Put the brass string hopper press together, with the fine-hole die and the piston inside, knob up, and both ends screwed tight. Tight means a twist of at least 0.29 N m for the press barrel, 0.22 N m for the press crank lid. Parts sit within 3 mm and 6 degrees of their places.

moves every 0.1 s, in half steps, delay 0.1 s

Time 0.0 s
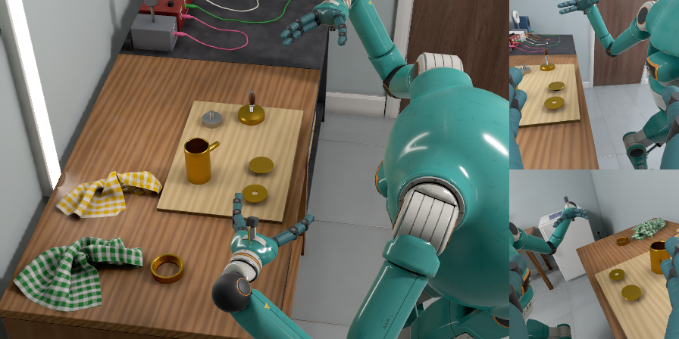C542 R530786681456506410413522544126t500425646i512574647m488574647e592844715 L502803554533506594594502467126t500575645i512426647m488426647e537849487

hold
R500492500 L500492500e497498508
R503476500e493482496 L500476500e493490518
R503460500501500501500e490466496 L500460500500500503500e491474525
R501450499e492456494 L501452499e493464524
R500450500e496454496 L501452499e496460521
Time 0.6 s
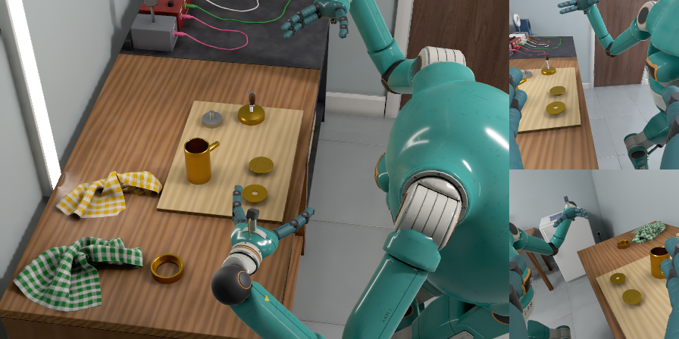C542 R530778681456506410413521544126t500425646i512574647m488574647e590837714 L502795554533507594594504467126t500575645i512426647m488426647e535844491

R499462501e502460490 L500462500e501462518
R499480501e507472487 L499480501500500497500e508472517
R497498500499500499500 L499498501e508490511
R497506500 Le501502504
hold
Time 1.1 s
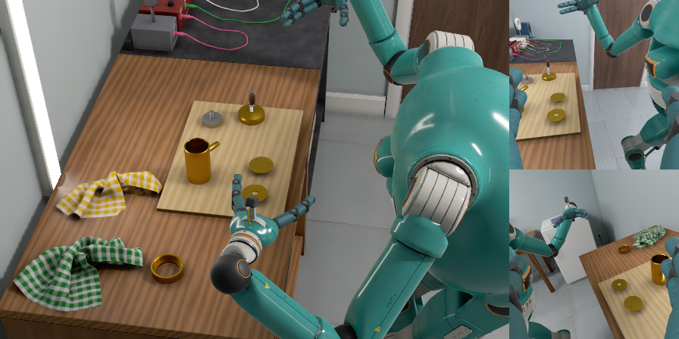C542 R530774681457506410413523544126t500425646i512574647m488574647e591831712 L502791554533506594594502467126t500575645i512426647m488426647e537839495

hold
hold
B501501502
B503507510
B507516521
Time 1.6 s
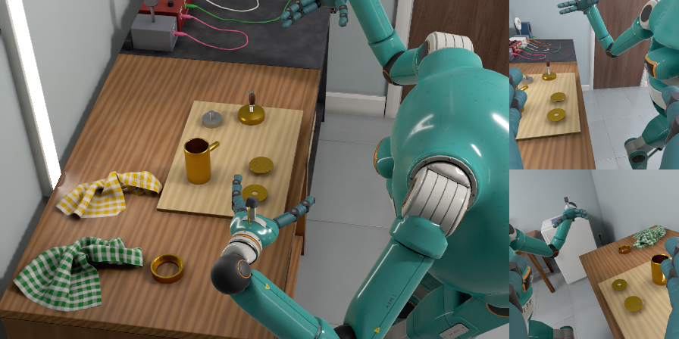C542 R528773680457506410412522543126t500425646i512574647m488574647e589831711 L502790553532507594595503468126t500575645i512426647m488426647e537839493

B510523530
B511527535
B510526535
B509522529
B506514519
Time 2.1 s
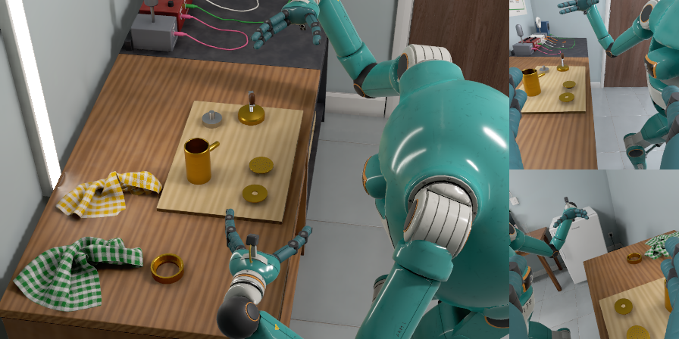C542 R510773657469506405408522532126t500425646i512574647m488574647e567831697 L499790528521506598598503479126t500575645i512426647m488426647e541839474

hold
hold
hold
hold
hold
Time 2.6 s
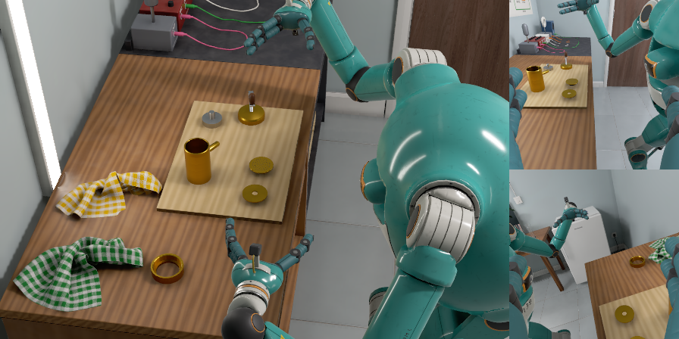C542 R509773655470506405408522531126t500425646i512574647m488574647e565831695 L499790526519506598598503480126t500575645i512426647m488426647e542839472

hold
hold
R497506494513506490500t500501500i500499500m500499500 L494508506496492501500t500498500i500502500m500502500
R492514486527512476500t500510500i500490500m500490500 L484520513489484500500t500490500i500510500m500510500
R487524476546520461500t500512500i500488500m500488500 L473536524479468501500t500488500i500512500m500512500
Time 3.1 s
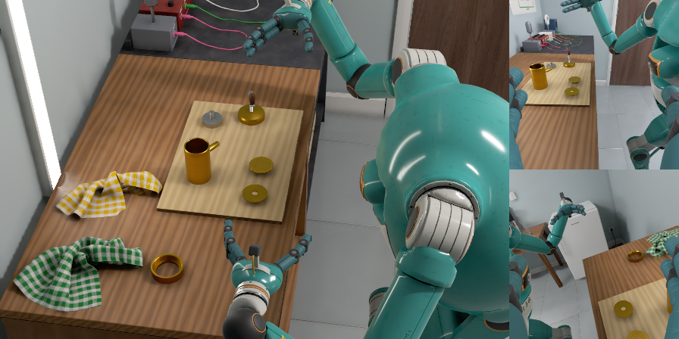C542 R507775654467518407411527537126t500428646i512571647m488571647e566827699 L497792527514510599599502486125t500572646i512429647m488429647e543839471

R483534469558528448500t500511499i500489499m500489499 L463552536469452503500t500489500i500511500m500511500
R479548462567532443500t500508499i500490499m500490499 L450566546463438505500t500492500i500511500m500511500
R478562460566530447500t500506500i500490500m500490500 L442574549463434505500t500494500i500510500m500510500
R478576469556526457500t500506500i500495500m500495500 L442572543473442504500t500495500i500504500m500504500
R480584480541520468500t500506500i500496500m500496500e476414507 L449562536484452504500t500494500i500504500m500504500e525532531
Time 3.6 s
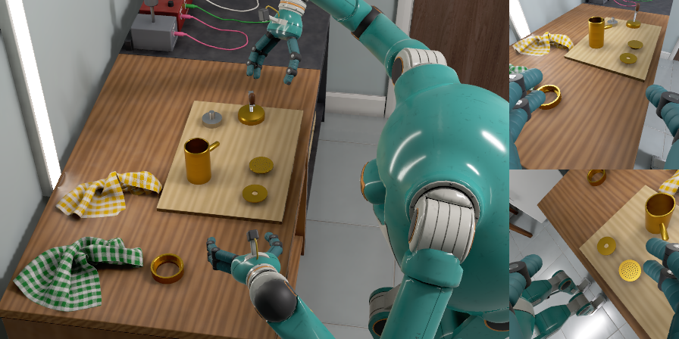C542 R502791645471578444440531574095t500442646i512554647m488554647e566790714 L483810538464537586593508535095t500558646i512446647m488446647e552842470

R482588481536516473500t500504501i500492500m500492500e456452493 L450560535493456504500t500500501i500504500m500504500
R482596484537512475500t500499500i500498500m500498500e441474485 L444564541500454506500t500488501i500515500m500515500
R480602489538510476500t500500501i500498500m500498500e428500475 L439570543506452506500t500498500i500501500m500501500
R479608490541510476500t500502499i500503500m500503500 L439570543511452506500t500489499i500507500m500507500
R479608490543510475500i500502500m500502500 L442568543513452507500t500503499i500493500m500493500e551550623
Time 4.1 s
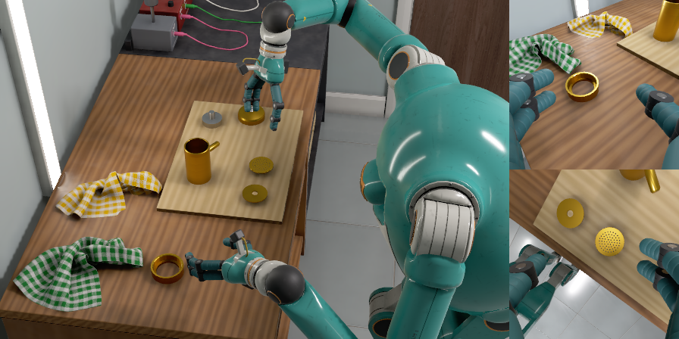C542 R497818642488597480456513589088t500445646i512550647m488550647e548786708 L467827549431533564570511571080t500550647i512453647m488453647e561855489

R485586493536508479500e424532454 L456556538508462506500e541536611
R490558496524504485500e454508470 L473534527504476504500e526518575
R496530499513502493500e477494486 L486518514503488503500
hold
hold
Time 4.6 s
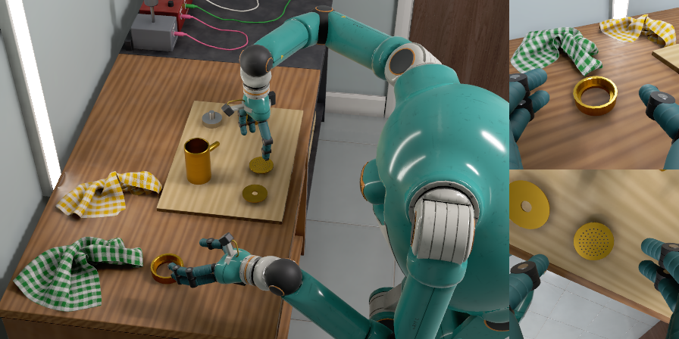C542 R495832641500600500460500592087t500447645i512552647m488552647e537790701 L459835554418527550554509584087t500553646i512448647m488448647e567860506

hold
R503512500t500502500i500498500m500498500 L491512506t500500499i500500499m500500499
R506526500t500505500i500495500m500495500 L480526511i500501500m500501500
R508546503 L470542518
R513560504i500495500m500495500 L462552524
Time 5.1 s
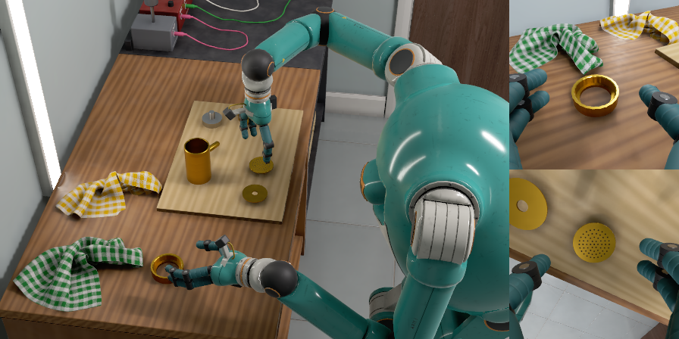C542 R496838642500600500460500592080t500451645i512548647m488548647e538792702 L455840556418528550554509584087t500552645i512449647m488449647e566860507

R510560504t500502500 L460550525
R504548501t500502500 L463542522
R500536500i500497500m500497500 L472532517
R500524500t500512500i500489500m500489500 L480518511
R500512500t500502500i500497500m500497500 L491508506
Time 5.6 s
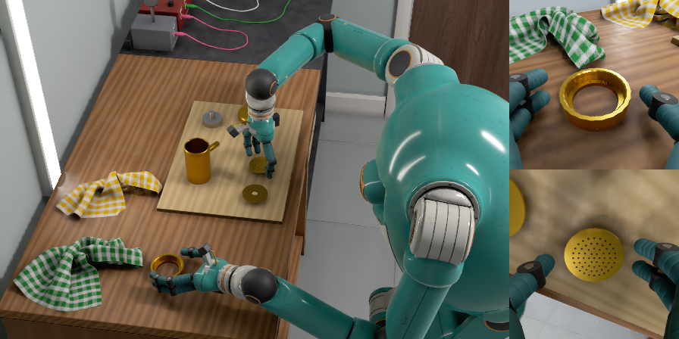C542 R497850642500600500460500592070t500455645i512543647m488543647e541797703 L446850562418527550554509584087t500553645i512449647m488449647e562859510

Rt500498500i500502500m500502500
hold
Rt500497500i500504500m500504500
hold
R500502500 L499502501
L500502503
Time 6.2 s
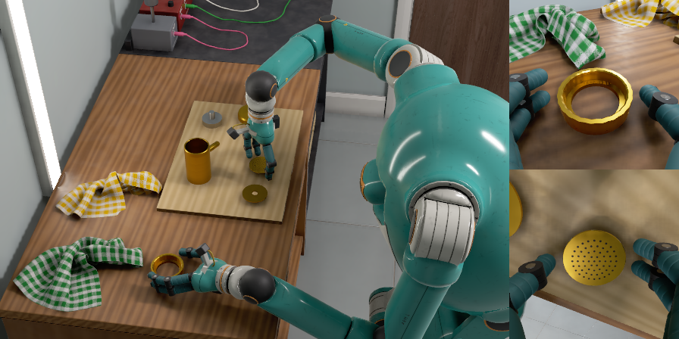C542 R497851642500600500460500592073t500454645i512544647m488544647e541797703 L446851562418528550554509584087t500553645i512449647m488449647e561859510

R501502499 L500502503
hold
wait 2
Rt500509500i500492500m500492500 Lt500492501i500507500m500507500
Rt500502500i500499500m500499500 Lt500488501i500511500m500511500
Rt500505500i500496500m500496500 Lt500489500i500511499m500511499
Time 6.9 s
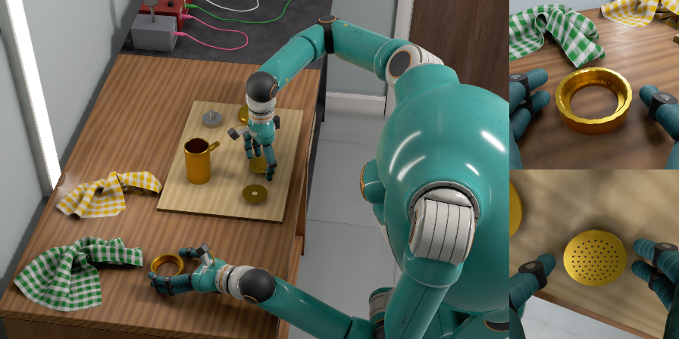C542 R497851642500600500460500592067t500458645i512542647m488542647e541798702 L446851562418528550554509584080t500549646i512452647m488452647e561859510

Rt500505500i500495500m500495500 Lt500502500i500500499m500500499
Rt500505500i500495500m500495500 Lt500500499i500501500m500501500
Rt500505500i500495500m500495500 Lt500498500i500501500m500502500
Rt500504500i500495500m500495500 Lt500494500i500505500m500505500
Ri500498500m500498500 Lt500493500i500506500m500507500
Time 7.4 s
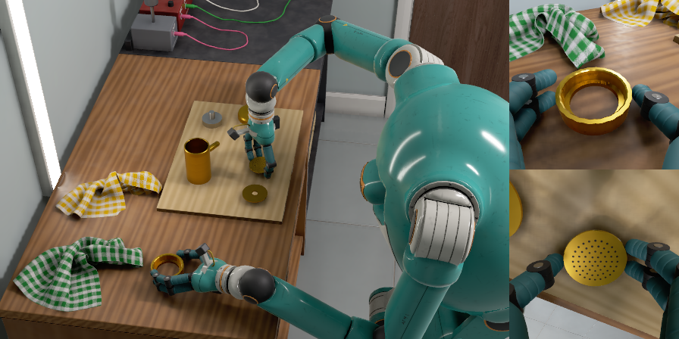C542 R497851642500600500460500592056t500463645i512536647m488536647e541798702 L446851562418528550554509584068t500543645i512459646m488457647e561859510

Rt500506499i500496499m500496499 Lt500493500i500506500m500507500
Rt500507499i500496499m500496499 Lm500508500
Rt500508499i500495499m500494499 Lt500493499i500503499m500509499
Lt500493499i500503500
R500494500i500495499 L501492501i500502500
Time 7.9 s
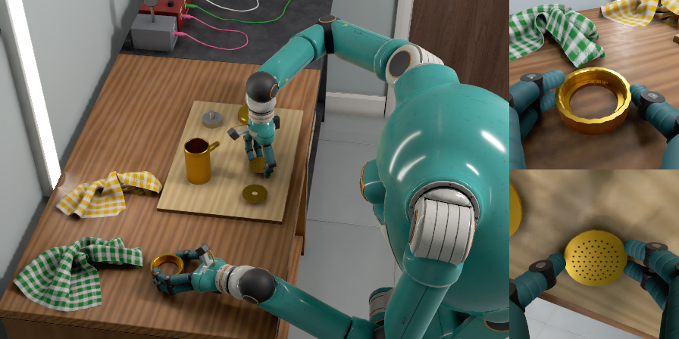C542 R497851642500600500460500592054t500465645i512535646m488535646e541798702 L446851562418528550554509584062t500541646i512466646m488458647e561859510

R500484500 L507478504500502500500e498500510
R496474493 L524466521500510500500t500495500i500499500m500507500
R492466483500504500500 L549466547500520500500t500497500i500498500m500506500
R479464462500510500500 L572476564500530500500t500498500i500497500
R467470435500516500500e435496454 L584494574501538499500m500506500
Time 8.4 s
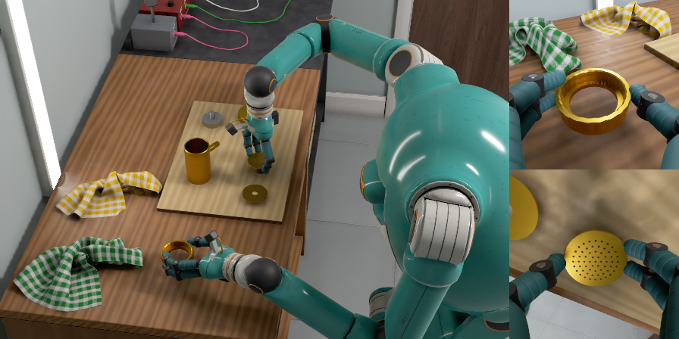C542 R495844638500600500464500593053t500465645i512535646m488535646e536796699 L456844572426528561565509575062t500541646i512465646m488458647e563860509

R458478415500522500500e421488437 L576514569501536499500t500496499i500499500m500507499
R451486405500526500500e419480426 L559530554500526500500t500501500i500497501m500499500
R450496401500530500500e424490417 L538532533500516500500t500501500
R449500399499532501500 L518528516i500497500
R449504399499532501500 L504518504
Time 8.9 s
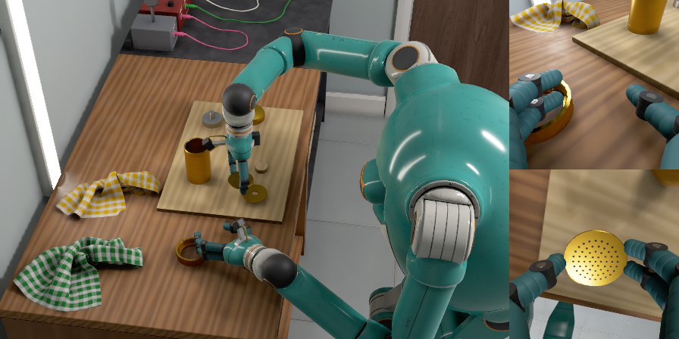C542 R482841612500600500488500599053t500465645i512535646m488535646e515794678 L470850584440528575579509561061t500540645i512462647m488461647e566859505

R449506399499530501500
R453506403499526501500
R458504418499520501500
R467502437499514501500
R478502460 Lm500502500
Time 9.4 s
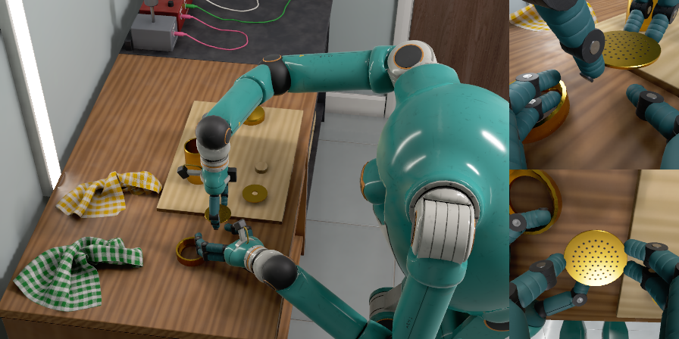C542 R471842589501600500510500599053t500465645i512535646m488535646e505795654 L470850584440528575579510560062t500540645i512461646m488460647e566859504

R489500477501502501500
hold
R499500499499500501500
Lm500502500
Lm500503500
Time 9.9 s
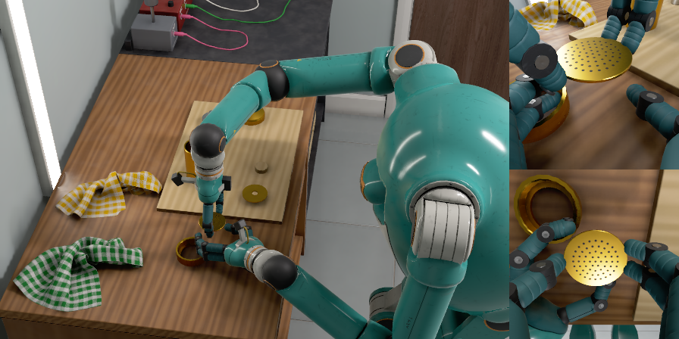C542 R469842586500600500511500599053t500465645i512535646m488535646e504795651 L470850584440528575579510560062t500540645i512461646m488460647e566859504

L500506497503500497500
R499498499 L500504497
R499490499 L499492499
R500478500 L499478499
R500464500e494470503 L493464493
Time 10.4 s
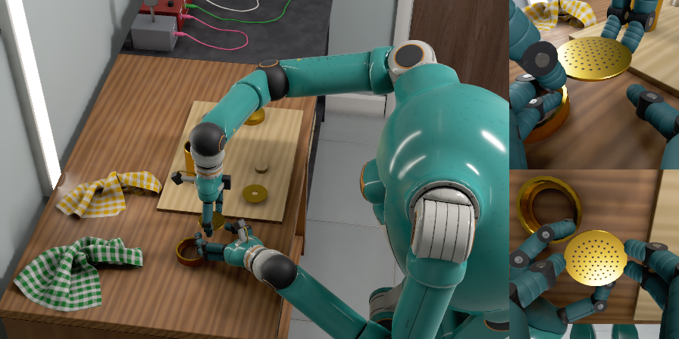C542 R469840586500600500511500599053t500465645i512535646m488535646e504794651 L470848584440528575580509560061t500540645i512461646m488462647e565859504

R501456501e493456504 L486460483m500499500
R500462500e494464503 L471474459
R500474500 L457490442
R500488500 L461498446e475488463
L472498463
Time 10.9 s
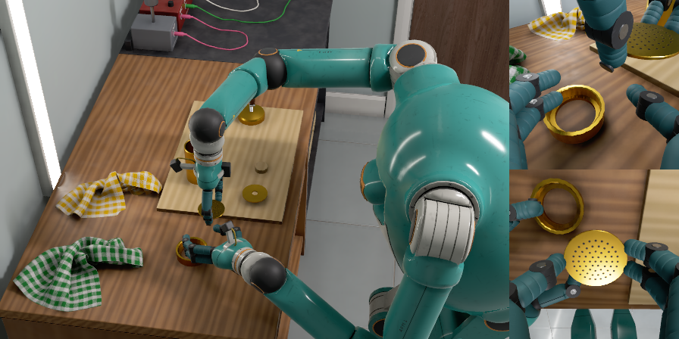C542 R469832586500600500511500599053t500465645i512535646m488535646e503786652 L462842574440528575579508560062t500540645i512461646m488462647e558857497

L487498482
hold
L500502500
hold
Lt500504500i500496500m500495500
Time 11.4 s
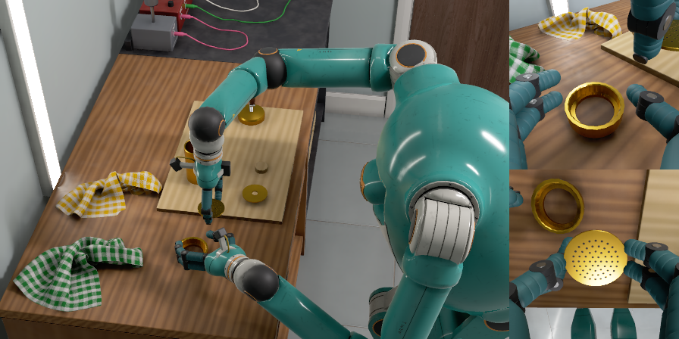C542 R469832586500600500511500599053t500465645i512535646m488535646e503786652 L461842571440528575579508560062t500540645i512461646m488461647e557856496

L497508503t500512500i500488500m500487500
L494518506m500488500
L493526507
L493530507
L494530508
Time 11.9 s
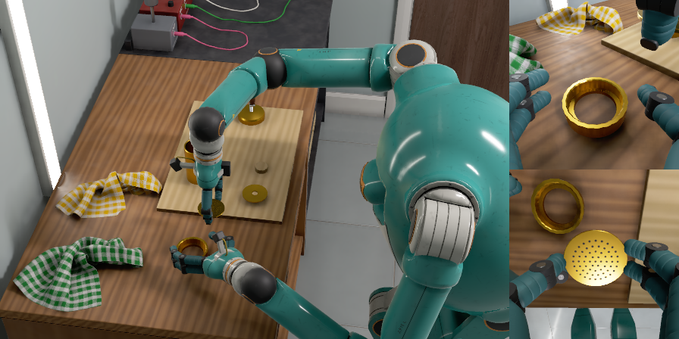C542 R469832586500600500511500599053t500465645i512535646m488535646e503786652 L459847573440528575579508560085t500551645i512450646m488449647e557856496

L494528508
L496516504
hold
L500500500
hold
Lt500494500i500505500m500504500
Lt500493500i500512500m500512500
hold
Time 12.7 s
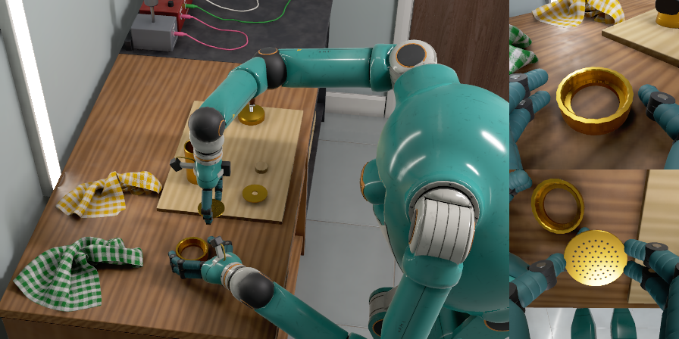C542 R469832586500600500511500599053t500465645i512535646m488535646e503786652 L458851574440528575579508560081t500549645i512451646m488451647e558857497

Lt500493500i500505500m500505500
Lt500503500
Lt500501500i500502500m500502500
Lt500498500i500504500m500505500
Lt500493500i500507500m500508500
L501498501i500506500
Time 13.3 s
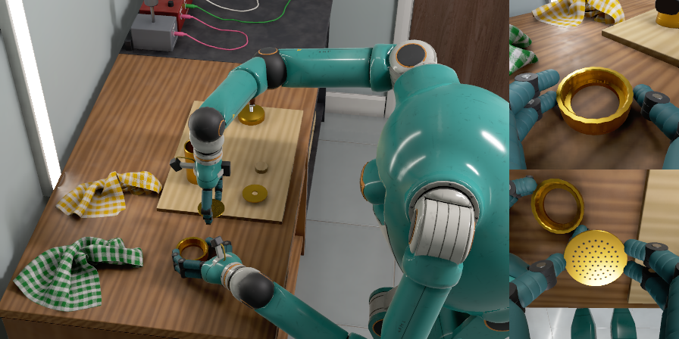C542 R469832586500600500511500599053t500465645i512535646m488535646e503786652 L458851574440528575579508560067t500545646i512462646m488460647e558857497

L504492504t500494499i500506499m500508499
R500500500 L510486510t500493499m500509499
R500508500 L525488523i500503500
R500520500 L539496534t500494500e531512531
R500534500 L545500540t500496500i500500501m500507499e538514536
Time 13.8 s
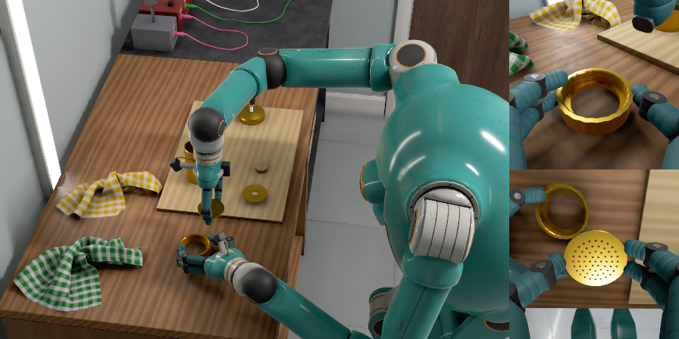C542 R469833586500600500511500599053t500465645i512535646m488535646e503787652 L462849577440528575579508560062t500543645i512468646m488460647e561858501

R500542500 L544502539t500497500i500498500e536512531
R500538500 L528508526t500498500m500506500
R500526500 L515512513i500498500m500505500
R500514500
Lt500494500i500501500m500507499
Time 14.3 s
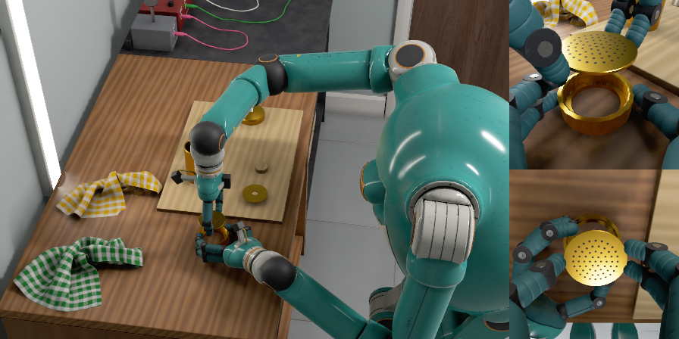C542 R469842586500600500511500599053t500465645i512535646m488535646e504792652 L470851584440527575579508560063t500544645i512467646m488460647e567860505

L500502500t500493500i500503500m500509499
hold
Lt500495500i500501500m500507500
R501502499 Lt500499500i500499500m500502500
R501504496 Lt500501500i500497500m500499500
R501506496 Lt500503500i500496500m500498500
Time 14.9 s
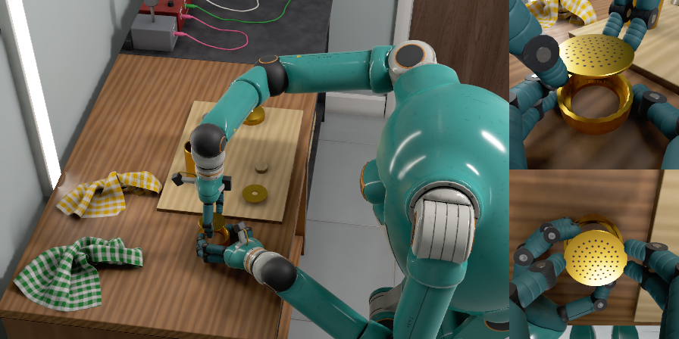C542 R469843585500600500511500599053t500465645i512535646m488535646e504792652 L470851584440527575579508560063t500544646i512468646m488459647e567860505

R501510499 Lt500504500i500495500m500497500
R501520499 Lt500504500i500495500m500496500
R500528500 Lt500502500i500492500
R500526500 Lt500499500i500491500
R500520500
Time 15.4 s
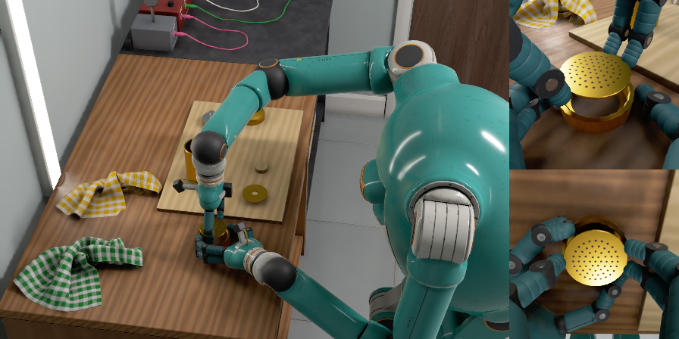C542 R470848585500600500511500599053t500465645i512535646m488535646e504795652 L470851584440528575579508560074t500548646i512459646m488455647e567860505

R500512500
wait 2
Rt500505499i500496500m500496500
R501498499t500502500i500499500m500499500
R501496499t500499500i500501500m500501500
R500492500t500498500i500502500m500502500
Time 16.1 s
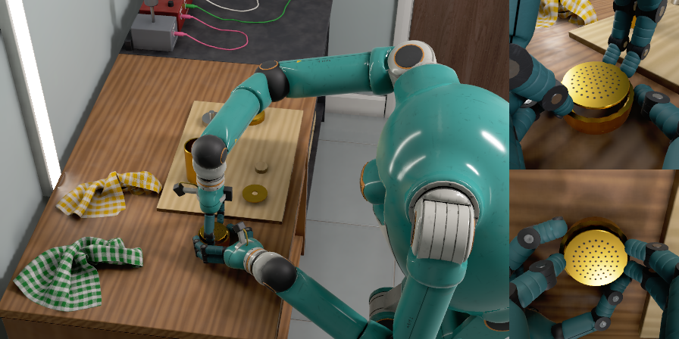C542 R470850585500600500511500599055t500464646i512536646m488536647e504795652 L470851584440528575579508560074t500547646i512455646m488455647e567860505

R499482501t500497500i500503500m500503500
R500468506t500496500i500504500m500504500
R501450524503502503500t500492500i500506500m500506500
R501434550506504506500i500505500
R501430578507506510500i500504500m500504500
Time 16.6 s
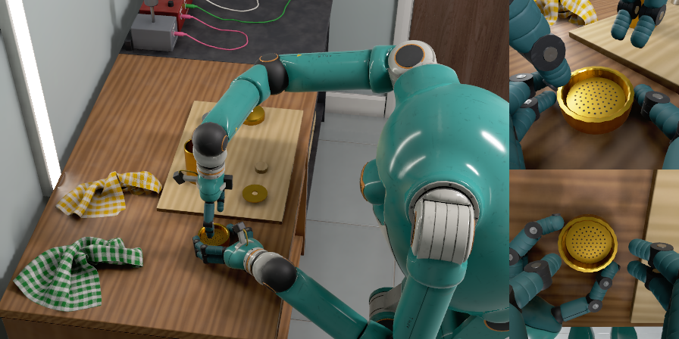C542 R470839590497600502512499599068t500457646i512542647m488542647e504789656 L470851584440527575579508560074t500547646i512455646m488455647e567860505

R502436599510506513500e521442581
R502442610513508516500e530436585
R503448615514508517500
R503458617514510517500
R503466620514510517500
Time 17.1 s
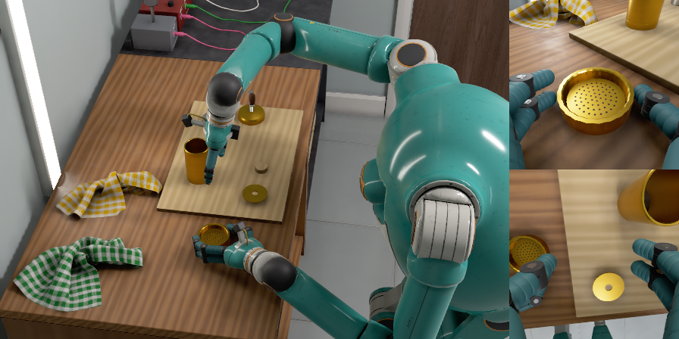C542 R470824620482598513521491597072t500455646i512544646m488544647e514776679 L470851584440528575579508560074t500547646i512455646m488455647e567859505

R502472624515510519500
R502480622517510520500
R503488623517510520500
R502496624515510519500
R502512624514508517500
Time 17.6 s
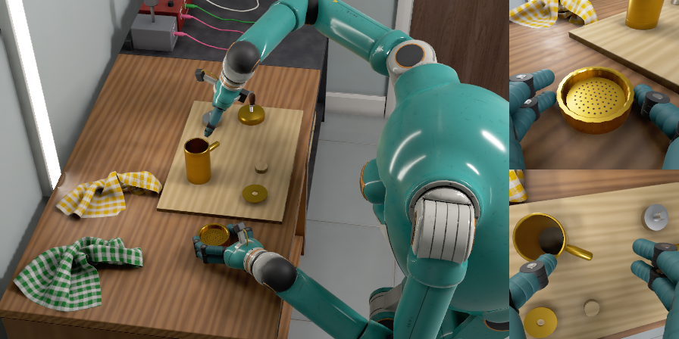C542 R470819655467590529532482593072t500455646i512544646m488544647e532771699 L470851584440528575579508560074t500547646i512455646m488455647e567859505

R502524622513508516500
R500536609511506514500
R501542592508506511500
R501536564506504509500
R501524538
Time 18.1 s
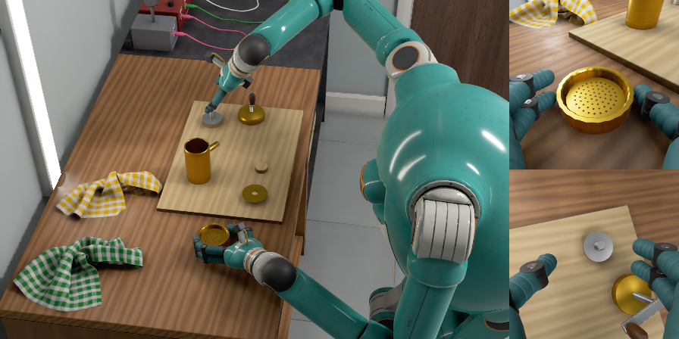C542 R470827682459582539540478589072t500455646i512544646m488544647e550770709 L470851584440528575579508560074t500547646i512455646m488455647e567859505

R500512517501500501500
hold
hold
hold
R499512501t500508500i500492500m500492500
R496526504t500512500i500488500m500488500
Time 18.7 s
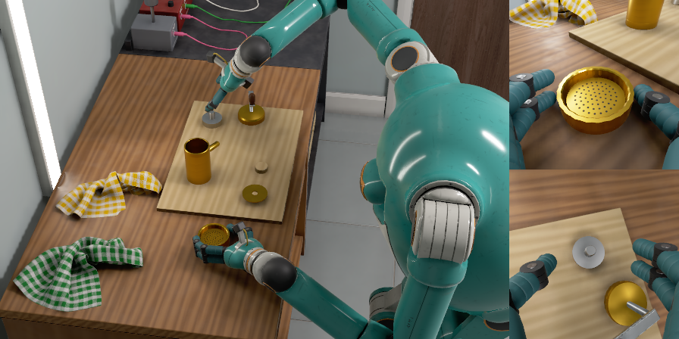C542 R470830684458582539540478589069t500456646i512543647m488543647e551770709 L470851584440528575579508560074t500547646i512455646m488455647e567859505

R491542508t500512500i500488500m500488500
R487554510t500503500i500498500m500498500
R484554513t500509498i500493499m500493499
R486546514t500503500i500497500m500496500
R487534513t500504500i500495500m500495500
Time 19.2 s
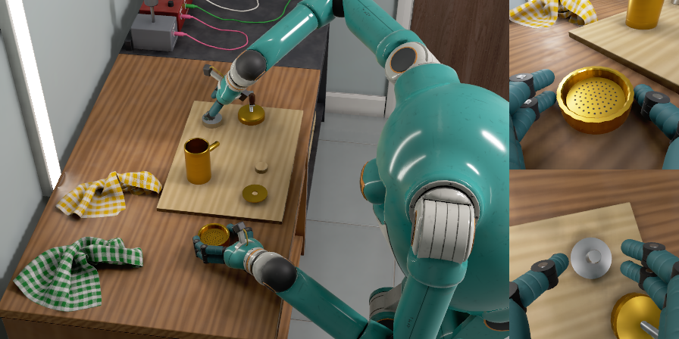C542 R466843687458582539540478589043t500470645i512530646m488530646e548776709 L470851584440528575579508560074t500547646i512455646m488455647e567860505

R491524508t500509498i500493499m500492499
R496510504t500523493i500483496m500483496
Rt500499500i500500501m500500501
Ri500504501m500505501
R500500500t500487504i500508502
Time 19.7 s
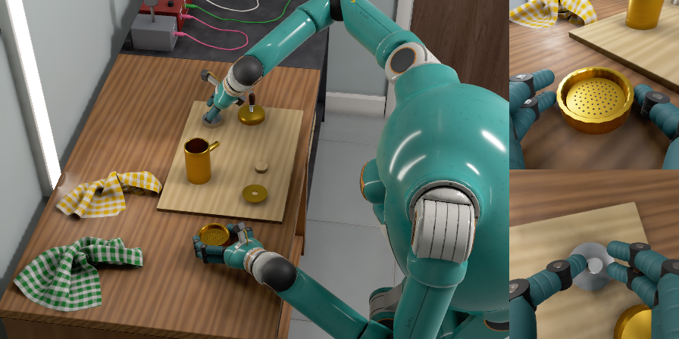C542 R465846688458582539540478589030t500477644i512524646m488524646e548778709 L470851584440528575579508560074t500547646i512455646m488455647e567860505

hold
Rt500503501i500496500m500495500
Rt500512500i500488500m500488500
Rt500512500
Rt500512500i500488500m500488500
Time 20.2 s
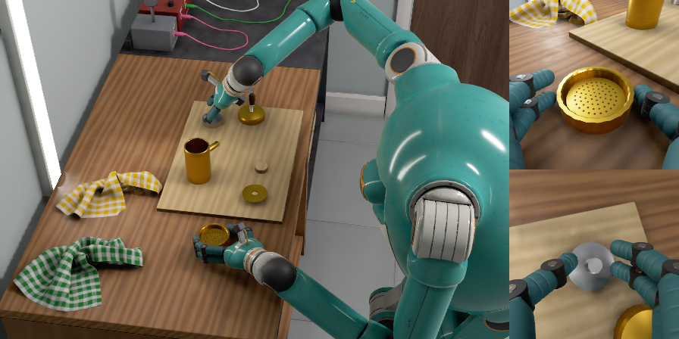C542 R465846688458582539540478589021t500481646i512519647m488519647e548778709 L470851584440528575579508560074t500547646i512455646m488455647e567860505

Rt500503499i500498499m500498499
Rt500508497i500494498m500494498
Rt500502500i500499500m500499500
Rt500508498i500495499m500494499
Rt500512495i500491497m500489496
Rt500516493i500489496m500486495
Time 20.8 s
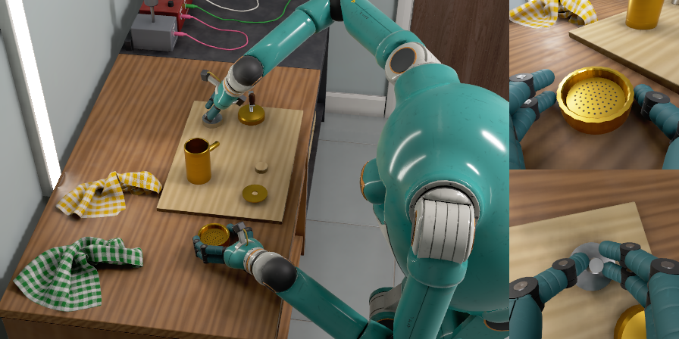C542 R465846688458582539540478589008t500488645i512511645m488514647e548778709 L470851584440528575579508560074t500547646i512455646m488455647e567860505

R500498500t500514493m500485494
R500486497t500513494i500495498m500484494
R500468492500498500500m500483493
R500446469500494500500m500482493
R503430443500490500500
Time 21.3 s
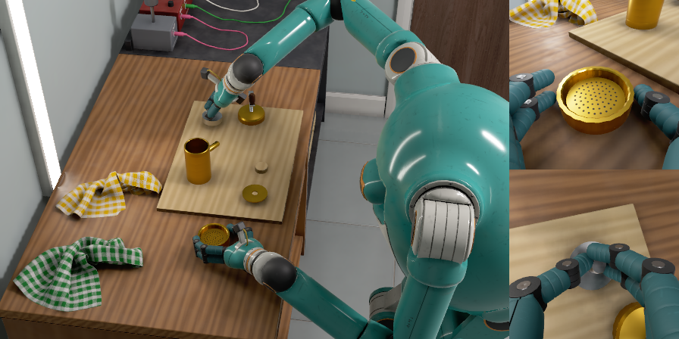C542 R465841687458582539539478589001t500490644i512502642m488515647e548776708 L470851584440528575579508560074t500547646i512455646m488455647e567860505

R504426421500484500500 L500500500
R504428404500480500500
R505436397500478500500e459488478
R505440391500476500500e451486470
R507450390501474499500
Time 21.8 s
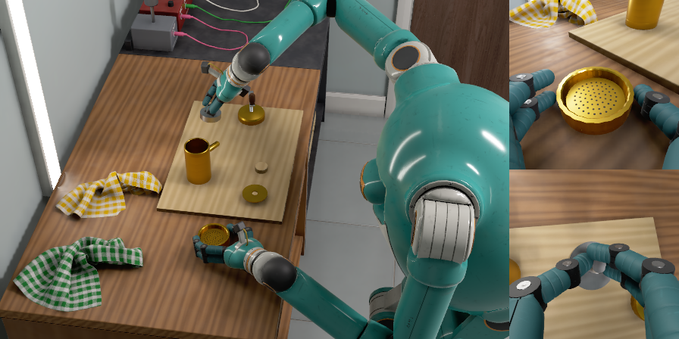C542 R466822663452582531523478595001t500491644i512502642m488515647e539772703 L470852584440528575579508560074t500547646i512455646m488455647e567860505

R504454387500472500500
R505472383499470499500
R504476381500470500500
R504488378500470500500t500511495m500481492
R504502378500472500500
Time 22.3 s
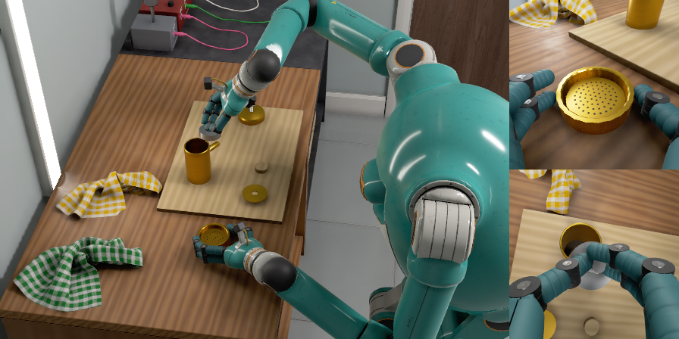C542 R467813630445582517497477597001t500491644i512502642m488515647e522773689 L470851584440528575579508560074t500547646i512455646m488455647e567859505

R505520380500472500500e441514429
R505536385500472500500
R505554394499474501500
R505566402499476501500
R505578417499480499500
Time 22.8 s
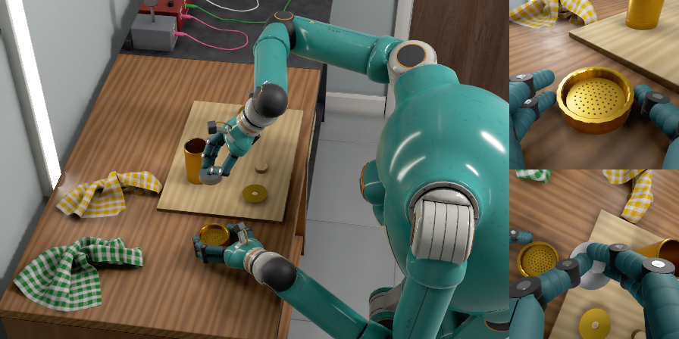C542 R469822599442582503472477593001t500490644i512501642m488515647e509781670 L470851584440527575579508560074t500547646i512455646m488455647e567860505

R502578434499484499500
R502562453499490501500
R502538473499494501500
R502516487
hold
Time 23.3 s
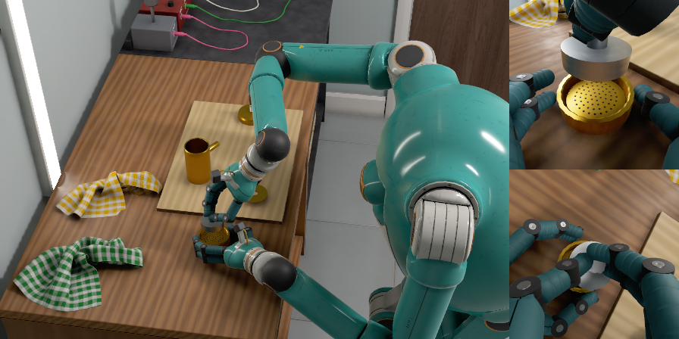C542 R469838585443582496462478590001t500490644i512501642m488515647e506790662 L470851584440528575579508560074t500547646i512455646m488455647e567860505

Rt500511496m500480491
hold
R500502500501500499500
R500510497511500497500
R500518494520500495500t500510496i500500501m500483493
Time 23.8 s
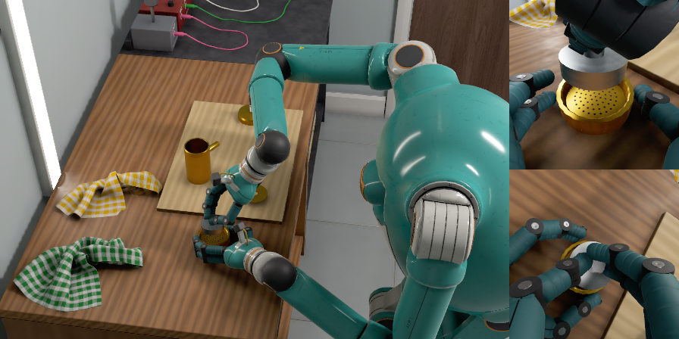C542 R469839585443582497462477590001t500490645i512501642m488515647e506790660 L470851584440528575579508560074t500547646i512455646m488455647e567860505

R499526493518500496500t500508497m500484493
R499534496513500499500t500507497i500501501
R500530500t500506498i500502501m500486494
R501520501501500499500t500505498i500503501m500487495
Rt500504498i500504501m500488495
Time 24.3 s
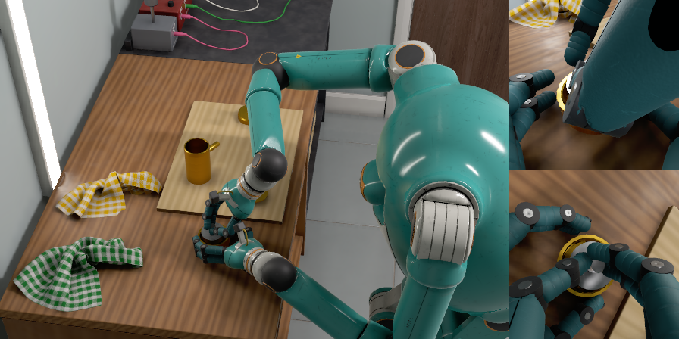C542 R469846584445583507462467586002t500489645i512503643m488514647e504792655 L470851584440528575579508560074t500547646i512455646m488455647e567860505

R501504499t500503499m500489496
Ri500502501
Rt500506498i500499500m500485494
Ri500498499m500488495
R500500500t500502499i500499500m500496499
Rt500499500i500501500m500501500
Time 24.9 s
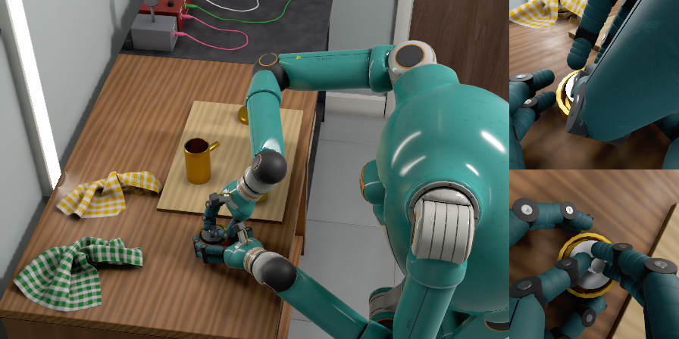C542 R469847584446584507461467586004t500489645i512505644m488515647e504792655 L470851584440528575579508560074t500547646i512455646m488455647e567860505

R500498500t500497500i500504500m500502500
R500494500t500496500i500505500m500503500
R499482499t500496500i500506501m500504500
R499468501t500488500i500515502m500511499
R497448511501498496500t500480500i500523502m500518499
R493432527500496489500t500475500i500529502m500524500
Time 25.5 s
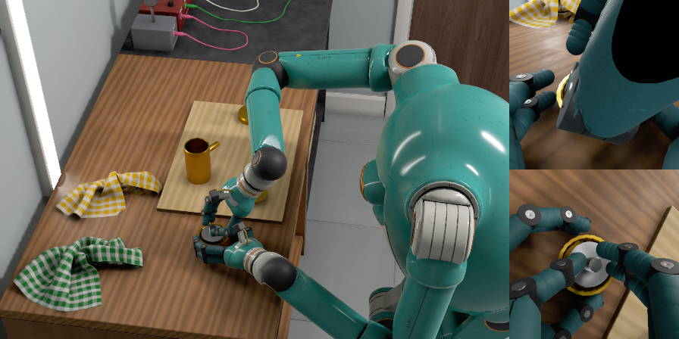C542 R469842584446584507461467586023t500479646i512516645m488523647e504788656 L470851584440528575579508560074t500547646i512455646m488455647e567860505

R484420552500490480500t500477500i500526501m500521500
R480422576500486469500m500513500
R474432596500484463500i500509500
R472448609500482460500
R469462614502482459500
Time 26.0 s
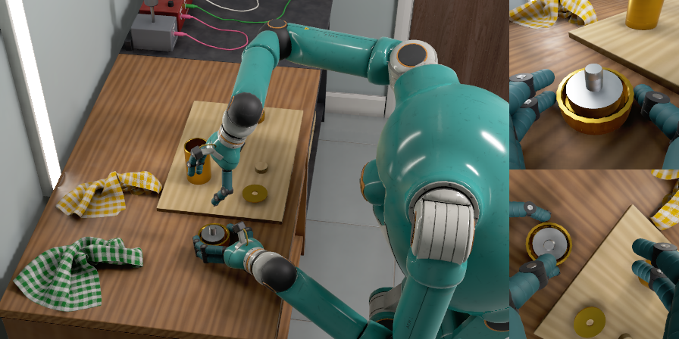C542 R465823603468595502444479581075t500454646i512545647m488545647e510775674 L470851584440527575579508560074t500547646i512455646m488455647e567860505

R469472614502482462500
R474480607502484467500
R478490595500488475500
R482496568500492483500
R488498542
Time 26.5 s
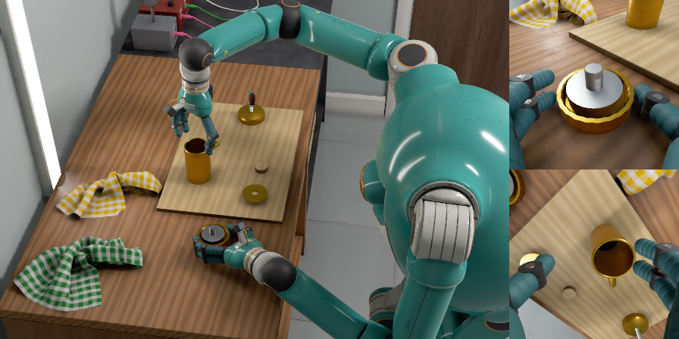C542 R458817631498600499430499572075t500453646i512545647m488546647e515772681 L470851584440528575579508560074t500547646i512455646m488455647e567860505

R496500518503498497500
hold
R499500499500500500500
hold
R500502500
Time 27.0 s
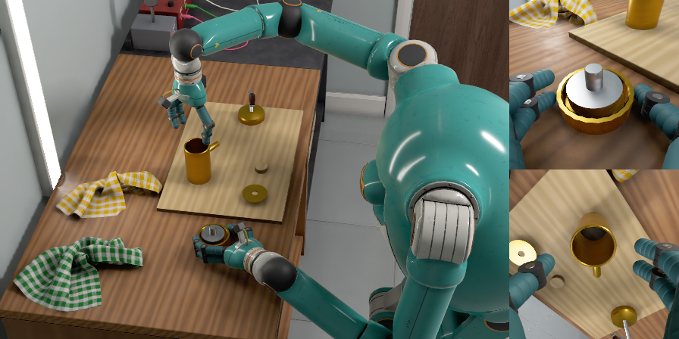C542 R457817635500600500429500571075t500453646i512545647m488546647e515771681 L470851584440528575579508560074t500547646i512455646m488455647e567860505

R504516501
R508534503
R507552504
R504560504
R504552501
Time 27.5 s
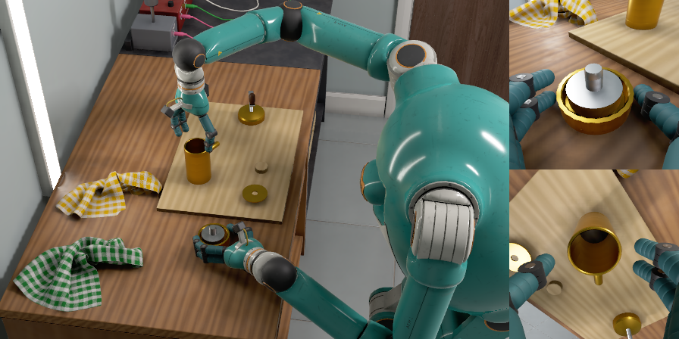C542 R459827636500600500430500571075t500453646i512545647m488546647e516776683 L470851584440528575579508560074t500547646i512455646m488455647e567860505

R503534500
R500516500
hold
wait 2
Rt500508500i500492500m500492500
Rt500512500i500488500m500488500
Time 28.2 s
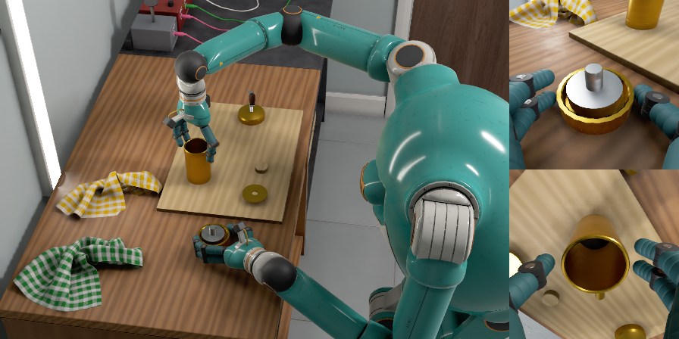C542 R459832636500600500430500571075t500453646i512545647m488546647e517778683 L470851584440528575579508560074t500547646i512455646m488455647e567860505

Rt500512500i500488500m500488500
Rt500512500i500488500m500488500
Rt500506499i500496499m500495499
Rt500519495i500486497m500485497
Rt500532488i500477493m500475493
Rt500534487i500474493m500473492
R500494500t500536486i500471492m500470491
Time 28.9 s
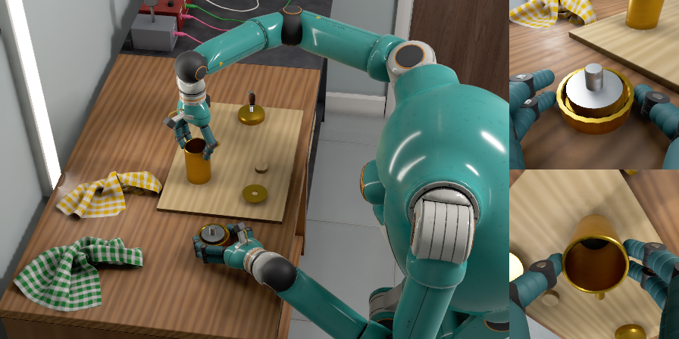C542 R459832636500600500430500571052t500466645i512534646m488535647e517778683 L470851584440528575579508560074t500547646i512455646m488455647e567860505

R500482500m500469491
R503464489500492500500
R506452472500478500500
R510448448500454500500
R516454422500430500500
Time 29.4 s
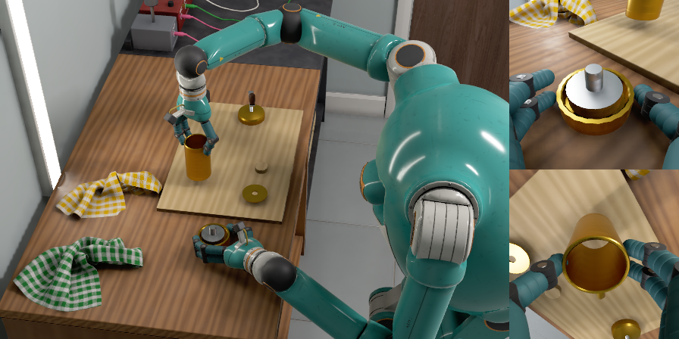C542 R460825632500600500422500562052t500466645i512534646m488535647e515775681 L470851584440528575579508560074t500547646i512455646m488455647e567860505

R521464407501412501500
R521474404503402500500
R519484403501398499500
R522492400500396500500
R522500403500402500500
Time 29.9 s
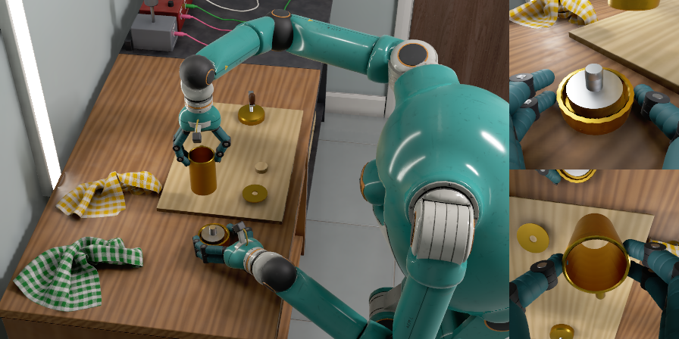C542 R465818606500600500402500479052t500466645i512534646m488535647e506773665 L470851584440528575579508560074t500547646i512455646m488455647e567860505

R521508407500416500500
R518518421500436500500
R512528446500460500500
R504532473500480500500
R502530490
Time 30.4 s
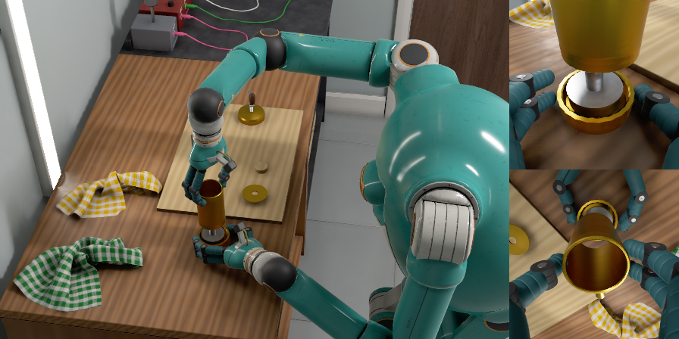C542 R470823586500600500431501427051t500466645i512534646m488535647e502776652 L470851584440528575579508560074t500547646i512455646m488455647e567860505

R501520499
hold
hold
hold
R500500500500482500500
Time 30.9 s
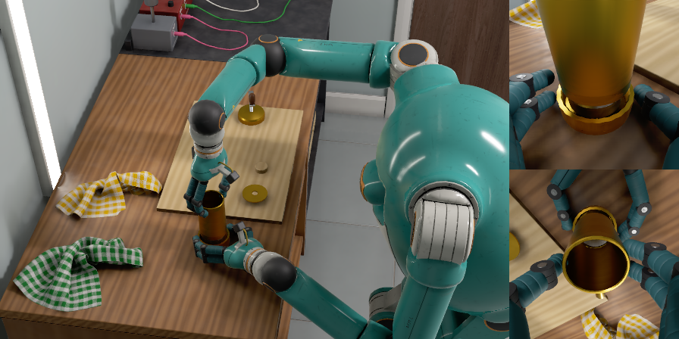C542 R470827585500600500432500426051t500466645i512534646m488535647e502778652 L470851584440528575579508560074t500547646i512455646m488455647e567860505

R500502500500468500500
R500504500500476500500
R500504500
R500508500
R500510500
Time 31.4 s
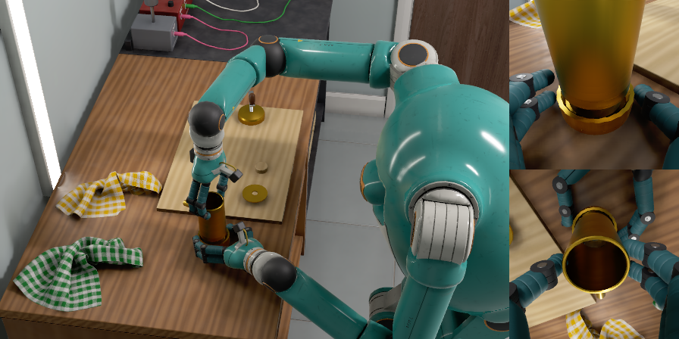C542 R470829585501600500445500417051t500466645i512534646m488535647e502779652 L470851584440528575579508560074t500547646i512455646m488455647e567860505

R500508500
R501504499
R501506499
R503508500
hold
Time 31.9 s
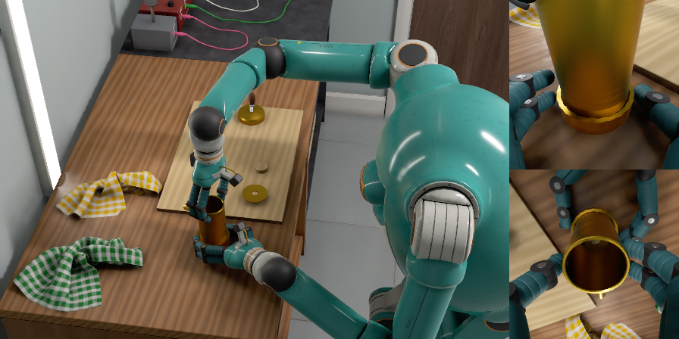C542 R470831585501600500445500417051t500466645i512534646m488535647e502780653 L470851584440528575579508560074t500547646i512455646m488455647e567860505

hold
hold
R499502501500502500500 Lt500492500i500509501m500508500
R499502501500508500500 L501500501t500488500i500512501m500511500
R499502501500516500500 Lt500488500i500512500m500511500
R499502501500524500500 Lt500500499i500507500m500500499
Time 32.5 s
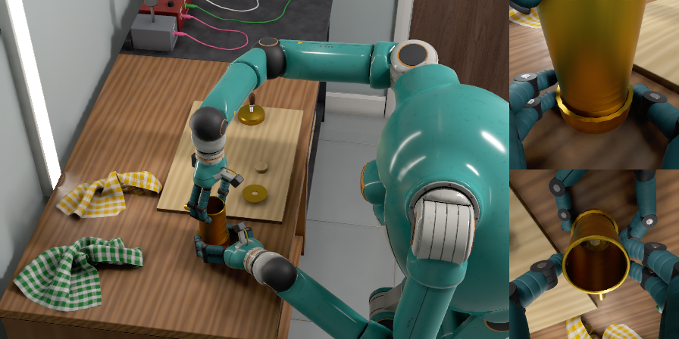C542 R470831585500600499441500419051t500466645i512534646m488535647e502780653 L470851584440528575579508560064t500542646i512462647m488459647e567860505

R499502501500540500500 Lt500497499i500502499m500503499
R500502500500560500500 Lt500493499i500504499m500506499
R500502500500586500500
R499502501500606500500 Lt500492499i500504499m500507499
R499502501500614500500 Li500505499
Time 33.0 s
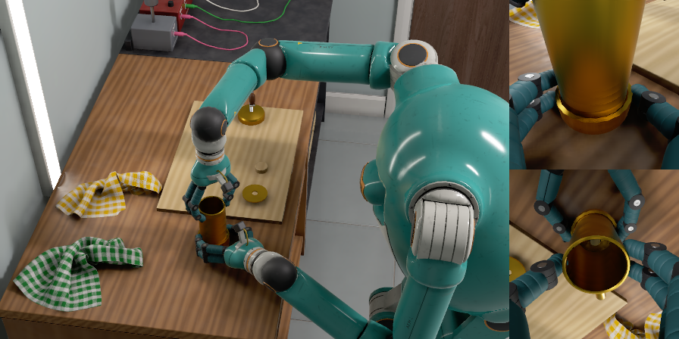C542 R470831585500600500407500463051t500466645i512534646m488535647e502781653 L470851584440528575579508560064t500542645i512462647m488459647e567860505

R499502501499616499500
R499502501499616499500 Lm500507500
R499502501500616500500
R500502503500616500500
R500502503499616499500
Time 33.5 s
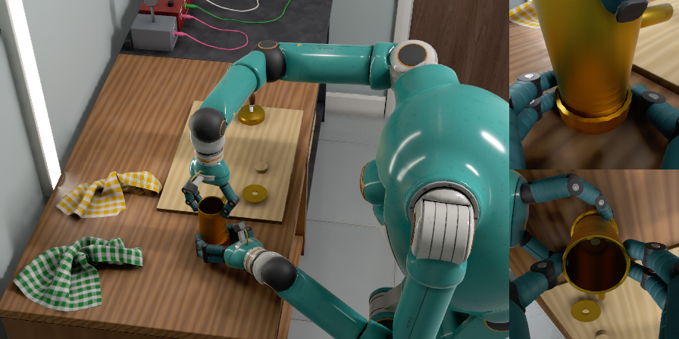C542 R469832585499600500424500564051t500466645i512534646m488535647e502782652 L470851585440528575579508560064t500542645i512462647m488459647e567860505

R501502501499616499500
R501502501499616499500
R501502501499616499500
R501500501500616500500
R501500501500616500500
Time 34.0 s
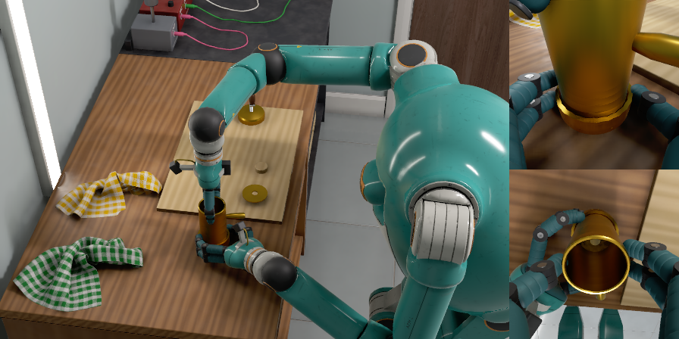C542 R469832585500600500521500598051t500466645i512534646m488535647e502784651 L470851584440528575579508560064t500542645i512462647m488459647e567860505

R501500501497616500500
R501500501497616500500
R501500501499616501500
R501500499499616501500
R501500499499616501500e501498501
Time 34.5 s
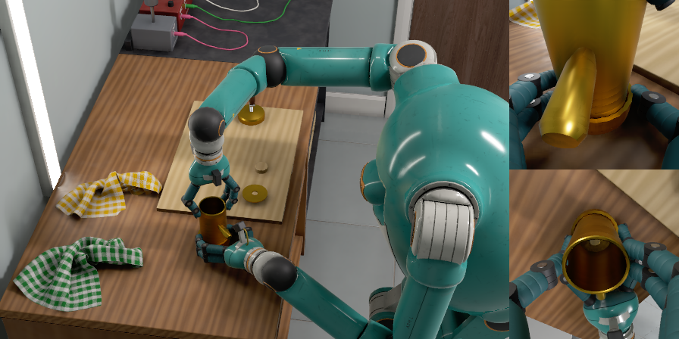C542 R469832586500600501596500527051t500466645i512534646m488535647e503786652 L470851584440528575579508560064t500542645i512463647m488459647e567860505

R500500500497616500500e501488504
R500500500499616501500
R500500500499618501500
R501500499499616501500
R501500499500616500500
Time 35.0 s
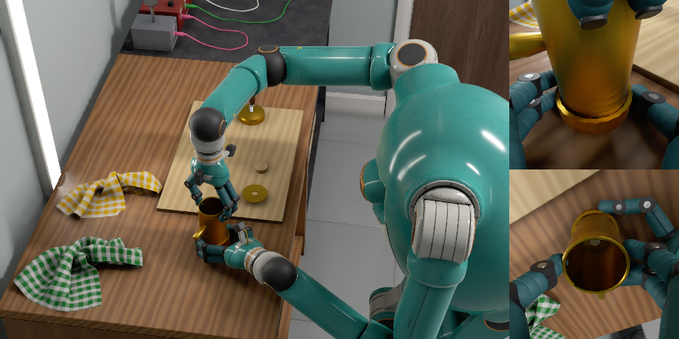C542 R470832586500600500568500427051t500466645i512534646m488535647e503785652 L470851584440528575579508560064t500542645i512462647m488459647e567860505

R500500500500612500500
R500500500500596500500
R500500500500572500500
R499500499501540501500
R497500500501514501500
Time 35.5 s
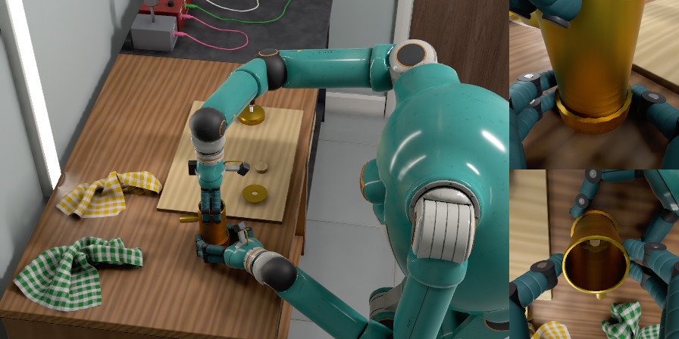C542 R470832585501600500491500400051t500466645i512534646m488535647e503787651 L470851584440528575579508560064t500542645i512462647m488459647e567860505

R499500501
hold
R499502501t500527492i500478495m500476494
R499502501500498500500t500509498i500492499m500492499
R499502501500496500500t500499500i500501500m500501500
R499502501500492500500t500498500i500502500m500502500
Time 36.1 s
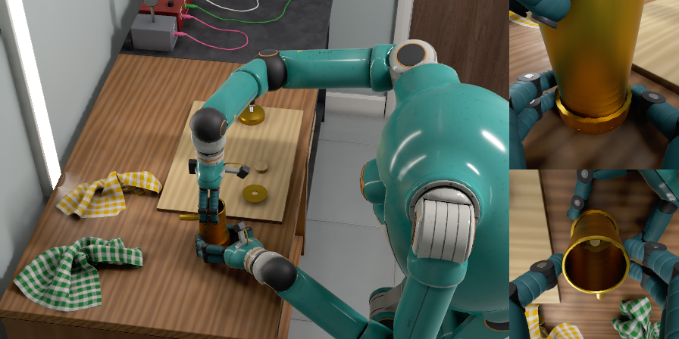C542 R470832585500600500489500401053t500465645i512534647m488536647e503787652 L470851584440528575579508560064t500541645i512462647m488459647e567860505

R499502501501486499500t500497500i500503500m500503500
R500502500503468500500t500497500i500504500m500504500
R500502500501444501500t500489500i500510500m500511500
R500500500500414500500t500491500m500508500
R500500500500392500500i500506500m500505500
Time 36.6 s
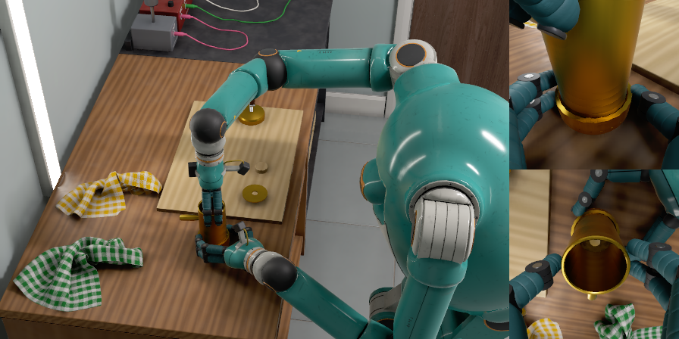C542 R470832586500600500522500402069t500457645i512542647m488544647e503786652 L470851584440528575579508560064t500541645i512462647m488459647e567860505

R500500500500384500500
R500500500503384500500
R497500500501382501500
R499500499500382500500
R500498500501382499500
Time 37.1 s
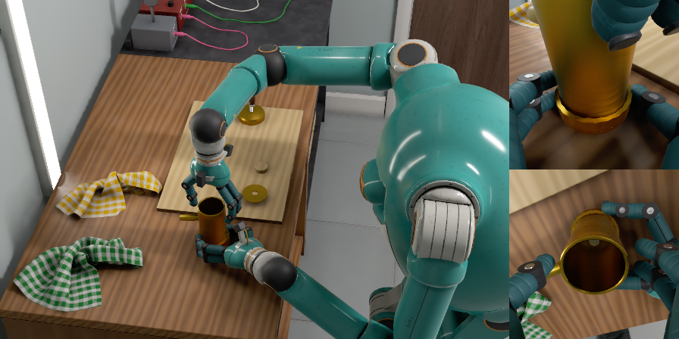C542 R469833586500600500597500474076t500453645i512546647m488546647e503784652 L470851584440528575579508560064t500541645i512462647m488459647e567860505

R499498499501382501500
R499500499501384501500
R500502500500384500500
R500500500501382499500
R500500500501382501500
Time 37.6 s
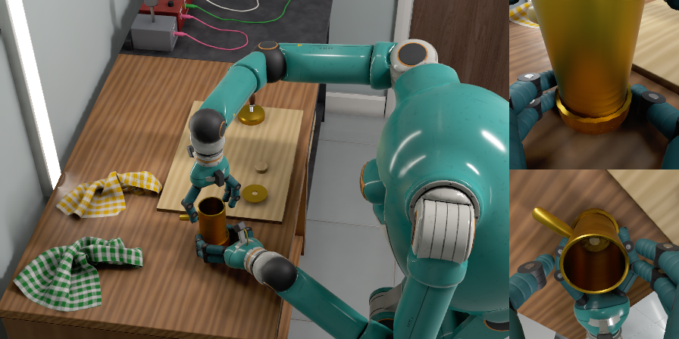C542 R469832585500600500567500574076t500453645i512546647m488546647e503782652 L470851584440528575579508560064t500541645i512462647m488459647e567860505

R500500497500382500500
R501500499500382500500
R501500499500382500500
R503500500501382501500
R503500500501382501500
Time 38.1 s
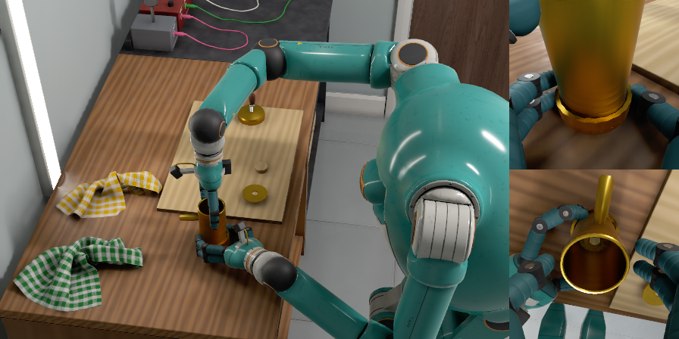C542 R470832585500600500463500593076t500453645i512546647m488546647e503780652 L470851584440528575579508560064t500541645i512462647m488459647e567860505

R501500499501382499500
R500500500501382499500
R501500501500384500500
R501500501500382500500
R500498500501382501500
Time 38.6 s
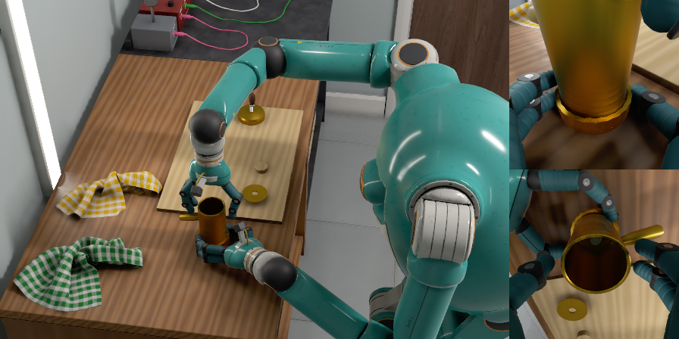C542 R470832585500600500400500509076t500453645i512546647m488546647e503779653 L470851584440528575579508560064t500541645i512462647m488459647e567860505

R500498500501382501500
R501500501500388500500
R501502501500406500500
R500500503500428500500
R499500501501460499500
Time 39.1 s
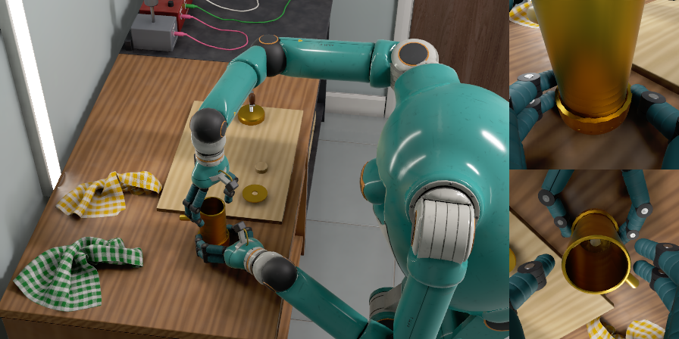C542 R470832585500600500438500422076t500453645i512546647m488546647e503778653 L470851584440528575579508560064t500541645i512462647m488459647e567860505

hold
R501500499500498500500
hold
hold
R500500500500502500500t500505500i500496500m500496500
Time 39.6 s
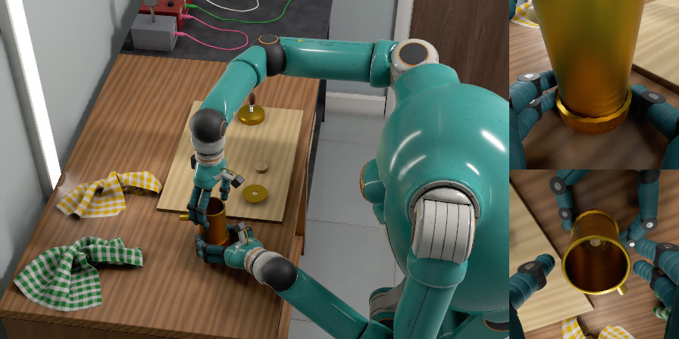C542 R470832585500600500447500415076t500453645i512546647m488546647e503778653 L470851584440528575579508560064t500541645i512462647m488459647e567860505

R500500500500504500500t500513500i500488500m500488500
R500500500500506500500i500488500
R500500500500510500500t500512500i500488500m500488500
R500500500500520500500t500502500i500499500m500498500
R500500500500532500500t500514497i500490498m500489498
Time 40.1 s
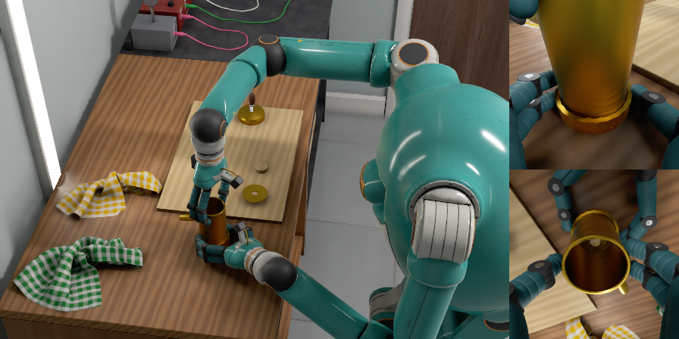C542 R470832585500600500442500419055t500464645i512535647m488537647e503778653 L470851584440528575579508560064t500542645i512462647m488459647e567860505

R500502500500552500500t500527491i500480495m500479495
R500500500500572500500t500534487i500474492m500473492
R500500500500592500500t500533488i500474493
R500500500500606500500t500535487i500471492m500470492
R500500500500612500500
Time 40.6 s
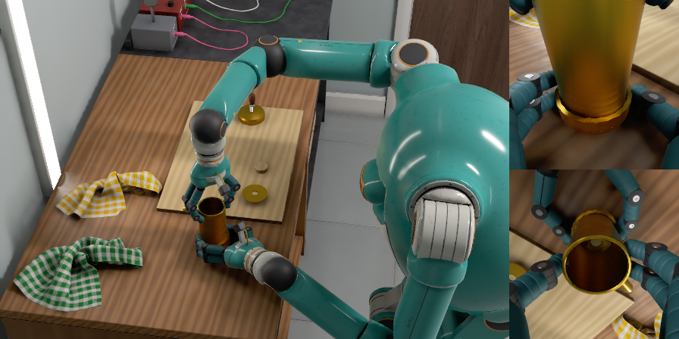C542 R470833585500600500404500470051t500467645i512534646m488536646e503779652 L470851584440528575579508560064t500542645i512462647m488459647e567860505

R500500500499614501500
R501500501499616501500
R501500501499616499500
R500500500499616499500
R500500500499616499500
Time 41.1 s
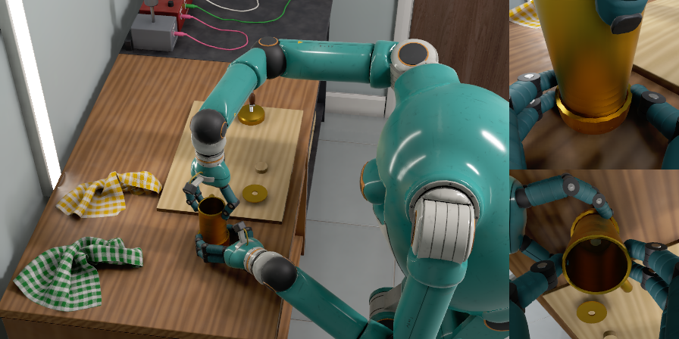C542 R470833585500600500428500569051t500467645i512534646m488535646e503780652 L470851585440528575579508560064t500542645i512462647m488459647e567860505

R501500501500616500500
R501500501500614500500
R501500499499614499500
R501500499499616499500 L499500499500500500500
R503500500500616500500
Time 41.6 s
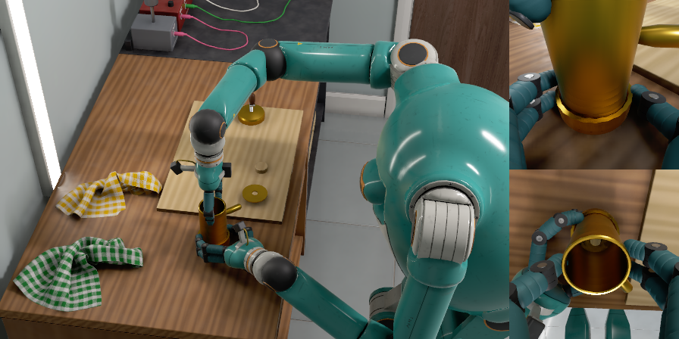C542 R469833585500600500527500596051t500466645i512534646m488535646e503781652 L470851584440528575579508560064t500542645i512462647m488459647e567860505

R501500501499616501500 L500500500
R501500499497614500500
R501500499499616499500 L500500500
R501500499499616499500
R500500500499614501500
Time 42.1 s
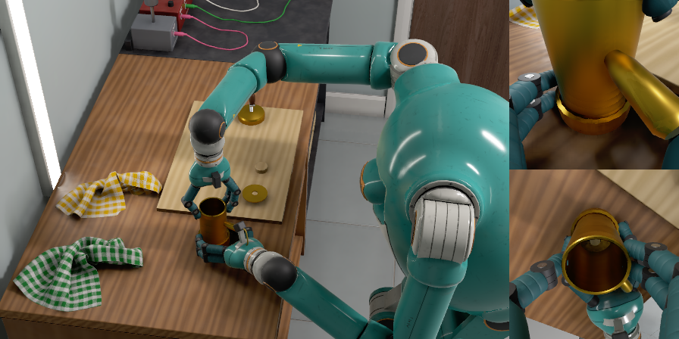C542 R469833585500600500598500521051t500466645i512534646m488535646e503783652 L470851584440528575580508560064t500542645i512463647m488459647e567859505

R500500500499614501500
R501500499500616500500
R501500499500616500500
R501500499499614501500
R500500500499614501500
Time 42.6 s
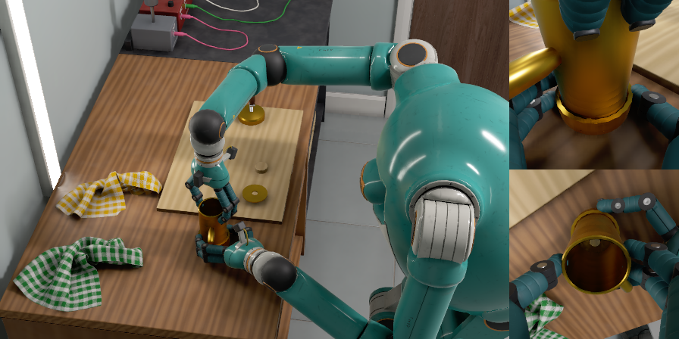C542 R470833585500600501565500424051t500466645i512534646m488535646e503785652 L470851584440528575580508560064t500542645i512462647m488459647e567859505

R500500500497612500500
R500500500500594500500
R500500500500570500500
R499500499500540500500
hold
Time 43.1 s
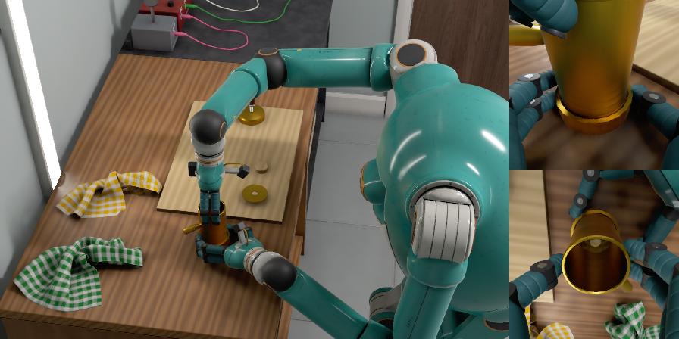C542 R470833585500600500487500401051t500466645i512534646m488535646e503787652 L470851584440528575580508560064t500542645i512462647m488459647e567859505

hold
R500500500500498500500t500527492i500478495m500478495 Lt500491500i500507499m500509499
R500500500500496500500t500510498i500492499m500492499 Lt500483498i500512498m500514498
R499500499500492500500t500499500i500501500m500501500 Lt500477496i500517497m500519496
R499500499500486500500t500498500i500502500m500502500 Lt500477496i500517497m500520497
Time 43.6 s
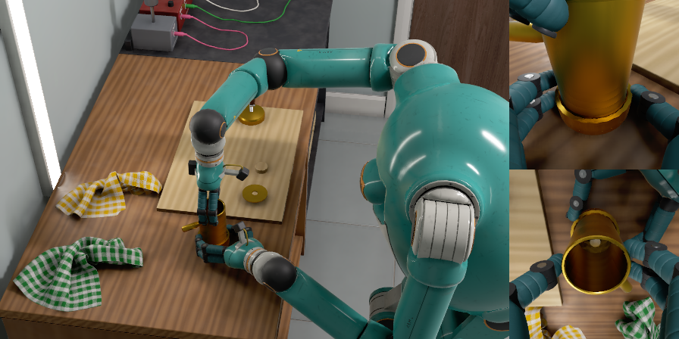C542 R470833585500600500486500401053t500465645i512535646m488536647e503787652 L470851584440528575580508560063t500541645i512462646m488459647e567859505

R500500500501468501500t500498500i500503500m500503500 Lt500477496i500518497
R500500500501444501500t500497500i500504500m500504500 Lm500520497
R500500500500414500500t500489500i500510500m500511500
R500500500501394499500t500488500m500508500
R500500500503386500500t500492500i500506500
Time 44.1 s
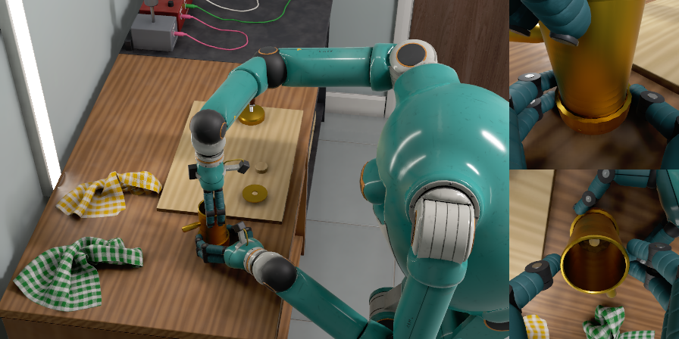C542 R470833585500600500538500407069t500457645i512542646m488543647e503785652 L470851584440528575580508560062t500541645i512463646m488459647e567860505

R499500499501384501500t500498500m500501500
R499500499500382500500
R500500500500382500500
R500500500500384500500
R500500500503384500500
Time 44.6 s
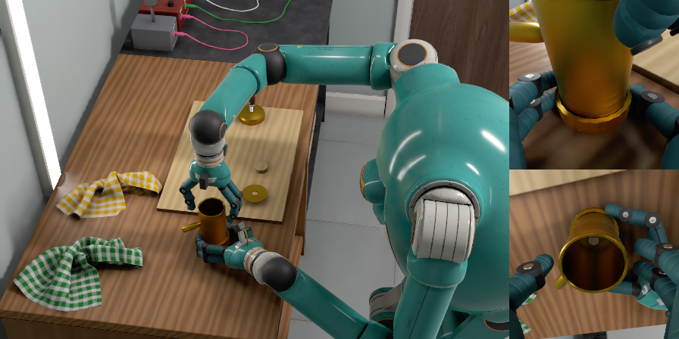C542 R470833585500600500600500491076t500452645i512545646m488546647e503783652 L470851584440528575580508560062t500541645i512463646m488459647e567860505

R500500500503382500500
R500500500500382500500
R500500500500384500500
R501500499500384500500
R501498499500384500500
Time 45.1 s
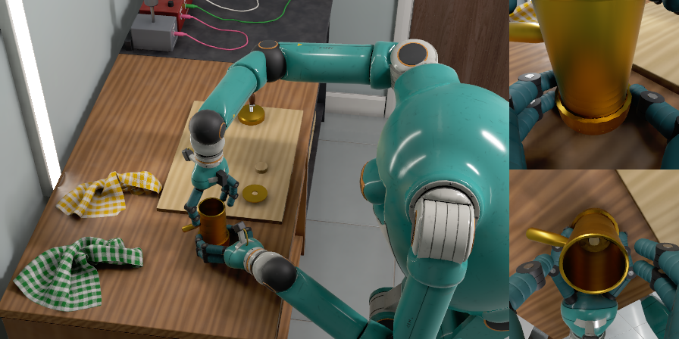C542 R470833585500600500553500585076t500452645i512545646m488546647e503781652 L470851584440528575580508560062t500541645i512463646m488459647e567860505

R501500501501384501500
R501500501501382501500
R501500499500382500500
R501500499500384500500
R501500501500384500500
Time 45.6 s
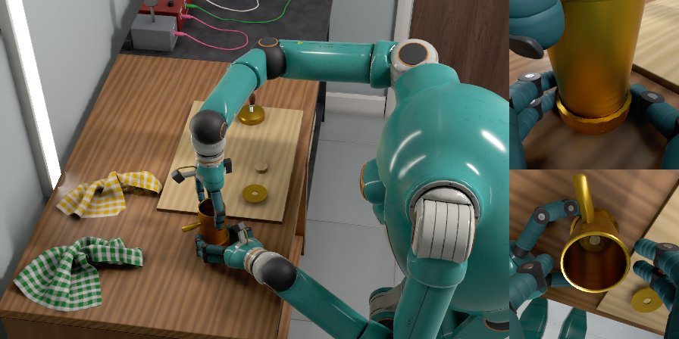C542 R470833585500600500449500586076t500452645i512545646m488546647e503780652 L470851584440528575580508560062t500541645i512463646m488459647e567860505

R501500501501382501500
R500500500501384501500
R500500500501384499500
R500500503501386499500
R500500503501404501500
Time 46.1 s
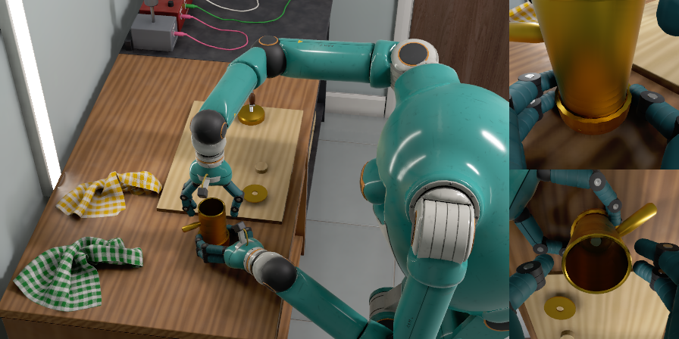C542 R470833585500600500400500494076t500452645i512545646m488546647e503779653 L470851584440528575580508560062t500541645i512463646m488459647e567860505

R500500500501428501500
R500500500500460500500
hold
hold
hold
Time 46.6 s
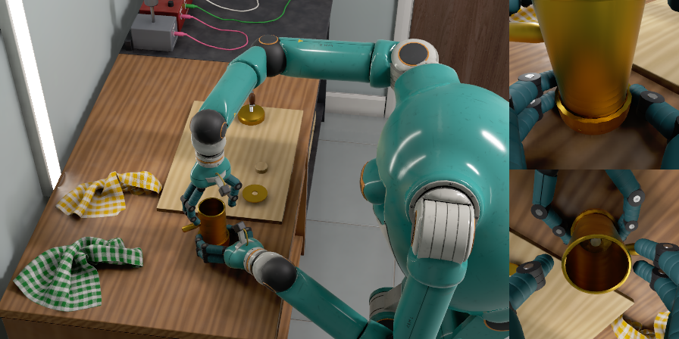C542 R470833585500600500413500452076t500452645i512545646m488546647e503779653 L470851584440528575580508560062t500541645i512463646m488459647e567860505

R500500500500502500500t500509500i500491500m500492500
R500500500500504500500t500513500i500488500m500488500
R499500499500506500500t500513500i500488500m500488500
R499500499500510500500t500512500i500489500m500488500
R501502499500520500500t500502500i500498500m500498500
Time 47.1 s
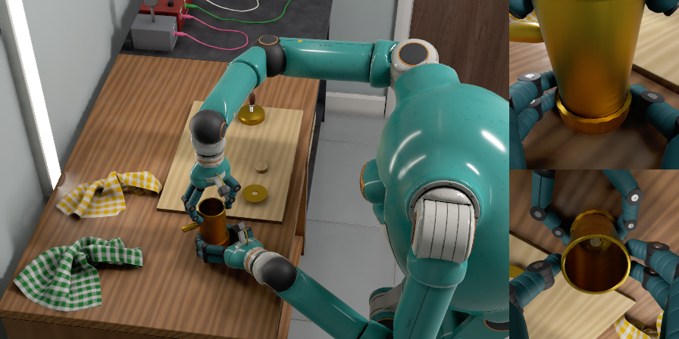C542 R470833585500600500410500456055t500463645i512535647m488536647e503779653 L470851584440528575580508560062t500541645i512463646m488459647e567860505

R501504499500532500500t500515497i500489498m500489498
R501506501500552500500t500528491i500479495m500479495
R500506503500570500500t500534488i500474493m500473493
R500506503499590499500t500532488
R500508503499602499500t500535487i500471492m500469491
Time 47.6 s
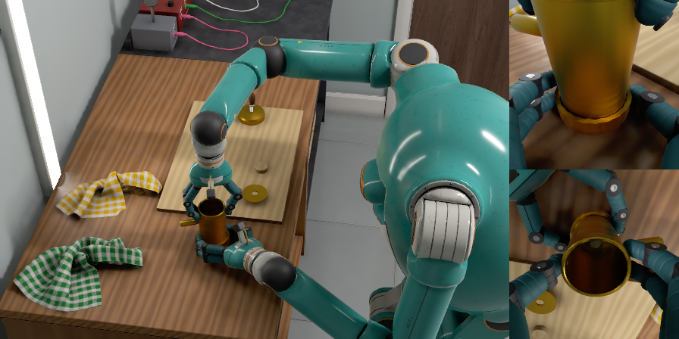C542 R470834584500600499400500509052t500466645i512534646m488536647e503779653 L470851584441528576580508560062t500541645i512463647m488459647e567859505

R500508503500608497500
R501506501500610497500
R501506501499608499500
R503508503499608499500
R504508501499608499500
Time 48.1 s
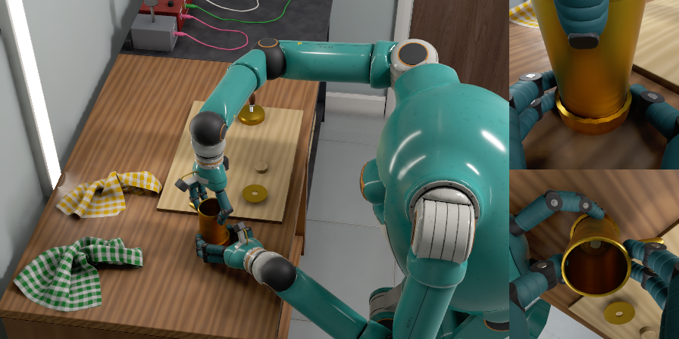C542 R469834585499600500454500589051t500466645i512534646m488536646e503780652 L470851585441528575580508560062t500541645i512463647m488460646e567859505

R503508500499610499500
R503508500499608499500
R503508500497610497500
R503508500497610497500
R503508500499608499500
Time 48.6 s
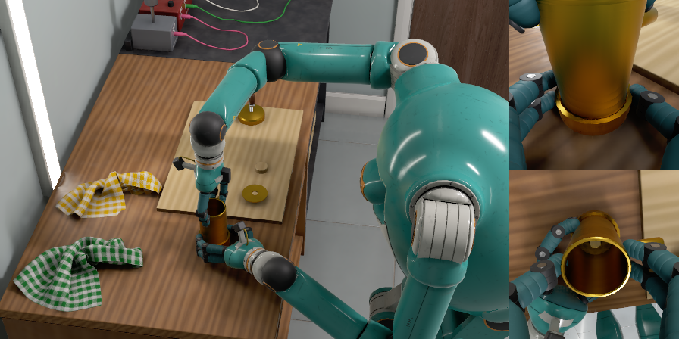C542 R469834585500600501551500586051t500466645i512534646m488535646e503782652 L470851584441528575580508560062t500541645i512463647m488460646e567859505

R503508497497608500500e500518500
R503508497497608500500e501520501
R503506497497608500500
R500508497497610500500
R500508497499610501500
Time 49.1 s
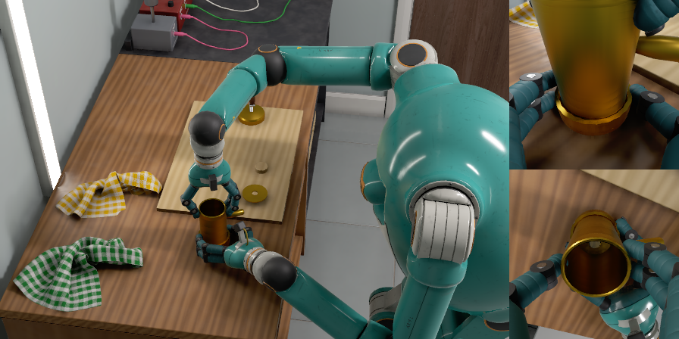C542 R469834585500600501600500504051t500466645i512534646m488535646e503785652 L470851584440528575580508560062t500541645i512463647m488460646e567860505

R500508497499608501500
R501506496499610501500
R500508497499608501500
R500508497499600501500
R497506497499588501500
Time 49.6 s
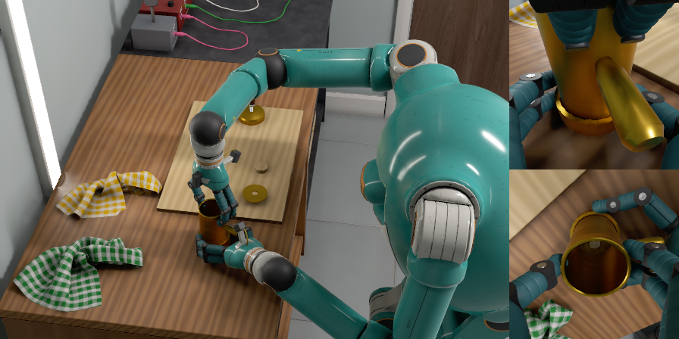C542 R470834585501600500559500419051t500466645i512534646m488535646e503787652 L470851584440528575580508560062t500541645i512463647m488460646e567860505

R497506497500570500500
R497506497501552501500
R497506500501532501500
R496506501
hold
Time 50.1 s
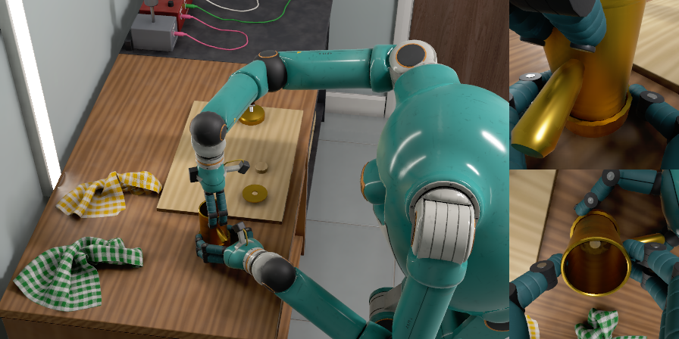C542 R470834585501600500525500403051t500466645i512534646m488535646e503788651 L470851584441528576580508559062t500540645i512463647m488459647e566860504

hold
R496506501501512501500
R496506501501518501500
R496506501500522500500
R496506501500526500500
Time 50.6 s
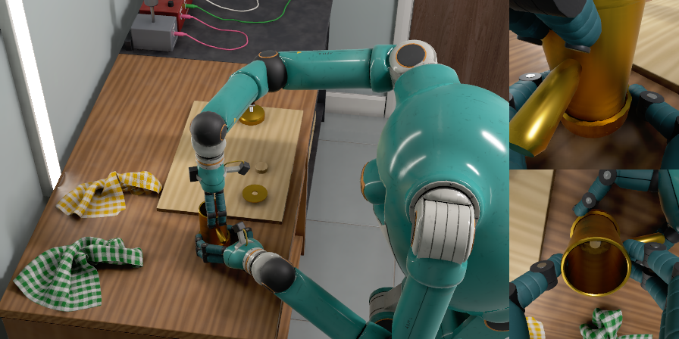C542 R470834585501600500517500401051t500466645i512534646m488535646e503788651 L470851584442528576581508559062t500540645i512463647m488458647e566859504

R496506501501526501500
R496506501501522501500
Li500519495m500523496
hold
R494506506501506501500
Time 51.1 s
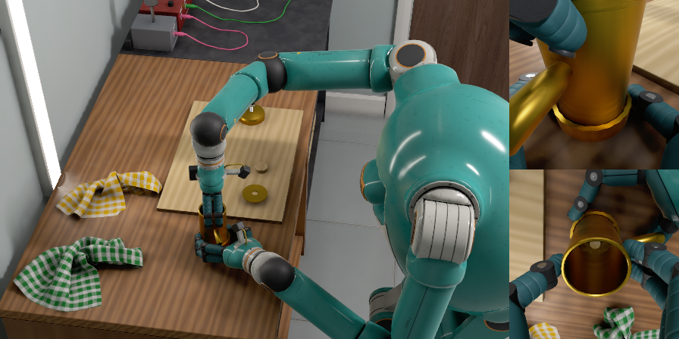C542 R470834584500600500506500400051t500466645i512534646m488535646e503789651 L470851585441528576580508559061t500539645i512463647m488458647e566860504

hold
Lt500475494i500521494m500526494
Lt500467490i500528492m500533492
Lt500465490i500529492
R496506504500510500500 Lm500534492
R496506504500514500500
R494506506501518501500 Li500529491m500534491
R494506506503520500500
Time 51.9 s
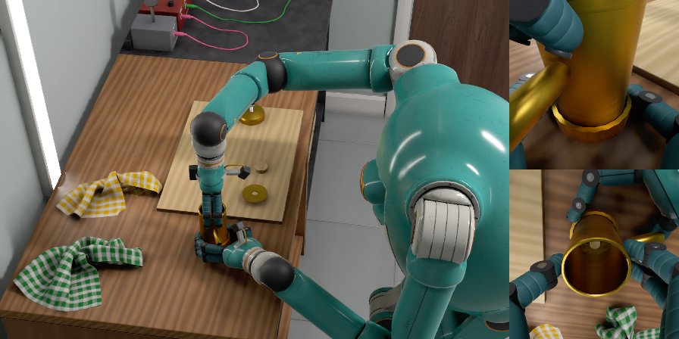C542 R470834584500600499501499400051t500466645i512534646m488535646e503789651 L470851585441527576580508559060t500538645i512463647m488458647e566860504

R494506506503520500500
R496506507501520501500
R496506507
hold
hold
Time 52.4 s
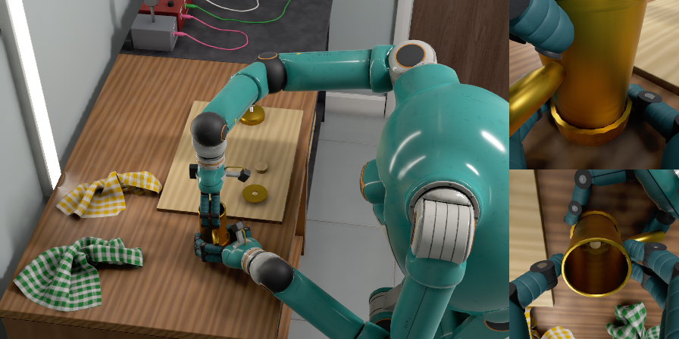C542 R470834584500600499492499400051t500466645i512534646m488536646e503789651 L470851585442527577581508558060t500538645i512464647m488458647e565859504

R494502506503506500500t500518495i500485497m500484497 Lt500470492i500526493m500529494
R496500507503504500500t500501500i500499500m500499500 Lt500473493i500523493m500527494
R496496507501502501500t500499500i500501500m500501500 Lt500475494i500522494
R494490506501498501500t500497500i500502500m500502500 Lt500477495i500521495
R497476503t500496500i500501500m500503500 Li500520495m500525495
R500462506500498500500t500491500i500505500m500507500e497468506 Lt500477496i500518496m500524496
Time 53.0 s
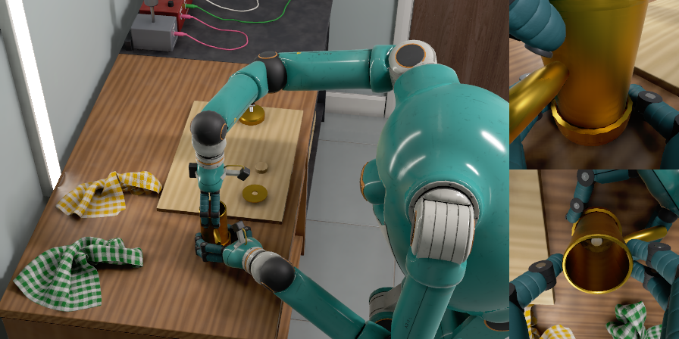C542 R470833585500600500494500400058t500464645i512540647m488538647e503787651 L470851585441527576580508559060t500539645i512464646m488459647e566860505

R504452530500488500500t500485501i500513500m500514500e501450530 Lt500477495m500522496
R511446559500476500500i500513500m500511500e511436559 Li500517496
R518454592500456500500i500508500e526450586 Lt500477495i500516496
R523464618501440499500i500502500m500502500 Lm500521496
R526478629501426499500t500498500i500499500
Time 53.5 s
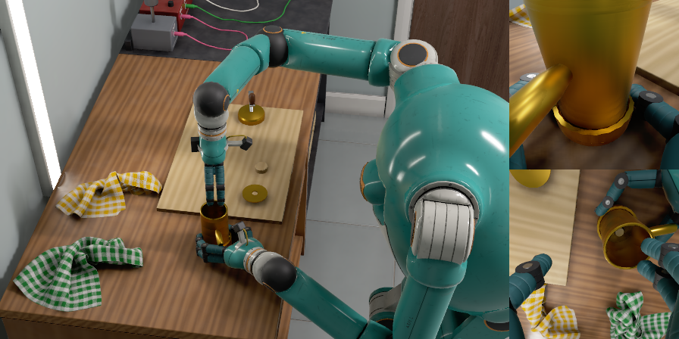C542 R472820600499600500519500402085t500449646i512552647m488551647e508775669 L470851585440527575579508560060t500540646i512465646m488460646e567860505

R526486632501418499500 Li500516497
R526490632501412499500
R526492632501408499500
R524496630501406499500
R523498626503406500500
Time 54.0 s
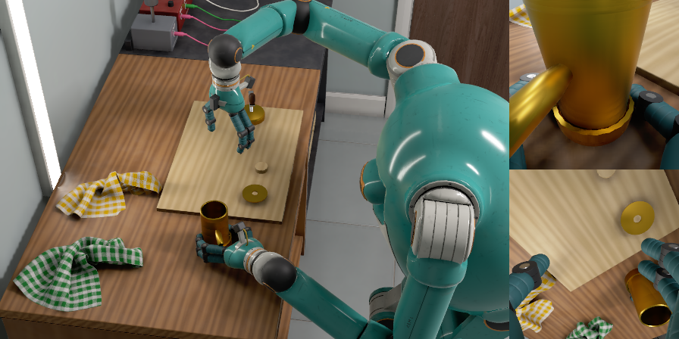C542 R479817636500600499584500445087t500448646i512552647m488551647e528773696 L470851585440527575579508560060t500540646i512465646m488460646e567860505

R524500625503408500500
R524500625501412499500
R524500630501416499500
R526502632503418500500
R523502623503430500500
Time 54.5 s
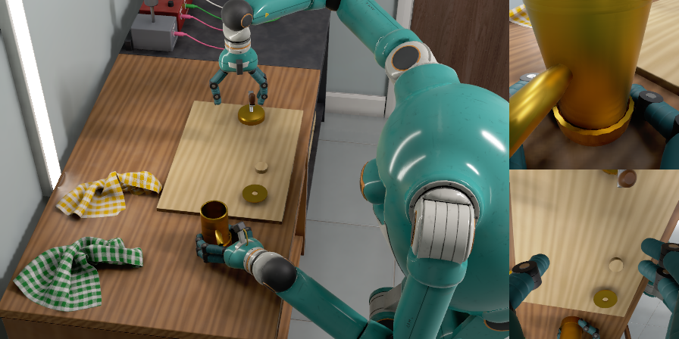C542 R486817671500600499597500524087t500448646i512552647m488551647e553767710 L470851585440527575579508560060t500540646i512465646m488460646e567860505

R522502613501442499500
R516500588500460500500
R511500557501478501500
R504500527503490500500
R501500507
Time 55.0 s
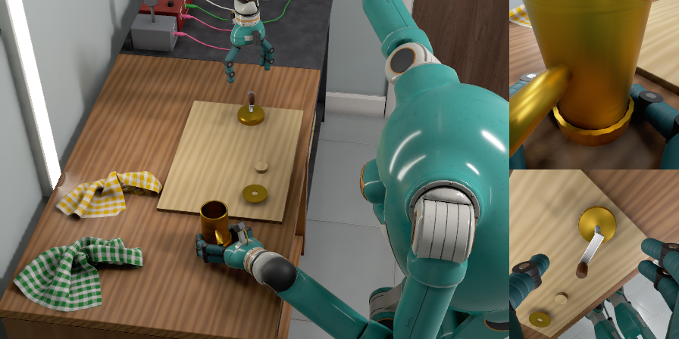C542 R490817695500600500581501559087t500448646i512552647m488551647e564762712 L470851585440527575579508560060t500540646i512465646m488460646e567860505

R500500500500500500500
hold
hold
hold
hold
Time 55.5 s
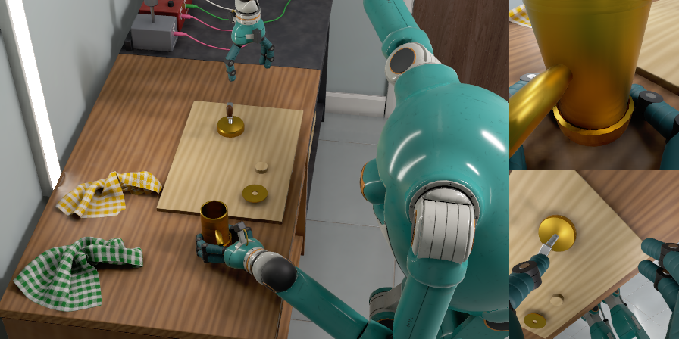C542 R490817695500600500580500560087t500448646i512552647m488551647e564762712 L470851585440527575579508560060t500540646i512465646m488460646e567860505

hold
R492500491500502500500
R480500483500504500500
R462500467500510500500
R448500453500514500500e435528485
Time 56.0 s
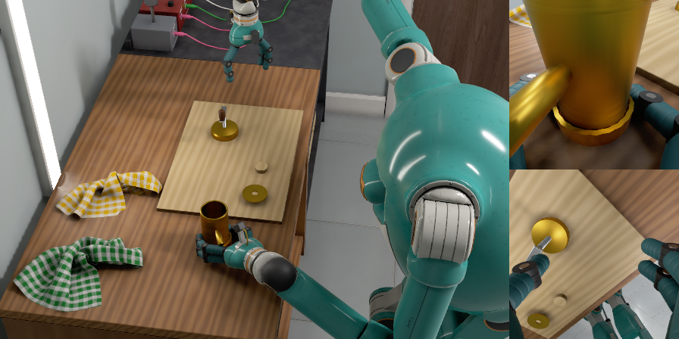C542 R488817693500600500582500558087t500448646i512552647m488551647e558765712 L470851585440527575579508560060t500540646i512465646m488460646e567860505

R441500446500516500500e431526478
R442498450500514500500
R458498463500510500500
R475500477501508501500
R489502489
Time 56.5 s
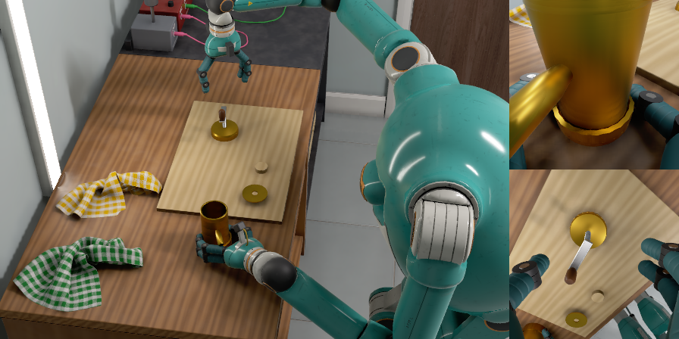C542 R474817681500600500588500547087t500448646i512552647m488551647e543771706 L470851585440527575579508560060t500540646i512465646m488460646e567860505

R496500496
hold
hold
R503512497
R506530492
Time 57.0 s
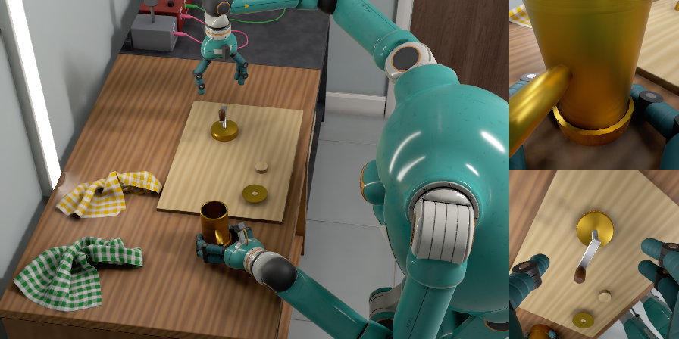C542 R473818680500600500589500546087t500448646i512552647m488551647e543771706 L470851585440527575579508560060t500540646i512465646m488460646e567860505

R506558492
R504582493
R504596496
R503596497
R501582499
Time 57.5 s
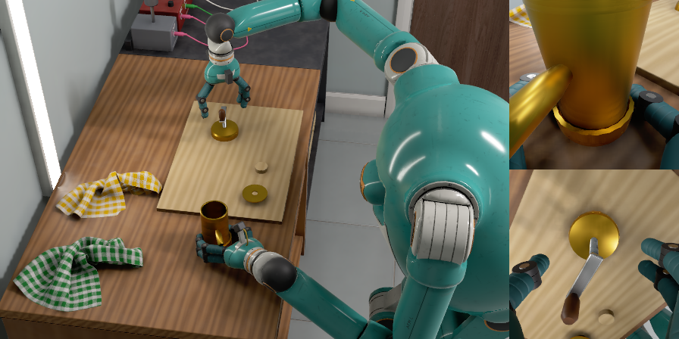C542 R474840678500600501589500546087t500448646i512552647m488551647e544779706 L470851585440527575579508560060t500540646i512465646m488460646e567860505

R500564500
R500546500
R500530500
R500514500
hold
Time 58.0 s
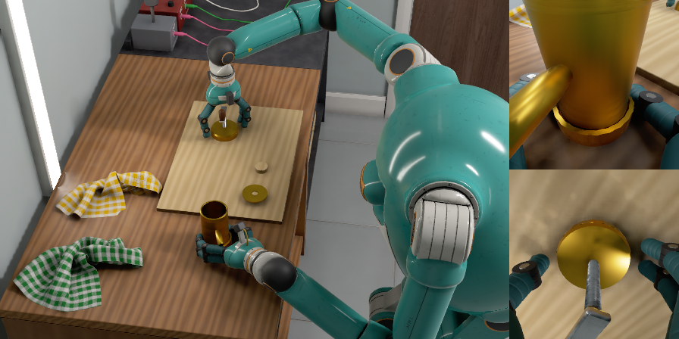C542 R474851678500600501589500546087t500448646i512552647m488551647e543784706 L470851585440527575579508560060t500540646i512465646m488460646e567860505

hold
R499500501t500504500i500496500m500496500
R497500503t500512500i500489500m500488500
Ri500488500
Ri500488500m500488500
Rt500495500i500494500m500499500
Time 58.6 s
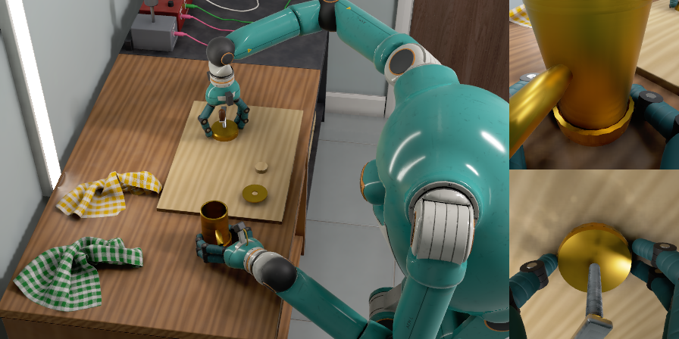C542 R474851678500600501589500546067t500457646i512541647m488542647e543784706 L470851585440527575579508560060t500540646i512465646m488460646e567860505

Rt500507499i500493499m500491499
Rt500522496i500484497m500481497
R499498499t500534492i500475494m500472494
R499486499
R500470494500496500500t500537489i500469492m500467492
R499448479500478500500i500470493
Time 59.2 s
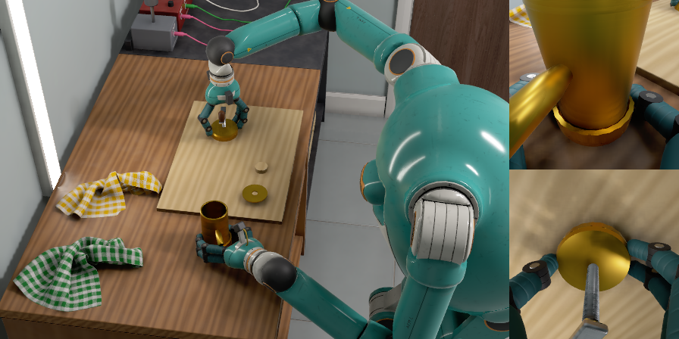C542 R474848678500600501588500547063t500458645i512537646m488538647e543783706 L470851585440527575579508560060t500540646i512465646m488460646e567860505

R499434459500454500500
R498430432500428500500t500530489i500477494m500475493
R499436411500406497500t500483507i500515505m500515505e463484477
R498448401500392497500t500472510i500523507m500525507e452488468
R497456402500388500500t500471509m500527506
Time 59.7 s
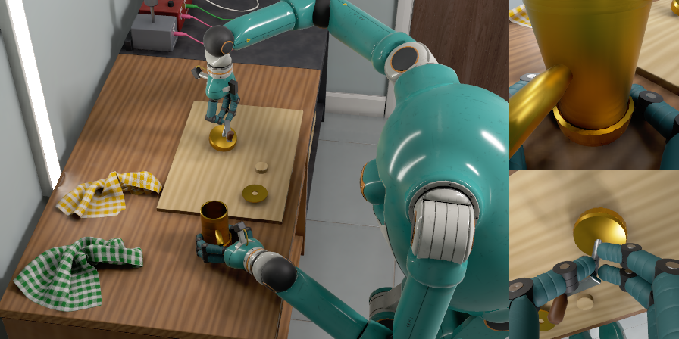C542 R473831659500600500536500593027t500478643i512522645m488522645e535778701 L470851585440527575579508560060t500540646i512465646m488460646e567860505

R498468404501386499500t500487502i500511501m500512501
R498472407500386500500i500504500m500503500
R498476407500384500500t500501500
R498478407500384500500t500501500
R497482408501386499500m500499500
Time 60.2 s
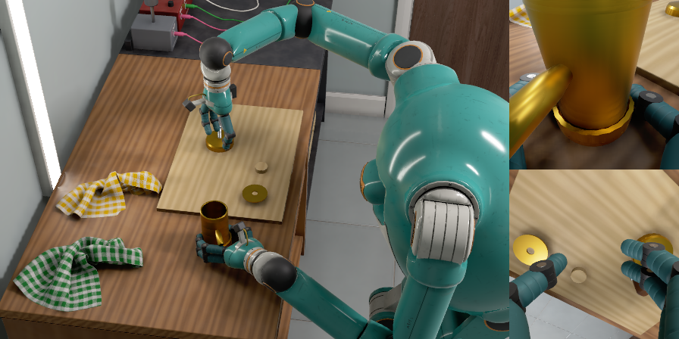C542 R473824633500600500434500575051t500466646i512533647m488534647e521779689 L470851585440527575579508560060t500540646i512465646m488460646e567860505

R497486408501386499500
R498486404500384500500e455480437 Li500515498
R498486401500386500500e458470435
R497488394500388500500e457482422
R497492388500390500500
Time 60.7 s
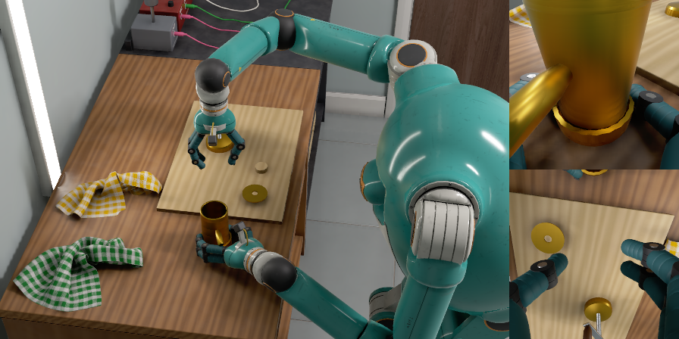C542 R472820606500600500402500478050t500466646i512533647m488533647e508775670 L470851585440527575579508560060t500540646i512465646m488460646e567860505

R497492391500404500500
R497494405500424500500
R499496431499450501500
R500498458499474501500
R500500480499488501500
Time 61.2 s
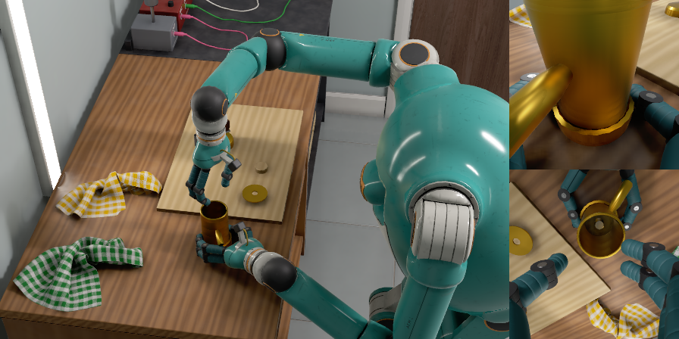C542 R471819584500600500433500426050t500466646i512533647m488533647e502774651 L470851585440527575579508560060t500540646i512465646m488460646e567860505

hold
hold
hold
R498500513500512500500t500496500i500504500m500504500
R498500530500528500500t500487500i500512500m500512500
R498500555500554500500t500482500i500517500m500517500
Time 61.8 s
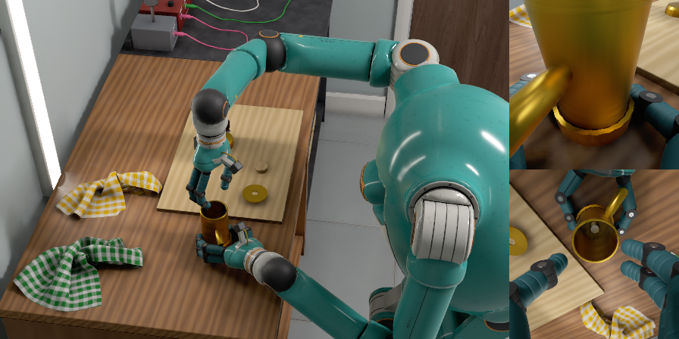C542 R471819585500600500430500429054t500464646i512535647m488535647e503774653 L470851585440527575579508560060t500540646i512465646m488460646e567860505

R499498576499578499500t500486500
R499498593499594499500
R498498603500604500500
R499498607500608500500
R499498607499608499500
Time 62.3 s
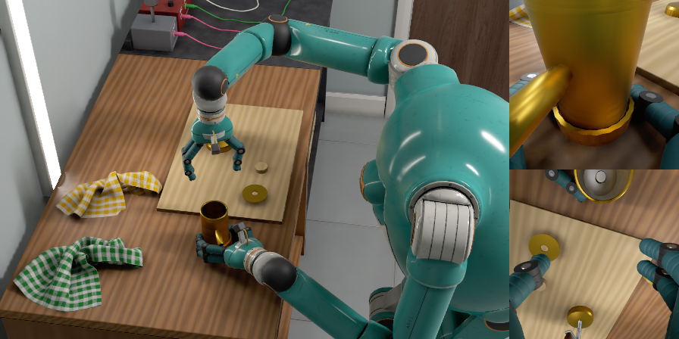C542 R471818609500600500400500502085t500448646i512550647m488550647e510774674 L470851585440527575579508560060t500540646i512465646m488460646e567860505

R498498609499610499500
R498498609500610500500
R498498609500610500500
R498498609500610500500
R498498606500608500500e550482549
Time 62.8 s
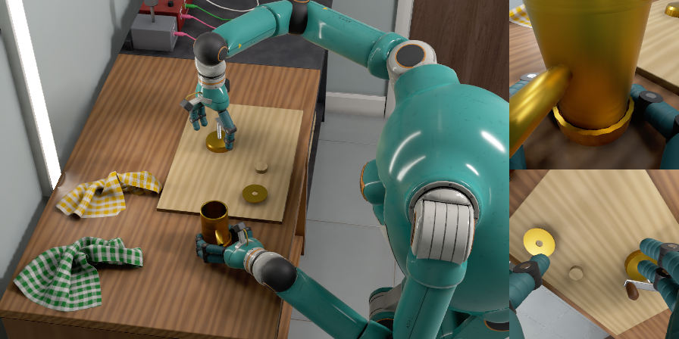C542 R470818638500600499450500587085t500448646i512550647m488550647e524773692 L470851585440527575579508560060t500540646i512465646m488460646e567860505

R498498606500608500500
R499498599500600500500
R498500586500588500500
R498500561500564500500
R500500537500538500500
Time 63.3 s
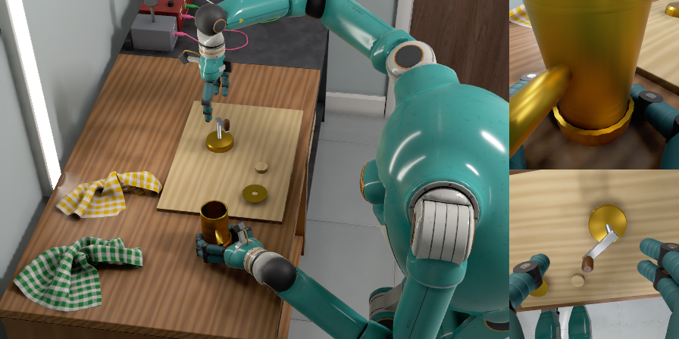C542 R469818665500600500539500592085t500448646i512550647m488550647e535770701 L470851585440527575579508560060t500540646i512465646m488460646e567860505

R500498517500518500500
R500498506
R500500500
hold
R501502499
R504514496
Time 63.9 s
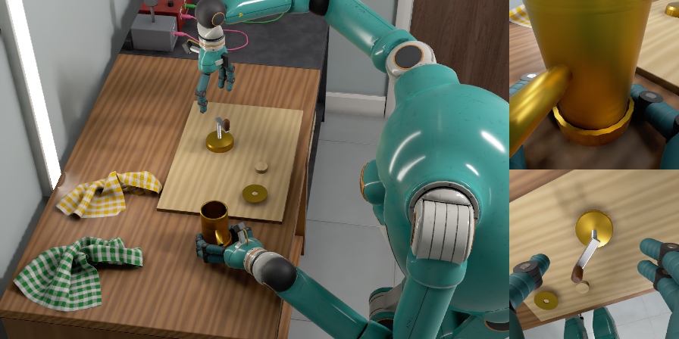C542 R470818668500600500549501587085t500448646i512550647m488550647e536769702 L470851585440527575579508560060t500540646i512465646m488460646e567860505

R506530494
R509556494
R509580494
R504596496
R500598497
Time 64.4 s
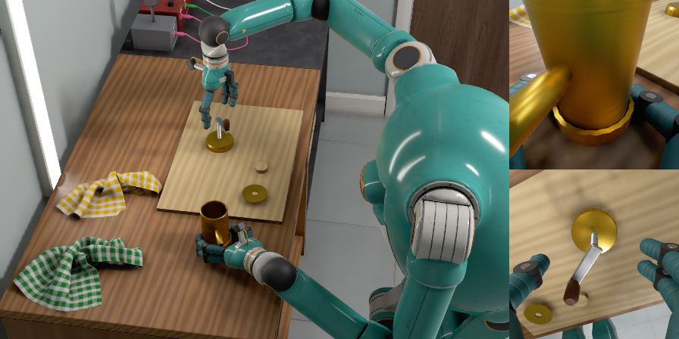C542 R471835667500600500549500587085t500448646i512550647m488550647e537776703 L470851585440527575579508560060t500540646i512465646m488460646e567860505

R500584500
R501566501
R500546500
R501530499
R500514500
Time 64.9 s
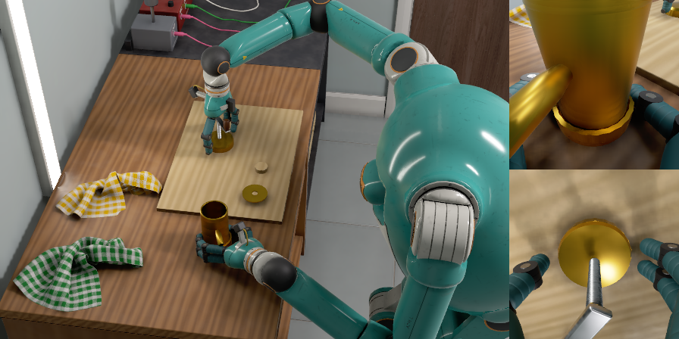C542 R471851667500600500549500587085t500448646i512550647m488550647e537783702 L470851585440527575579508560060t500540646i512465646m488460646e567860505

hold
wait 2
Rt500510500i500492500m500492500
Rt500514500i500488500m500488500
Ri500488500m500488500
Ri500488500m500488500
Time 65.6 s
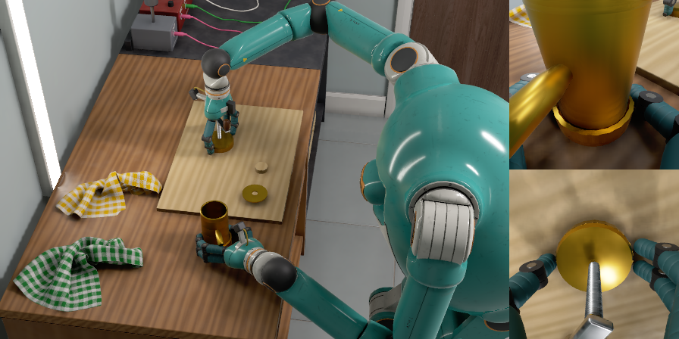C542 R471852667500600500549500587067t500458646i512542647m488542647e537783702 L470851585440527575579508560060t500540646i512465646m488460646e567860505

Rt500499500i500496500m500497500
Rt500514497i500486498m500487498
Rt500529493i500477496m500478496
Rt500533491i500474494m500475495
R500492497t500537488i500468492m500470493
R500480497t500536489m500469493e500484500
R499460490500490500500
R499440476500470500500
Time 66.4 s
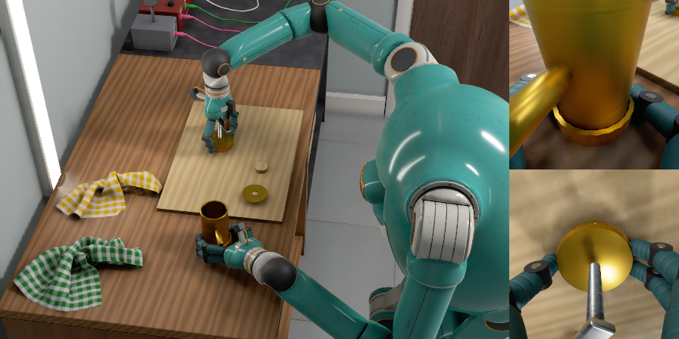C542 R471849666500600500549500587063t500460645i512539646m488539646e536780702 L470851585440527575579508560060t500540646i512465646m488460646e567860505

R500430452500446500500
R499426428500422500500
R499432408500404500500
R499444402500394500500
R501456404501390499500
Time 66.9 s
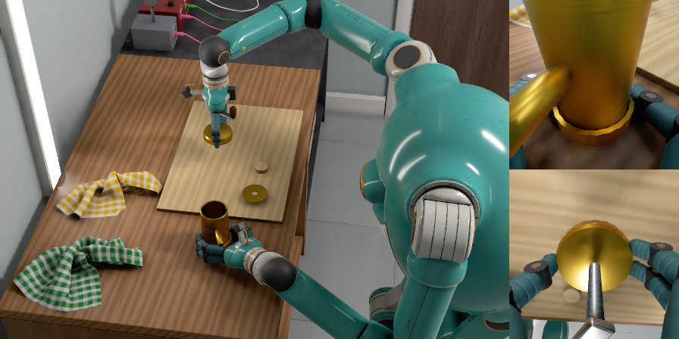C542 R471831648500600500484500599062t500460645i512539646m488539646e528776695 L470851585440527575579508560060t500540646i512465646m488460646e567860505

R499464405501388499500
R499470405500388500500
R499476405500388500500e454492444
R501478404500388500500e454490439
R499480400500390500500
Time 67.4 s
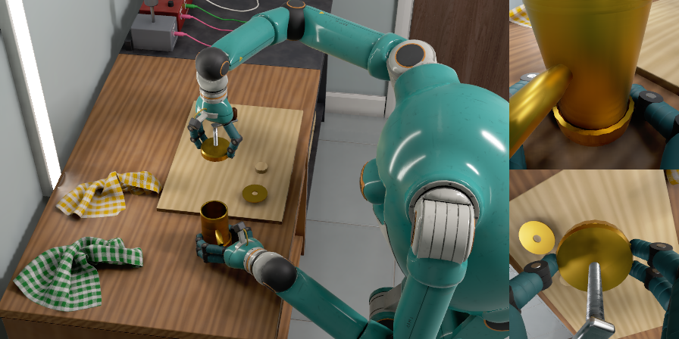C542 R471823622500600500406500534062t500460645i512539646m488539646e514775680 L470851585440527575579508560060t500540646i512465646m488460646e567860505

R499482397500390500500
R501484390500390500500
R500488391500402500500
R499490400500420500500
R501494421500444500500
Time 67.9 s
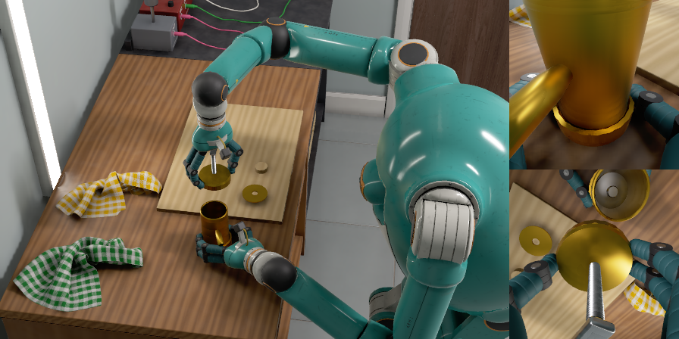C542 R471819594501600500419501441062t500460645i512539646m488539646e504774657 L470851585440527575579508560060t500540646i512465646m488460646e567860505

R500496446499466501500
R500498472499484501500
hold
hold
hold
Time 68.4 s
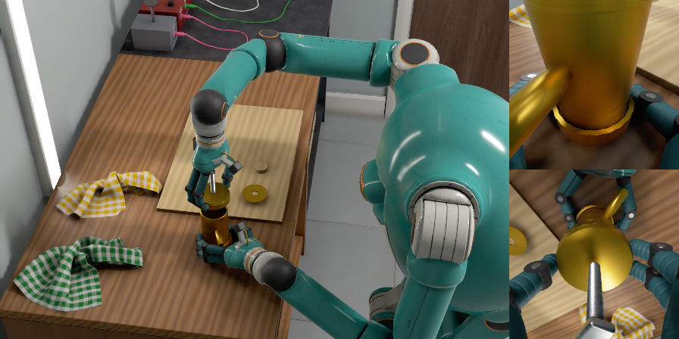C542 R471819583500600500435500424062t500460645i512539646m488539646e502774651 L470851585440527575579508560060t500540646i512465646m488460646e567860505

hold
R500506500501486501500
R499516499501474501500
R499528499500478500500
R499534499500486500500
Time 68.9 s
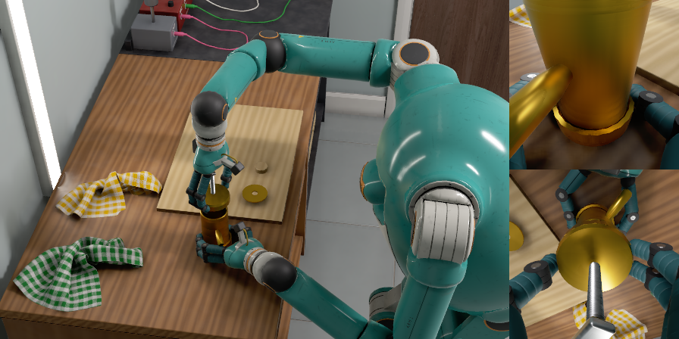C542 R471822583500600500444500417062t500460645i512539646m488539646e502775651 L470851585440527575579508560060t500540646i512465646m488460646e567860505

R500532500
R501524499
R501518499
R500514500500502500500
R500506500500514500500
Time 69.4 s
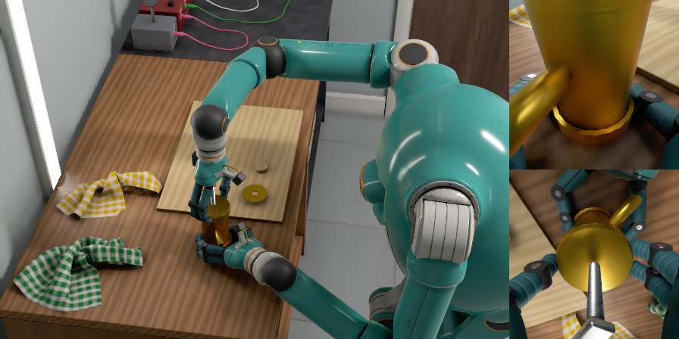C542 R471829583500600500447500415062t500460645i512539646m488539646e502779651 L470851584440527575579508560060t500540646i512465646m488460646e567860505

R500504500500530500500
R500504500500552500500
R501504501500572500500
R501504501499594499500
R501504501499608499500
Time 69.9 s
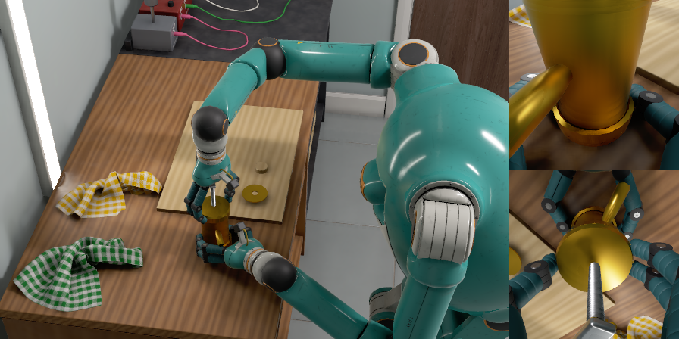C542 R471829583500600500415500447062t500460645i512539646m488539646e502779651 L470851584440527575579508560060t500540646i512465646m488460646e567860505

R503504503500614500500
R503504503500618500500
R504504501500618500500
R504504501500616500500
R504504501500616500500
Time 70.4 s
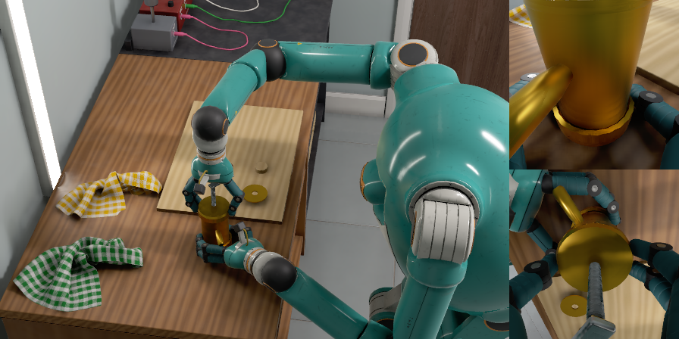C542 R471829583500600500412500548062t500460645i512539646m488539646e502780651 L470851585440527575579508560060t500540646i512465646m488460646e567860505

R504504501499618499500
R503504500499618499500
R504504499500616500500
R504504499500616500500
R504504499499616499500
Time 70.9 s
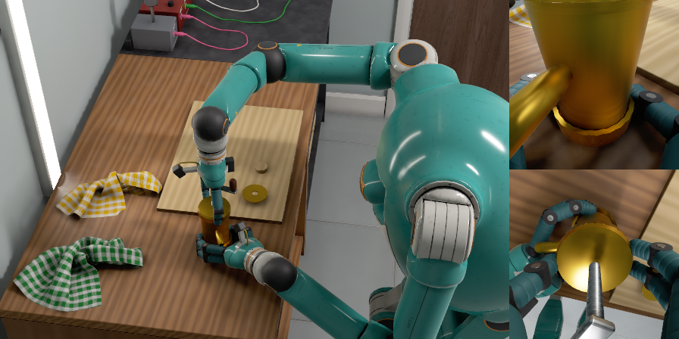C542 R471829583499600500501500600062t500460645i512539646m488539646e502782651 L470851584440527575579508560060t500540646i512465646m488460646e567860505

R504502499499616499500
R503502497499618499500
R503502497499616499500
R503502497497616500500
R503502497499616501500e500496500
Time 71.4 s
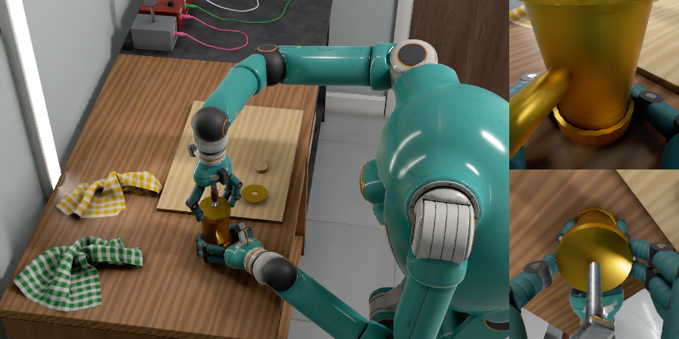C542 R471830583500600500589500546062t500460645i512539646m488539646e502784650 L470851584440527575579508560060t500540646i512465646m488460646e567860505

R501502496499616499500e499488501
R500502497499616499500
R500502497499616501500
R500502497499618501500
R500502497497616500500
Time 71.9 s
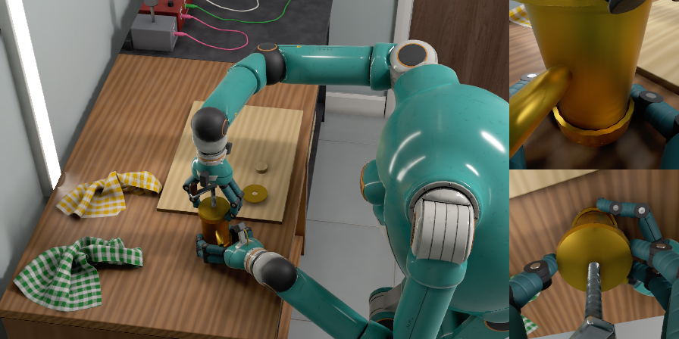C542 R471830583500600500582500443062t500459645i512539646m488539646e502783650 L470851584440527575579508560060t500540646i512465646m488460646e567860505

R499502499500616500500
R499502499500612500500
R500502500500596500500
R500502500500574500500
R499502499500542500500
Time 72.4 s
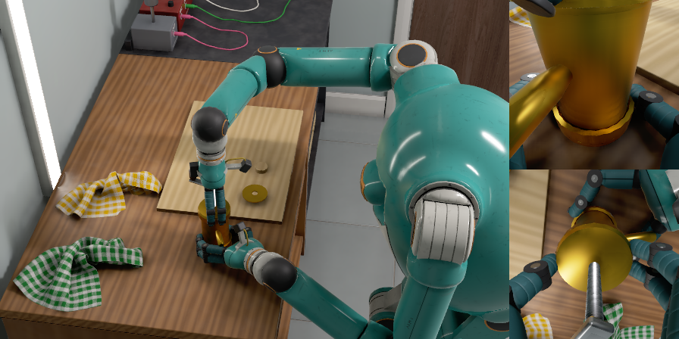C542 R471830583500600500500500400062t500459645i512539646m488539646e502785650 L470851584440527575580508560060t500540646i512465646m488460646e567860505

hold
hold
R500504500500498500500t500528494i500476496m500477496
R500502500500496500500t500510499i500492499m500492499
R499502499500494500500t500499500i500501500m500501500
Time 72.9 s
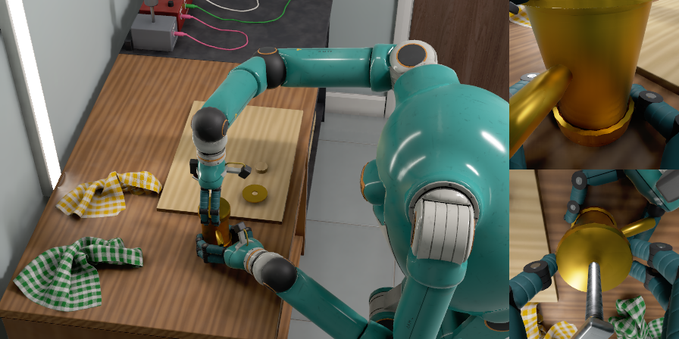C542 R471830583500600500488500401063t500459645i512539646m488539646e502785650 L470851584440527575580508560060t500540646i512465646m488460646e567860505

R499496499500490500500t500498500i500502500m500502500
R500470500500488500500t500498500i500503500m500503500e500474503
R499440501500486500500t500497500i500504500m500504500e499444501
R500410500500480500500t500491500i500510500m500510500e499412499
R500396500500472500500t500492500e503392497
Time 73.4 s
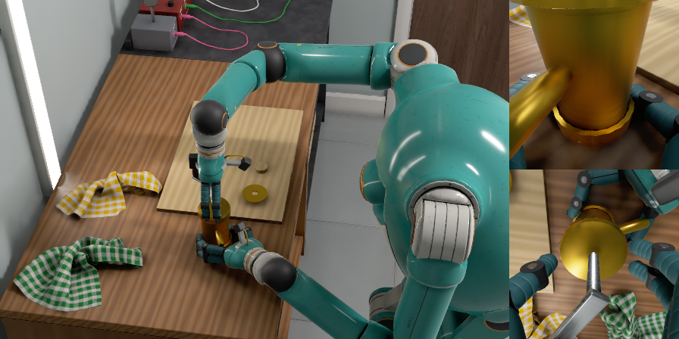C542 R471821583500600500499500400071t500455645i512543646m488543646e502773650 L470851584440527575579508560060t500540646i512465646m488460646e567860505

R501400501500462500500e509404497
R500418500500446500500e510426493
R501454499501422499500e506462492
R501486499503400500500
R501500499501390501500
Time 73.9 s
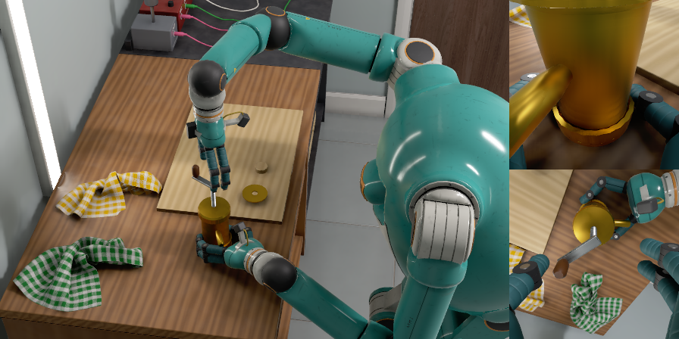C542 R471801583500600500551500414086t500448645i512551646m488551646e504758649 L470851584440527575580508560060t500540646i512465646m488460646e567860505

R501502499500388500500
R501500499501386499500e503490500
R500500500501388501500
R501500501501386501500
R503502503501386499500
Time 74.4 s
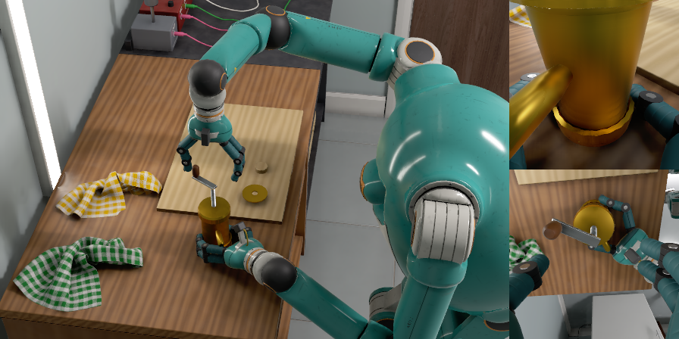C542 R471801583500600500600500502086t500448645i512551646m488551646e504758649 L470851584440527575579508560060t500540646i512465646m488460646e567860505

R501500501500388500500
R500500500500388500500
R501500501501386501500e504484504
R501500501501386501500
R501498501500388500500
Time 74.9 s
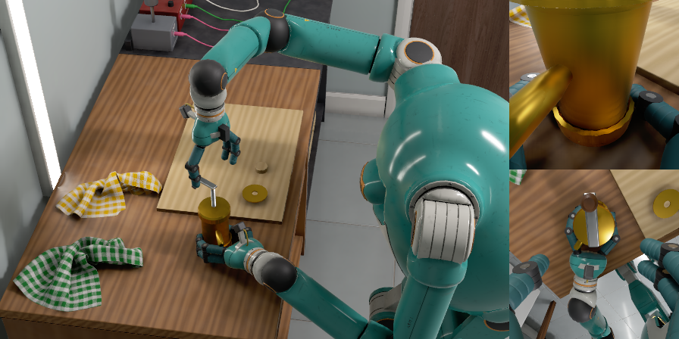C542 R472801583500600500547500588086t500448645i512551646m488551646e504757649 L470851584440527575580508560060t500540646i512465646m488460646e567860505

R500502503501388499500
R499500501503388500500
R499500501500386500500e500496500
R499500501500386500500e504484504
R499498501500388500500
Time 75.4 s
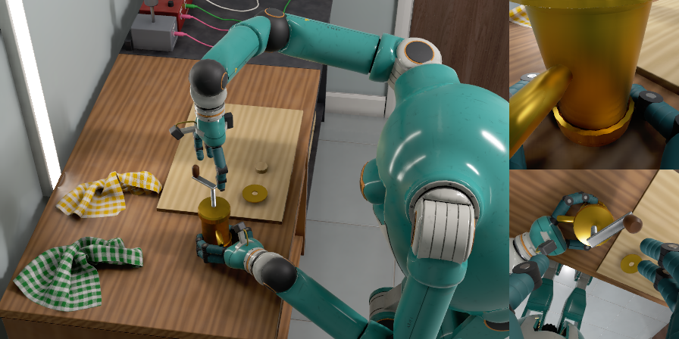C542 R472801583500600500446500584086t500448645i512551646m488551646e504757650 L470851584440527575580508560060t500540646i512465646m488460646e567860505

R499498501500388500500
R499502501500388500500
R497500500501386501500
R499500499501386501500e501490499
R500502500503386500500e504482501 Lt500477494m500520497
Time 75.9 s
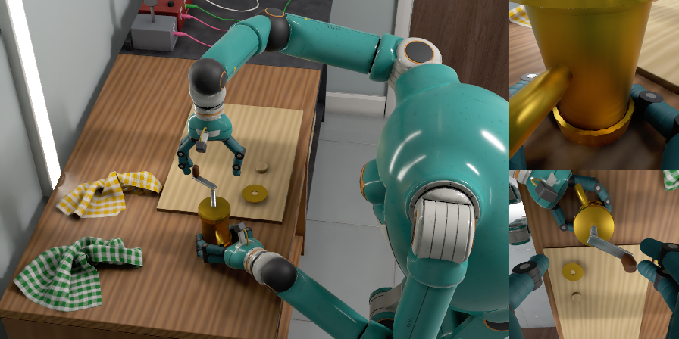C542 R471801583500600500400500494086t500448645i512551646m488551646e504758649 L470851584440527575580508560060t500540646i512465646m488460646e567860505

R500504500501392499500
R499532499500412500500
R499566499500434500500
R500590500500454500500
R500600500500466500500
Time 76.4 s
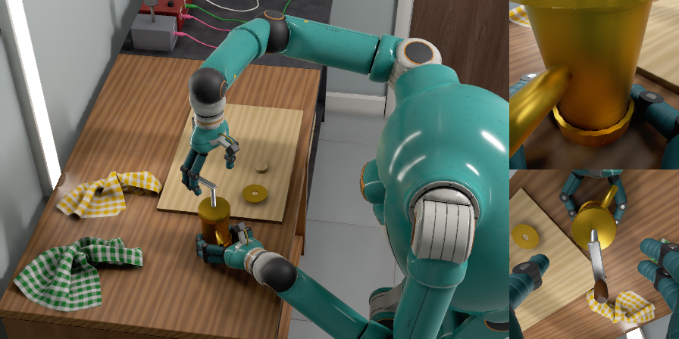C542 R471810583500600500436500423086t500448645i512551646m488551646e503765651 L470851584440527575579508560060t500540645i512465646m488460646e567860505

R500590500500476500500
R501568499500486500500
R501546499500492500500
R500526500
R500510500
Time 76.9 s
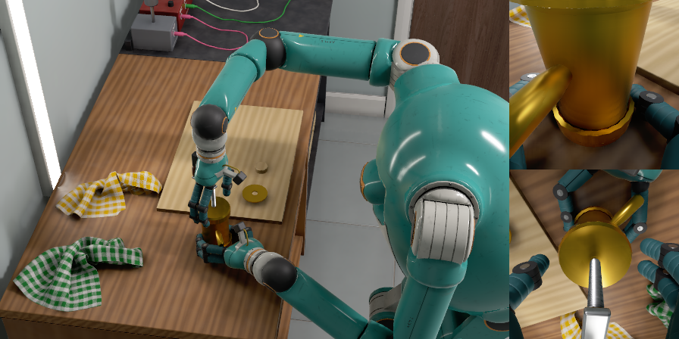C542 R471830583500600500450500414086t500448645i512551646m488551646e502774651 L470851584440527575579508560060t500540645i512465646m488460646e567860505

hold
hold
hold
R500500500500502500500t500512500i500491500m500491500
R500500500500506500500t500515500i500488500m500488500
R501500499500508500500i500488500m500488500
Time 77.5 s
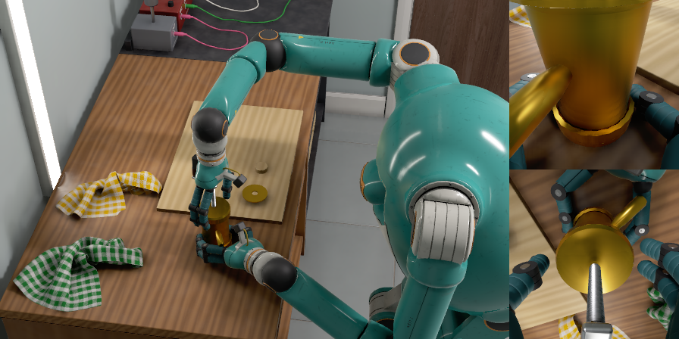C542 R471830583500600500449500414077t500453645i512547646m488547646e502774651 L470851584440527575579508560060t500540645i512465646m488460646e567860505

R503500500500510500500t500506500i500489500m500489500
R501500499500518500500t500502500i500494500m500495500
R501500499500530500500t500517497i500484498m500485498
R503500500500550500500t500532492i500475495m500476495
R501500501500572500500t500533491i500474494m500475494
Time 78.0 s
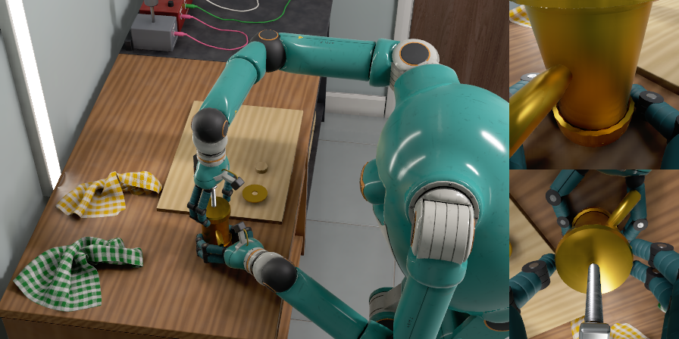C542 R471830583500600500433500426064t500458645i512540647m488539647e502774651 L470851584440527575579508560060t500540645i512465646m488460646e567860505

R501500501500594500500t500537489i500469493m500469493
R500500500499608501500i500468493e500492500
R500500500499612501500
R501500501499614499500
R500500500499616499500
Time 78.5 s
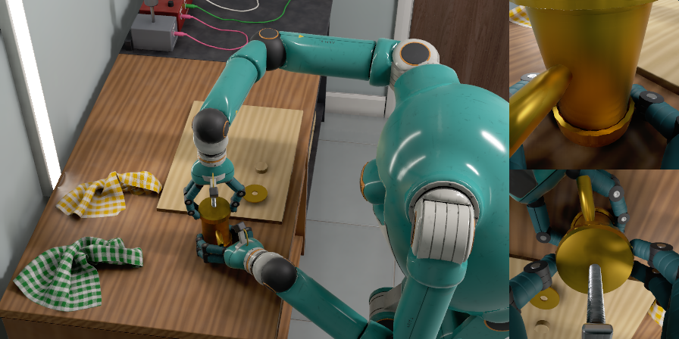C542 R471830583500600500400500510063t500460645i512540647m488539646e502773651 L470851584440527576580508560060t500540645i512465646m488460646e567860505

R500500500500616500500
R501500501500614500500
R501500501499614501500
R501500501499614501500
R501500501499614499500
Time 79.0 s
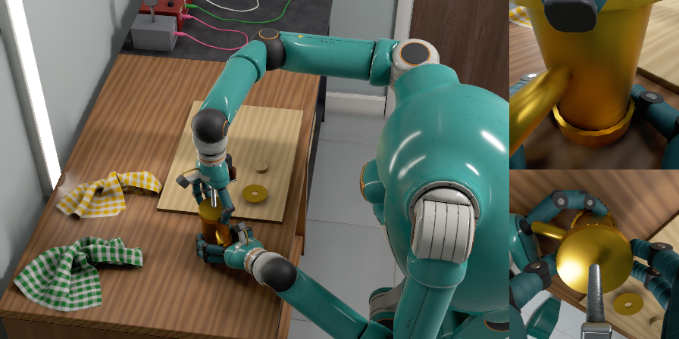C542 R471831583500600500462500592063t500459645i512539647m488539646e502773652 L470851584440527575580508560060t500540645i512465646m488460646e567860505

R501500501499614499500
R500500500500616500500e500492500
R501500499500614500500
R503500500500614500500
R501500501499616499500
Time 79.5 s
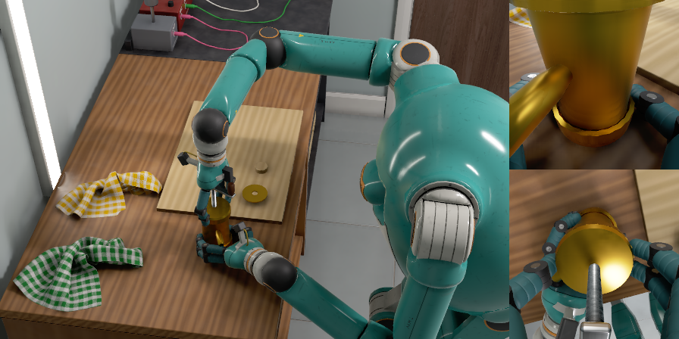C542 R471831583500600500563500578063t500459645i512539647m488539646e502772652 L470851584440527575580508560060t500540645i512465646m488460646e567860505

R501500501499614499500
R501500499500614500500
R501500499500614500500
R501500499499616501500
R503500500499614501500
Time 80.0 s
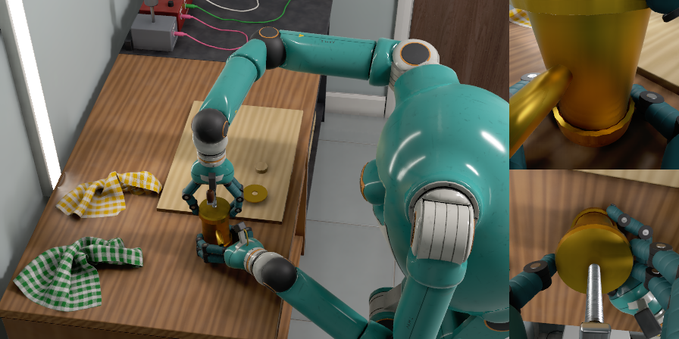C542 R471831583500600500598500481063t500459645i512539647m488539646e502772652 L470851584440527575580508560060t500540645i512465646m488460646e567860505

R503500500500614500500
R500500500500614500500e500492497
R500500500500616500500
R500500500500612500500
R500500500500594500500
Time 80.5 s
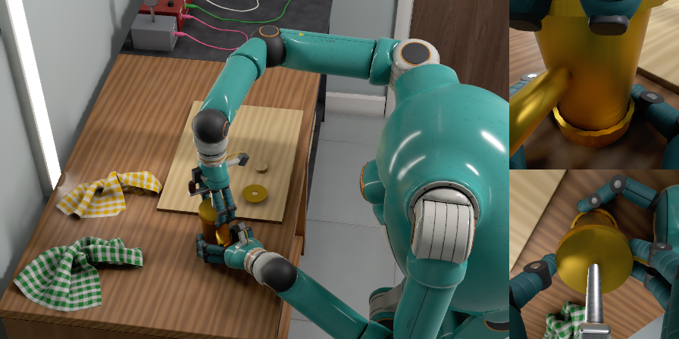C542 R471831583500600500530500405063t500459645i512539647m488539646e502771652 L470851584440527575580508560060t500540645i512465646m488460646e567860505

R501500499500572500500
R501500499500540500500
hold
hold
R500500500500498500500t500528493i500476495m500477495
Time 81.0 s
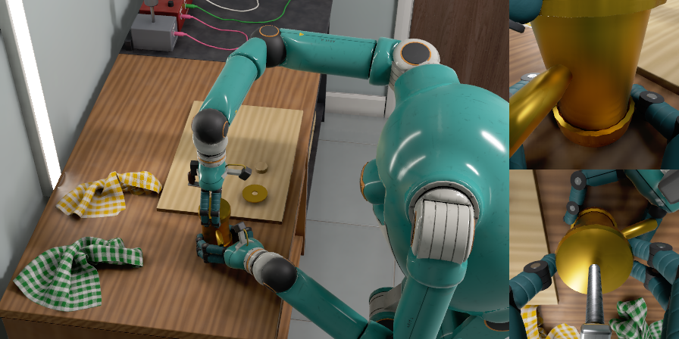C542 R471831583500600500487500401063t500459645i512539647m488539646e502771651 L470851584440527575580508560060t500540645i512465646m488460646e567860505

R500498500500496500500t500510499i500492499m500492499
R501496501500494500500t500499500i500501500m500501500
R501488501500492500500t500498500i500502500m500502500
R500464500500488500500t500497500i500503500m500503500
R500438500501486501500t500496500i500504500m500503500
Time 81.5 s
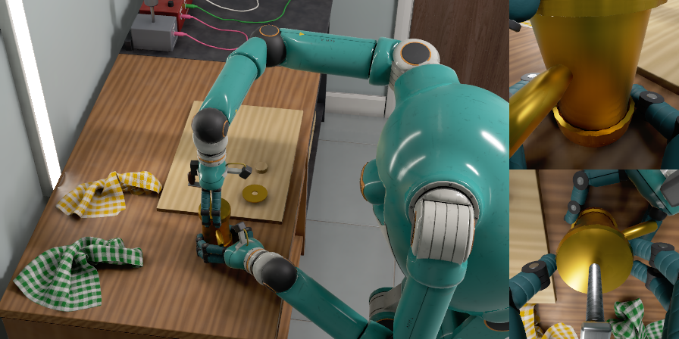C542 R471829583500600500492500400068t500457645i512542647m488542647e502770652 L470851584440527575579508560060t500540645i512465646m488460646e567860505

R500412500501480501500t500491500i500510500m500510500
R500396500500474500500i500508500m500509500
R500400500500462500500
R500420500501446499500
R500456500501422499500
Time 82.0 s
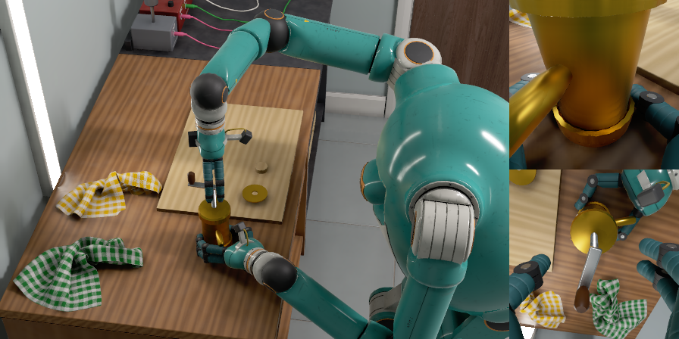C542 R471805583500600500520500402085t500448645i512550647m488551647e504758650 L470851584440527575580508560060t500540645i512465646m488460646e567860505

R500484500501400501500
R499500501501390501500
R500500500503386500500
R500502500501386499500
R500500500500388500500
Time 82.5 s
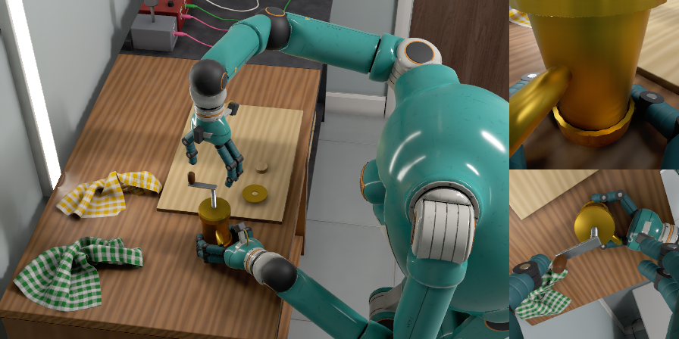C542 R471801583500600500592500460086t500448645i512550647m488551647e503759649 L470851584440527575580508560060t500540645i512465646m488460646e567860505

R500500500500386500500e503490503
R500500500501386501500
R500500500501388501500e501494501
R500502500501388499500
R500500500500386500500
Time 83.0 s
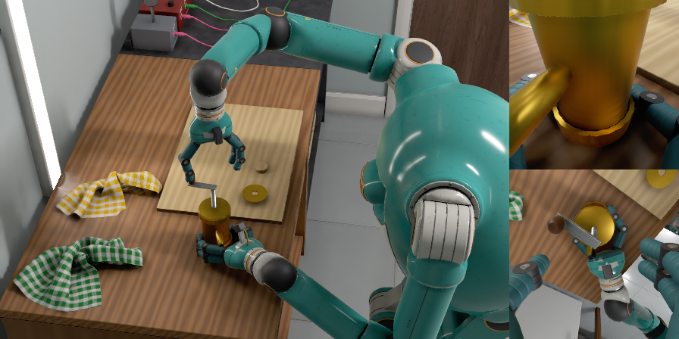C542 R471801583500600500580500560086t500448645i512550647m488551647e503758649 L470851584440527575580508560060t500540645i512465646m488460646e567860505

R500500500500386500500
R499500501501388501500e503486500
R500500500501388501500
R500498500500388500500
R500502500501386499500
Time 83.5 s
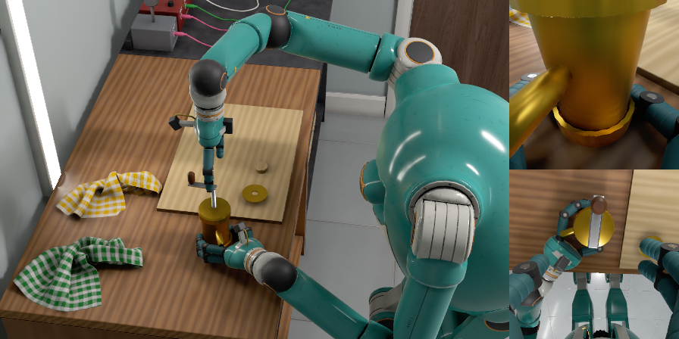C542 R471801583500600500486500599086t500448645i512550647m488551647e504758649 L470851584440527575579508560060t500540645i512465646m488460646e567860505

R499500499500386500500
R499500499500386500500
R500500500501386501500e503484500
R500500500501388501500
R500498500500388500500
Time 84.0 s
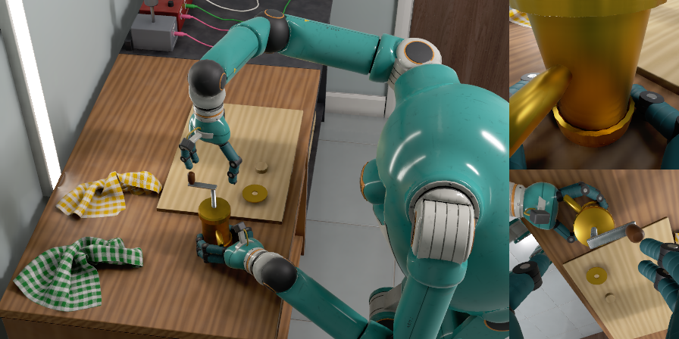C542 R471801583500600500407500536086t500448645i512550647m488551647e504757649 L470851584440527575580508560060t500540645i512465646m488460646e567860505

R500502500501386499500
R500500500501386499500
R501504499500392500500
R500532500500410500500e499518507
R500566500501434501500
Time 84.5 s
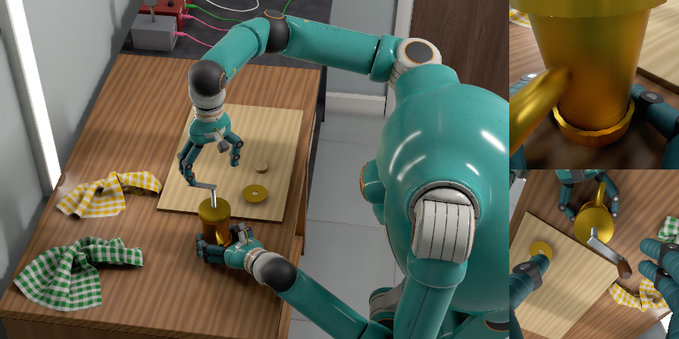C542 R471802583500600500421500438086t500448645i512550647m488551647e503761649 L470851584440527575580508560060t500540645i512465646m488460646e567860505

R500590500501454501500
R500600500500468500500
R500590500500478500500
R500570500500484500500
R500546500
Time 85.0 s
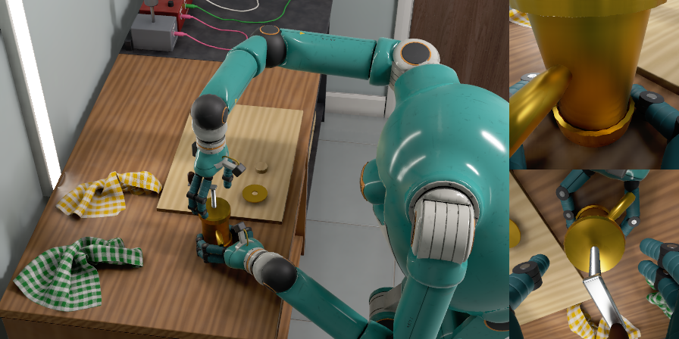C542 R471825583500600500447500415086t500448645i512550647m488551647e502774651 L470851584440527575580508560060t500540645i512465646m488460646e567860505

R500526500
R500510500
hold
hold
R501500501500502500500t500507500i500496500m500496500
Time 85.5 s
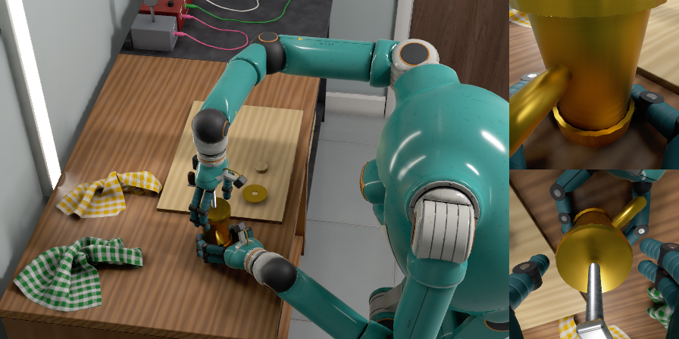C542 R471831583500600500449500414086t500448645i512550647m488551647e502776651 L470851584440527575580508560060t500540645i512465646m488460646e567860505

R503500500500504500500t500515500i500488500m500488500
R501500499500506500500m500488500
R500500500500510500500t500508500i500488500m500488500
R500500500500520500500t500499500i500497500m500497500
R500502500500530500500t500514498i500487498m500487498
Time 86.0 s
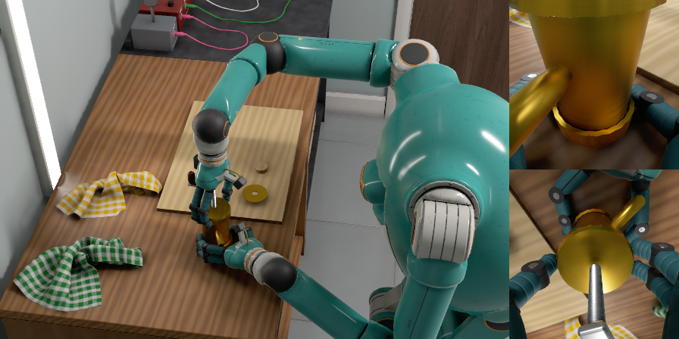C542 R471831583500600500441500419067t500457645i512541647m488541647e502776651 L470851584440527575580508560060t500540645i512465646m488460646e567860505

R500504500500550500500t500528494i500477496m500478496
R500504500499572499500t500533492i500474495m500474495
R501504501497590500500t500537489i500469493m500469493
R501504501499604501500
R501504501500610500500i500468493
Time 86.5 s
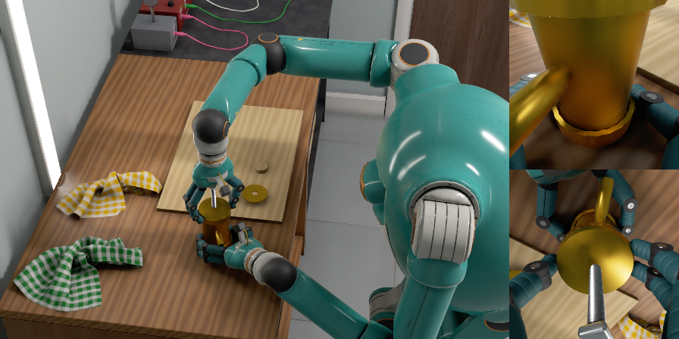C542 R471831583500600500403500477063t500460645i512540646m488540646e502776652 L470851584440527575580508560060t500540645i512465646m488460646e567860505

R500504500499610499500
R501504501499610499500
R501504501500610500500
R501504501500610500500
R501504501499610499500
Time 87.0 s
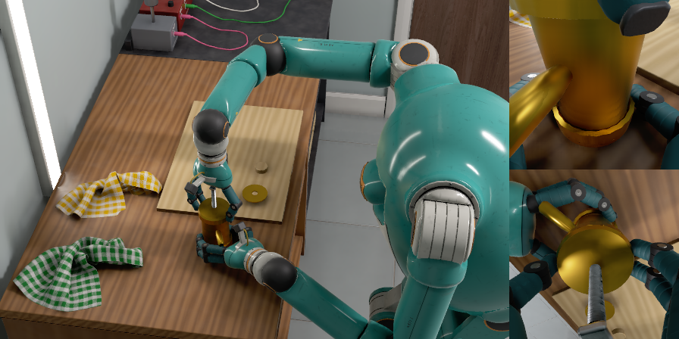C542 R471831583500600500431500572063t500460645i512540646m488540646e502777651 L470851584440527575580508560060t500540645i512465646m488460646e567860505

R503506503499610499500e500498503
R503506503499612499500
R504504501499612499500
R504506501499610499500
R503506500499610499500
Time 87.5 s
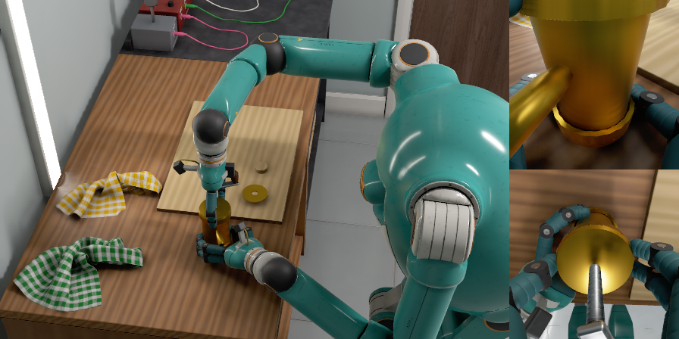C542 R471831583499600500527500596063t500459645i512540646m488539646e502776652 L470851584440527575579508560060t500540645i512465646m488460646e567860505

R503506500499612499500
R503506500499612499500
R503506500499608499500
R504506499499600499500
R504506499500586500500
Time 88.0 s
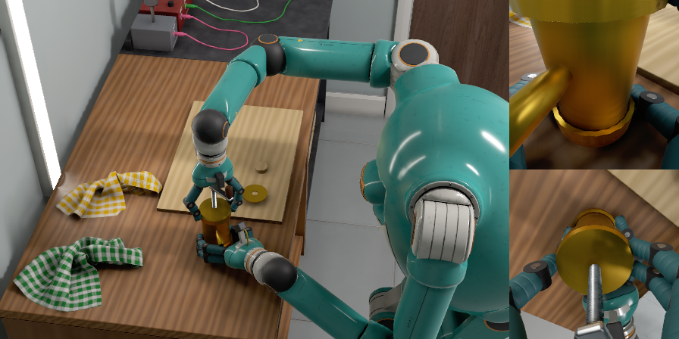C542 R471831583500600500596500529063t500459645i512539646m488539646e502777652 L470851584440527575580508560060t500540645i512465646m488460646e567860505

R504506499500568500500
R504504499499552501500
R503504497499530501500
R501504496i500471493
hold
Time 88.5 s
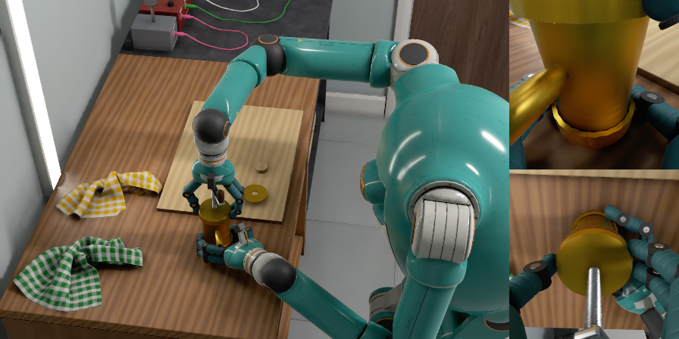C542 R472831584500600500600500491062t500459645i512537646m488539646e502777652 L470851584441527576580508559060t500540645i512466647m488460646e567860504

hold
R500502494t500519497i500485498m500484498 L499500499t500488499i500507499m500510499
R500500494500500500500t500501500i500500501m500500501 L499500496t500501500i500501500m500501500
R500498494499496501500t500499500i500501500m500501500 Lt500501500i500499500m500499500
R501492496499494501500t500498500i500503500m500503500 L501500493t500502500i500497500m500497500
R501480499t500497500i500503500m500503500 L510498485t500502500i500496500m500496500
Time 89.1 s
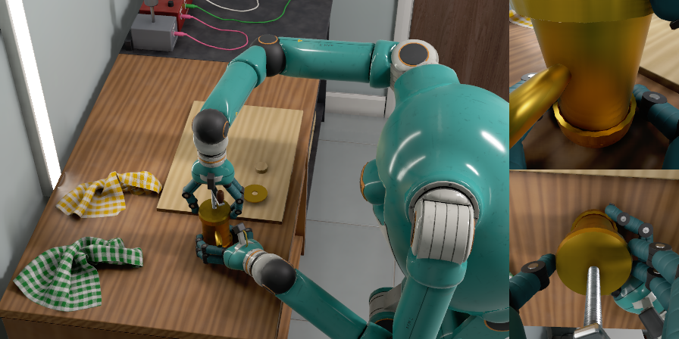C542 R472831583500600500600500494067t500456645i512540647m488541647e502777652 L470851584441527576580508560065t500543645i512464647m488458647e567860504

R501462499t500493500i500509500m500507500 L519498473t500506500i500488500m500492500
R500434500t500485500i500516500m500515500 L531498458t500515500i500480500m500486500
R499406501i500516500m500514500 L541498445t500515500i500484500m500490500
R500388500 L546490441t500508500
R507386501500500503500t500497500e511416497 L543482441t500501500e547486451
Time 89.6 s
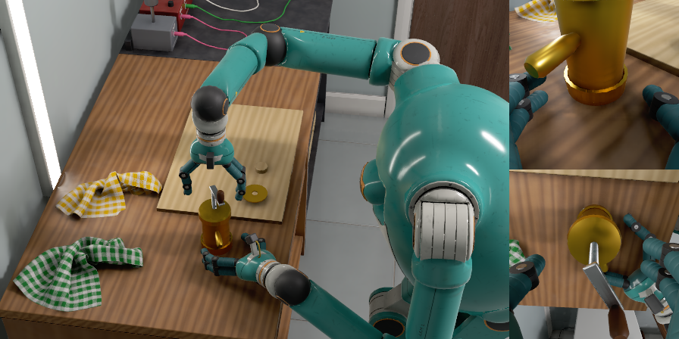C542 R472810583500600500600500495098t500441645i512557647m488556647e502766650 L479850572440528575579508560096t500558645i512446647m488446647e577858493

R532404513493500518500e524422541 L536472445m500499500
R561426527484500532500e535450584 L532466452
R576452537481500538500 L526468461
R586478542481500541500 L519474470
R580496536483498534500 L510482482
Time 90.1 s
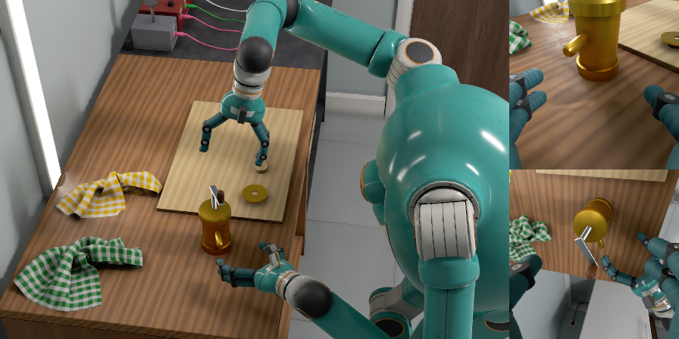C542 R487792590471595487596528492100t500441645i512558647m488557647e512754670 L487842559440528575579509560095t500557645i512445647m488445647e584854483

R556502526489498520500 L504494493
R531502514494500508500
hold
hold
R500500500
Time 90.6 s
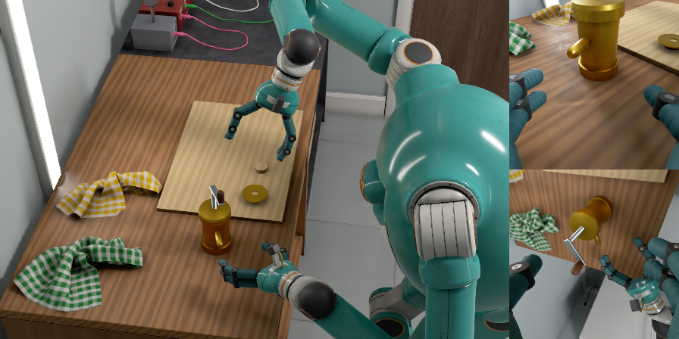C542 R494792594462591482592537491100t500441645i512558647m488557647e516754678 L488841558440528575580508560095t500557645i512445647m488445647e584854482

hold
hold
hold
hold
hold
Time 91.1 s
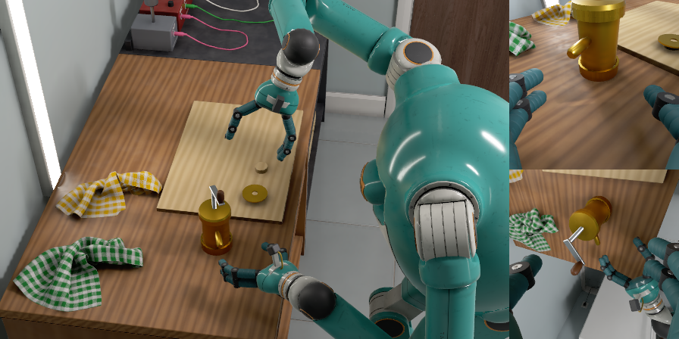C542 R495792594462591482592537491100t500441645i512558647m488557647e517754678 L488841558440528575580508560095t500557645i512445647m488445647e584854482

hold
hold
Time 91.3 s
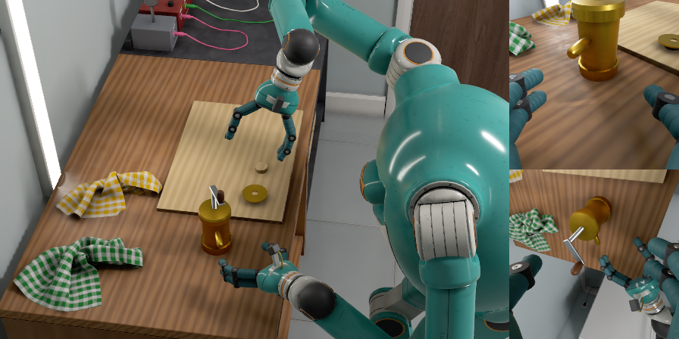C542 R495792594462591482592537491100t500441645i512558647m488557647e517754678 L488841558440528575580508560095t500557645i512445647m488445647e584854482

hold
hold
hold
hold
hold
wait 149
done
